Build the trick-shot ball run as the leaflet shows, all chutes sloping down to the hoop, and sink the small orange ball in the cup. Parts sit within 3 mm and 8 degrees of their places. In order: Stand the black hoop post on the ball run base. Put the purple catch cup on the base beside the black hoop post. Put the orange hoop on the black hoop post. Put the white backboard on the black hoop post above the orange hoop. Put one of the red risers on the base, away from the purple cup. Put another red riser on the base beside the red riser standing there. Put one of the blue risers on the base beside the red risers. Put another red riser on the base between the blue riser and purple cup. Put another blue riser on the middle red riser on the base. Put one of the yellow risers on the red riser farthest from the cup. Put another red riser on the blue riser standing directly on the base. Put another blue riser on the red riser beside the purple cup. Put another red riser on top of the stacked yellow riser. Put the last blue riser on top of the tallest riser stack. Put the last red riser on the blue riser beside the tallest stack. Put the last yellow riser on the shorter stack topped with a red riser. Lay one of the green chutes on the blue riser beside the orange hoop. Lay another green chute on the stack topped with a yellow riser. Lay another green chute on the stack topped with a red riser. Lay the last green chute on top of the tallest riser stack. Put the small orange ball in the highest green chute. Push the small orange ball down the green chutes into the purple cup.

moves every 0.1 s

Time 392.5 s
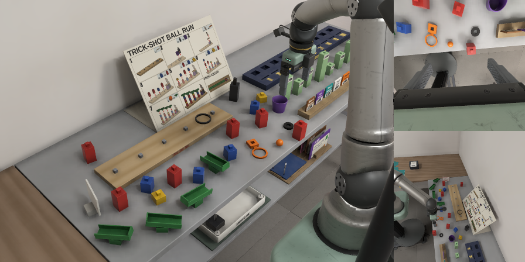C539 R575679533500600501570499571110e586580452

R500500500500500500460
R494503509501498501460
R485508524502496502460
R476513537503493504478
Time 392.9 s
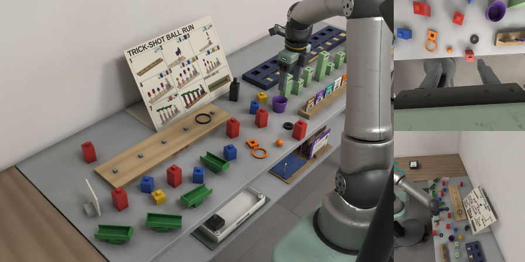C539 R572681537499600503568499573070e585581457

R470515543504491505500
R470514545505491505500
R471513546505490506500
R472513545505489507500
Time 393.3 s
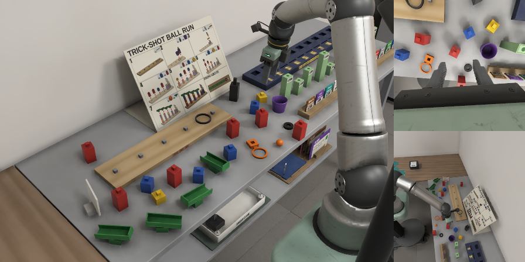C539 R558688560489599508555499583053e582591473

R471514544505489507500
R469516544505489507500
R469517545504489508500
R470519545504490508500
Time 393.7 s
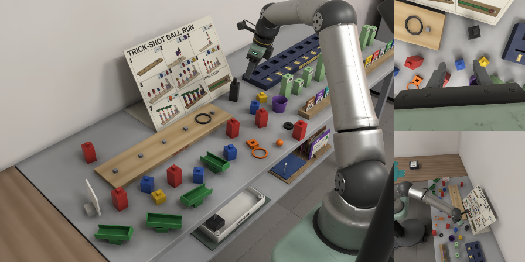C539 R544695580476597511540500591053e581605489

R472522544504491507500
R476523538503492506500
R480523529502493505500
R488516518502496503500
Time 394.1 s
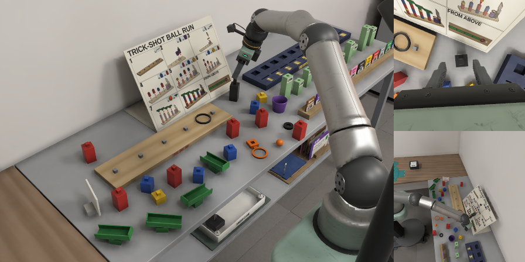C539 R535705594468594511530499595053e578626503

R495507508
hold
R500500500
hold
R500511500
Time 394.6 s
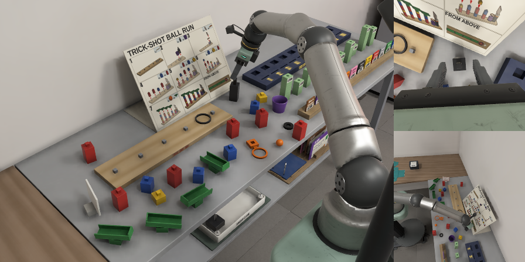C539 R534706595467594512530499595053e578629505

R501528500
R502537500
R502533500500500500460
R501523499500500500460
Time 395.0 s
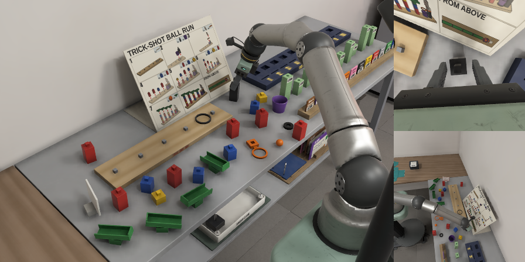C539 R535717595467594511530499595050e578634507

R500511499500500500465
R500510499
hold
hold
R498493496499502499500
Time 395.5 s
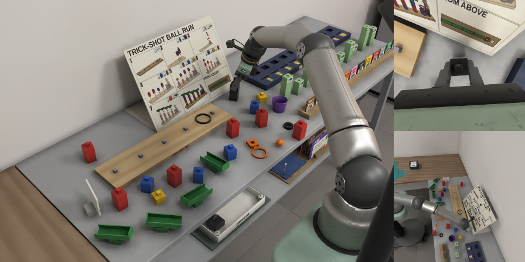C539 R535719595467593512530499595031e578635507

R494476491499504499500
R485465481501508500500
R477470471500513500500
R473479466500515500500
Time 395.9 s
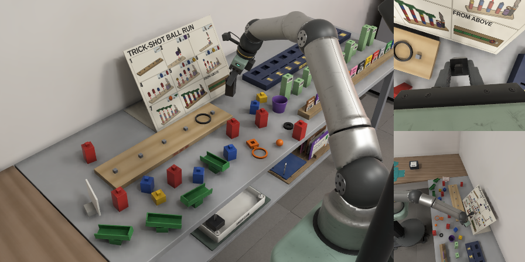C539 R529708587469594516542499591031e575620499

R473486465500516500500
R473493464499517500500
R473500464499517500500
R478509470500514500500
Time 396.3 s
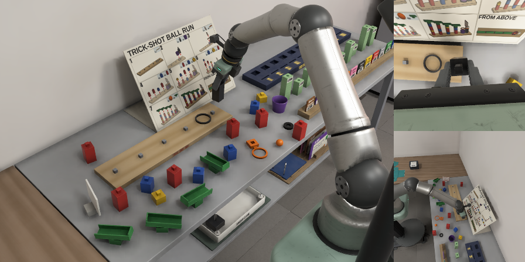C539 R516705571473594523564499577031e566607486

R486516477500510499500
R494516487500505499500
R499512495500502500500
R501507500
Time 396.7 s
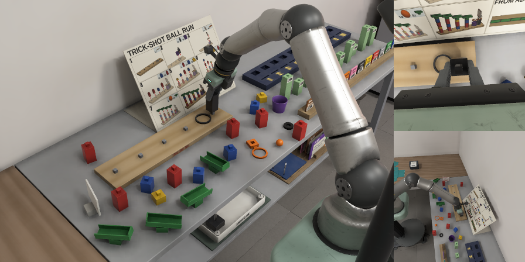C539 R513711565476594526571498570031e561606483

hold
hold
hold
R502498499500499500500
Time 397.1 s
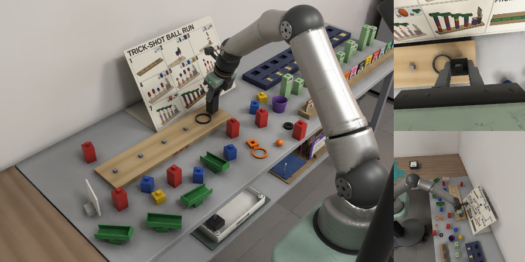C539 R513712565476594525571499571031e561606484

hold
R502499499
R500502500
R500503500
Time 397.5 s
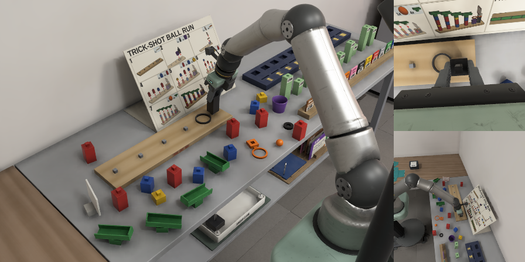C539 R513712565476594525570499571031e561605483

R500505500
R500508500
R500510500
R500507500
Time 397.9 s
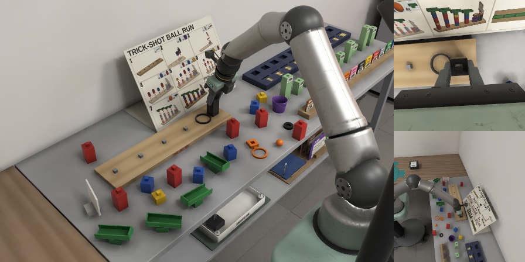C539 R513715565476594525570499571031e561607485

hold
hold
R500502500500500500514
R500502500500500500513
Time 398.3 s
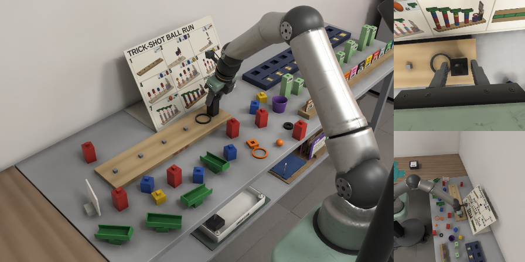C539 R513715565476594525570499571045e561607485

hold
R500500500
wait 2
R500483499
R502465499
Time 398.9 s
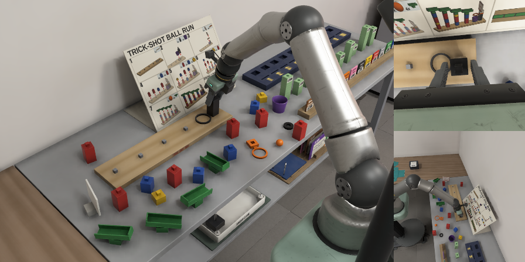C539 R514715564476594525570499571044e561606484

R513459501499500499500
R527466505497500497534
R539481508496500496500
R545495508495500495500
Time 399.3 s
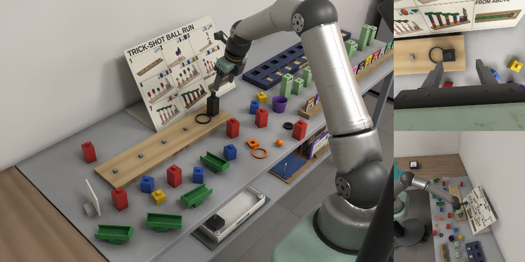C539 R524698566479595522570499571078e567600480

R549504508495500495500
R551508507495500495500
R550511507495500495500
R548513509494500494500
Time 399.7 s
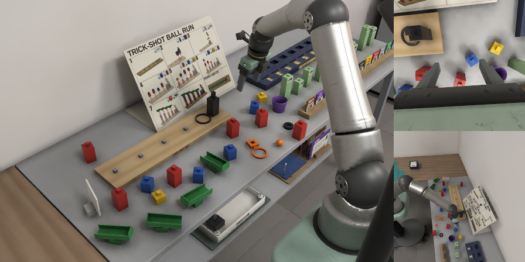C539 R546701569487598515570499571078e574601484

R546515510494500494500
R544517510495500494500
R543520510495500494500
R540523511495500495500
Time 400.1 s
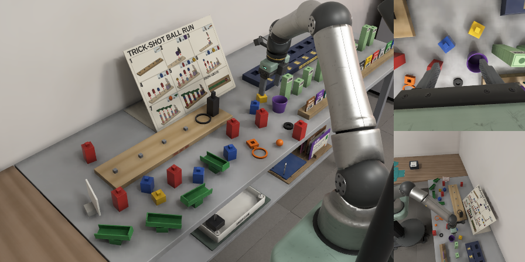C539 R566709573495600506570499571078e579608491

R531525511496500496500
R520523509497500497500
R509513505
R503504502500501499500
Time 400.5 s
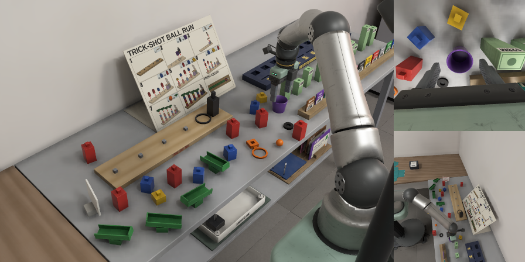C539 R576718577500600501570500572078e582616498

hold
R500500500
R501501500
R500508500
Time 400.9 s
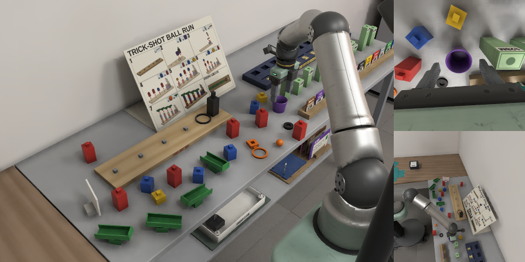C539 R576718577500600501570499571078e581616498

R499515500
R500517499
R500514499500500500460
R500508500500500500460
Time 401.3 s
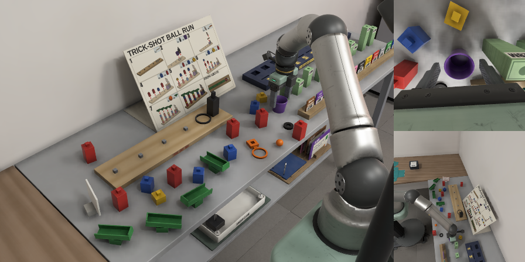C539 R576725577500600501570499571077e581619500

R500504500500500500460
R500502500500500500490
R500502500500500500490
R500502500500500500490
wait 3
R495485496500503500500
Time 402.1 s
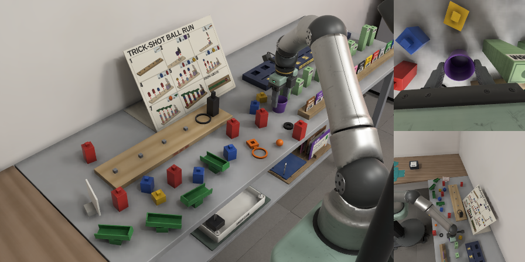C539 R576725577500600501571499570057e581619500

R487468492500507500500
R476461488500511500500
R466465485499514500500
R459469483500516500500
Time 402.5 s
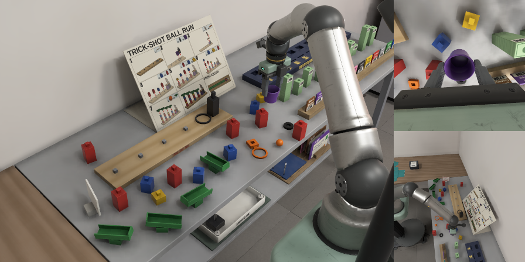C539 R564709571500600501583499556057e576610492

R457472482500517500500
R458475483499517500500
R460476485500517500500
R459477485500518500500
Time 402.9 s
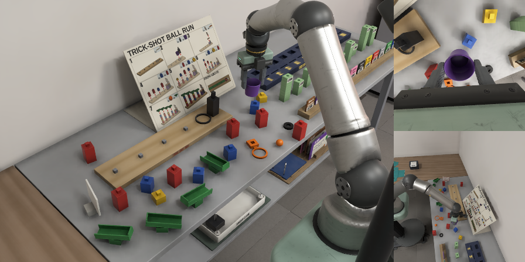C539 R545697564501600502595499532057e566604484

R458478485500518500500
R456480485500518500500
R455482486499518500500
R452488488500518500500
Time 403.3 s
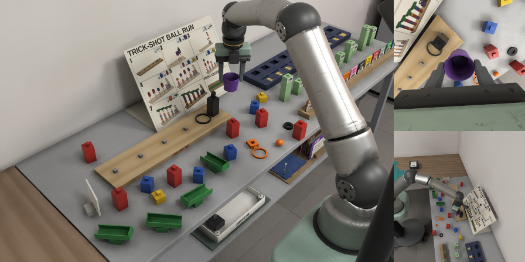C539 R525689558501600501600499504057e557602478

R451496490500518500500
R454510491500516500500
R461526494500515500500
R474541497500512501500
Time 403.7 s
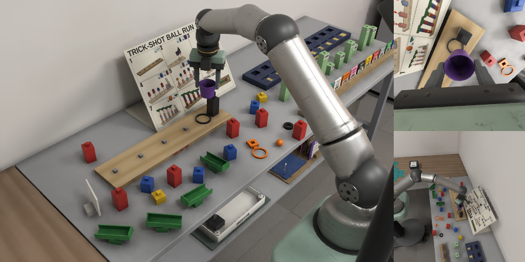C539 R506696554502600500598498480057e546609477

R488549499500508501500
R497547502500504501500
R499541503
R501528502501500500500
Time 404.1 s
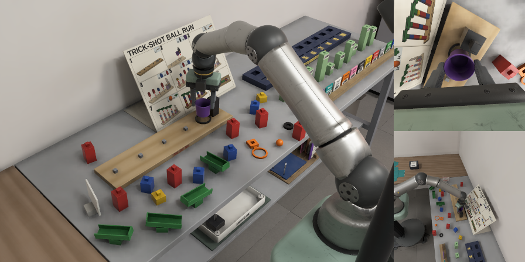C539 R505716555501600500597499475057e541618481

R501516501
hold
R500502500
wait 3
R501501500
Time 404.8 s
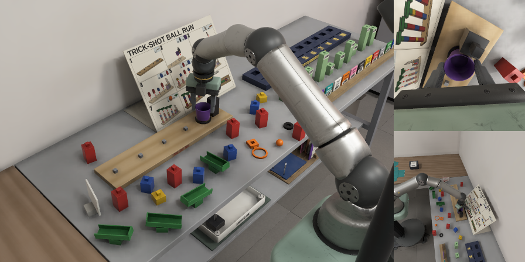C539 R505718555501600501597499475057e540619482

R500504500
R499506500
R499506500
R500505500
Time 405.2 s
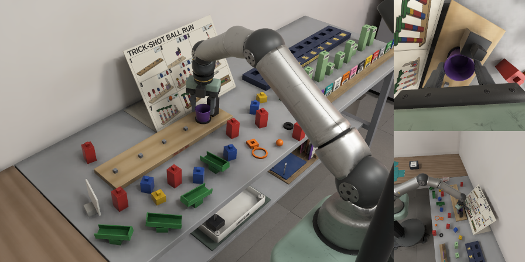C539 R505720555501600501597499475057e540621483

R500503500
hold
hold
R500502500500500500515
R500502500500500500514
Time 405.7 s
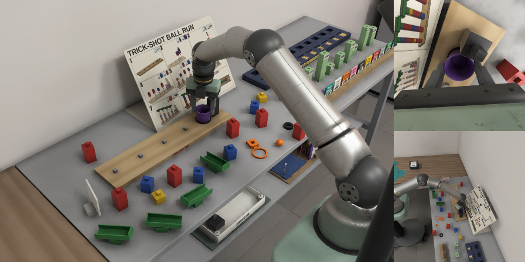C539 R505721555501600501597499475058e540621483

hold
hold
hold
hold
R500481499500499500500
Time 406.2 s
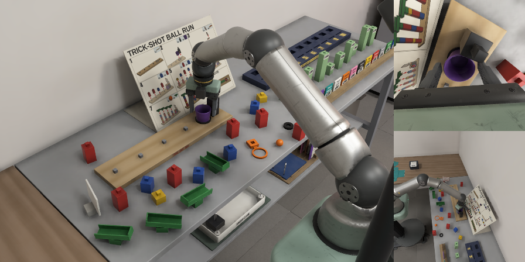C539 R505721555501600501597499475071e540621483

R501461497500498500500
R507453491500494500500
R515459484500489500482
R527474476500486500500
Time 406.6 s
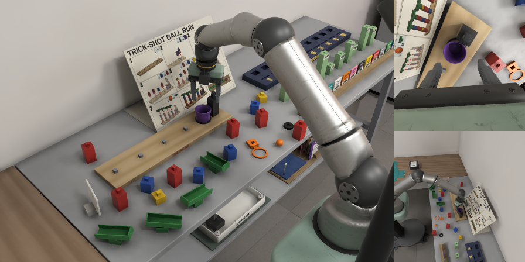C539 R508703551501600501599499484059e545609476

R537491470500485500500
R541506470499484500500
R542515471499483499500
R539522473499483499500
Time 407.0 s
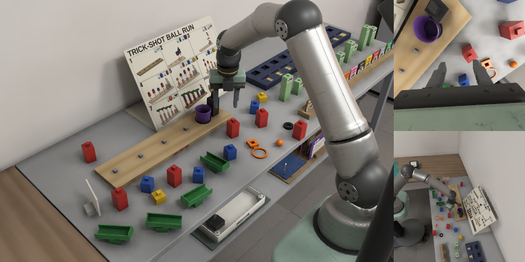C539 R525704538501600501600499509053e556596469

R537526475500483500500
R537529479500484500500
R535529481500486499500
R528529486499489499500
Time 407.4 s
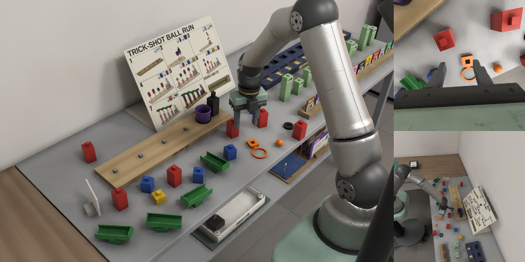C539 R542717528501600502594499533053e563593469

R519527491499491500500
R510517496500495500500
hold
hold
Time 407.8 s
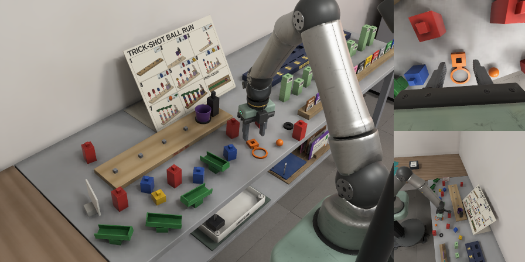C539 R547724525501600501591499541053e564594472

hold
R500508500
R499516500
R500517500
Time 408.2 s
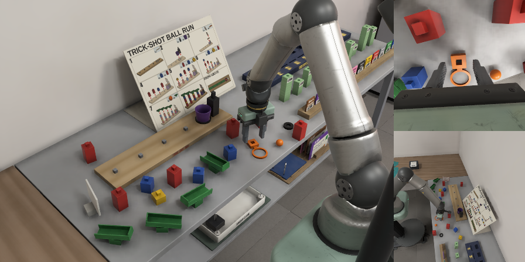C539 R547727525501600501591499541053e563596474

R500514500
R500509500
R500504500
hold
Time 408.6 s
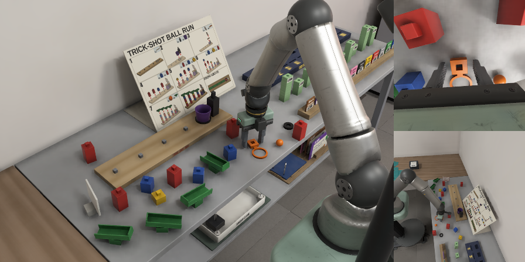C539 R547732525501600501591499541053e562599476

hold
R500500500500500500460
R500500500500500500460
R500500500500500500460
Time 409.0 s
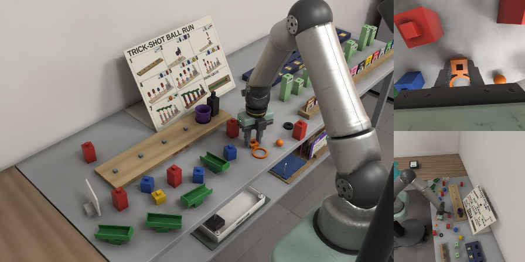C539 R547732525501600501591499541032e562599476

R500500500500500500490
R500500500500500500490
R500500500500500500490
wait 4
R500483502500504500500
R498465505500509500500
R490456511500516500500
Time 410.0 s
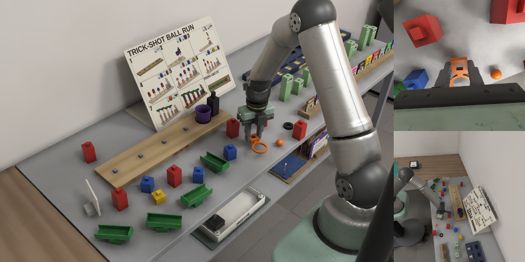C539 R547727526501600501593499536032e563595472

R482456518499523500500
R476461524500526500500
R475469526500527500500
R475477528500527500500
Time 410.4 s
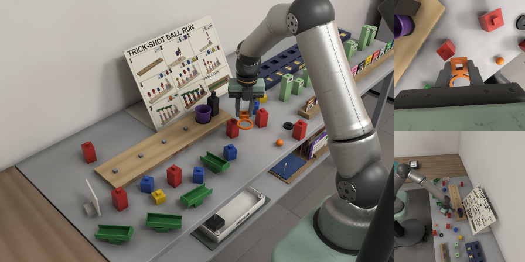C539 R537707536501600501600499497032e559594468

R475481529500527500500
R473482530500527500500
R471483531500527500500
R470486534500526500500
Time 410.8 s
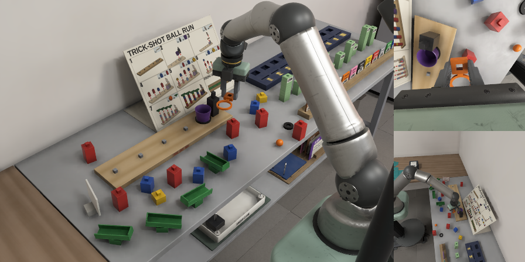C539 R527699547502600500592498461032e551601472

R470491536501525500500
R475502531501520500500
R481511523501514501500
R491514513500507501500
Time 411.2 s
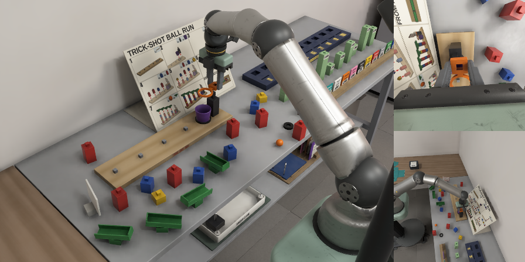C539 R514699562502600499572498431032e544615481

R498512504500502500500
R500506500
hold
hold
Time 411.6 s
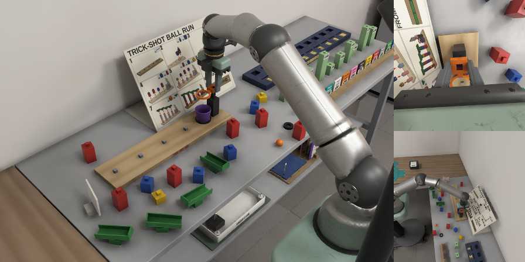C539 R513702563502600499571499429032e543618483

R500502500
R500504500
R500506500
R500506499
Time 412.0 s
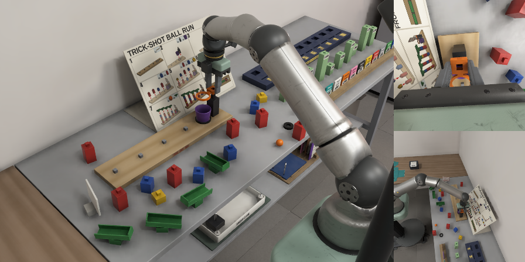C539 R513704563502600499571498429032e543618483

R499507499
R499506500
hold
hold
R500500500
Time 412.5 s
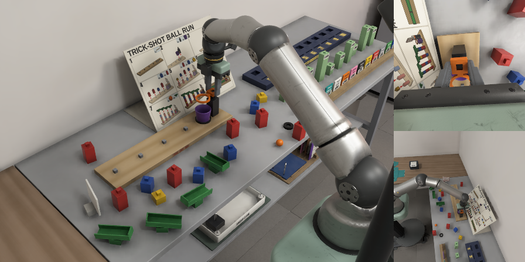C539 R513705563502600499571498430032e542619483

hold
R500501500
R500504500
R500508500500501500500
R501509500
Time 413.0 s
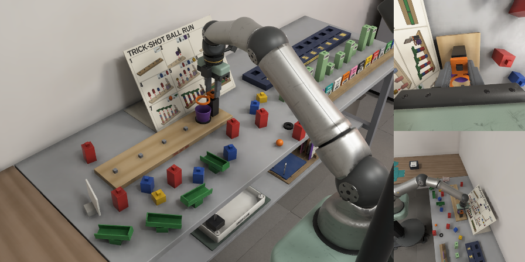C539 R513708563502600499570498429032e542620484

R501508501
R500506501
R499504500
hold
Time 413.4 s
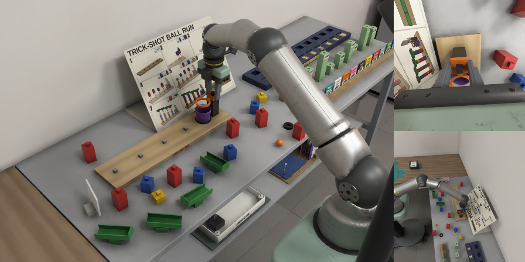C539 R513710564502600499570498429032e542621484

hold
R500501500500500500514
R500501500500500500513
hold
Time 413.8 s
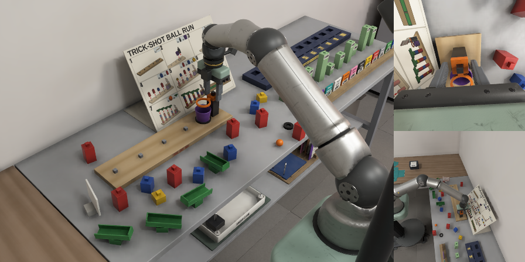C539 R513710563502600500570498429045e542621484

R500500500
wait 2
R501480499500496500500
R499461497500491500500
R491457486500480501500
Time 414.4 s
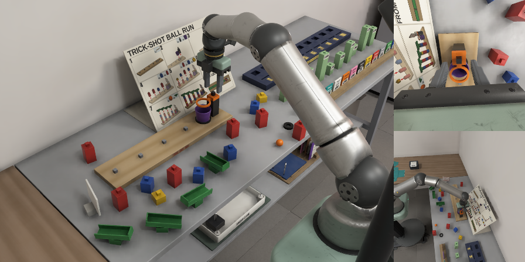C539 R512699562502600500578499437045e543617482

R481465475500469500486
R474474469500463500500
R470485467500461500500
R471492465500461500500
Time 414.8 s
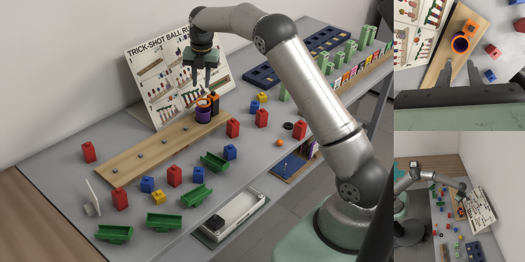C539 R501690549501600501599499489031e544607474

R472495463500461500500
R473498464500461500500
R473501465499461500500
R474500465499461499500
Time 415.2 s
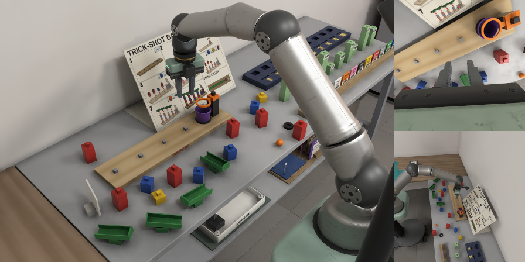C539 R489689533501600501588499548031e543602467

R474500466500461499500
R474500466500461500500e495496488
R474501467500461500500
R475504468500461500500
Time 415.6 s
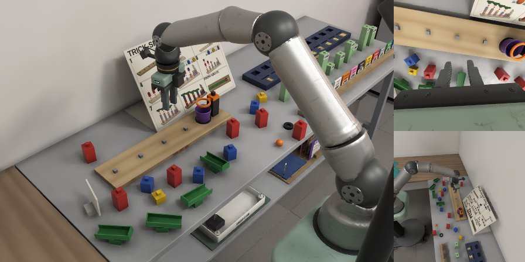C539 R479689520500600502551498586031e541601462

R476505469500461500500
R477505468499461500500
R477505467499461500500
R477505468500462500500
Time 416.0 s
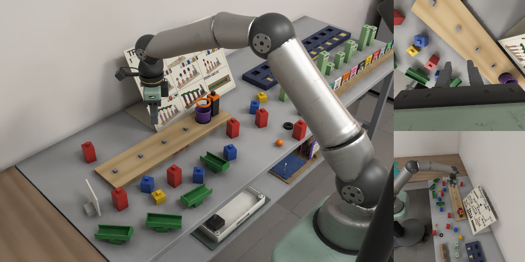C539 R466691504499600501486499599031e539601460

R476505469500461500500
R476505469500461500500
R476506469500461500500
R476508468500461501500
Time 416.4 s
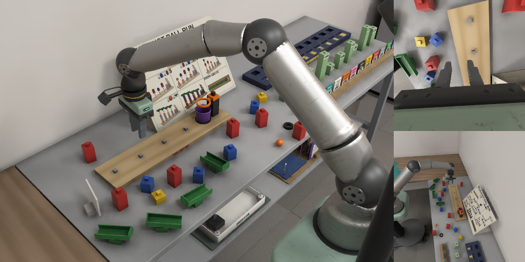C539 R455694490499600501432499573031e535604459

R476509468500461500500
R475508467500461500500
R472508465499461500500
R472509464500461500500
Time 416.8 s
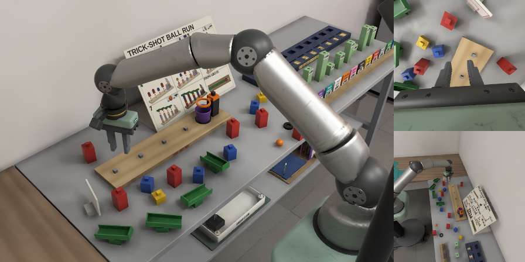C539 R443698475499600499402499521031e528609458

R471510463500461501500
R471512461500462500500
R471514462500463500500
R473517468500468501500
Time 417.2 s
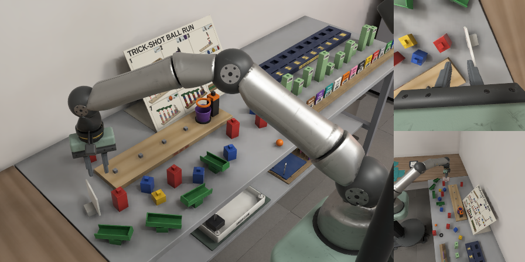C539 R431703460500600499405500470031e519619454

R479517477500476501500
R489511487500487500500
R497503495500496500500
hold
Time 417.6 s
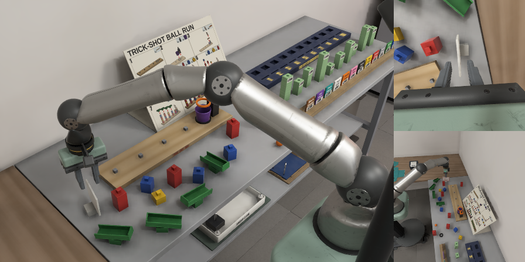C539 R426707453500600499414499448031e514625452

R500500501
hold
hold
R500515498
R500529497
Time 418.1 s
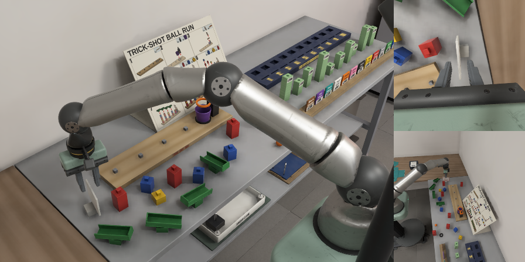C539 R426710453499600499414499449031e513626452

R500532498
R501527500500500500470
R500517500
R500507500
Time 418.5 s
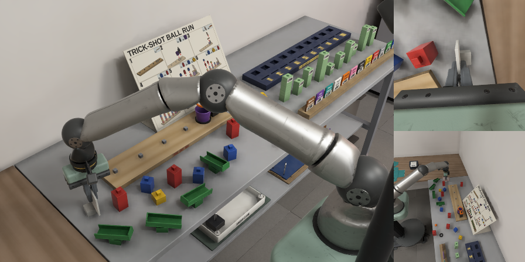C539 R426721453500600499414499449005e511631453

R500502500
hold
hold
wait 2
R502485508500507500500
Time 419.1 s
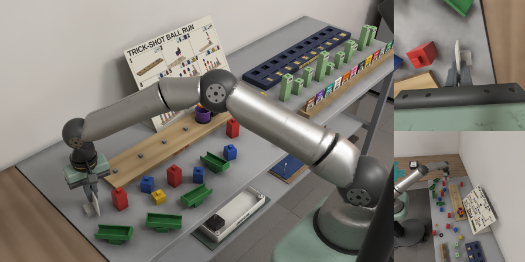C539 R426721453500600499414499449005e511631453

R505470519500515500500
R514466530500522500500
R522473536500528500500
R528478539500532500500
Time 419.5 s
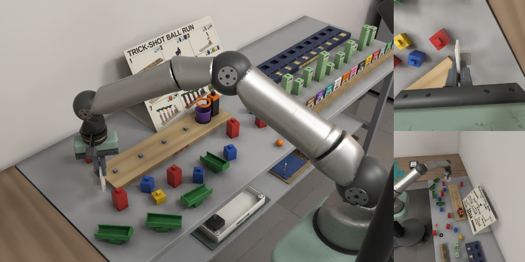C539 R433708467499600499401499485005e518622456

R530480538500534500500
R531483538500534500500
R532485538500534499500
R532487539500534499500
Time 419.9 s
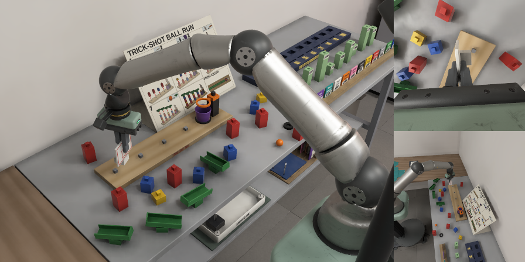C539 R448700484499600500407499537005e528611460

R532489539500534500500
R532489540500534500500
R532489541500534500500
R532491540500534499500
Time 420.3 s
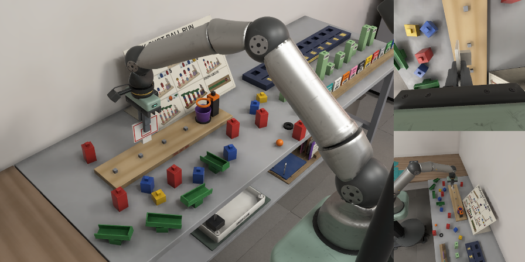C539 R462696502499600501439499579005e537605463

R532492540500534499500
R531491541500534500500
R533490543500534500500
R534491543500532500500
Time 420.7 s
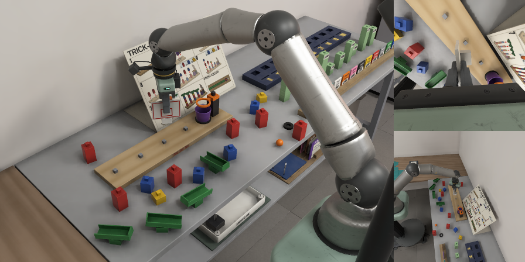C539 R477692521499600501487499599005e543602467

R533492543500531500500
R533494541500530500500
R532495540501529500500
R533493542501527500500
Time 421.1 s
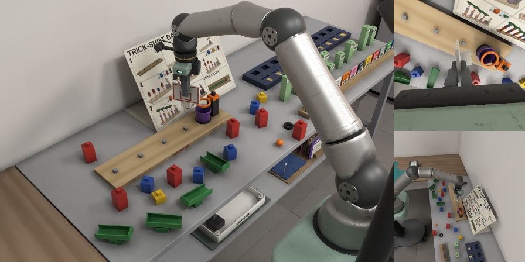C539 R492689539500600502533499594005e547603472

R534491544500525500500
R535494544500524500500
R535498541500522500500
R530504534500518500500
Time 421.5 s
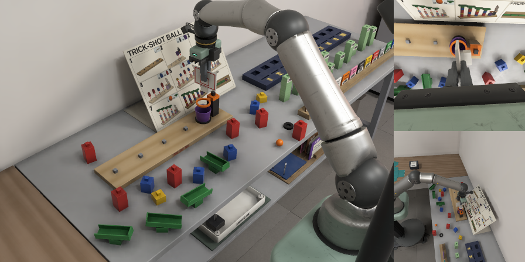C539 R508687557500600501564499577005e551607480

R522508526500513500500
R511511514500507499500
R502511503
R498506499501500500500
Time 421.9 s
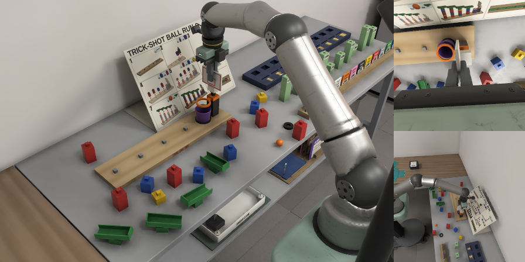C539 R512691562501600501571499571005e552612484

R499502499
hold
hold
R499501500
R498503500
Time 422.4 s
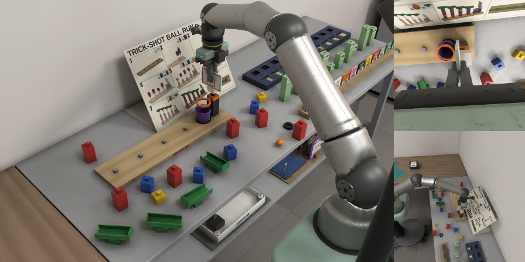C539 R512692562501600502571498571005e552611484

R498504500
R499504501
R501505501
R501506501
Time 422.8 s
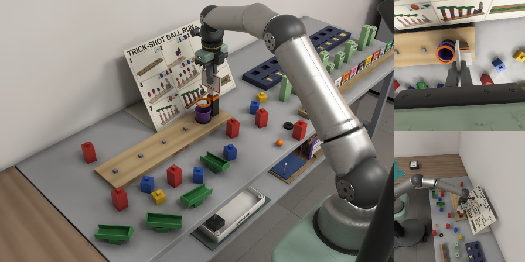C539 R512694562501600502570498571005e552612485

R500509500
R500511500
R500508500
hold
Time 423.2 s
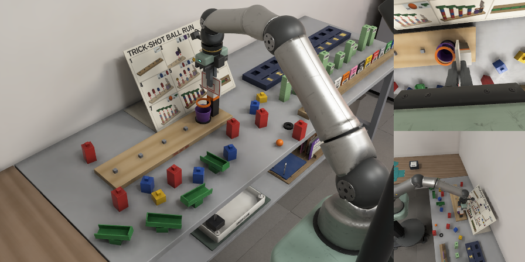C539 R512696562501600502570498571005e551613485

hold
R500504500
R500503500
R499504500
R499506500
hold
R499506500500500500500
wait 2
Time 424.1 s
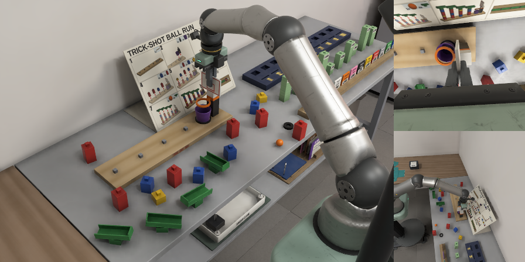C539 R511696562501600502571498571005e551613485

R499504500
R499503500
R499504500
R499506500
hold
hold
R500504500
hold
hold
R500506500
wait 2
R500505500500500500515
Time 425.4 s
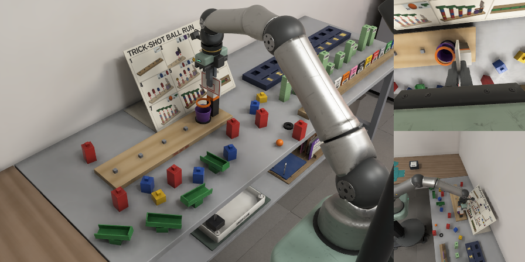C539 R511696562501600502571498571005e551613485

R500503500500500500512
hold
hold
hold
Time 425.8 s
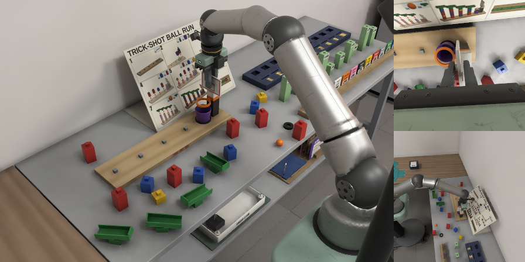C539 R511697562501600502571498571017e551613485

hold
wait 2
R500483499
R500466499
R503456498500502500500
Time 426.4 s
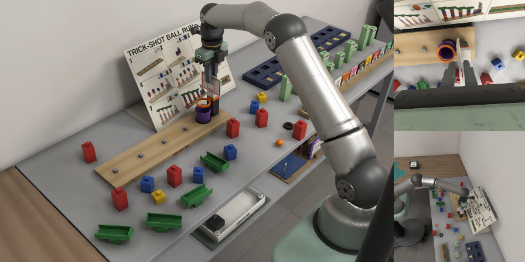C539 R511690562501600502571498571017e552611484

R509459496500503500536
R524474490500505500500
R537493485500507500500
R542509486499508500500
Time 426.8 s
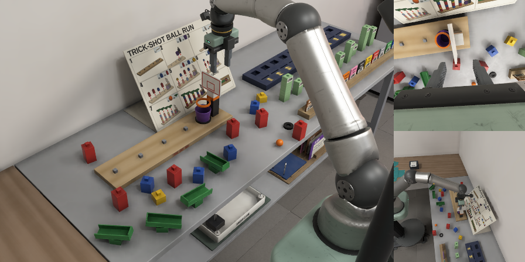C539 R521678558501600502576498565053e558601477

R541519489499509500500
R539527492500509500500
R539530494500509500500
R537532496500509500500
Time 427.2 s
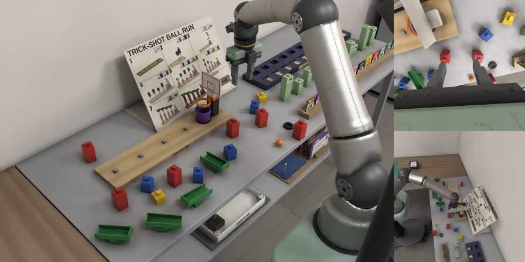C539 R539689553501600502584499554053e565596474

R536532498500509500500
R533534499499508500500
R531536501500507500500
R523534502500506500500
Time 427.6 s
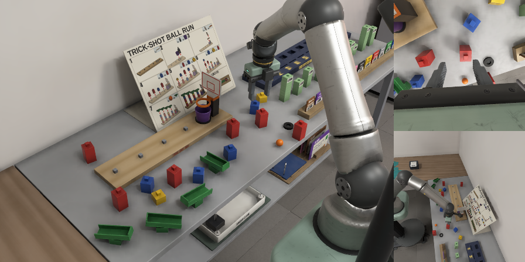C539 R552702553501600501590499544053e569598478

R513527501500504500500
R505516501
R501505500
R500500500
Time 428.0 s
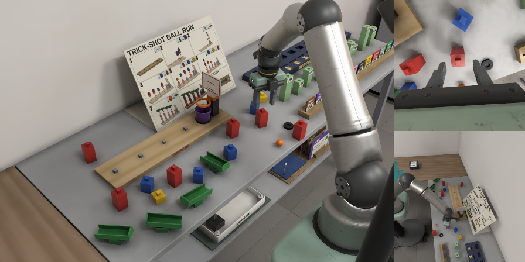C539 R557712553501600501592499540053e569600481

hold
R500502500
R499512500
R499523500500501500500
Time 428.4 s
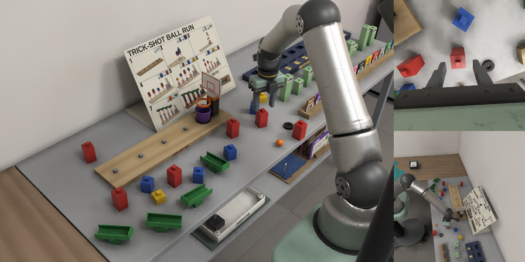C539 R557714553501600501592499540053e569601482

R499526500
R499521499500500500460
R499513499500500500460
R500505500500500500460
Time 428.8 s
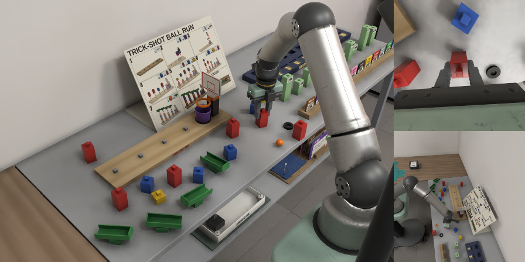C539 R557723553501600501592499539031e567605486

R500502500500500500490
R500502500500500500490
R500502500500500500490
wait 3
R502489488500499500500
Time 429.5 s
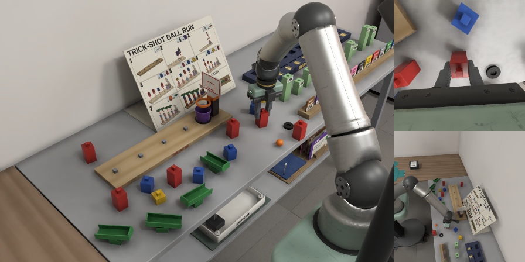C539 R557723553501600501592499540031e568605486

R502476476500498500500
R494473466501498500500
R483481462500497500500
R471486462499496499500
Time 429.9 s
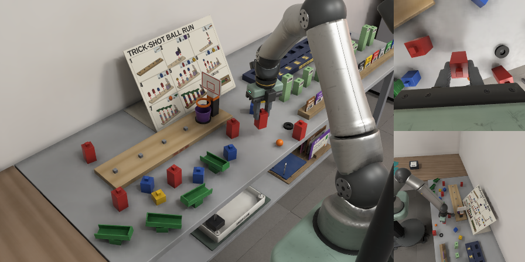C539 R552713537500600502590499543031e568594474

R462488465499496499500
R457490470500496500500
R455491474500496500500
R453492475499495500500
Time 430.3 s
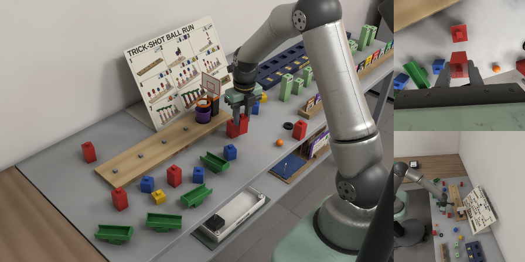C539 R533709525501600501587498549031e562590464

R451493475499495500500
R452495476500496501500
R453497478500496501500
R451499478500495500500
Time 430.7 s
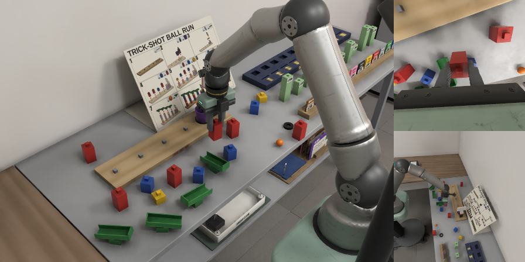C539 R514707516500600501584499554031e555591459

R450500477500495500500
R450500477500495500500e475509490
R450498478500495500500
R450500480500496501500
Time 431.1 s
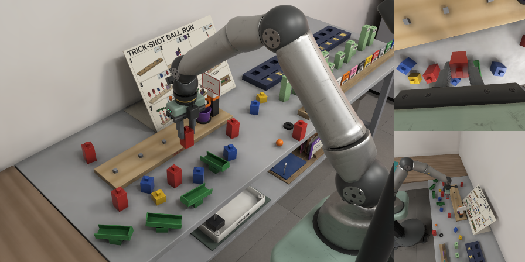C539 R489706504501600501579499561031e544595455

R450502482500496501500
R450502481500496500500
R449502479500496500500
R449502481500496501500
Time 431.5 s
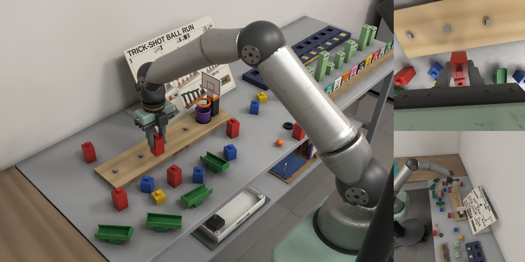C539 R466707496501600501575499566031e533602453

R449503482500496501500
R449504483500496500500
R451505484500496500500
R458509487
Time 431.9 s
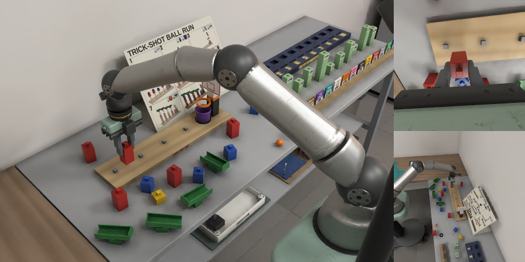C539 R444709489501600501571499570031e520615452

R468513490500498501500
R481514494
R494511498
R500506501
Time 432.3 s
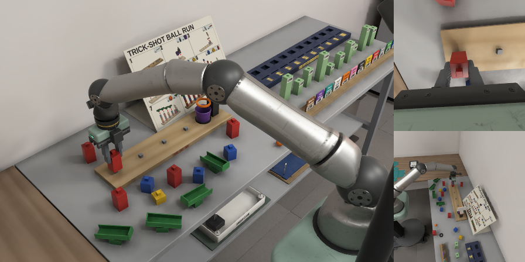C539 R437714487500600501570499571031e514624452

hold
R500501500
hold
hold
R499501501
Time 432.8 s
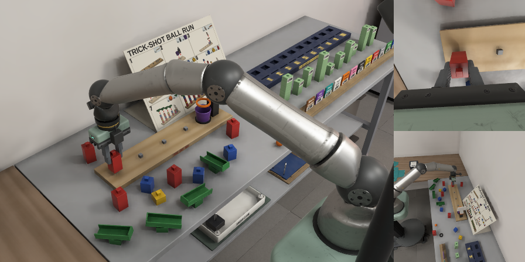C539 R437715487500600501570499571031e514625452

R498501501
R498502500
hold
R500503500
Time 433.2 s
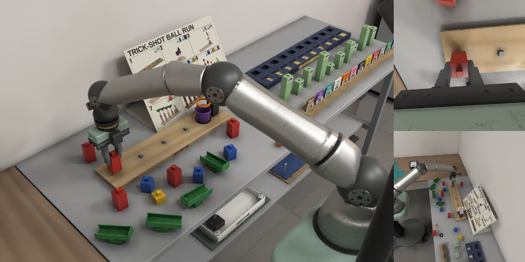C539 R437716487500600501570499571031e513626452

R500505501
R500507501
R500509501
R500506501
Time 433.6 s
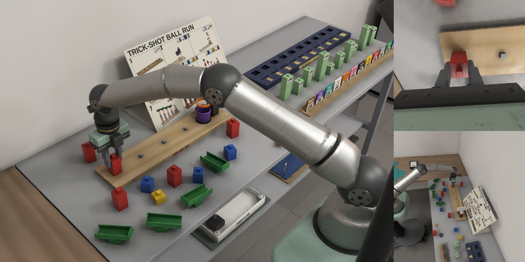C539 R437719487500600501570499571031e513627452

R500502500
hold
hold
R500502500500500500514
R500502500500500500513
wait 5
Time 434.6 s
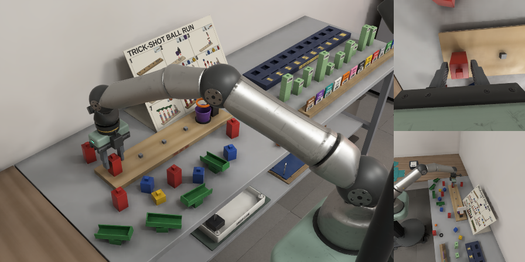C539 R437719487500600501570499571044e513627452

hold
hold
hold
R501481502501501500500
R499464506503502502508
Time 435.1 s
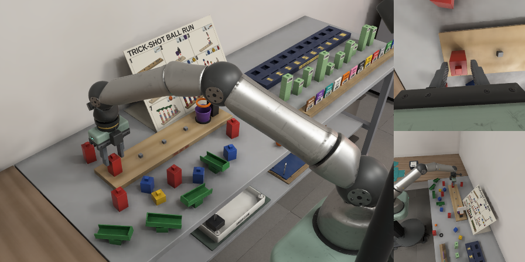C539 R437714488500600502571499570049e513626452

R484465517510505509500
R466478528517508516500
R455490534522510519500
R454500535524511519500
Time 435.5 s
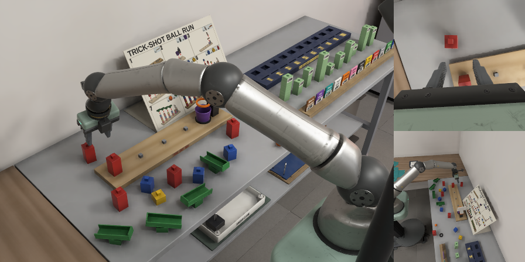C539 R422705501479593530580498560052e513623447

R461510528521509516500
R473515520516506512500
R486511511510503506500
R495504503504501502500
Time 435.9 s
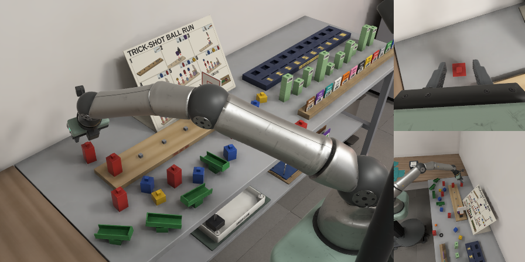C539 R412710508471582549585498553052e506633441

hold
hold
R500515499
R500528498
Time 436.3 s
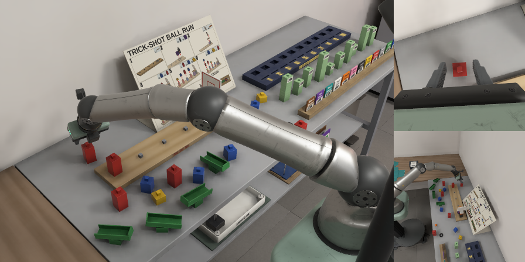C539 R412714508470582550585499553052e505634440

R500531498
R499525499500500500460
R499516499500500500460
R500507499500500500460
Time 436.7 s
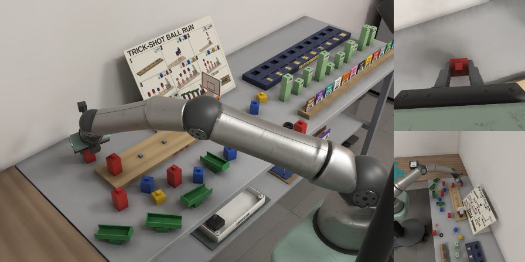C539 R412723508470582550585498553032e503640440

R501502499500500500490
R500502499500500500490
R500502499500500500490
hold
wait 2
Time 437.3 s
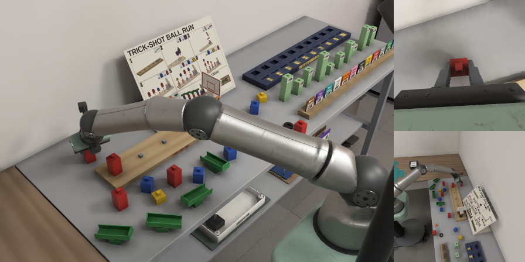C539 R412723507470581550585499553031e503640440

R507488500499499500500
R516475500499497500500
R530471500500495500500
R542479498500494500500
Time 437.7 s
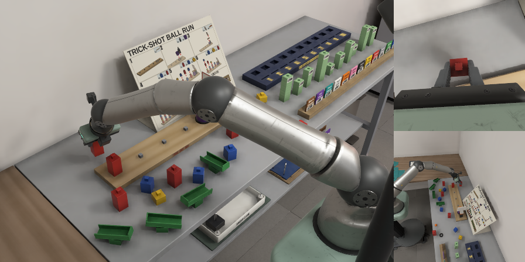C539 R422714507467581548582499558031e508627439

R547484496500493500500
R548488497500492499500
R549492500499492499500
R549495503499493499500
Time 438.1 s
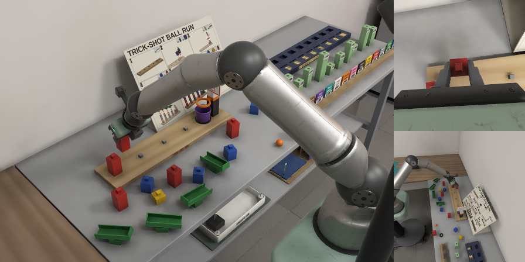C539 R443709506461581543574499567031e522607439

R540504502500495500500
R527513499500497500500
R514515499
R505511501
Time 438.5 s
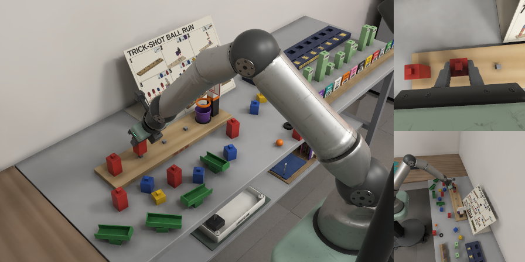C539 R454713506460581542571499570031e528602442

R501507500
R500502500
hold
hold
R499501500
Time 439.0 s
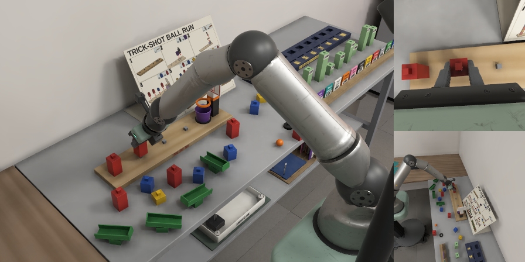C539 R454714506460581542571499570031e527603442

R498502499
R498504499
R500506499
R500508499
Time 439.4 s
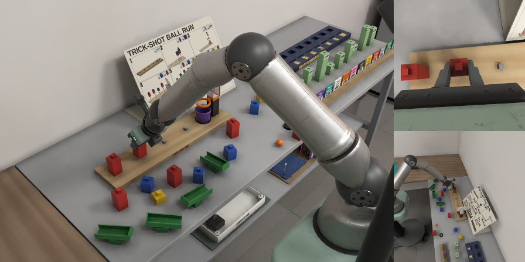C539 R453716506460581542571499570031e526604442

R500510499
R499507499
hold
hold
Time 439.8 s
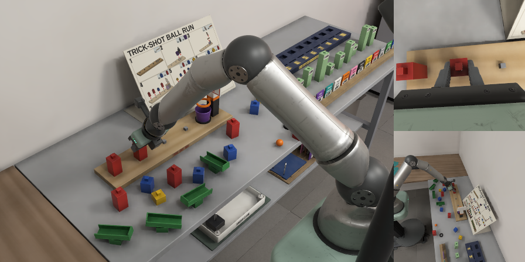C539 R453718506460581542571499570031e525605441

R500502499499500500514
R500502499499500500513
R500501500500500500500
hold
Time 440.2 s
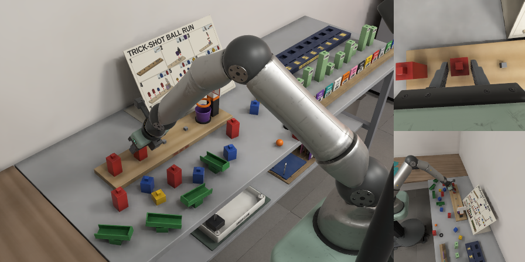C539 R453719506460582542571499570044e525605442

hold
hold
R499481500
R502464498499498499500
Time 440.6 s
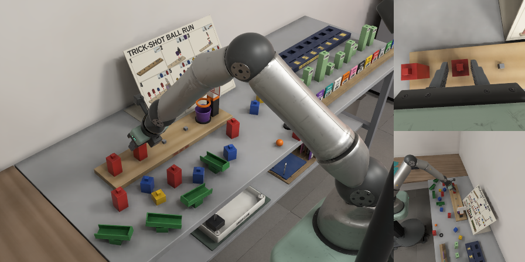C539 R453713506460582542571499570044e526603441

R518467488496493495500
R534480479492487490508
R543491475490483487500
R548499475490480486500
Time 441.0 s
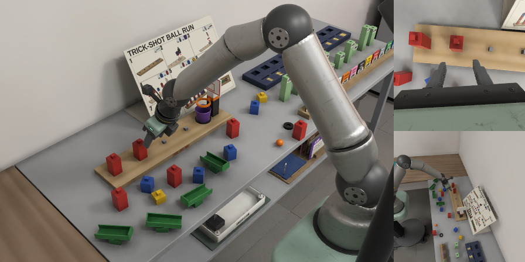C539 R468706497467591524555498584052e544592449

R548506475490479484500
R548509477491479483500
R548513480493479482500
R549517482494480482500
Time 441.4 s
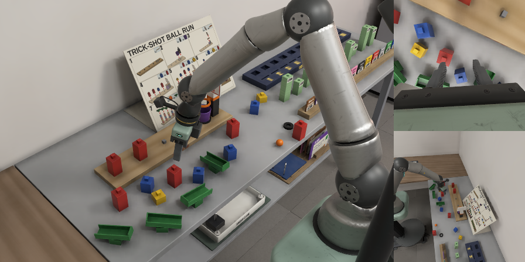C539 R489710487486599506525498597052e556589456

R542520486496484485500
R531521490498488489500
R517514494499494494500
R505505498499498498500
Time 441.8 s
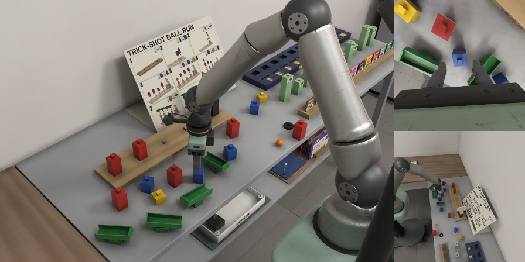C539 R501716483499600502511499599052e555590458

hold
hold
R499513499
R498525499
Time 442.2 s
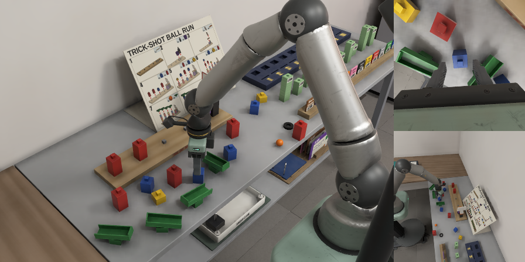C539 R500720483499600501510499599052e554591459

R498527501
R499521502500500500460
R500513501500500500460
R500506501500500500460
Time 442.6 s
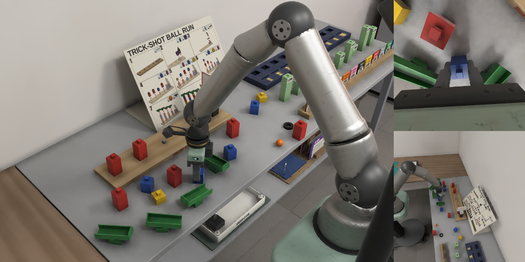C539 R500728484499600501510499599031e549596463

R501503501500500500490
R501503501500501500490
R501503501501501500490
hold
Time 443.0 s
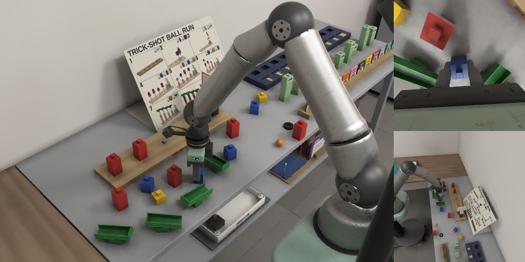C539 R500728484500600501511499599031e549596463

R501503500500500500500
hold
hold
R496489507500504500500
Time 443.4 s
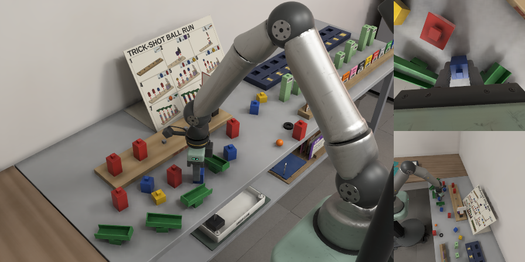C539 R500727484500600501511499599031e549596463

R490476516500508500500
R483473525500512500500
R478479532500516500500
R475485535500517500500
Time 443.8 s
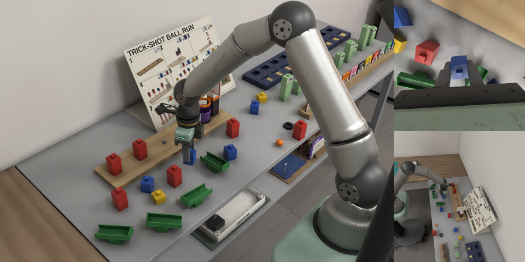C539 R492717496500600501532499595031e550596463

R474488534500517500500
R475492533500518500500
R476494533501518500500
R475496536501517501500
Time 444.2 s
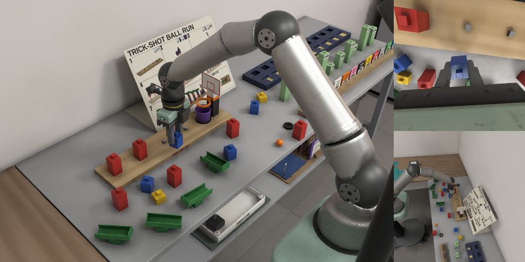C539 R481713511500600501556499583031e543603468

R473499537500516501500
R477507532500514500500
R483513523501510500500
R491515512
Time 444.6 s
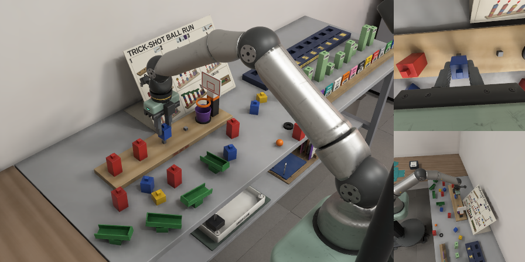C539 R472717523501600501570499571031e535615474

R497513503500501501500
R499507499
hold
R500500500
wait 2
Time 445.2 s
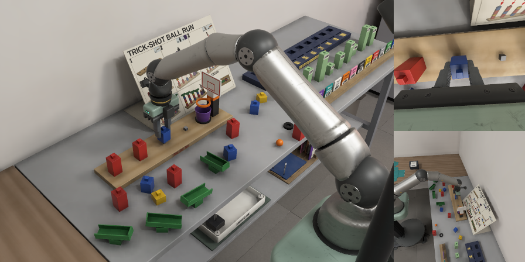C539 R472720524500600501570499571031e534618475

R500500499500501500500
R500501499
R500503499
R500506500
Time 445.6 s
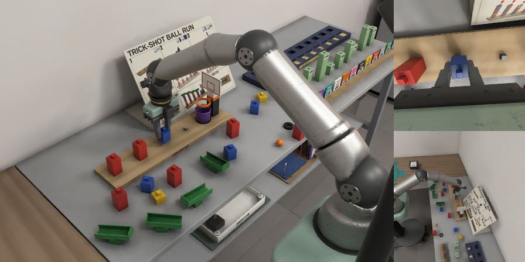C539 R472720523500600501571499570031e534618475

R499509500
R499510500
R500506500
hold
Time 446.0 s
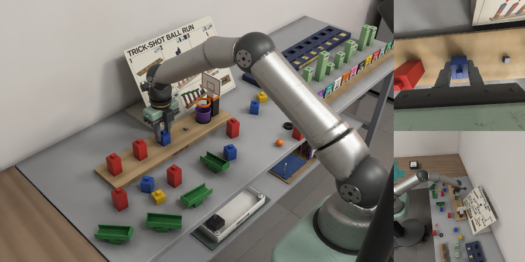C539 R471723523500600501571499570031e533619476

R500502499
hold
R500502499500500500514
R500502500500500500513
R500502500
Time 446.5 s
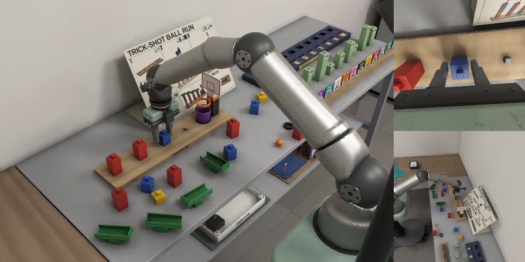C539 R471724523500600501571499570045e533619476

hold
hold
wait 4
R500482500
R503465500500501500500
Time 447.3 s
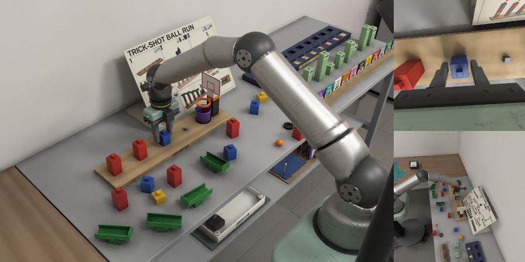C539 R471721523500600501571499570044e534618475

R517462503500502500500
R533471507500503499508
R545479510500504500500
R550487511499505500500
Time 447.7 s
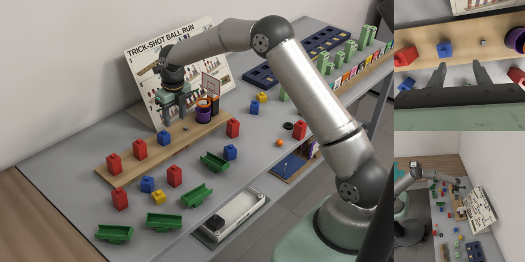C539 R484707526500600502574499567052e544606472

R551494512499505500500
R550498512500505499500
R550500511500505499500
R549503512500505500500
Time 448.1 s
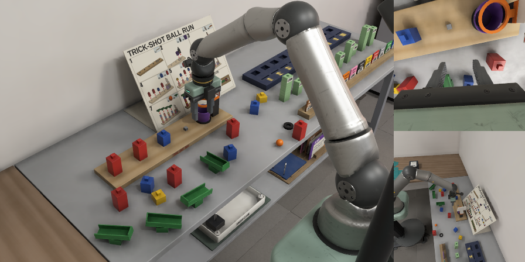C539 R507706531501600501579499561052e555598472

R549507514500505500500
R547510515500505500500
R538512514500504500500
R526513511
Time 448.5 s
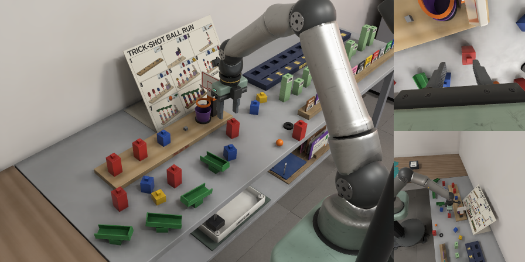C539 R527710537500600501583499555052e564597475

R513509506500501499500
hold
hold
hold
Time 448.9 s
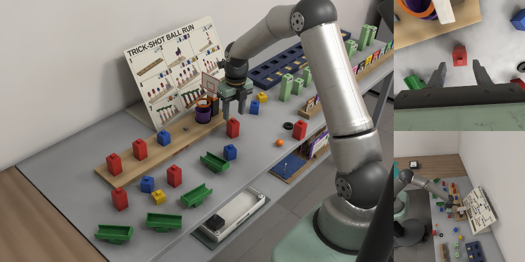C539 R530712538501600501584499554052e564597476

R500500500
R500507500e502503505
R501520500
R501527500
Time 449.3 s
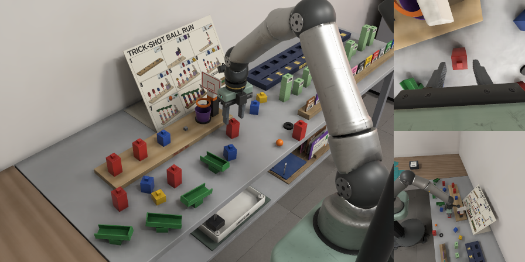C539 R530718538501600501584499554052e564599478

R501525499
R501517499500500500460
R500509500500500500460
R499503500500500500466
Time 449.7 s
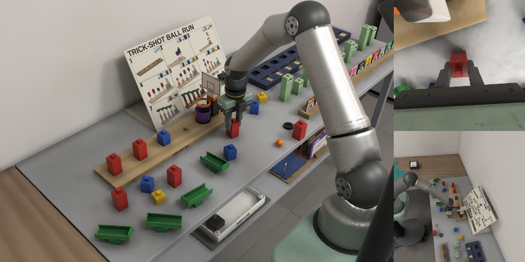C539 R530723538501600501584498554031e563603481

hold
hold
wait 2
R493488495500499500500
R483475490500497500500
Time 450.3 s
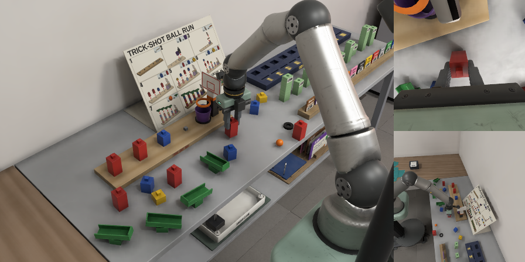C539 R528720537501600501583499555031e563602480

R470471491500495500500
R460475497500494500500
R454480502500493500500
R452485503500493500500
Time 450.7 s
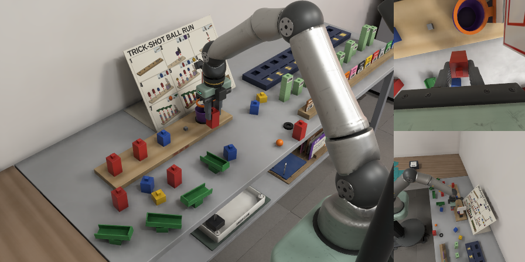C539 R510709536501600501577498563032e558601476

R450492505500493500500
R452498506500493501500
R463507507500494501500
R476513508500496500500
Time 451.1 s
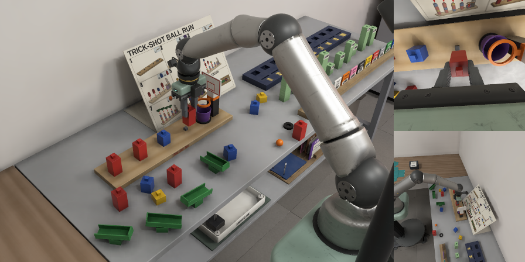C539 R492710539501600501571499570031e548610479

R488514506
R496512503
R500506501
hold
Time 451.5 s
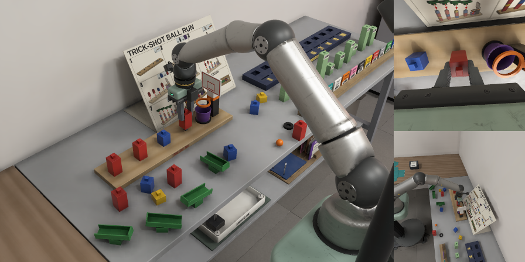C539 R490714540501600501571499571031e545614482

hold
R500501500
R500502500
R500504499
R501506499
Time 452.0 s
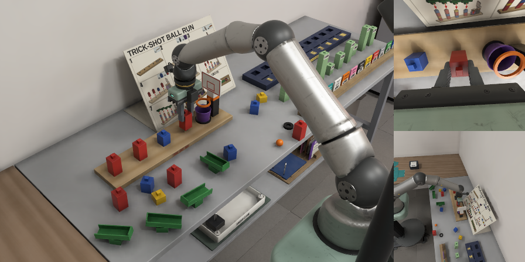C539 R490716540501600501571499571031e545615482

R501509500
R501510500
R500507499
hold
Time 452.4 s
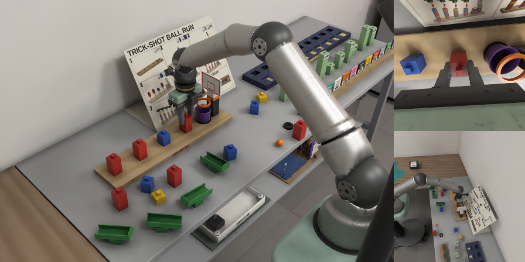C539 R490718540501600502571498571031e544616482

hold
R500502499500500500514
R500502499500500500513
R500500500
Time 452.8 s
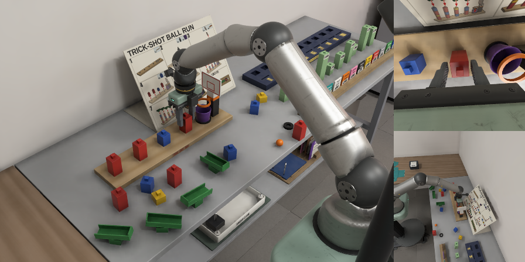C539 R490719540501600502571498571044e544616482

hold
hold
hold
R501483500500501500500
R504468498
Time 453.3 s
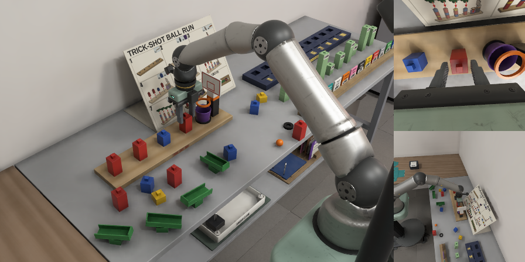C539 R490714540501600502571498570044e545615482

R516472486500504500500
R528486474500508500508
R535495469500510500500
R536501467499510500500
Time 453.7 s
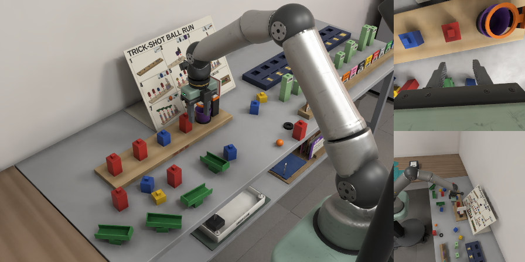C539 R503708528500600502579499561052e552601473

R535505466499510500500
R534506466500511500500
R535509468500510499500
R534512472499509499500
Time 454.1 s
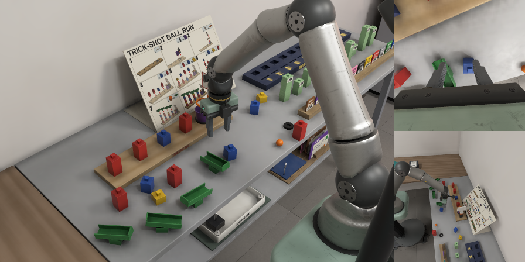C539 R518712513501600502588498548052e559591464

R529514482499507500500
R523515491500505500500
R513510496
hold
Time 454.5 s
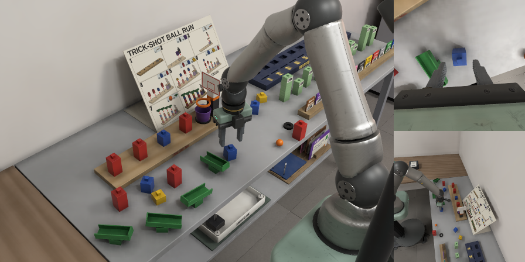C539 R526717509501600501591499542052e562589462

hold
hold
R499512501
R499524501
R500527500
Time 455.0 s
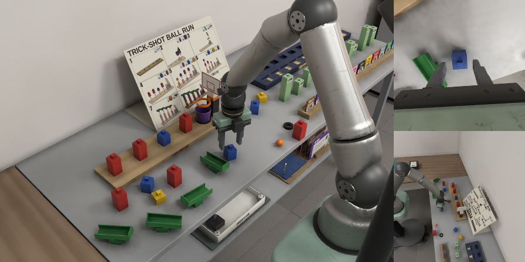C539 R526722510501600501590499543052e560592465

R500522500500501500460
R500513500500501500460
R500505500500500500460
R500502500500500500469
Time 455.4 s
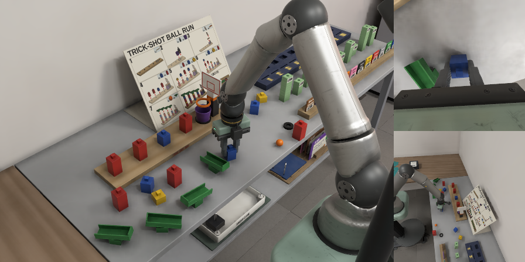C539 R526728509501600501591499542031e557595469

hold
hold
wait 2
R495486500500499500500
R487470501500497500500
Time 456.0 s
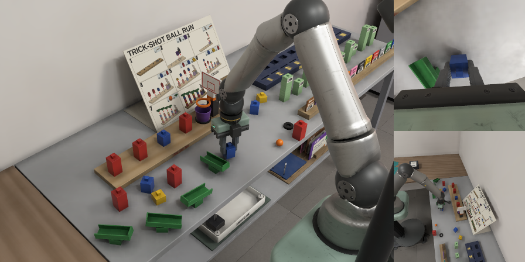C539 R524724510501600501590499543031e558594467

R476464499500496500500
R465468497500495500500
R458473496500493500500
R455477496500493500500
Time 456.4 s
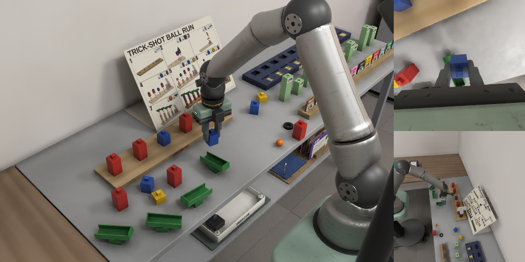C539 R509710509501600501586499551031e556591461

R453481496500493500500
R451484496500493500500
R451486496500493501500
R451487496500493501500
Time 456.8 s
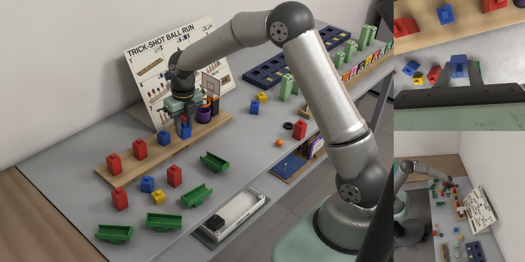C539 R487703507501600501580499560031e548595461

R451488496500493500500
R449490496500493500500
R449494496500493500500
R452498496500494501500
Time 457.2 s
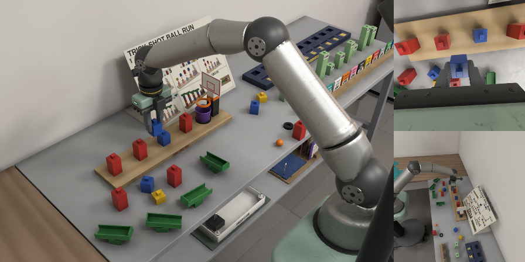C539 R464699505501600501573499568031e537604462

R461505497500496501500
R473511498500497500500
R486513499
R496511500
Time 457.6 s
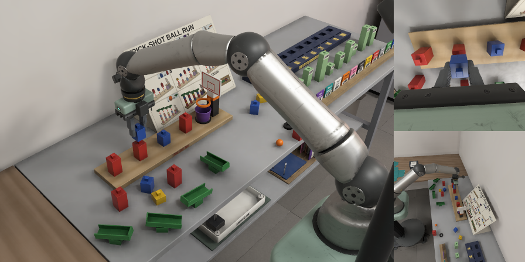C539 R454704505501600501571499571031e528614464

R500506501
hold
hold
hold
R500501500501500500500
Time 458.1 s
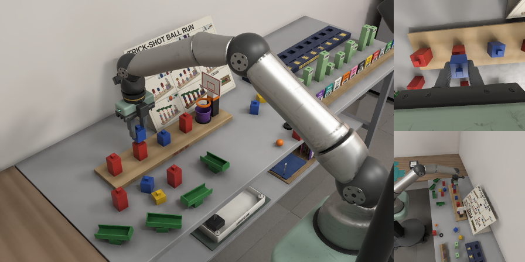C539 R455705505501600501571499571031e528614464

R499502500
R499503500
R500506500
R500509500
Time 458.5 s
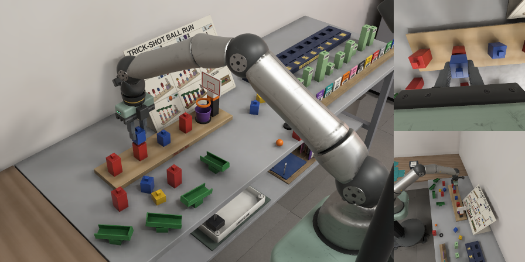C539 R454707505501600502571498571031e527615464

R500509500
R500506501
hold
hold
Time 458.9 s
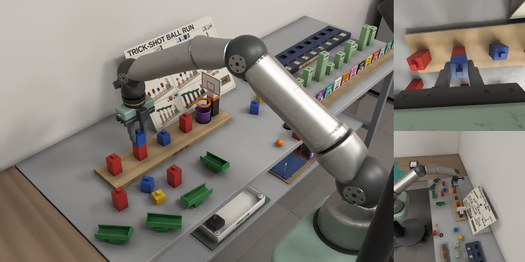C539 R454709505501600501571499571031e527616464

R500502500500500500514
R500502500500500500513
hold
hold
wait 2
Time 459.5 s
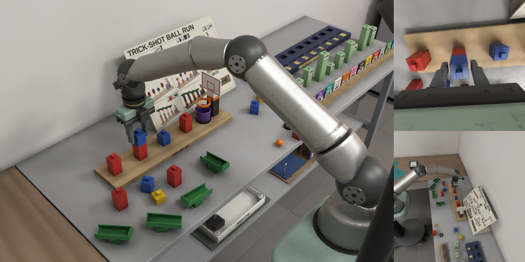C539 R454709505501600501571499571044e527616464

R500482501e506494501
R503467498500501500500
R514474483500502500500
R524493467500503500508
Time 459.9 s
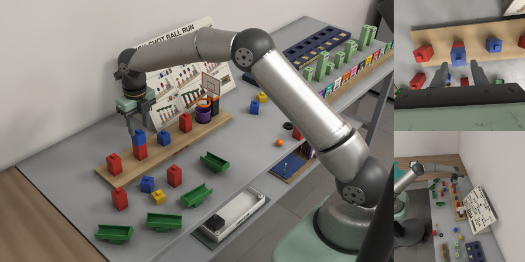C539 R457700502501600501572499570044e531609462

R525506460500505500500
R521513459500506500500
R517520458500506500500
R516523457500506500500
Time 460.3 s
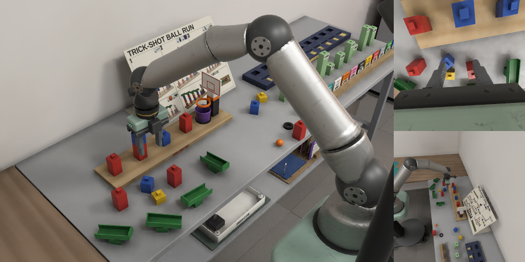C539 R465704486500600502576499564052e537599453

R514525457499507499500
R513526459499507499500
R509526467500505500500
R505524476500504500500
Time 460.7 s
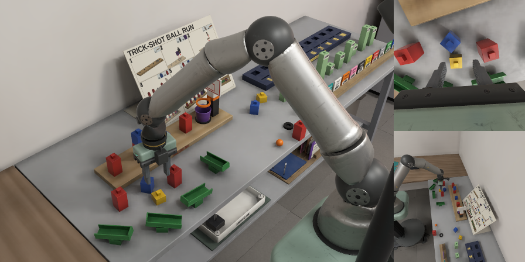C539 R472717466501600501583499556052e535597446

R501515488
R500504496
hold
hold
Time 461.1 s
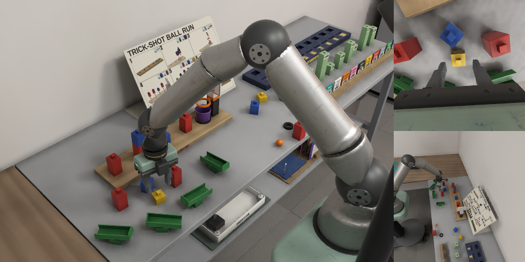C539 R472720463501600501584499554052e533598445

R500512500
R500524499
R500526498
R500520499500500500460
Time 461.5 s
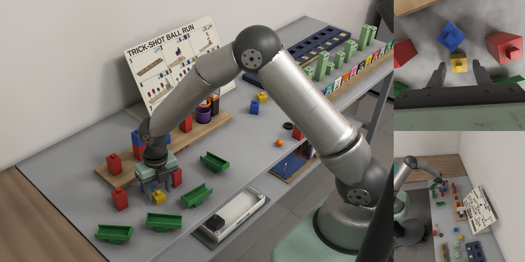C539 R472728462501600501584498554052e529602446

R500512500500500501460
R500505500500500500460
R500503500
hold
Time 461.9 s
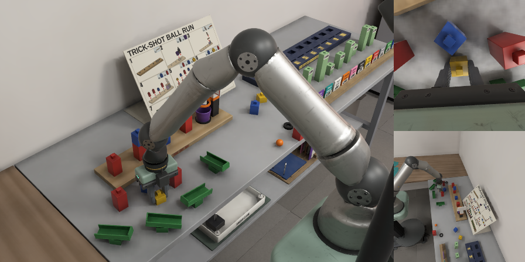C539 R472731462501600501584499554031e528604446

hold
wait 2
R498485500
R495467501500498500500
R488457506500496500500
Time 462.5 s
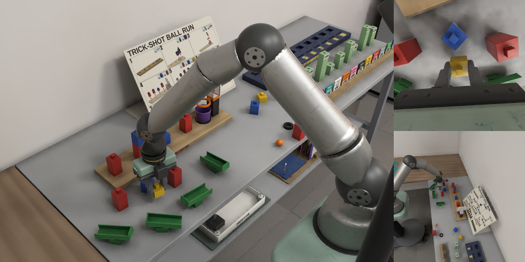C539 R470721463501600501583499556031e531600445

R479458513500495500500
R471464518500495500500
R466471520500495500500
R463478523500494500500
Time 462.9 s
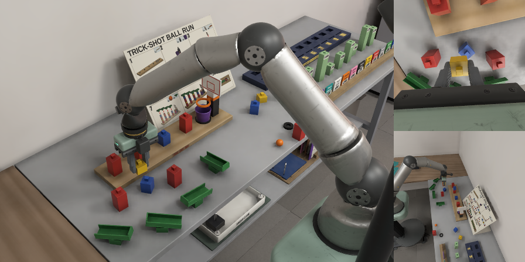C539 R457706471501600501578499563031e531601447

R462482527500494500500
R461488529500494501500
R462494529500494501500
R469504524500495500500
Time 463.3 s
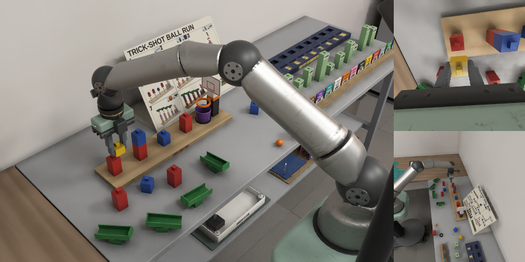C539 R441702484501600501572499569031e522614454

R478512518500497500500
R488514510
R496511503
R500506500
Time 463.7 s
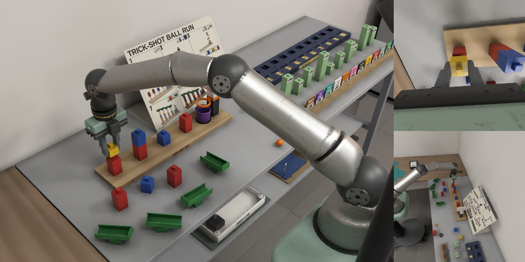C539 R436707487501600501571499571031e517624457

R500502500
hold
hold
R501501499
R502503499501499500500
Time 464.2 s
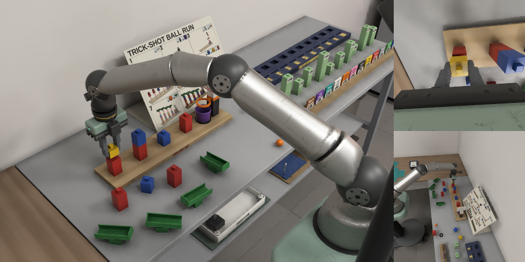C539 R437708487501600501571499571031e517624457

R501504499
R499505499
R499509500
R500511499
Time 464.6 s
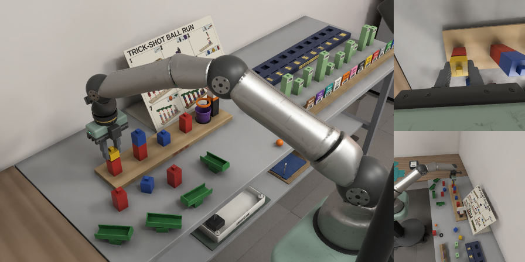C539 R436710487501600502570498571031e516624456

R500507499
hold
hold
R500503499499500500515
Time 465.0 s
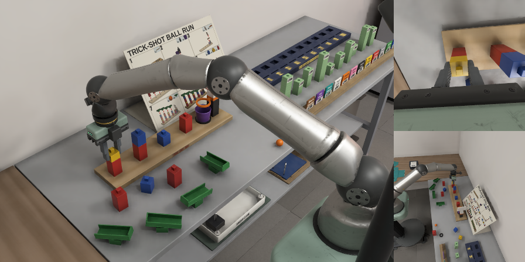C539 R437711487501600502570498571034e516624456

R500503499499500500513
hold
hold
hold
hold
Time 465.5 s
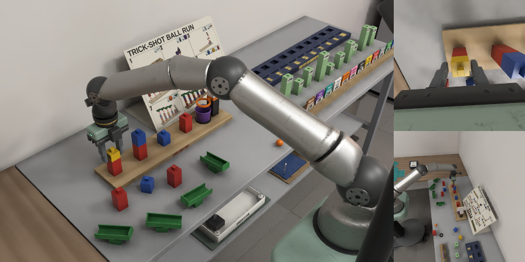C539 R437712487501600501570499571044e516625457

R500484498
R504470494
R518472489
R533484487500499500508
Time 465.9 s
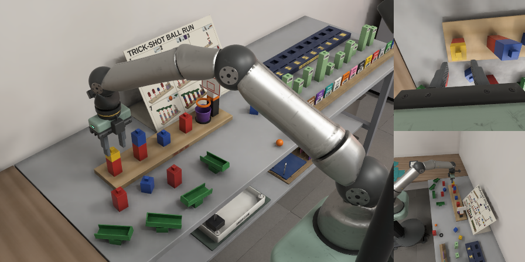C539 R442702483501600501570499571049e520617455

R543492491500498500500
R548498495500498500500
R549505498e532470501
R548509498500499500500
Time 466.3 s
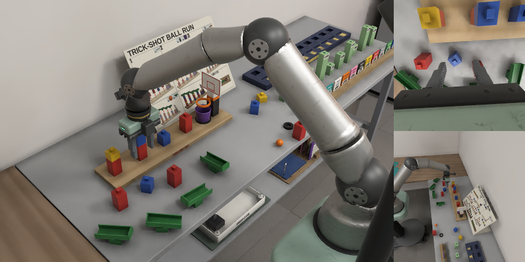C539 R463703481500600502568499573052e534600453

R546513497500498500500
R544516495499498499500
R536519497
R525519500500499499500
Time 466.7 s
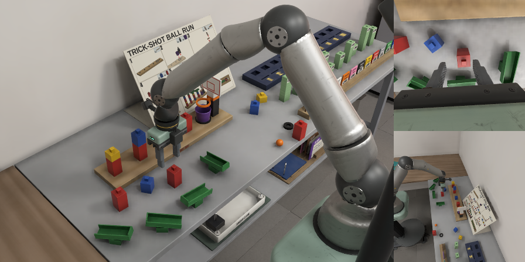C539 R480710480500600501567499575052e544594452

R513511500
R504503500500500500500
hold
R500500500
R500502500
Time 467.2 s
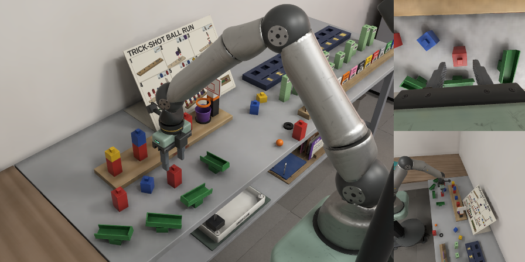C539 R482712479500600501566499575052e544593453

R500512501
R500523501
R500526500
R500522499500500500460
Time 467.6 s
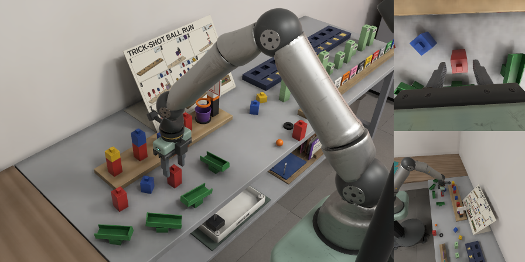C539 R482720480500600501566499575052e540597455

R500513499500500500460
R500506500500500500460
R501503500500500500490
R501503500500500500490
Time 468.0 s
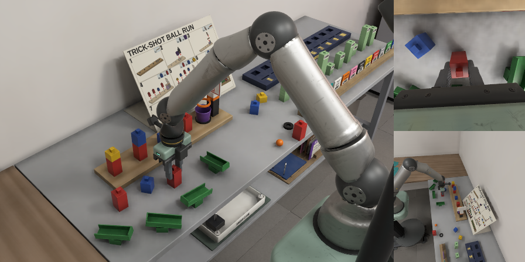C539 R482723480500600501566499575031e539598456

R501503500500500500490
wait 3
R499487508
R496472518500501500500
R492466529
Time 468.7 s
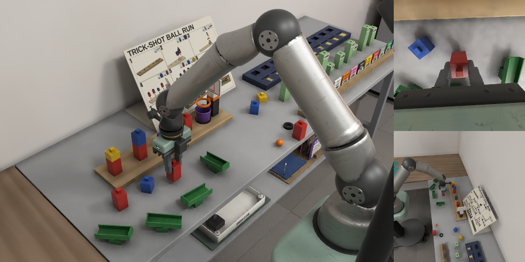C539 R482717483500600501567499574031e541597456

R489469539500502500500
R490474546
R492478548500502500500
R491480550500502500500
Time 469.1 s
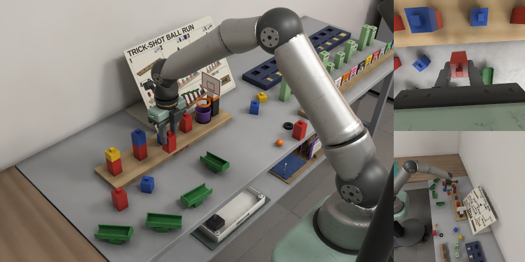C539 R478706500501600501568499573031e543599462

R490484550500502500500
R490494544
R491504534
R493509518
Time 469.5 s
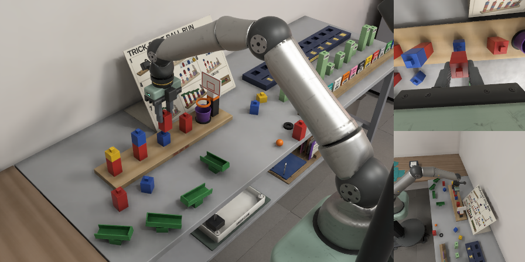C539 R474702522501600501570499571031e539609471

R497510505
R499506499
R500502499500501500500
R500500500
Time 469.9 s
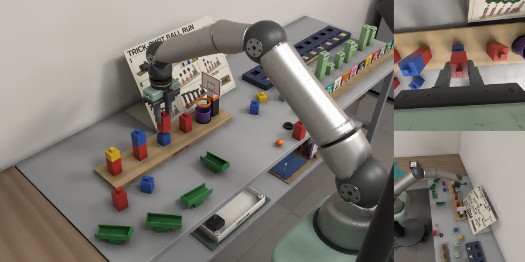C539 R473705523501600501570499571031e538611472

hold
hold
R499500499
R497501498501500500500
R498502499
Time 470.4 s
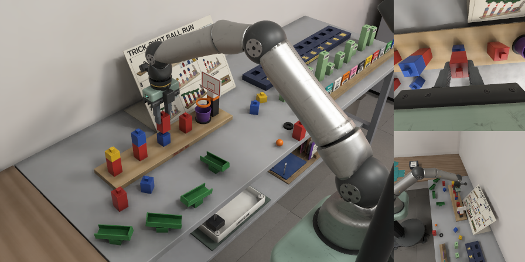C539 R472705523501600501571499571031e538611472

R500503499
R500504499
R500505499
R500507500
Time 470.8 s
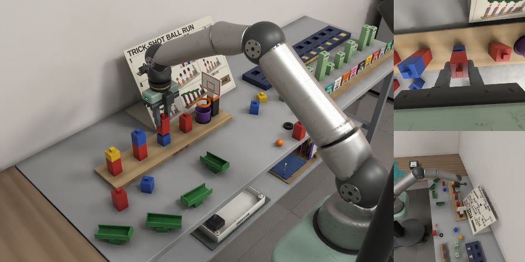C539 R472706522501600502571498571031e537611472

R500509500
R500506500
hold
hold
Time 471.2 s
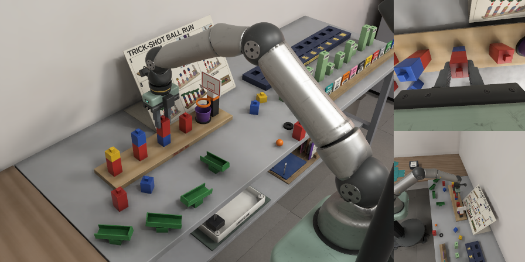C539 R472709522501600502571498571031e537612472

R500501500500500500514
R500501500500500500513
hold
hold
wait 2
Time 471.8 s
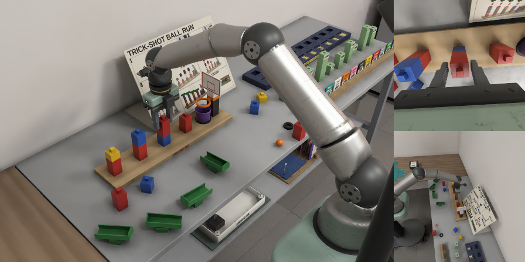C539 R472709522501600502571498571044e537612472

R500481499
R502464497
R515464489500497500500
R530475484499495500508
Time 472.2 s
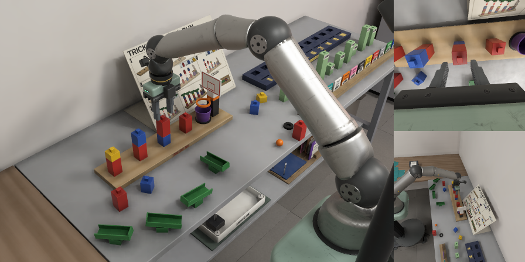C539 R475698520500600502569498572044e541605469

R542483493499494500500
R548490506500493500500
R548496517500493499500
R547500522500493499500
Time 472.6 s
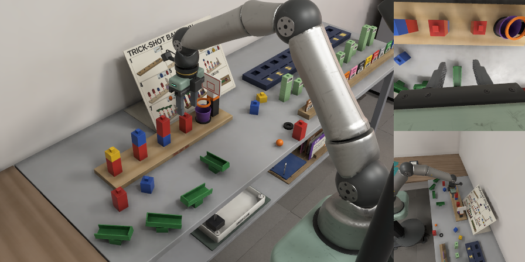C539 R495692521500600502562499579052e554595466

R543506526500492500500
R540509528500491500500
R539511529500491500500
R539512531500492500500
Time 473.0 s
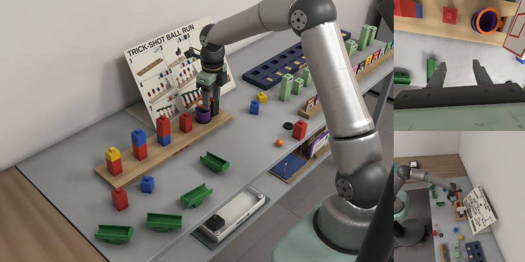C539 R513696533500600502551499586052e563594471

R539511532500492499500
R537511532500491499500
R536512534500491500500
R536514536500492500500
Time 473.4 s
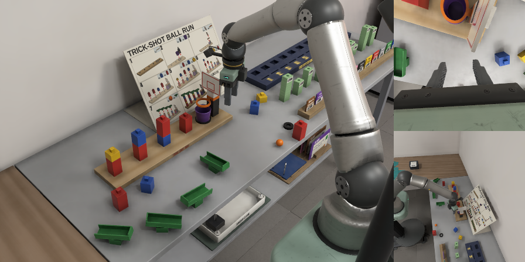C539 R530701548500600501539499592052e570598479

R535515536500492500500
R533516536500492500500e518520524
R532518536501493500500
R529519535501494500500
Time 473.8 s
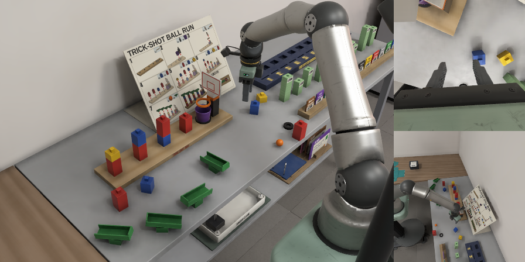C539 R545708564500600501527499596052e577607490

R523520529500495500500
R518521523500496500500
R510513512
R503504504
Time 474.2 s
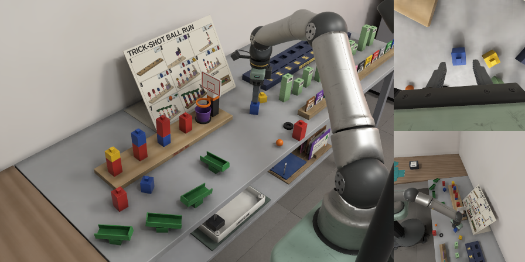C539 R553716574500600501521500598052e580616498

hold
hold
R499512499
R499524499
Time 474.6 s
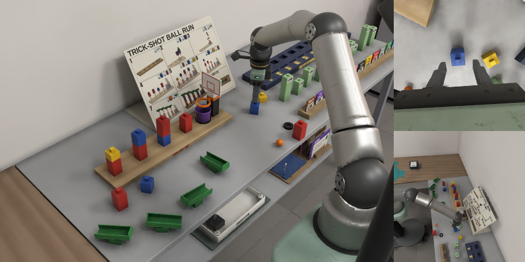C539 R553718574500600501522499598052e580617498

R500526500
R501521500500500500460
R500513500500500500460
R499506500500500500460
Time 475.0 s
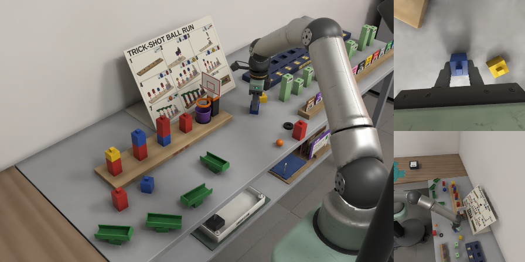C539 R553727574500600501522499598031e579621501

hold
hold
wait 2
R496488491500502500500
R491473482500504500500
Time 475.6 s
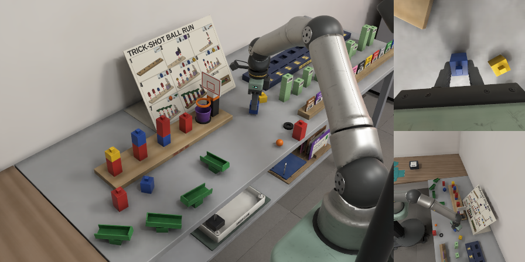C539 R552725572500600501523499597031e579619499

R482466472501507500500
R475471466500510500500
R468474463499511500500
R465476464499511500500
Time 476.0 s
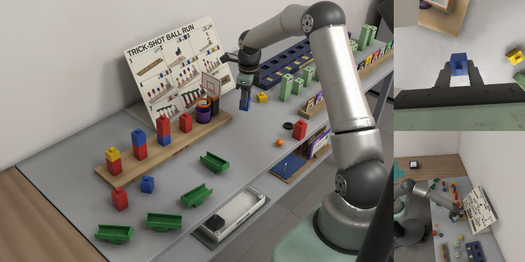C539 R540711556500600502538498593031e574605488

R462480465500511500500
R459483467500511500500
R458484469499511500500
R457484471499511500500
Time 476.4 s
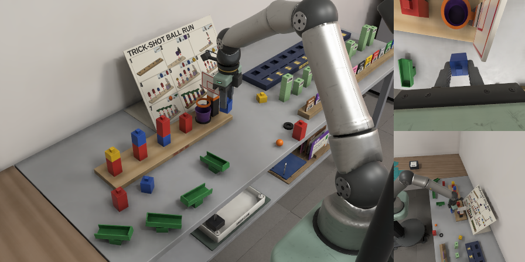C539 R522703542500600501553499585031e566599478

R455486476500511500500
R453489482500510500500
R450493491500510500500
R450497500500509501500
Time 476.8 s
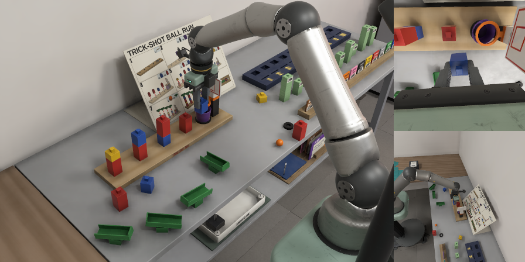C539 R500698536501600501566498575031e555600474

R458505509500507501500
R470511515500505500500
R485513511
R496512504
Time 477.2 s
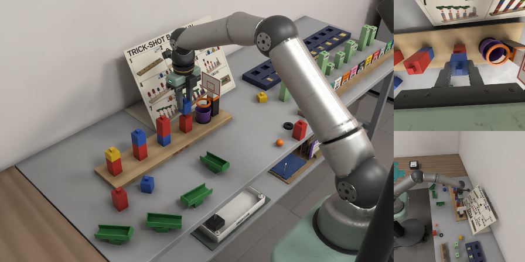C539 R489703540501600501571498571031e546610478

hold
hold
R500500500
hold
hold
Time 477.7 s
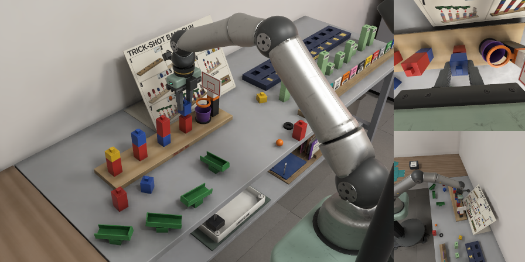C539 R489704540501600501570498571031e546611479

R501500500500500501500
R502500500
hold
R500501499
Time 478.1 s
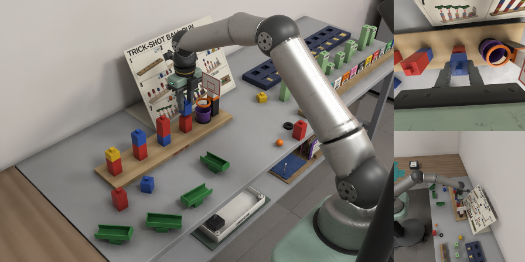C539 R490704540500600501570499571031e546610479

R500502499
R500504500
R500508500
R500510500
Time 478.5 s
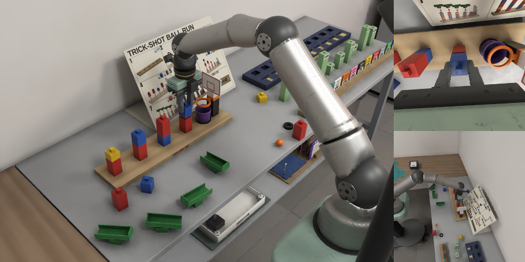C539 R490706540500600501570499571031e546611479

R500506500
hold
hold
R500501500500501500514
R500501500500501500513
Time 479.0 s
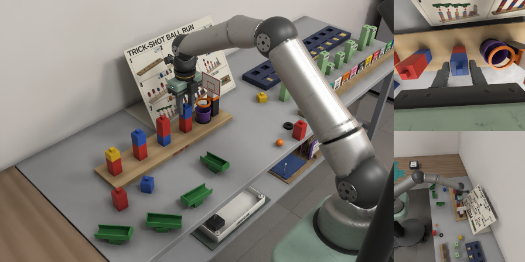C539 R490707540500600501571499571039e546611479

R499501500500500500500
hold
hold
hold
R501482498
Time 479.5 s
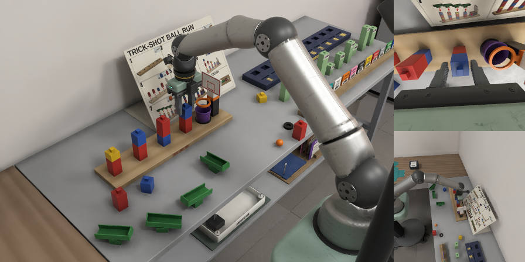C539 R490707540500600501571499571044e545612479

R505467496
R522472493
R540488493500500500508
R549496495
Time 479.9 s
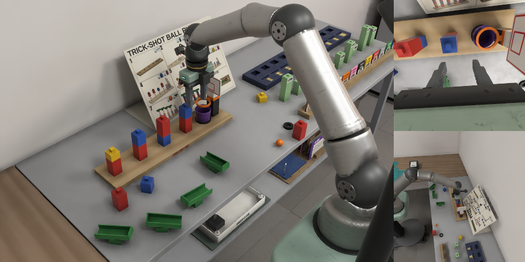C539 R502697537500600502571499571052e553602474

R551501496
R552504498
R552504499
R552505500
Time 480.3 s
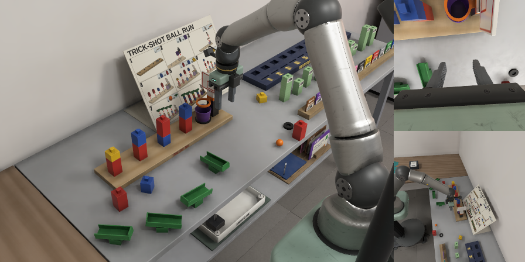C539 R522698536500600502571499571052e565593471

R553505500
R552505501
R551505502500499499500
R550506502
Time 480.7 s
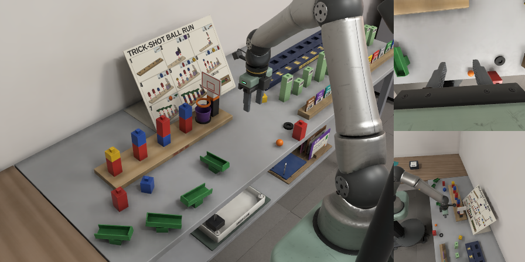C539 R548701536500600502570499571052e575589469

R550508501
R550509500
R549510499
R549512499
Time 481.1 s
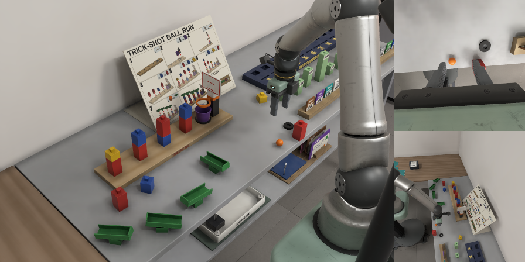C539 R570705536500600502570499571052e583588468

R549513500
R542515501e519504509
R531516502
R517510501
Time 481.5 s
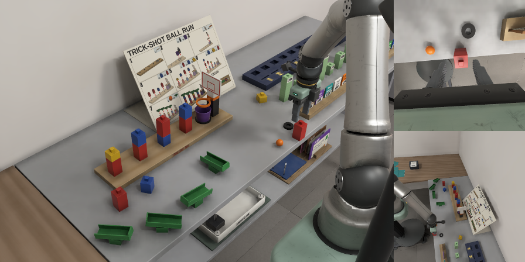C539 R587712536500600501570499571052e591589472

R505503500
hold
hold
hold
R501513500
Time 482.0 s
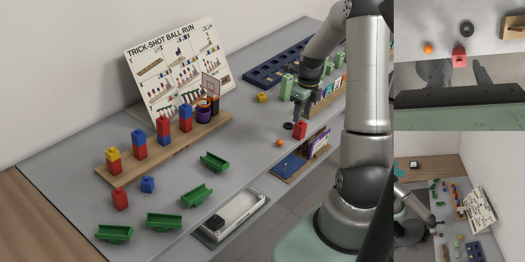C539 R587712536500600502570499571052e591589472

R501526500
R501527500
R500520500500500500460
R500512500500500500460
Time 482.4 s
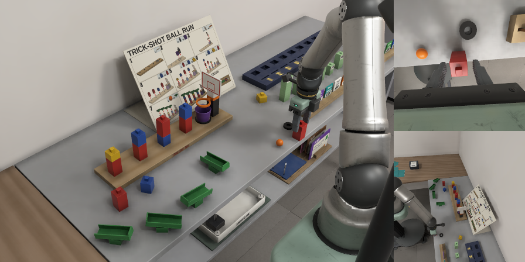C539 R587723536500600501570499571047e591594478

R500505500500500500460
R500502499500500500490
R500502499500500500490
R500502499500500500490
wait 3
R490487496
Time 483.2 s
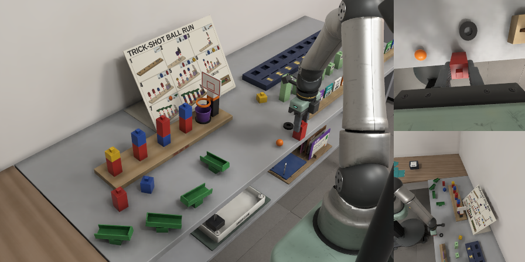C539 R587723536500600502570499571031e591594479

R479472492
R465470487
R455477485
R450481483
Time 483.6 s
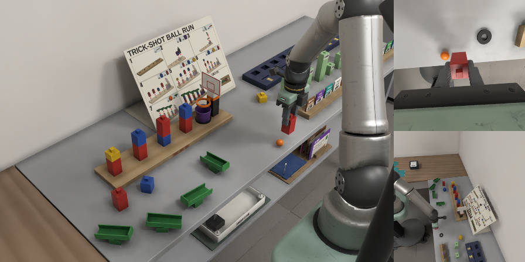C539 R576713532500600502570498571031e585588470

R450481481
R449483481
R449486480
R449487480
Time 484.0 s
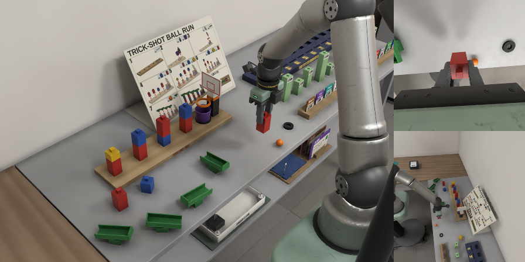C539 R550705523501600502570498571031e577585462

R450487481
R449489481
R448490481
R448492482
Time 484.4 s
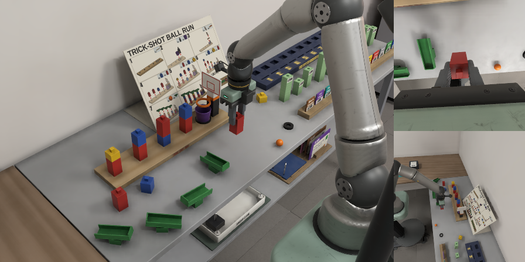C539 R527699515501600501570498571031e569585458

R447493484
R446493484
R446491483
R449492482
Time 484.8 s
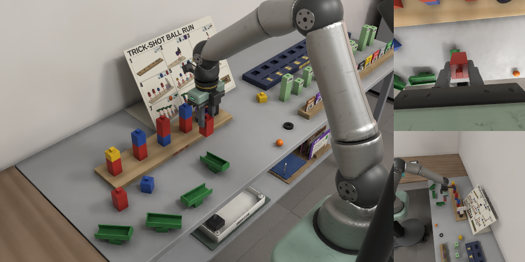C539 R503696507501600501570498571031e559588457

R451493482
R451492483
R450492485
R449493485
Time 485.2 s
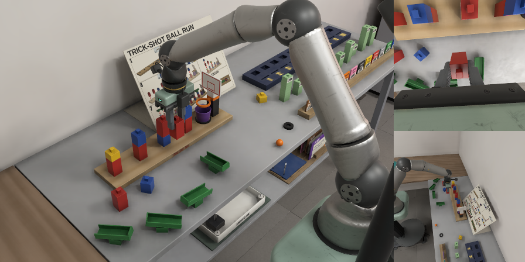C539 R481692500501600501570499571031e549593457

R449494485
R448494485
R448494485
R449496485
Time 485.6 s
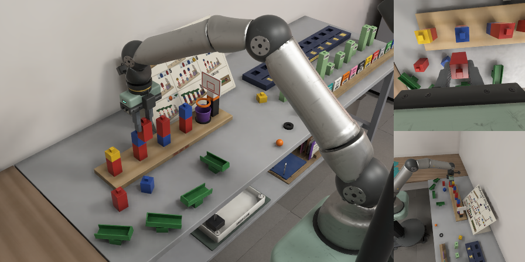C539 R461690494501600501570499571031e535602457

R451497485
R456503487
R464509489
R479512494
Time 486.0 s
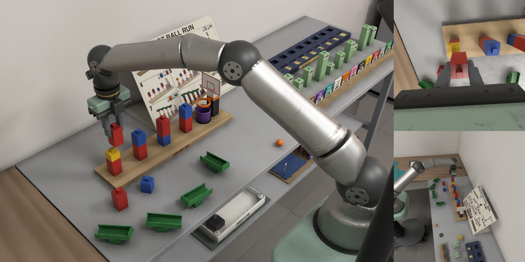C539 R439691488501600501570498571031e521616455

R493511498
R499506501
hold
R500501500
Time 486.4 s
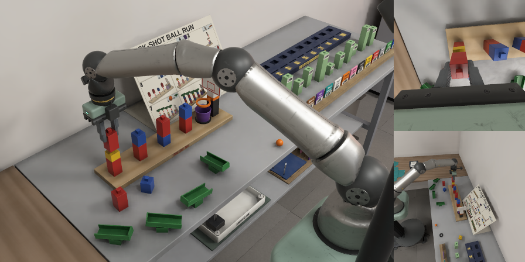C539 R437694487500600501570499571031e519619455

hold
R500500500500501500500
R500500501
R499501501
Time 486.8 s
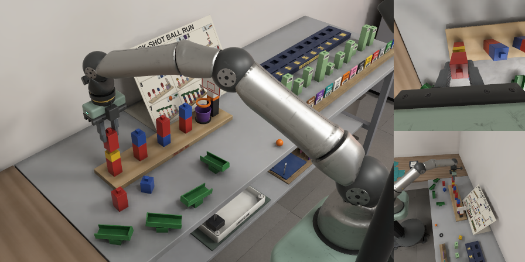C539 R437694487500600501571499571031e519619455

R499504501
R500506501
R501508500
R501510499
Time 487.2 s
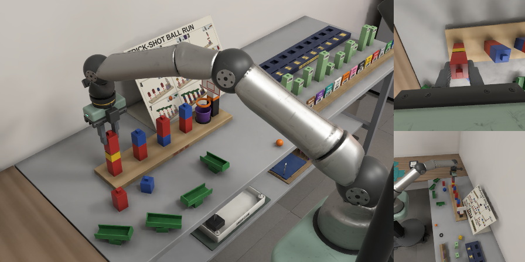C539 R437697488500600501571499571031e519620456

R500507499
hold
hold
R500503500500500500515
R500503500500500500513
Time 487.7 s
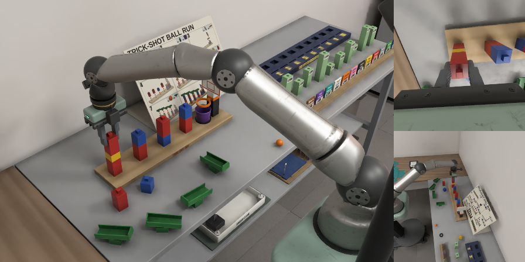C539 R437698487500600502571499571044e519620456

hold
hold
hold
hold
R499481500500499500500
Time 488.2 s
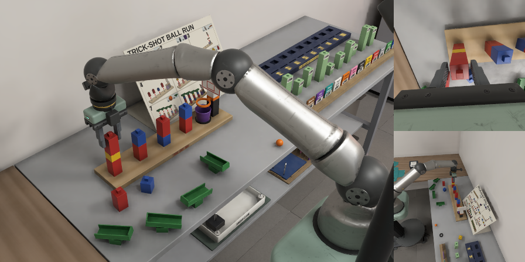C539 R437698488500600502571499571044e519620456

R501466499500498500500
R513473491501492502500
R526490483502486503508e531459494
R533504481503483503500
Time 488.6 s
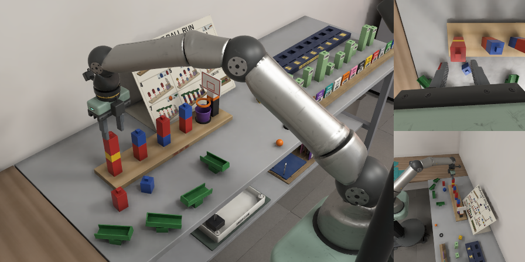C539 R442688484497600503562499579049e526609454

R533516484502483503500
R531525485502483503500
R529529485502483503500
R525536487501484503500
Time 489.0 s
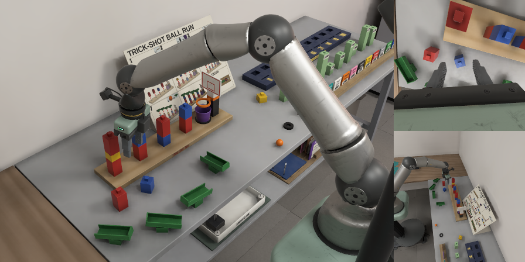C539 R456698477491599506539498592052e537598452

R521541490501486503500
R514539495500490503500
R506533498500493502500
R502519500
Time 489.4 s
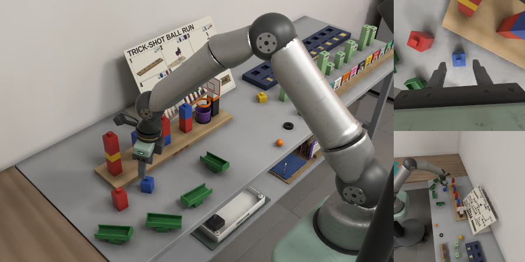C539 R462715474486599504523499597052e538599455

R501506499
R500500500500500500500
hold
R500502500
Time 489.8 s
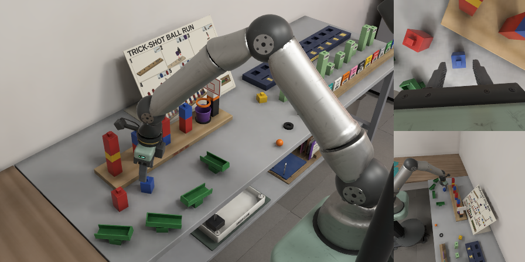C539 R462717474486599504522499597052e537600455

R500512500
R500523500
R500527499
R501523499500500500460
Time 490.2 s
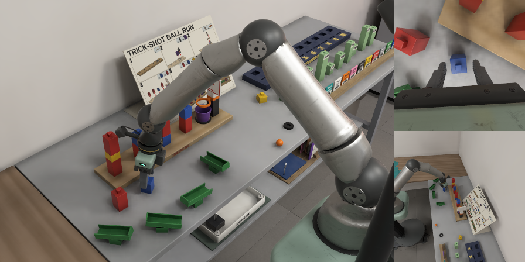C539 R462723474486599504522499597052e533604457

R501514499500500500460
R500506499500500500460
hold
hold
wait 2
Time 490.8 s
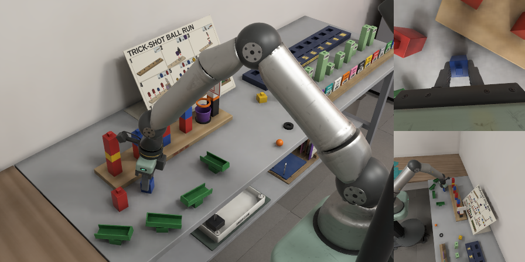C539 R462728474486599504522499597031e532605457

R498484499500503500500
R495464499500506500500
R493451500500509500500
R491449502500512500500
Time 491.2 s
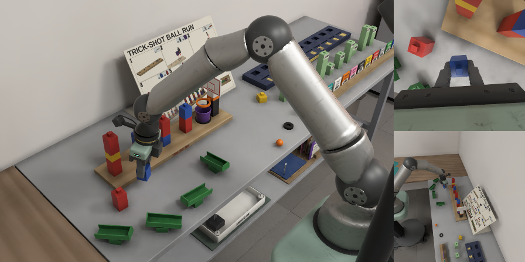C539 R460712474486599506533499594031e536599453

R486448505500514500500
R482449509500515499500
R477453512500516499500
R474457515500516500500
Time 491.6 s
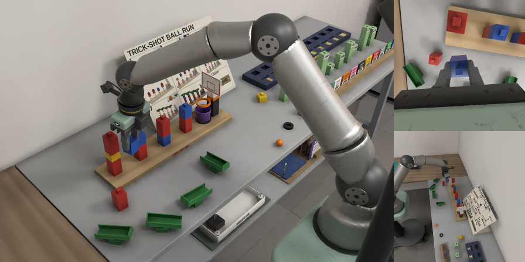C539 R451690478489599509554499584031e538596448

R469462518500515500500
R466469519500513500500
R468486517500511501500
R475501515501508501500
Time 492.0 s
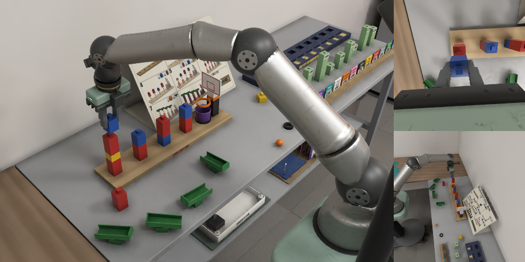C539 R438679486490599510569499572031e528605450

R486511509501504500500
R496513502
R500508500
hold
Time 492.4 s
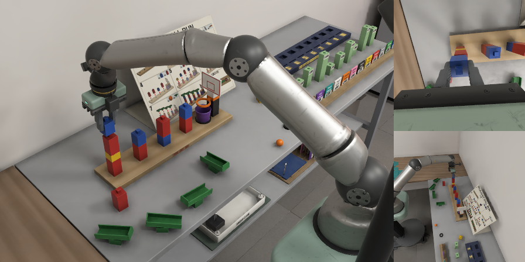C539 R436683487491599511571498571031e524609451

hold
hold
R502501501
R503501501
R502501501
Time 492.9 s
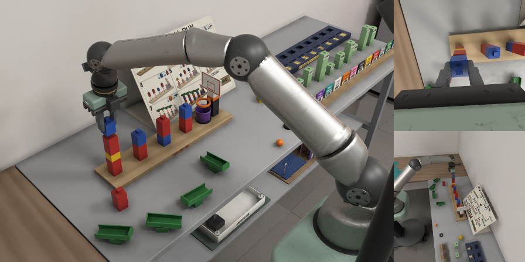C539 R436684487491599511571499571031e525609451

R501502500
R501504500
R500505500
R499507500
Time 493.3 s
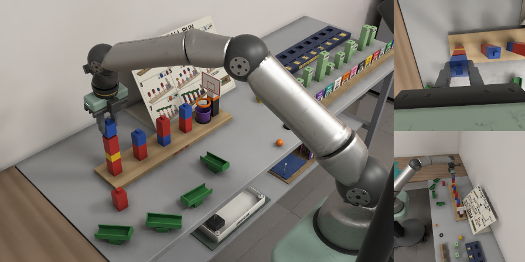C539 R437686487491599511571498571031e525609451

R499508500
R500506500
hold
R500502500
hold
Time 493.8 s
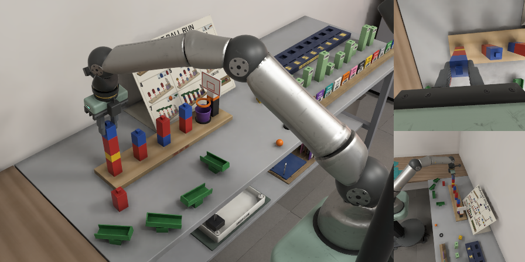C539 R436687487491599511571499571031e524609451

R500502500500500500515
R500502500500500500513
hold
hold
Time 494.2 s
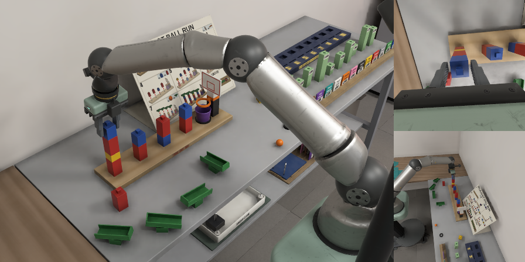C539 R436688487491599511571499571044e524610451

hold
hold
R500481500
R502465498499500500500
R510472486498501499500
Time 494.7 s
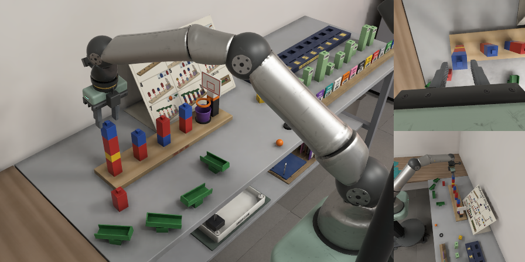C539 R437678486491599511571499571044e526608450

R517492474498502498508
R517513466498502497500
R513528464497502497500
R507538465497502497500
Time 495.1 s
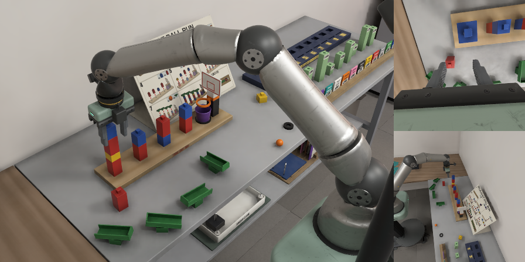C539 R444686471495600507573499568052e530601445

R504541467497502497500e491507497
R502544469496502496500e487512499
R501544473496502497500
R502539480498501498500
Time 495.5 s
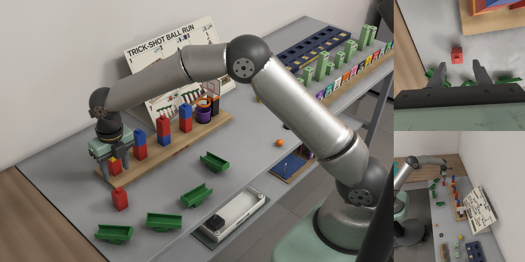C539 R445705458500600502575499566052e525605443

R503531490499500499500
R502517497
R501505499
hold
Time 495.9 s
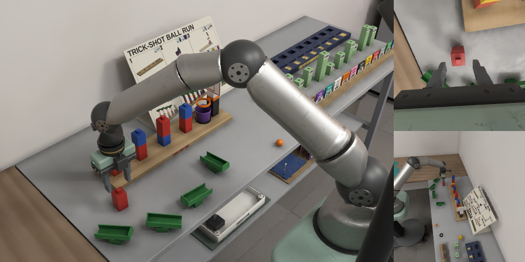C539 R445711457500600502575499566052e522608443

hold
R500513501
R500526500
R500529500
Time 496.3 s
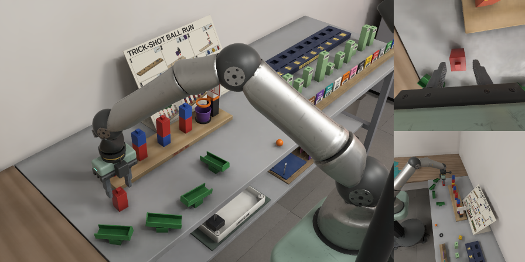C539 R445719457501600501575499566052e520610443

R500524500500501500460
R500515501500501500460
R499506500500500500465
hold
hold
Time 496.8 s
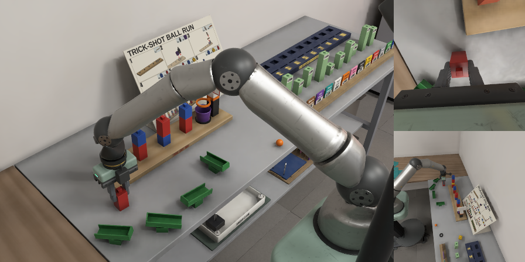C539 R445723457501600501575499566031e518613444

R501487502
R502470507500499500500
R506461519
R509464530500499500500
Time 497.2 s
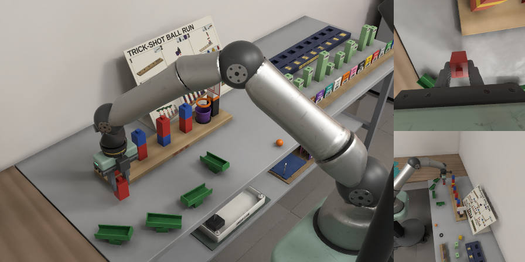C539 R447712461500600502575499567031e523608445

R509467535
R509469535500498500500
R510470536
R511472538500498499500
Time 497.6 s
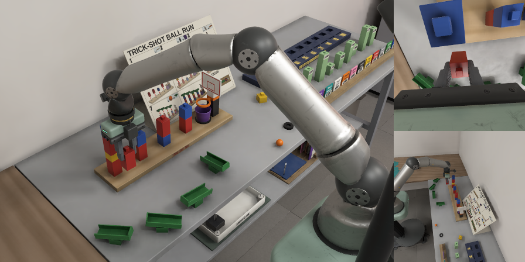C539 R451698477500600501573499568031e530604450

R510474539
R510477540500499500500
R509480543500498500500
R506484544
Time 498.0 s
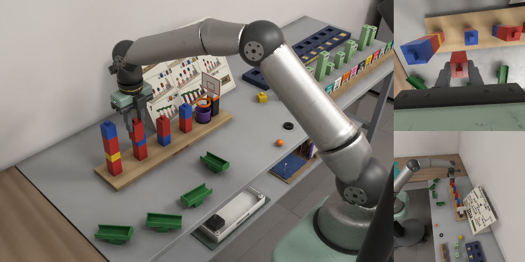C539 R456688495500600501571499570031e533604457

R499495534
R493505520
R493510509
R498510503
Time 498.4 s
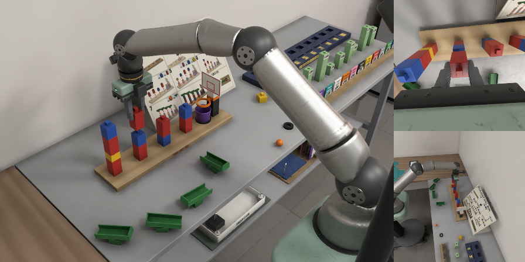C539 R454688505501600501571499571031e531610462

R500506500
hold
hold
hold
R500500499500499500500
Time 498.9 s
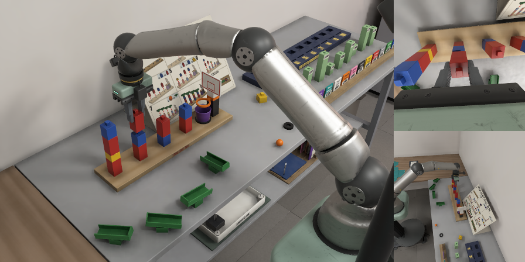C539 R454690505501600501571499571031e530610463

R501502499
R501504499
R501506499
R500508499
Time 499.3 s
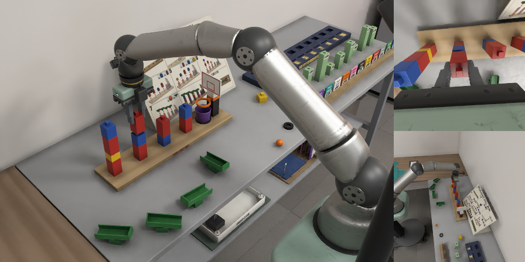C539 R454691505501600501570499571031e530610463

R500509500
R500506500
hold
hold
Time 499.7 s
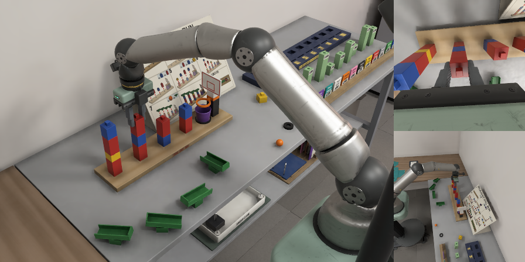C539 R454693505500600501570499571031e530611463

R500503500500500500515
R500503500500500500513
hold
hold
hold
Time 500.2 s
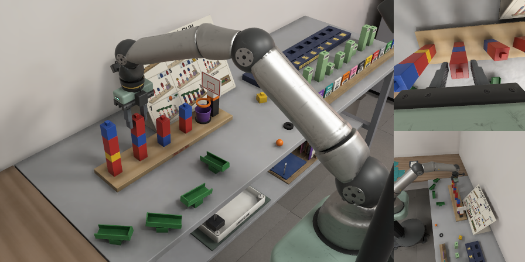C539 R454694505500600501570499571044e530611463

hold
R500481500
R502463500500501500500
R513457504500502500500
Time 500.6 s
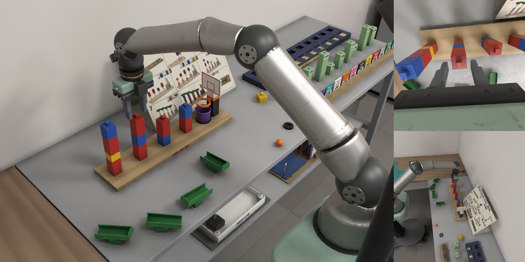C539 R455684505500600502571499570044e532608462

R525463510500503500508
R536474517500503500500
R543486521500503500500
R545498525499504500500
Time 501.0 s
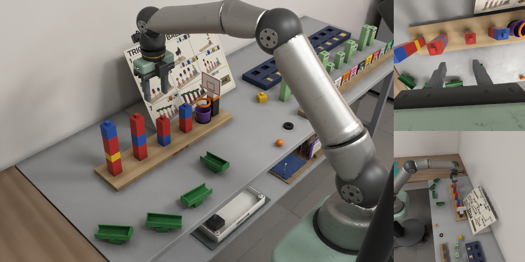C539 R472674513500600502574499567052e543599461

R545504526499504500500
R545507526500504499500
R546509525500505499500
R544511526500505500500
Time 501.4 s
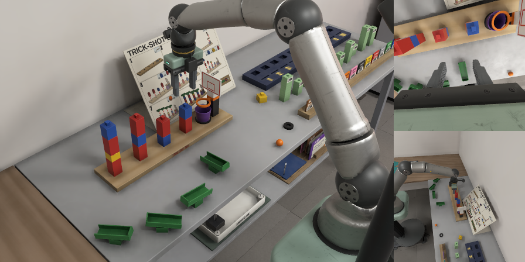C539 R492678524500600501579499561052e553594463

R542513527500505500500
R541514528500505500500
R541515529500505500500
R542516529500505500500e516503515
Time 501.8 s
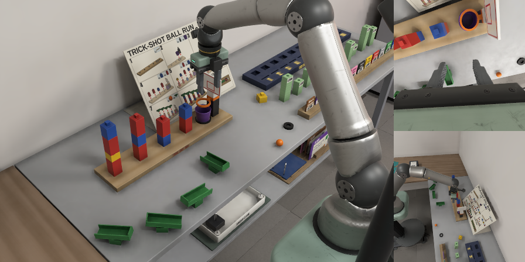C539 R511684536500600501583499555052e560593467

R541517528500505500500
R541519528500505499500
R539519528500505499500
R537519529500506500500
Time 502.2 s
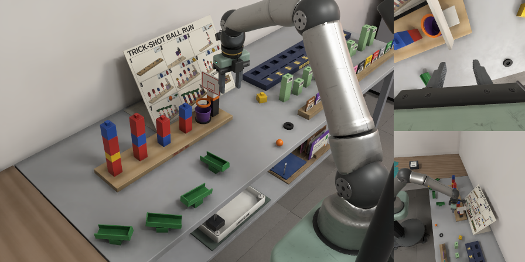C539 R529692549501600501588499548052e565596475

R537519531501506500500
R535519530501505500500
R534519529500505500500
R534520530500506500500
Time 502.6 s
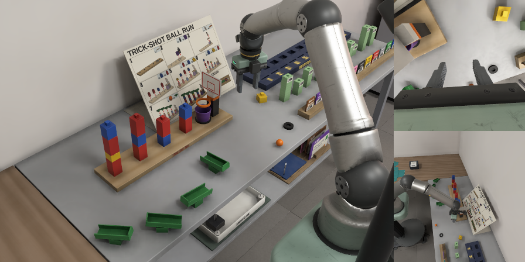C539 R545701562501600501591499541052e570602484

R532521532500506500500
R530522534500505500500
R529523537501504500500
R526524539501504500500
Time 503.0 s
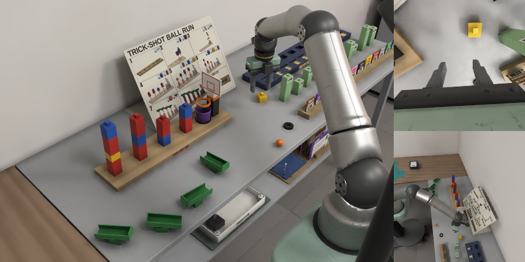C539 R558711578501600501594499534052e574614495

R521524538500505500500
R510522534500504500500
R501518528501503500500
R498510516
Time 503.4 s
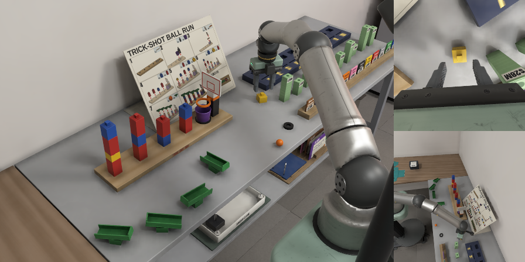C539 R562720591501600500596499528052e576633506

R499504505
hold
hold
hold
R500499500
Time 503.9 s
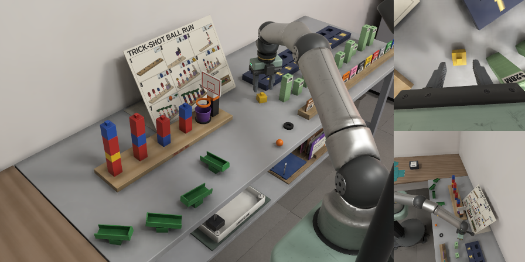C539 R562720592501600501596499528052e576635507

R500499501
R500499501
hold
hold
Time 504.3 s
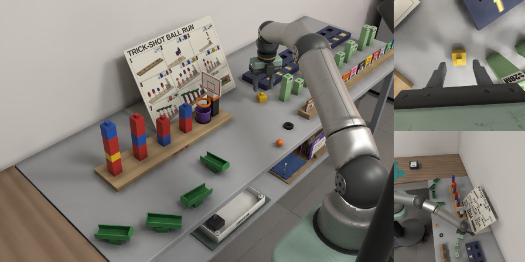C539 R562720592501600501596499528052e576635507

R500512499
R500524499
R500526499
R500521500500500500460
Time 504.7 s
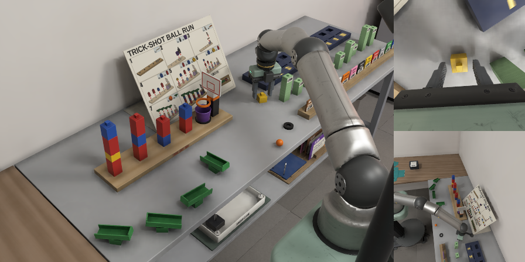C539 R562729592501600501596499528052e576638508

R500513501500500500460
R500506501500500500460
R500502501500500500490
R500502500500500500490
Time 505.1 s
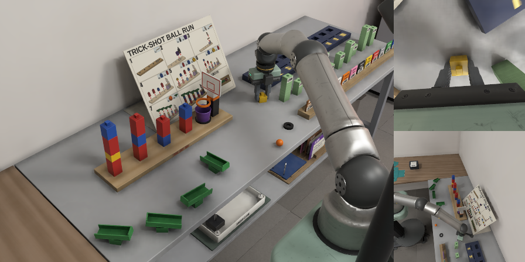C539 R562731592501600501596499528031e575641509

R500502500500500500490
hold
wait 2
R504490489500499500500
R506479477500498500500
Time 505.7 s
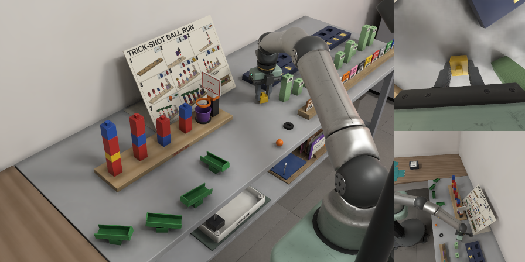C539 R562730590501600500596499529031e576637508

R499473466501496500500
R489477459500495500500
R479477457499495500500
R473477459499495500500
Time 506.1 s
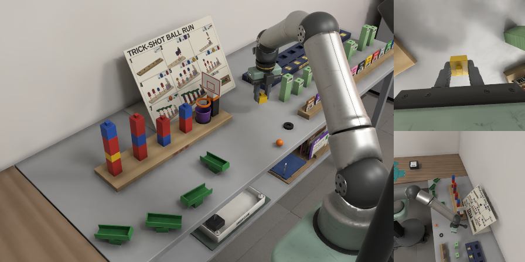C539 R557717571500600502593499536031e575615496

R469479462499494499500
R467481465499494499500
R465483468499494500500
R464485469499494500500
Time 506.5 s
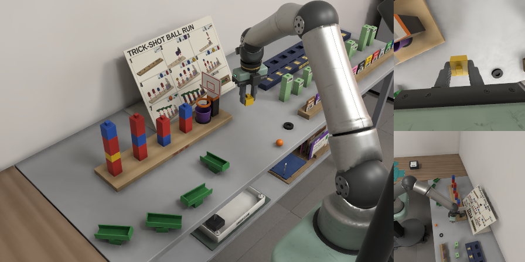C539 R542709556501600501589499545031e569604485

R461486470500494500500
R459486472500493500500
R457485473500493500500
R456485474500493500500
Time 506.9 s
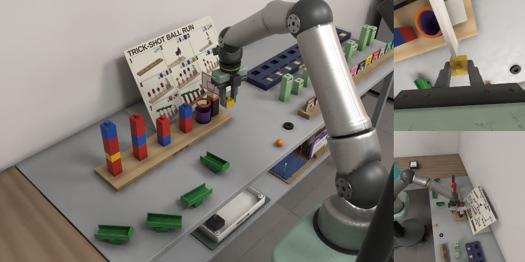C539 R523703544501600502584498554031e563599477

R457485475499494500500
R458486477499494500500
R456489479500494500500
R454491479500494501500
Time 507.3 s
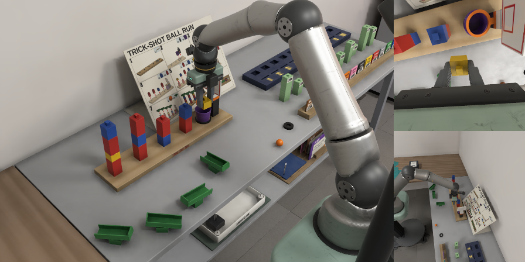C539 R503697534501600501579499562031e555598472

R454491479500494501500
R454489481500494500500e483508497
R452490483500494500500
R453493485500495500500
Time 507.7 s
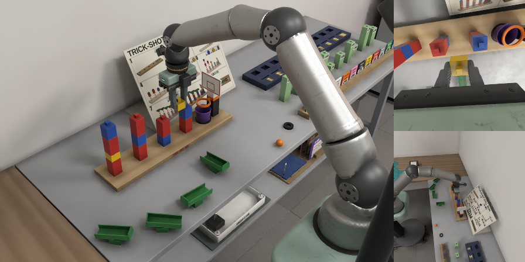C539 R482693526501600501573499569031e547602470

R461501487500496500500
R472508491
R486511496500499501500
R496510499
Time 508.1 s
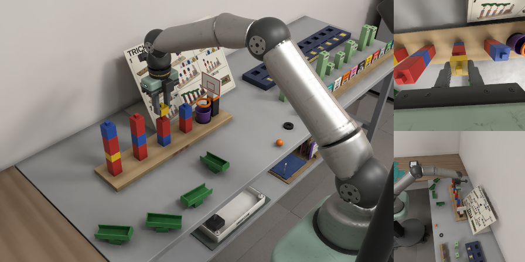C539 R472696522500600501571499571031e539608470

R500506500
hold
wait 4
R500501500
hold
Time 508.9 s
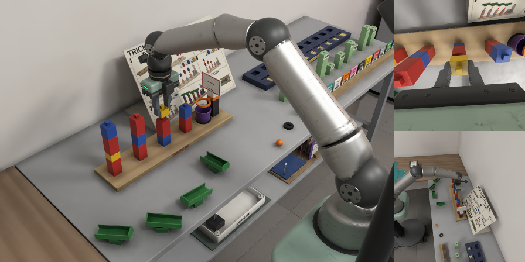C539 R472697523500600501571499571031e539608470

hold
hold
R500501499
R501502499
R501504499500499499500
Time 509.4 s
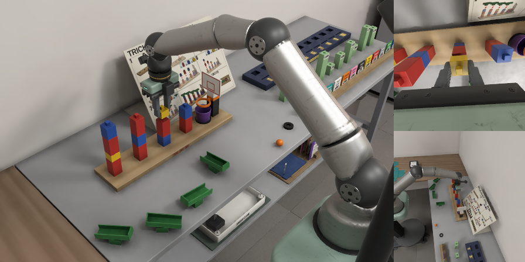C539 R472698522500600501571499571031e539608470

R500506500
R500509500500500500500
R500510500
R500507500
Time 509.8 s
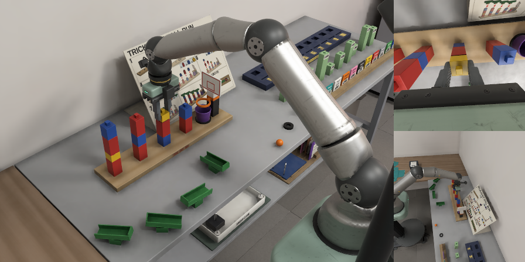C539 R472701522501600501570499571031e538609471

hold
hold
R500502500500500500514
R500502500500500500513
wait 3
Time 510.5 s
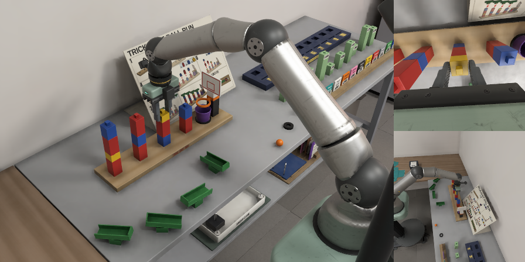C539 R472701522501600501570499571036e538609471

hold
hold
hold
R502482498
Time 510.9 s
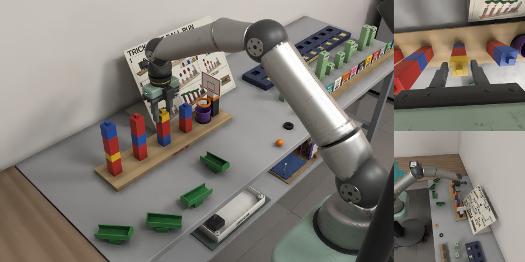C539 R472701522501600501570499571044e538610471

R506467494
R519477482
R533499470500500500510
R540511467
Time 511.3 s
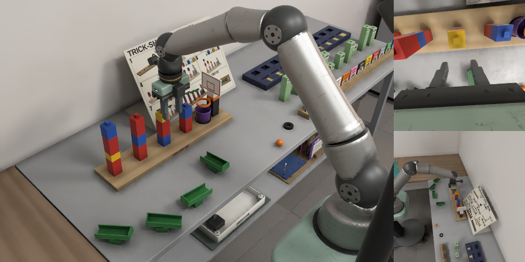C539 R483695512500600502570499571055e546599464

R542517470
R541522476
R541524479
R541526481
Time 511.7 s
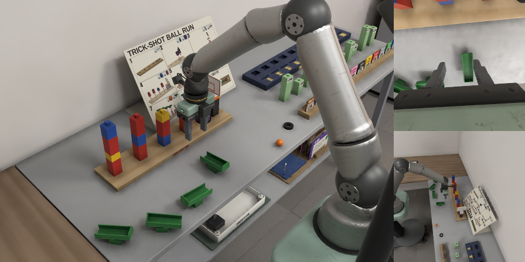C539 R501705502500600502570499571054e555590458

R539528483
R531529485499499499500
R521527489
R511517495500500500500
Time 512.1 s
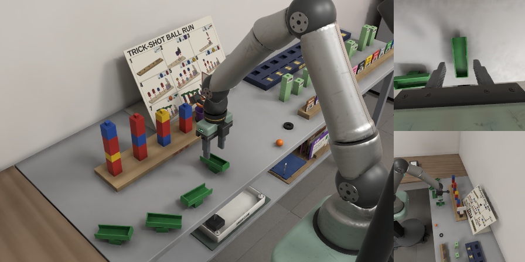C539 R513717496501600501570499572054e558589458

hold
hold
hold
R500512499
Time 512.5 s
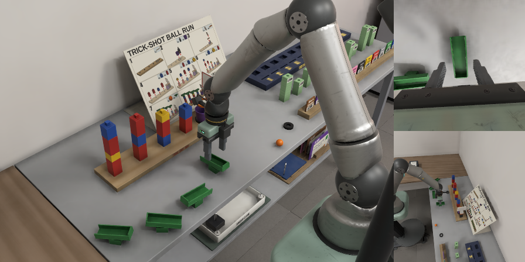C539 R513717496500600501570499571054e558589458

R501524499
R501526500
R501521501500500500460
R501512501500500500460
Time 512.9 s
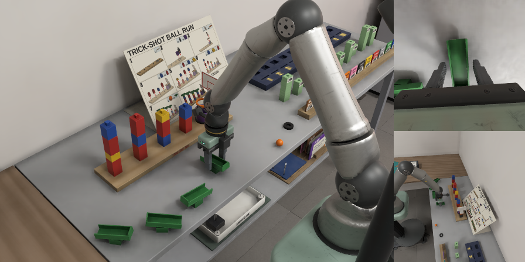C539 R514728496501600501570499571037e553594463

R500505501500500500460
R500501500500500500490
R500501500500500500490
R500501500500500500490
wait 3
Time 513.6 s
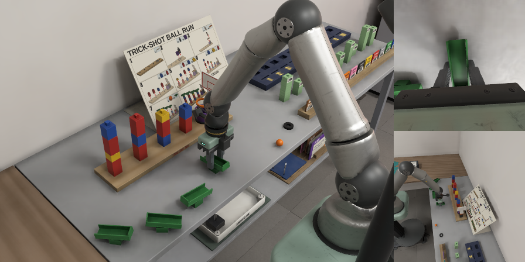C539 R514728496501600501570499572033e552594464

R497482503500508500500
R495463508500516500500
R491458516500524500500
R486464525500531500500
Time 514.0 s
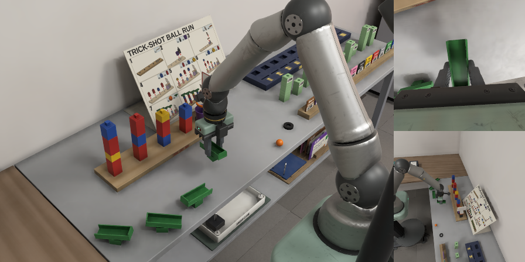C539 R512715500501600501584499554033e556590458

R484469529500533500500
R486472529500533500500
R485475530500534500500
R482477531500534500500
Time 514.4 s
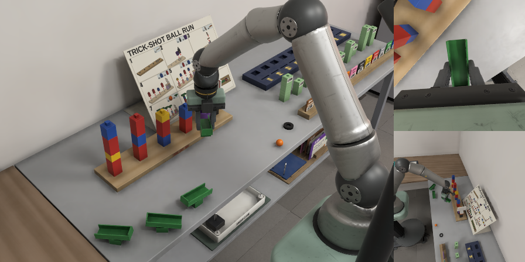C539 R505702513501600500600499504033e553591458

R481478531500533500500
R480478532501533500500
R479479535501533500500
R479482538500532500500
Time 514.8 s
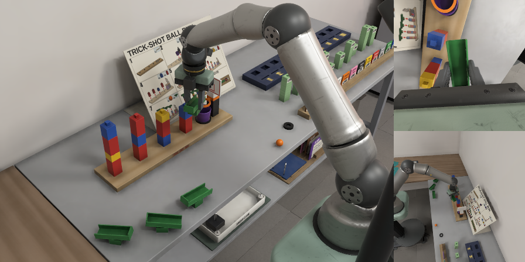C539 R496692527502600500589499454033e545597462

R482492536500527500500
R485503529501519500500
R492510516501510501500
R498512505
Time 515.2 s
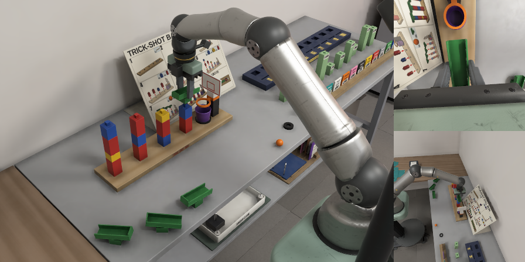C539 R489692539501600499571499430033e539607469

R501508500
R500503500500500500500
R500500500
hold
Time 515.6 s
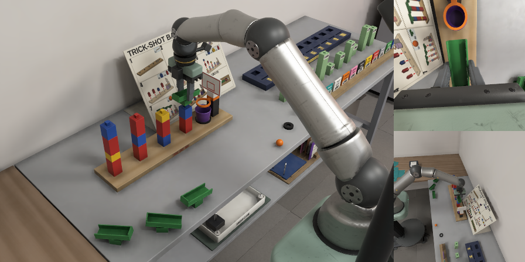C539 R490694539501600500571499429033e539608469

hold
R500501500
R500502501500500499500
R500505501
R500507500
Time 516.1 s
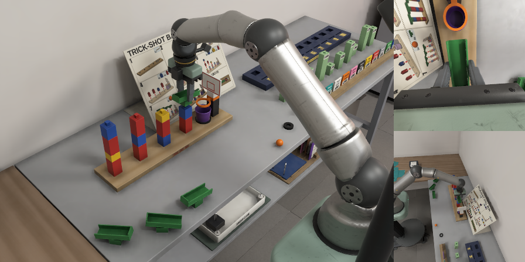C539 R490696540502600500571499429033e538609470

R500509499
R500510500
hold
R501503500
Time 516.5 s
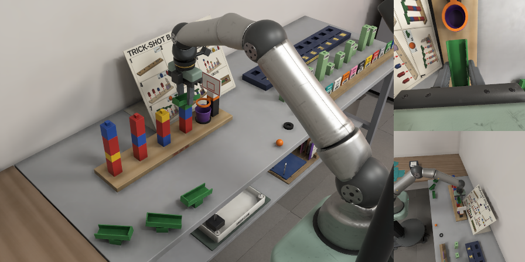C539 R490698540502600500571499429033e538609470

hold
hold
R500503500499500500514
R500503500499500500513
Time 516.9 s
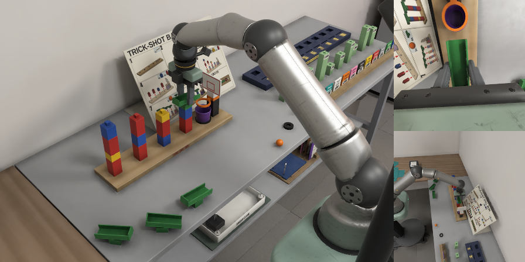C539 R490699540501600499571499429045e538609470

hold
hold
hold
hold
R500480500
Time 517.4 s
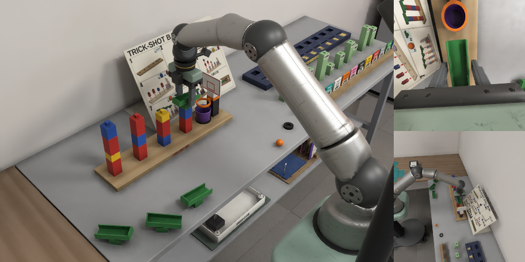C539 R490699540501600499571498429046e538610471

R498462497
R496463482
R494477465500501500508
R497491453
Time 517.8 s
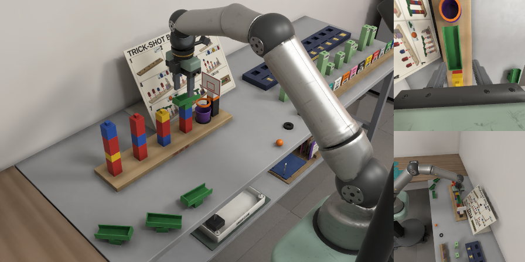C539 R488685532501600499571499429054e540602463

R502503448
R506511448
R507514449
R506517450
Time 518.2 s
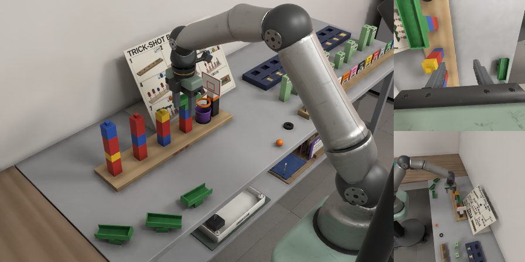C539 R489688512501600499570499429054e545591449

R505519450500501500500
R506521450
R508522449
R509523451
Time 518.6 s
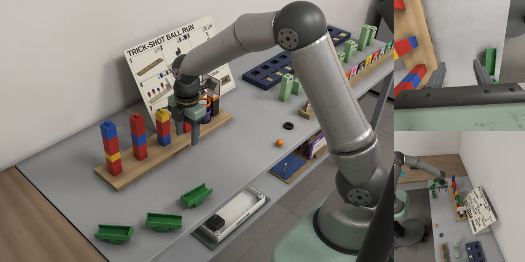C539 R492698486501600500570499428054e549586440

R510524452
R510526453500501500500
R509528455
R508529465
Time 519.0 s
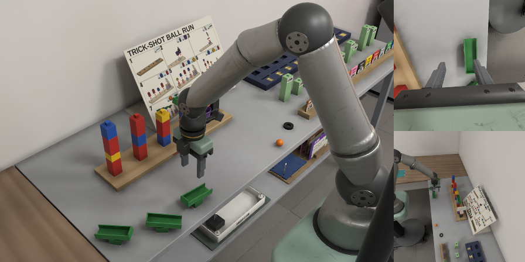C539 R496710465501600500569500428054e549585433

R507527477
R504516489
hold
hold
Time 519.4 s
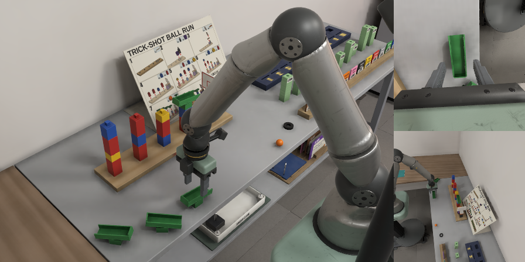C539 R498717459501600500569499428054e546586432

R500500500
R500502500e500501504
R501512501
R501523502
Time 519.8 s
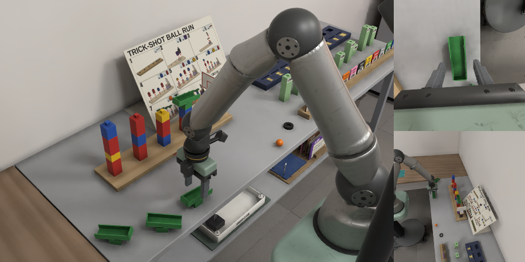C539 R499721459501600500569499428054e544587433

R501525501
R501520502500501500460
R500511501500501500460
R499504500500500500460
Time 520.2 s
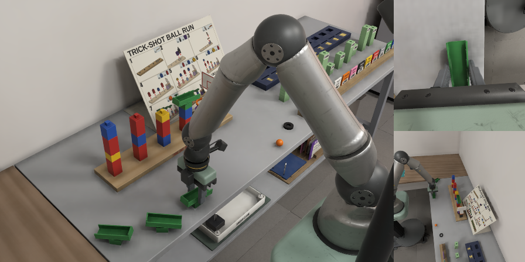C539 R499728460501600500568499427034e539592436

R500501500500500500490
R500501500500500500490
R500501500500500500490
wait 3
R498485507
R495470516
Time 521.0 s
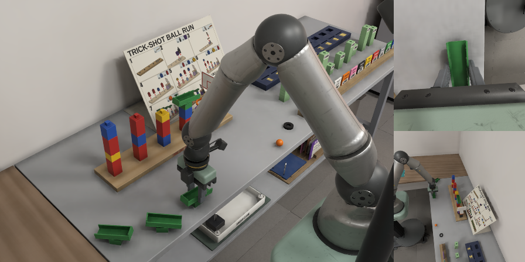C539 R498726461501600500568499427033e540591436

R491465526500499500500
R486468533
R483470536
R483472536
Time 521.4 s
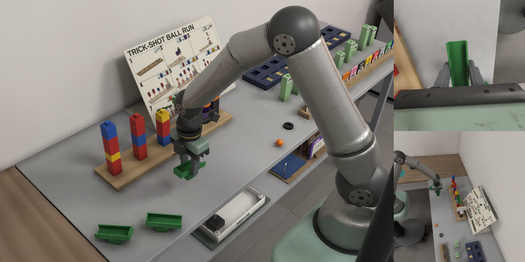C539 R493711474501600499569499428033e545588438

R483472538500499500500
R484470541
R483472541500499500500
R482476541
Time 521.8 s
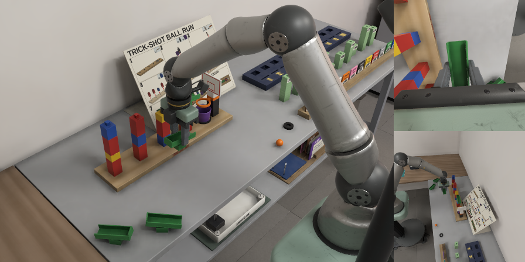C539 R486698492501600499570499429033e544590444

R481477541
R482478541
R481480542500499500500
R481484542
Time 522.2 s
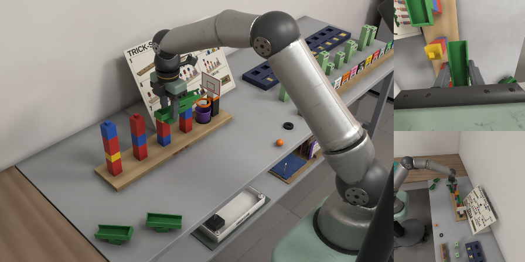C539 R477688511501600499570498429033e538598453

R484493535
R488501525
R493507514
R497509505
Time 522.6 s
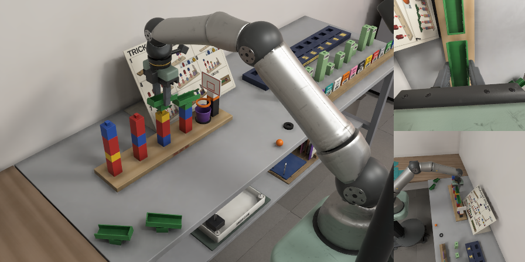C539 R472688522502600499571498429033e533606461

hold
R500502499
R500501500
hold
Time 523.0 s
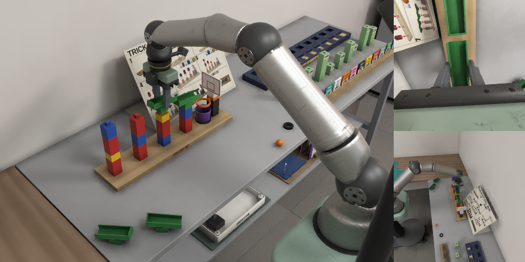C539 R472689523501600499571499429033e533607461

hold
R501500500501499500500
R502501501
R501503500500500500500
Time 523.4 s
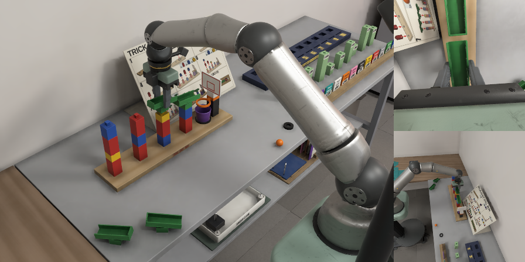C539 R472689523501600500571499430033e533607461

R500505500
R499507500
R499508500
R500506500
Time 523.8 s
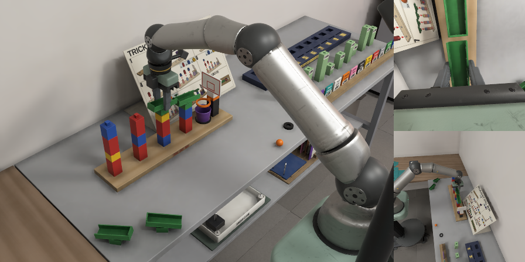C539 R472692523501600500571499430033e532608461

R500502500
hold
hold
R500501500500500500515
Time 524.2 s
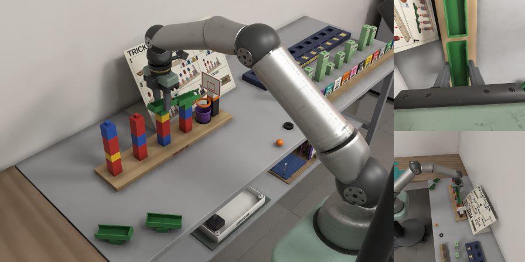C539 R472693523501600500571499430034e532608461

R500501500500500500513
hold
hold
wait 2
R498481501
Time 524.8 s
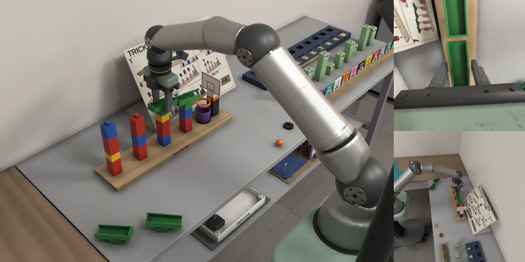C539 R472692523501600499571499430046e532608461

R495463499500498500500
R487463487500490500500
R479474473500482500508
R478489460500478500500
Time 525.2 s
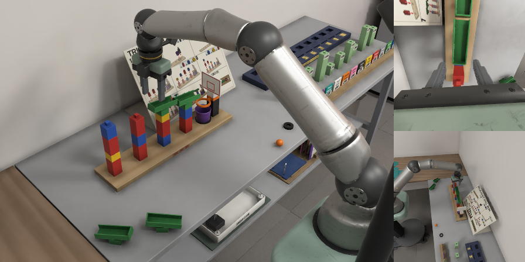C539 R465678515501600500583499444054e533605458

R481501452500475500500
R483510451500473500500
R486514452500472500500
R489516453499471500500
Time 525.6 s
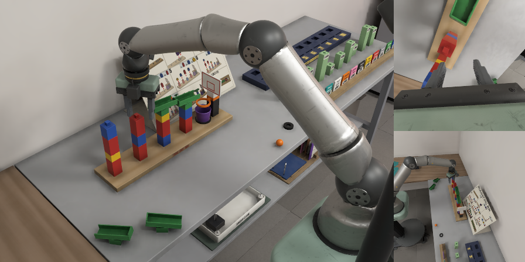C539 R458683493501600500599499484054e533601450

R491516453500469500500
R491517453500468500500
R491518450500468500500
R491519450500467500500
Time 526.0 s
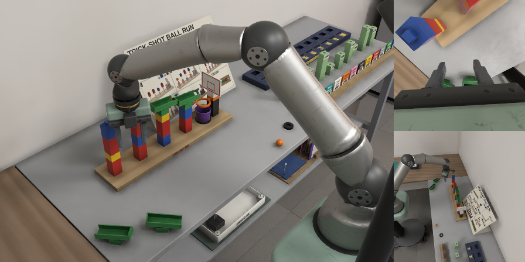C539 R454691472501600501595499533054e533598443

R491518450500467500500
R491518452500467500500
R491520454500467499500
R491523454499468499500e489508496
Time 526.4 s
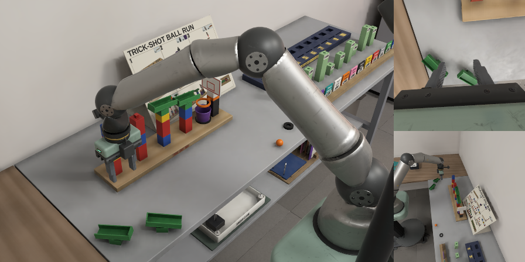C539 R450699451501600502566498575054e530599439

R491525453499469500500
R491526454500471500500
R492528455500473500500
R495528464500477500500
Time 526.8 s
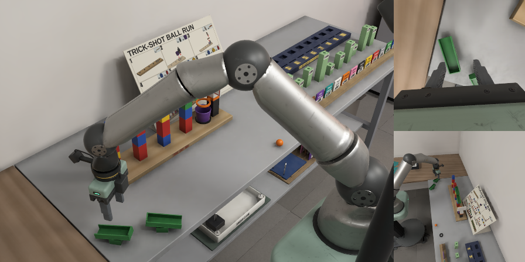C539 R446711431501600501528498596054e523605435

R497524476500483501500
R498514487499491501500
R500505497
R500500501500500500500
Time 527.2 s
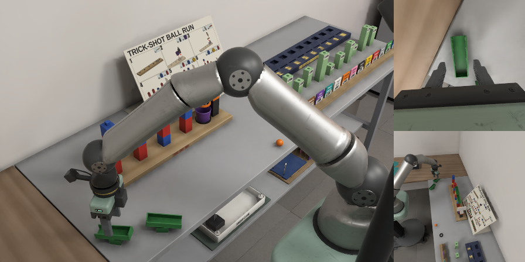C539 R446717427500600501516499599054e520608434

hold
R500502500
R501512501
R502522501
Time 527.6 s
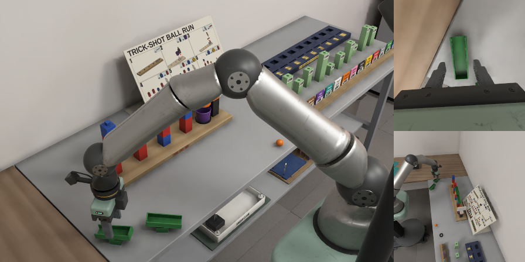C539 R446720427500600501516499599054e519609434

R501524501
R500520501500500500460
R500512501500500500460
R500505501500500500460
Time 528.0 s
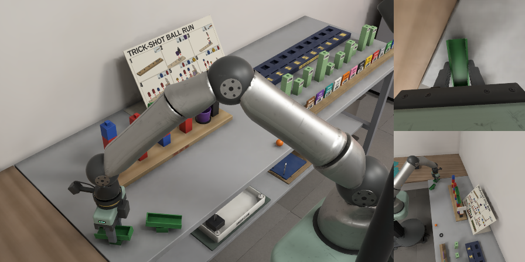C539 R446727427500600501516499599033e516613434

R500502500500500500490
R500502500500500500490
R500502500500500500490
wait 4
R503485508500507500500
R505469517500515500500
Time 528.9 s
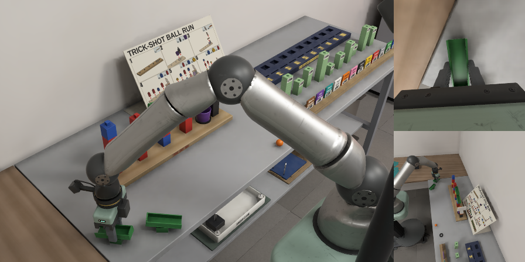C539 R446725429500600501520499598033e517611434

R507462527500522501500
R508465534500529500500
R508466538500534499500
R508466540500536499500
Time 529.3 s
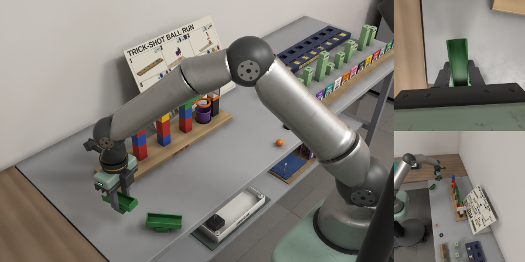C539 R450709443500600501559499581033e526602436

R507468541500537500500
R505469542500538500500
R504470542500539500500
R504471542500539500500
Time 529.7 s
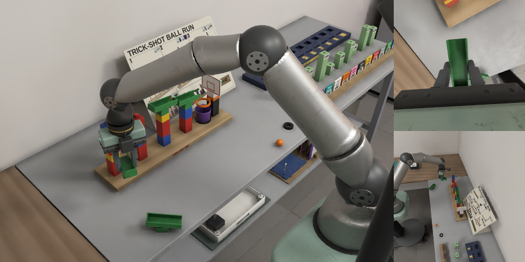C539 R453695461501600501594499534033e531598439

R505472543500538500500
R504473544500538500500
R503473544500537500500
R501474545500535500500
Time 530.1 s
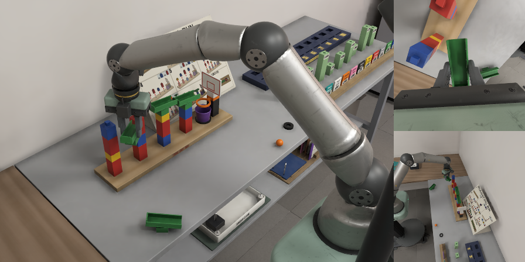C539 R454684477501600500598499483033e532598442

R501476548501533500500
R501480549500530499500
R500492541500524500500
R500505531501517500500
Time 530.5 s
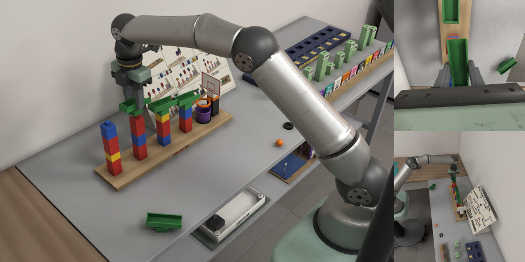C539 R455674500501600499576498436033e528604450

R500511517501509500500
R500511507
R500507501
hold
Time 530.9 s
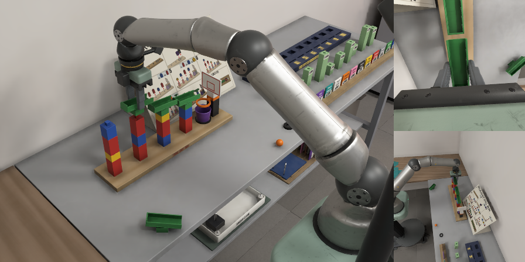C539 R455678505501600500571499429033e527607452

hold
hold
R498501499499500500500
hold
R498502500
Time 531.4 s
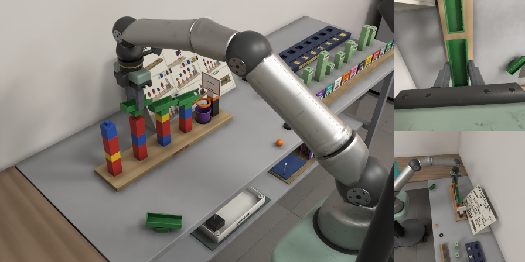C539 R454679504501600499571498430033e526608452

R499503500
R500505500
R500506500
R500507500
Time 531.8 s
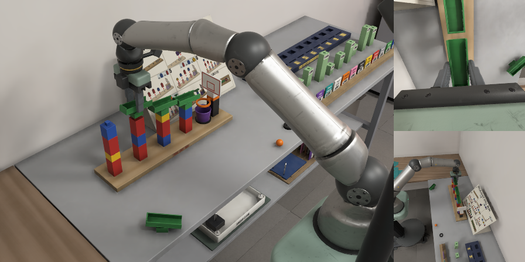C539 R454681504501600499571498430033e526608453

R501509500
R501506500
hold
hold
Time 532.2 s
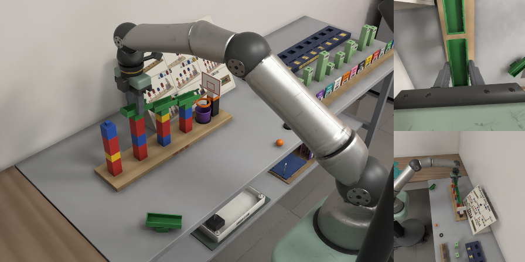C539 R454683504501600499571499430033e526608453

R500501500500500500515
R500501500500500500513
hold
hold
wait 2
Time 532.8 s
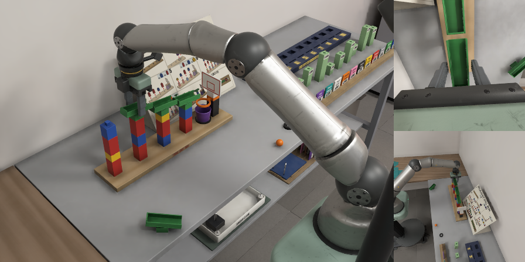C539 R454683504501600499571499430046e526608453

R500482501
R500464499500498500500
R505460488501487499500
R509469475502476498508
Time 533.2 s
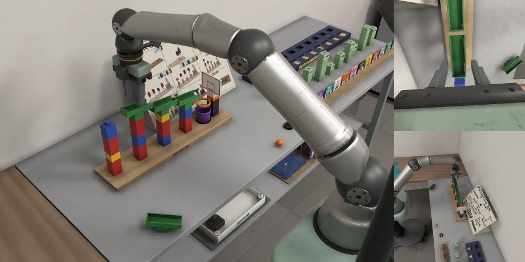C539 R455671502502600500577499436046e528605451

R512487464503470498500
R515506460503466498500
R516519458504464499500
R515524459504463499500
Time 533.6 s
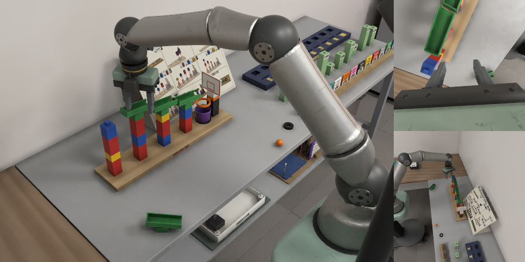C539 R461672486502600507598499482054e538593440

R513525462504463500500
R511526465504463500500
R511526467504463501500
R510527467503463502500
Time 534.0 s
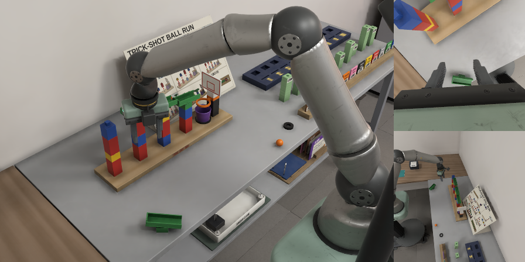C539 R467683470496599513592499538054e546587434

R510528467503463502500
R509528467503463502500
R508530466503463503500
R509532465502463504500
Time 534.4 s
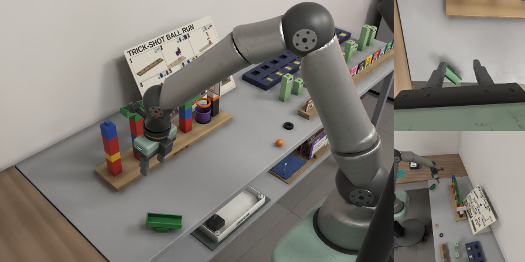C539 R470696455485598512556498583054e550584433

R511535465501464504500
R512536466501467503500
R509534471500472503500
R506528478500479502500
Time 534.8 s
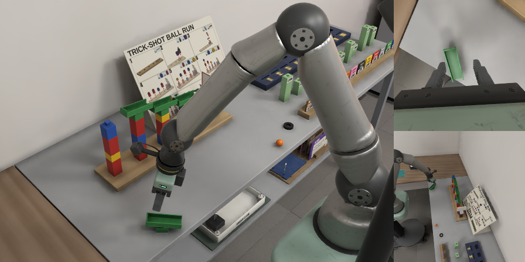C539 R475712440475597503509499600054e547586435

R504516490500489501500
R501505496
hold
hold
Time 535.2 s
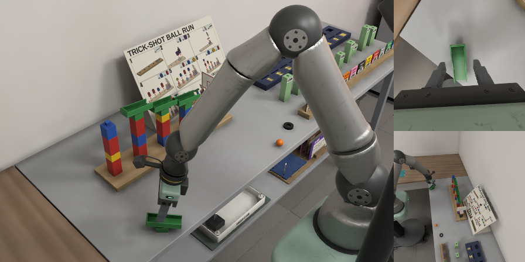C539 R476716438474597501499499600054e545587437

R500512500
R500524500
R499526500
R500522500500500500460
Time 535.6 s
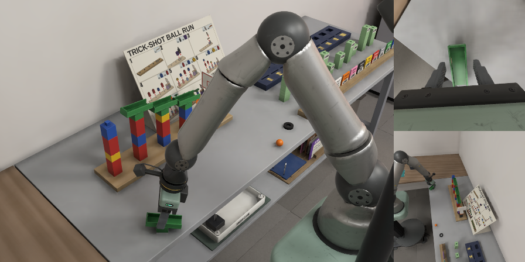C539 R475723438474597501499499600054e539591437

R500513500500500501460
R500505500500500501460
R501502499500500500490
R500502499500500499490
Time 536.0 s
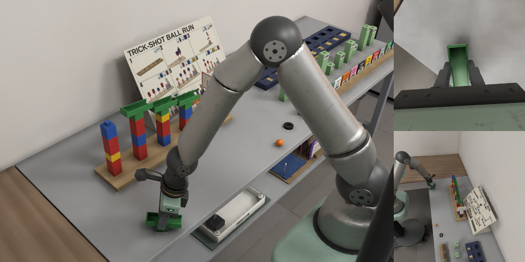C539 R475727438473596501499499600033e537593437

R501502499500500499490
hold
hold
hold
R497485502500498500500
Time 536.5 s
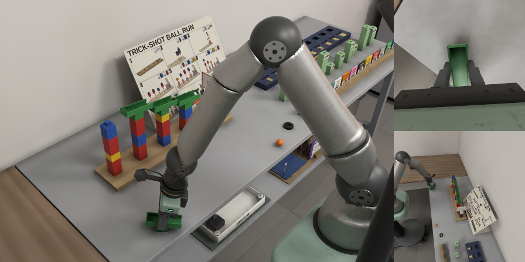C539 R475727438474596501499499600033e537593437

R493468505500495500500
R486458512500492500500
R481458519500490500500
R479461524499488500500
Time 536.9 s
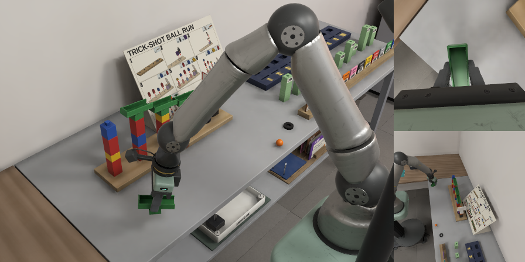C539 R470711443474596499488498599033e547588443

R479464526499487500500
R478465527500487500500e508505524
R477465527500486500500
R477466529500486500500
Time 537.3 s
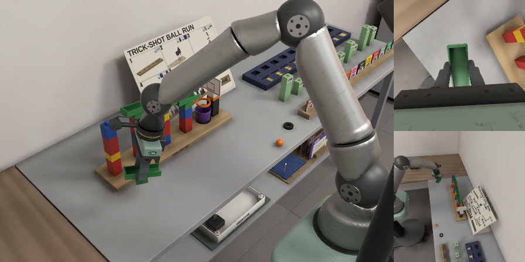C539 R460695455475597493468499595033e551590454

R476469529500486500500
R475470528500486500500
R475470529500486500500
R475470530500487500500
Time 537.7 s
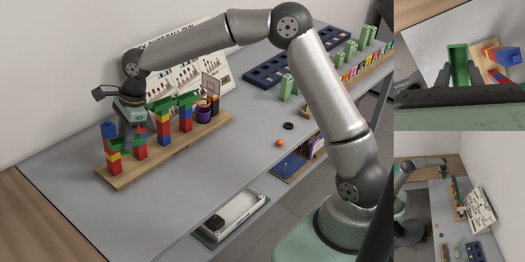C539 R449681468478597487448499585033e547596462

R474472531500487501500
R474474532500488501500
R477477531500489500500
R483490525501492500500
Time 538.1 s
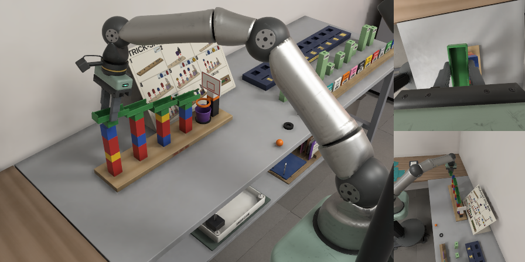C539 R438669482480596483432500574033e537608468

R488504519501495500500
R495510510
R499510502
R501505499
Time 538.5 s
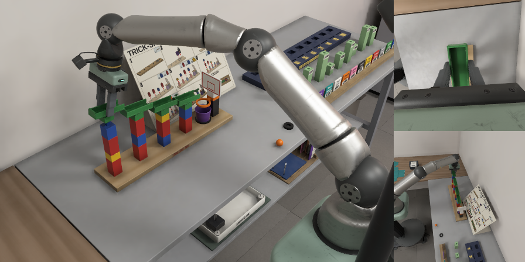C539 R436672487481597482429499571033e532614470

hold
hold
hold
R499501501
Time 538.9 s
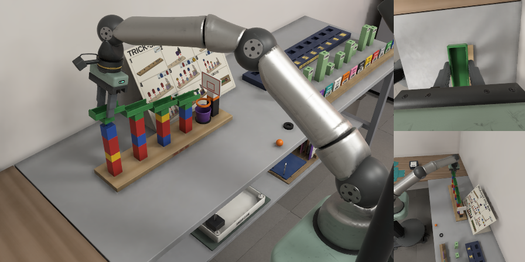C539 R436672487481597483429499571033e533614470

R499503502
R500505501
R500507501
R500509500
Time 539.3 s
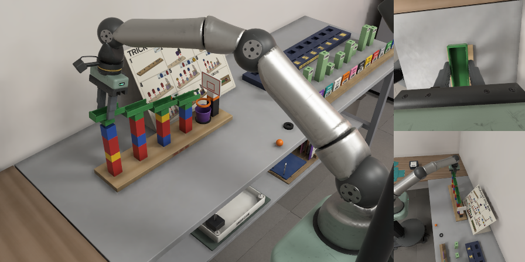C539 R435675487481597483429499571033e532615471

R500510500
R501506500
hold
hold
hold
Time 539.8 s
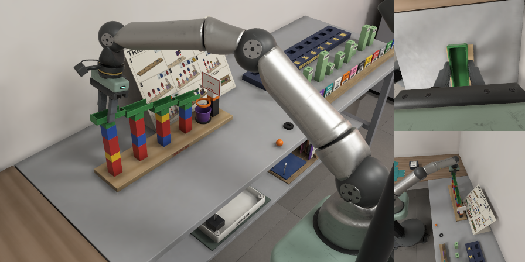C539 R436676487481597483429499571033e533615471

R499502500500500500514
R499502500500500500513
R500500500
hold
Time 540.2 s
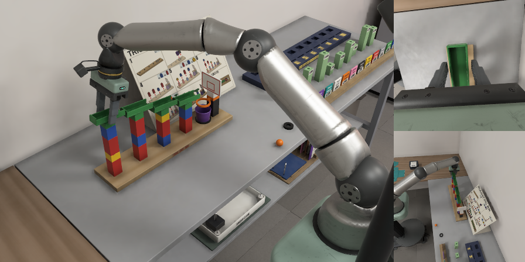C539 R435677487481597483429499571046e533615471

hold
hold
R499482502
R502466505500501499500
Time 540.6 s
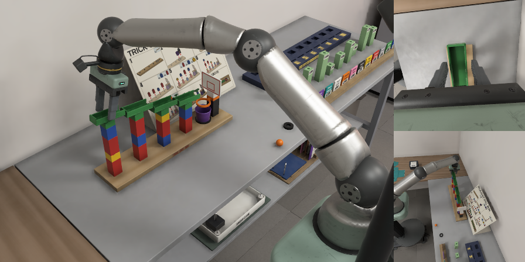C539 R435671488481597483429499571046e532615470

R518470512500505499500
R535484520501509499500
R547496522501511499500
R550505517501512498500
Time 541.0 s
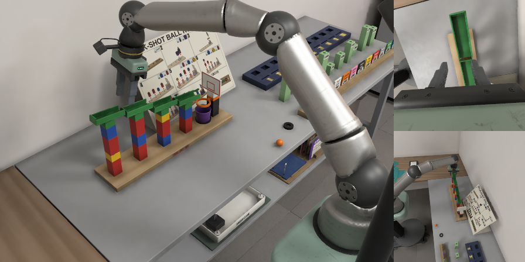C539 R449666495481597486438499579046e544604471

R550511513501513498500
R549514511501514498500
R548516511501514497500
R548518512501515497500
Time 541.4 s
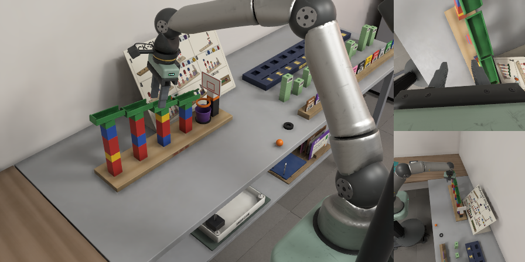C539 R474673501482598493459499591046e561593467

R548520513501516497500e527485491
R549521513501516497500
R549522514501517497500
R548522513501517497500
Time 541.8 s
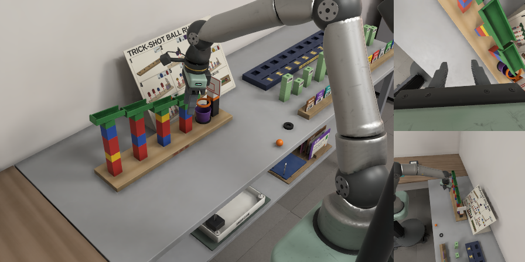C539 R496682507484599499484499599046e571586462

R548521513500518497500
R548520513500518497500
R549521512500518496500
R549523512500518496500
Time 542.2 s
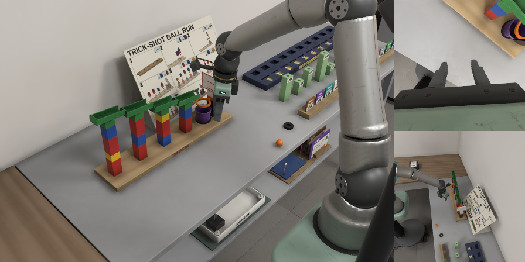C539 R517692512489599502512499599046e577583459

R547523513500518497500
R546524513499518497500
R546526512499518497500
R546526512499518497500
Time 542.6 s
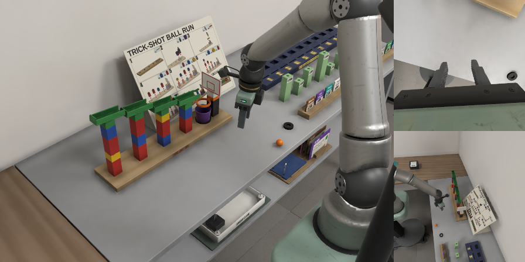C539 R536702517494600503536499593046e581584461

R546524512499517497500
R546523513499517497500
R545525512499516497500
R543527512499515498500
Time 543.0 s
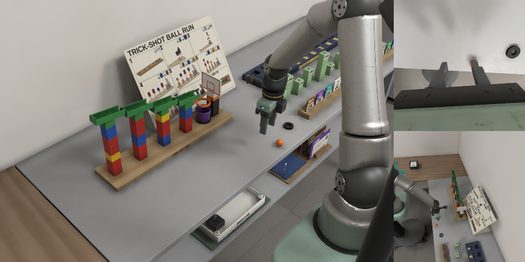C539 R556713522499600503559499581046e584586467

R536528510499513498500
R528525508499510499500
R515514505499505499500
R505504502
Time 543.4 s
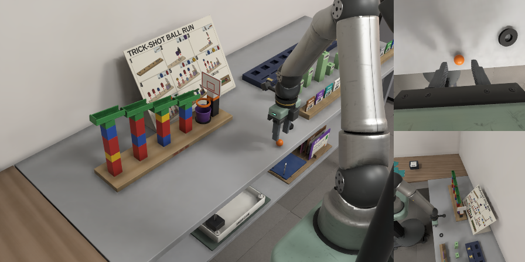C539 R569723525501600501570499571046e586591474

hold
hold
R501508500
R502517500
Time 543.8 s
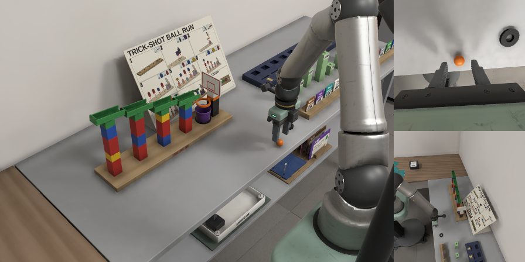C539 R569725525501600501570499571046e586592475

R501519500
R500515500
R500509500
R500505500
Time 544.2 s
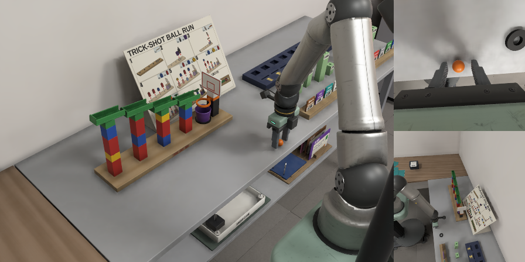C539 R569731525501600501570499571046e585595480

hold
hold
R500500500500500500460
R500500500500500500460
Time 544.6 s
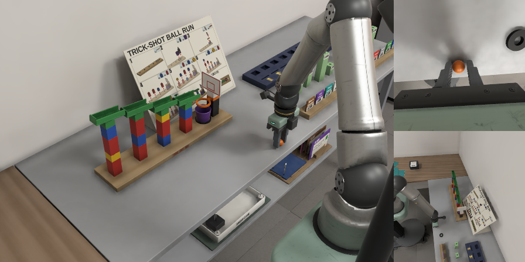C539 R569731525501600501570499571024e584596480

R500500500500500500471
hold
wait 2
R490486497501500501500
R479472494
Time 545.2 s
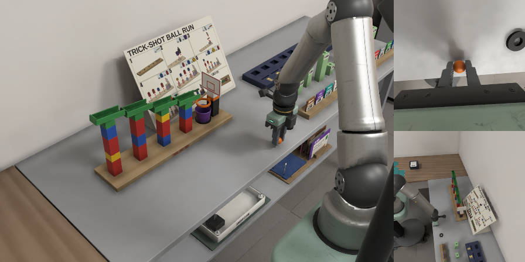C539 R566727524500600502570499571023e584594478

R468469489501500501500
R461473487501500501500
R457474485501500501500
R455474485501500502500
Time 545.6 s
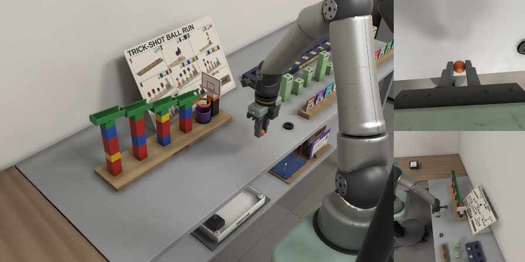C539 R549714519498600504570498571023e579587467

R453474485501500502500
R451473484502500502500
R451473484502500502500
R453475485502500502500
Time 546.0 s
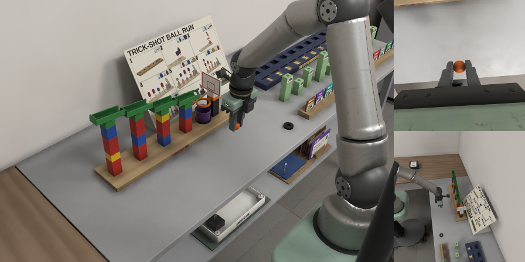C539 R527702512496600507570498571023e573584458

R454476486502500503500
R454477484e493498491
R454478484502500502500
R452479485502500503500
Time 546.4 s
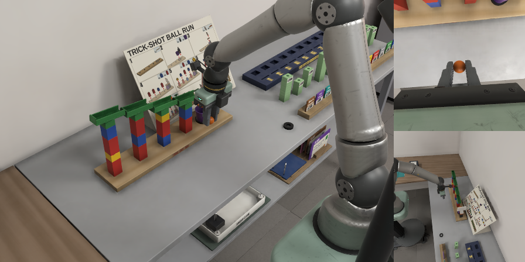C539 R506692505492599510570498571023e569583453

R451478484502500503500
R451478485502500502500
R451479484502500502500
R452480484502500502500
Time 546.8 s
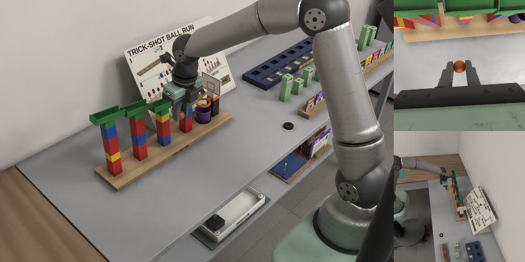C539 R485683498489599513571499571023e562584451

R454480485502500502500
R455481487502500503500
R454481487502500503500
R454480486502500502500
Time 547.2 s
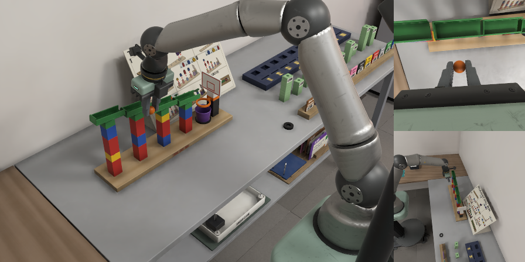C539 R467675493486598515571499571023e552588450

R453480485502500502500
R452479484502500502500
R451480485502500502500
R451482486
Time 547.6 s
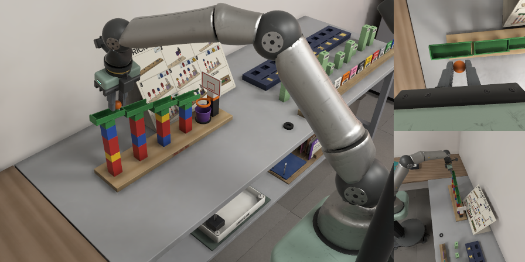C539 R442665485484597518571498571023e539595449

R457489488501500502500
R466497490
R481505494
R494510498
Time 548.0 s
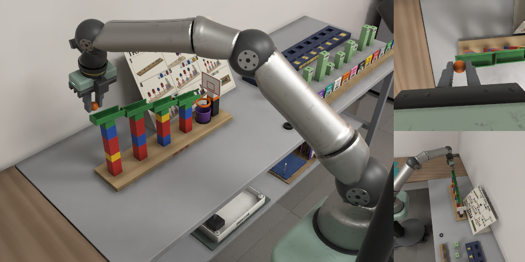C539 R430664482483597519571499570023e528605448

R500507499
hold
hold
hold
R500504501
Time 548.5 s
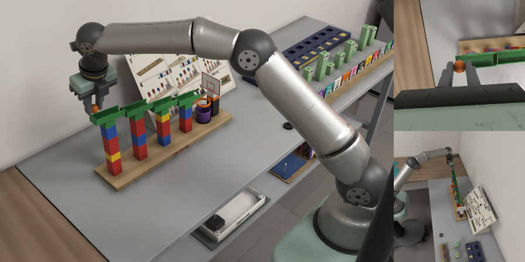C539 R430666482483597519571499571023e528605448

R499507502
R499506501
R499504499
R500502499
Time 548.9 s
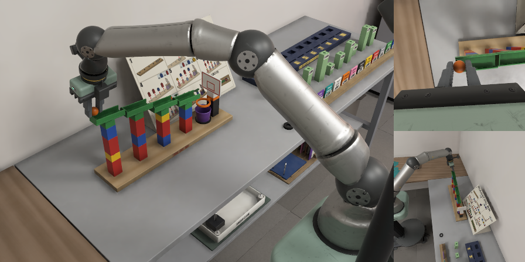C539 R430668482483597519571499571023e527605448

hold
hold
hold
R500500500500500500521
hold
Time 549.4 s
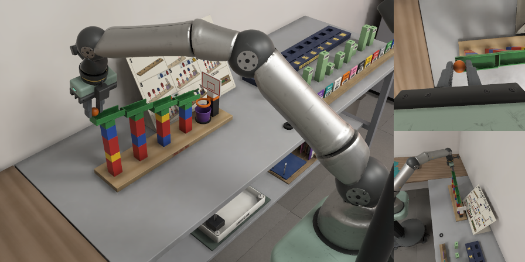C539 R430668482483597519571499570040e527605448

hold
hold
R500498500
R500489499
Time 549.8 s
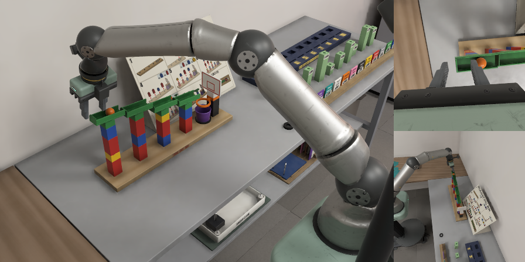C539 R430667482483597519571499570044e527605448

R500482499
R499486500
hold
R500500500
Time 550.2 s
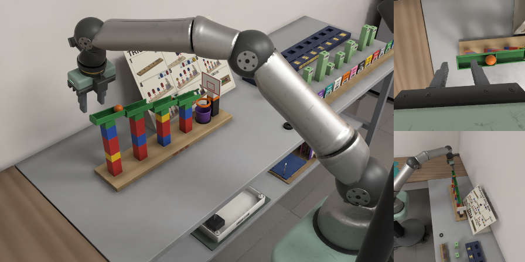C539 R430663482483597519571499570044e527605448

hold
R500500500
R502501502
R512501512498500498500
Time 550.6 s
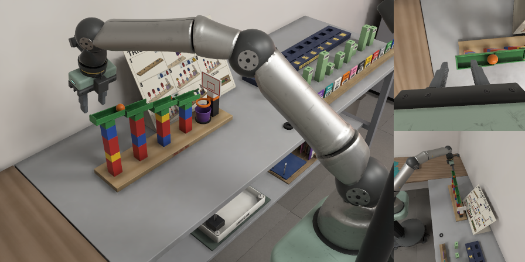C539 R431663482483597519571499571044e527605448

R523501523497500497500
R529504530496500496500
R529507528495499495500
R522512520496500496500
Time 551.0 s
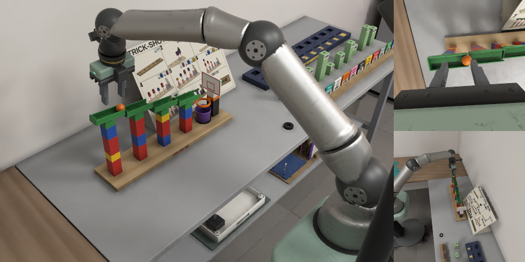C539 R443665494489599512570499571044e533603454

R512516511498500497500
R505517504e501503508
R501517502
R500513501
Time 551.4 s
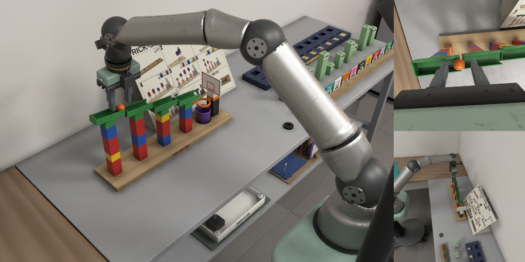C539 R445673496491599511570499571044e534604458

R499511499
R500507499
R500503499
R500501499
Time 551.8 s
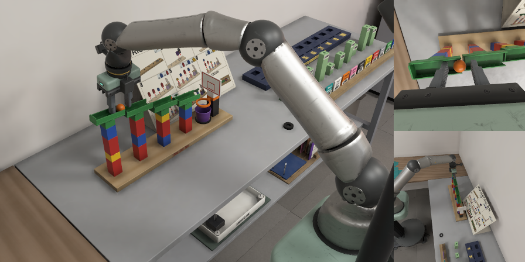C539 R445675496491599511570499571044e534604458

R500501500500500500460
R500500500500500500460
R500499500500500500473
hold
R500500500
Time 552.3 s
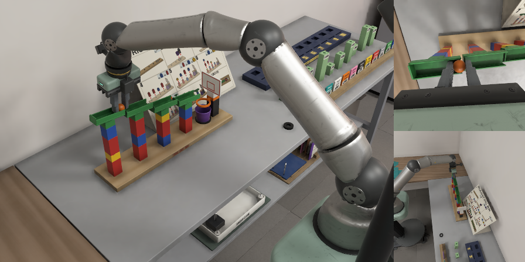C539 R445675496491599511570498571023e534604458

hold
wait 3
R501497501
R502494503
R506496507
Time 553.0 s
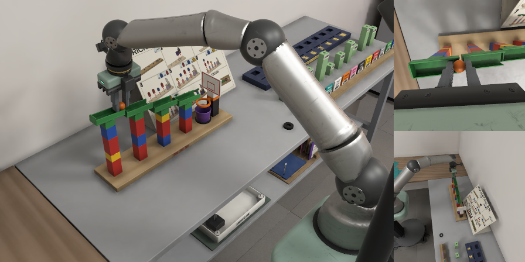C539 R446674497491599511570499571023e534604458

R509500509
R507501507
hold
hold
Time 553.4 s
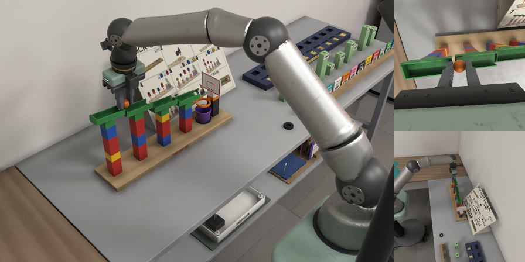C539 R448674499491599511570499571023e536603459

R500500500500500500521
hold
hold
hold
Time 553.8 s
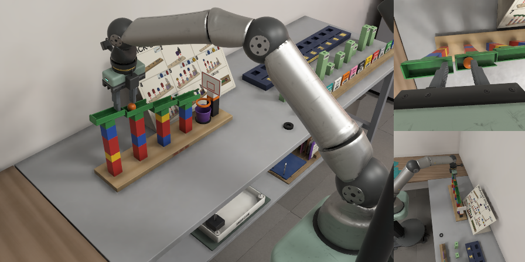C539 R448674499491599511570499571044e536603459

R500498499
R502486499
R506473497499500499500
R513468493497500498500
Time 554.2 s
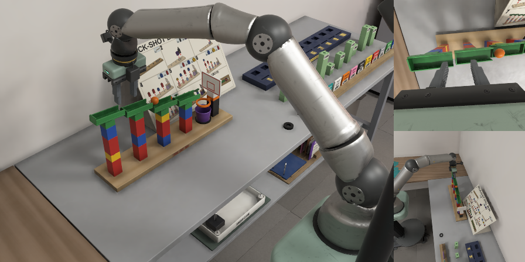C539 R450666498492599510570499571044e537601458

R519469488496500496526
R521469482495500495500
R520470479495500495500
R517476481496500496500
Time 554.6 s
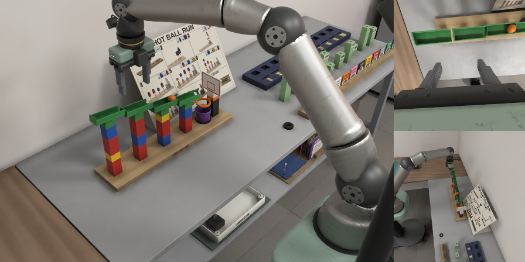C539 R459653490498600503570499571070e542595455

R513483484497500497500
R506491491498500498500
R502497497
hold
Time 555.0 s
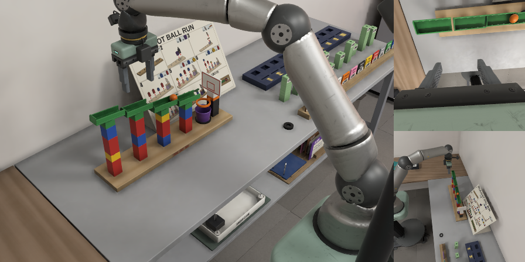C539 R461649487500600501570499571070e544593453

hold
R506509515500500500474
R512519531
R516523540
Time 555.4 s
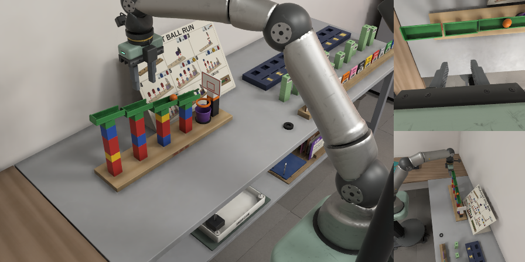C539 R465654496500600501570499571044e545594455

R518525541
R519529542
R519531542
R519530541
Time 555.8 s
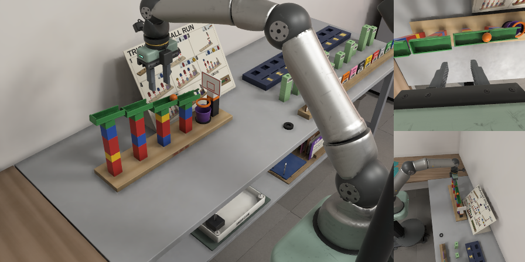C539 R474667514500600501570499571044e548597464

R519528541
R517528537
R514528531
R509523521
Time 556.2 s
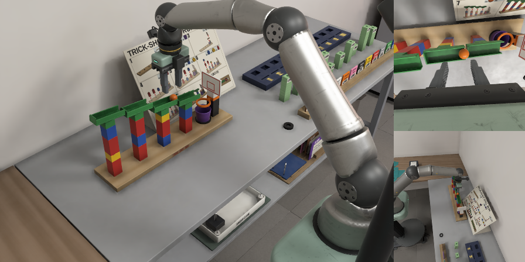C539 R481680529500600501570499571044e548603472

R505516511
R502508504
hold
hold
hold
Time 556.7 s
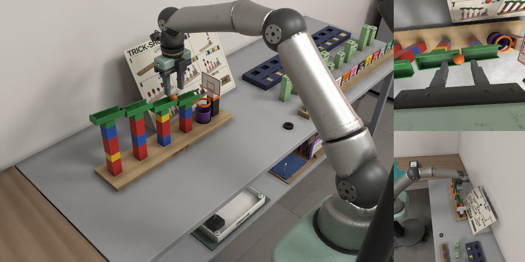C539 R481683531500600501570499571044e548604474

hold
R499508499
R498516500
R498517500
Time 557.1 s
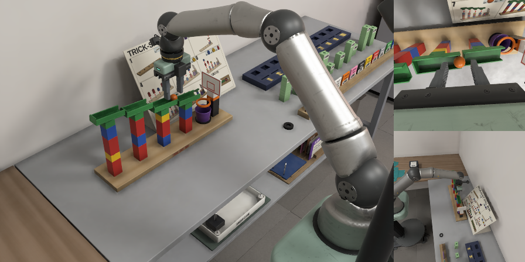C539 R481686531500600501570499571044e548605475

R500512500
R500506500
R499503500
hold
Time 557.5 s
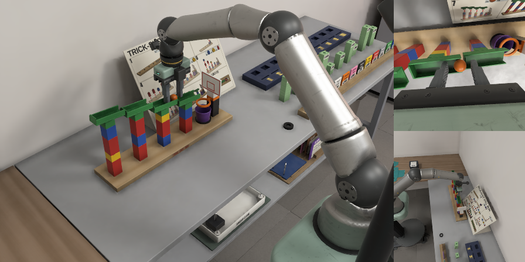C539 R481690531500600501570499571044e547606475

hold
R500500500500500500460
R500500500500500500460
R500500500500500500460
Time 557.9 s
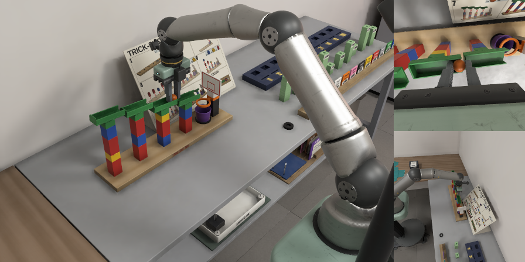C539 R481690531500600501570499571024e547606475

R500500500500500500490
R500500500500500500490
R500500500500500500490
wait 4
R501496501
R503493503
R507496508
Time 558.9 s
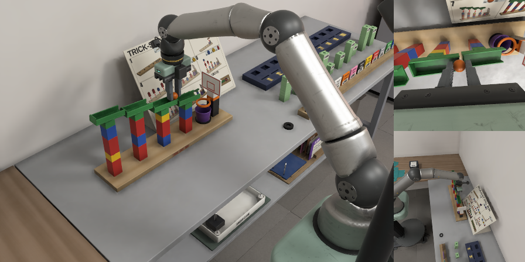C539 R482688532500600501570499571023e548606475

R509501511e506502507
R507503508e505502506
Re502501502
hold
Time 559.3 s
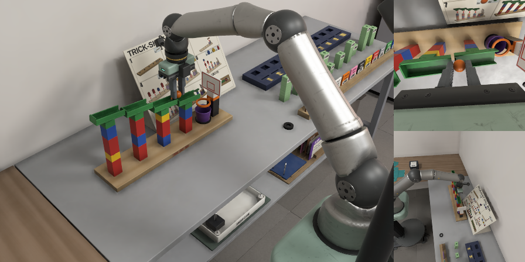C539 R484689534500600501570499571023e549606477

hold
R500499500500500500521
hold
R500500500
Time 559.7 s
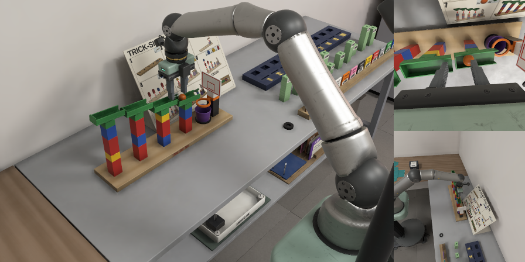C539 R484689534500600501570499571044e549606477

hold
R501498500
R503486499
R507473497
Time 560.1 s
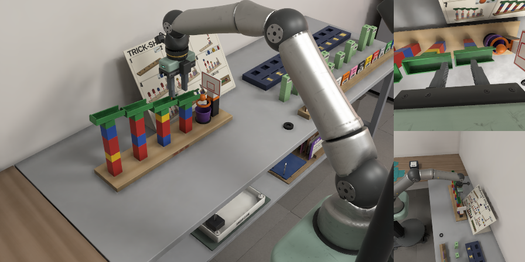C539 R485684534500600501570499571044e550605476

R517466495
R525466493500500500526
R528467493
R527471493
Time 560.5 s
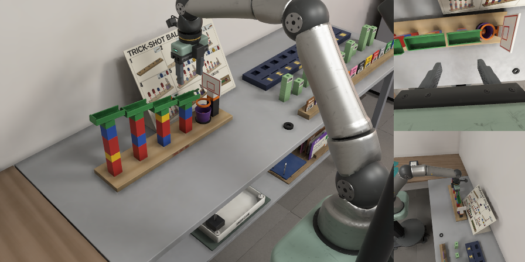C539 R496670531500600501570499571070e558596470

R525477494
R522483494
R512492496
R504498499
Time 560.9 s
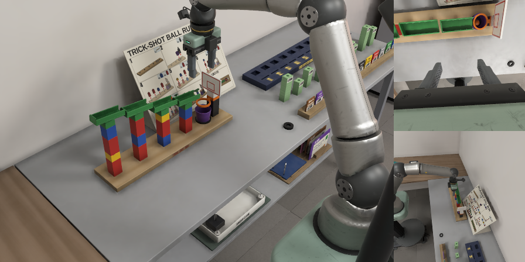C539 R503664529500600501570499571070e565590465

hold
hold
hold
hold
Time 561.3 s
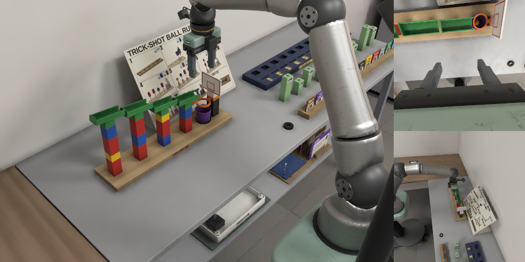C539 R503664529500600501570499571070e565590465

hold
hold
hold
hold
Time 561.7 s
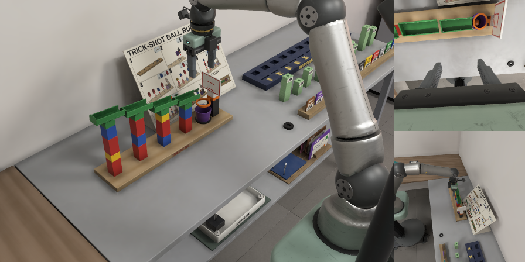C539 R503664529500600501570499571070e565590465

done
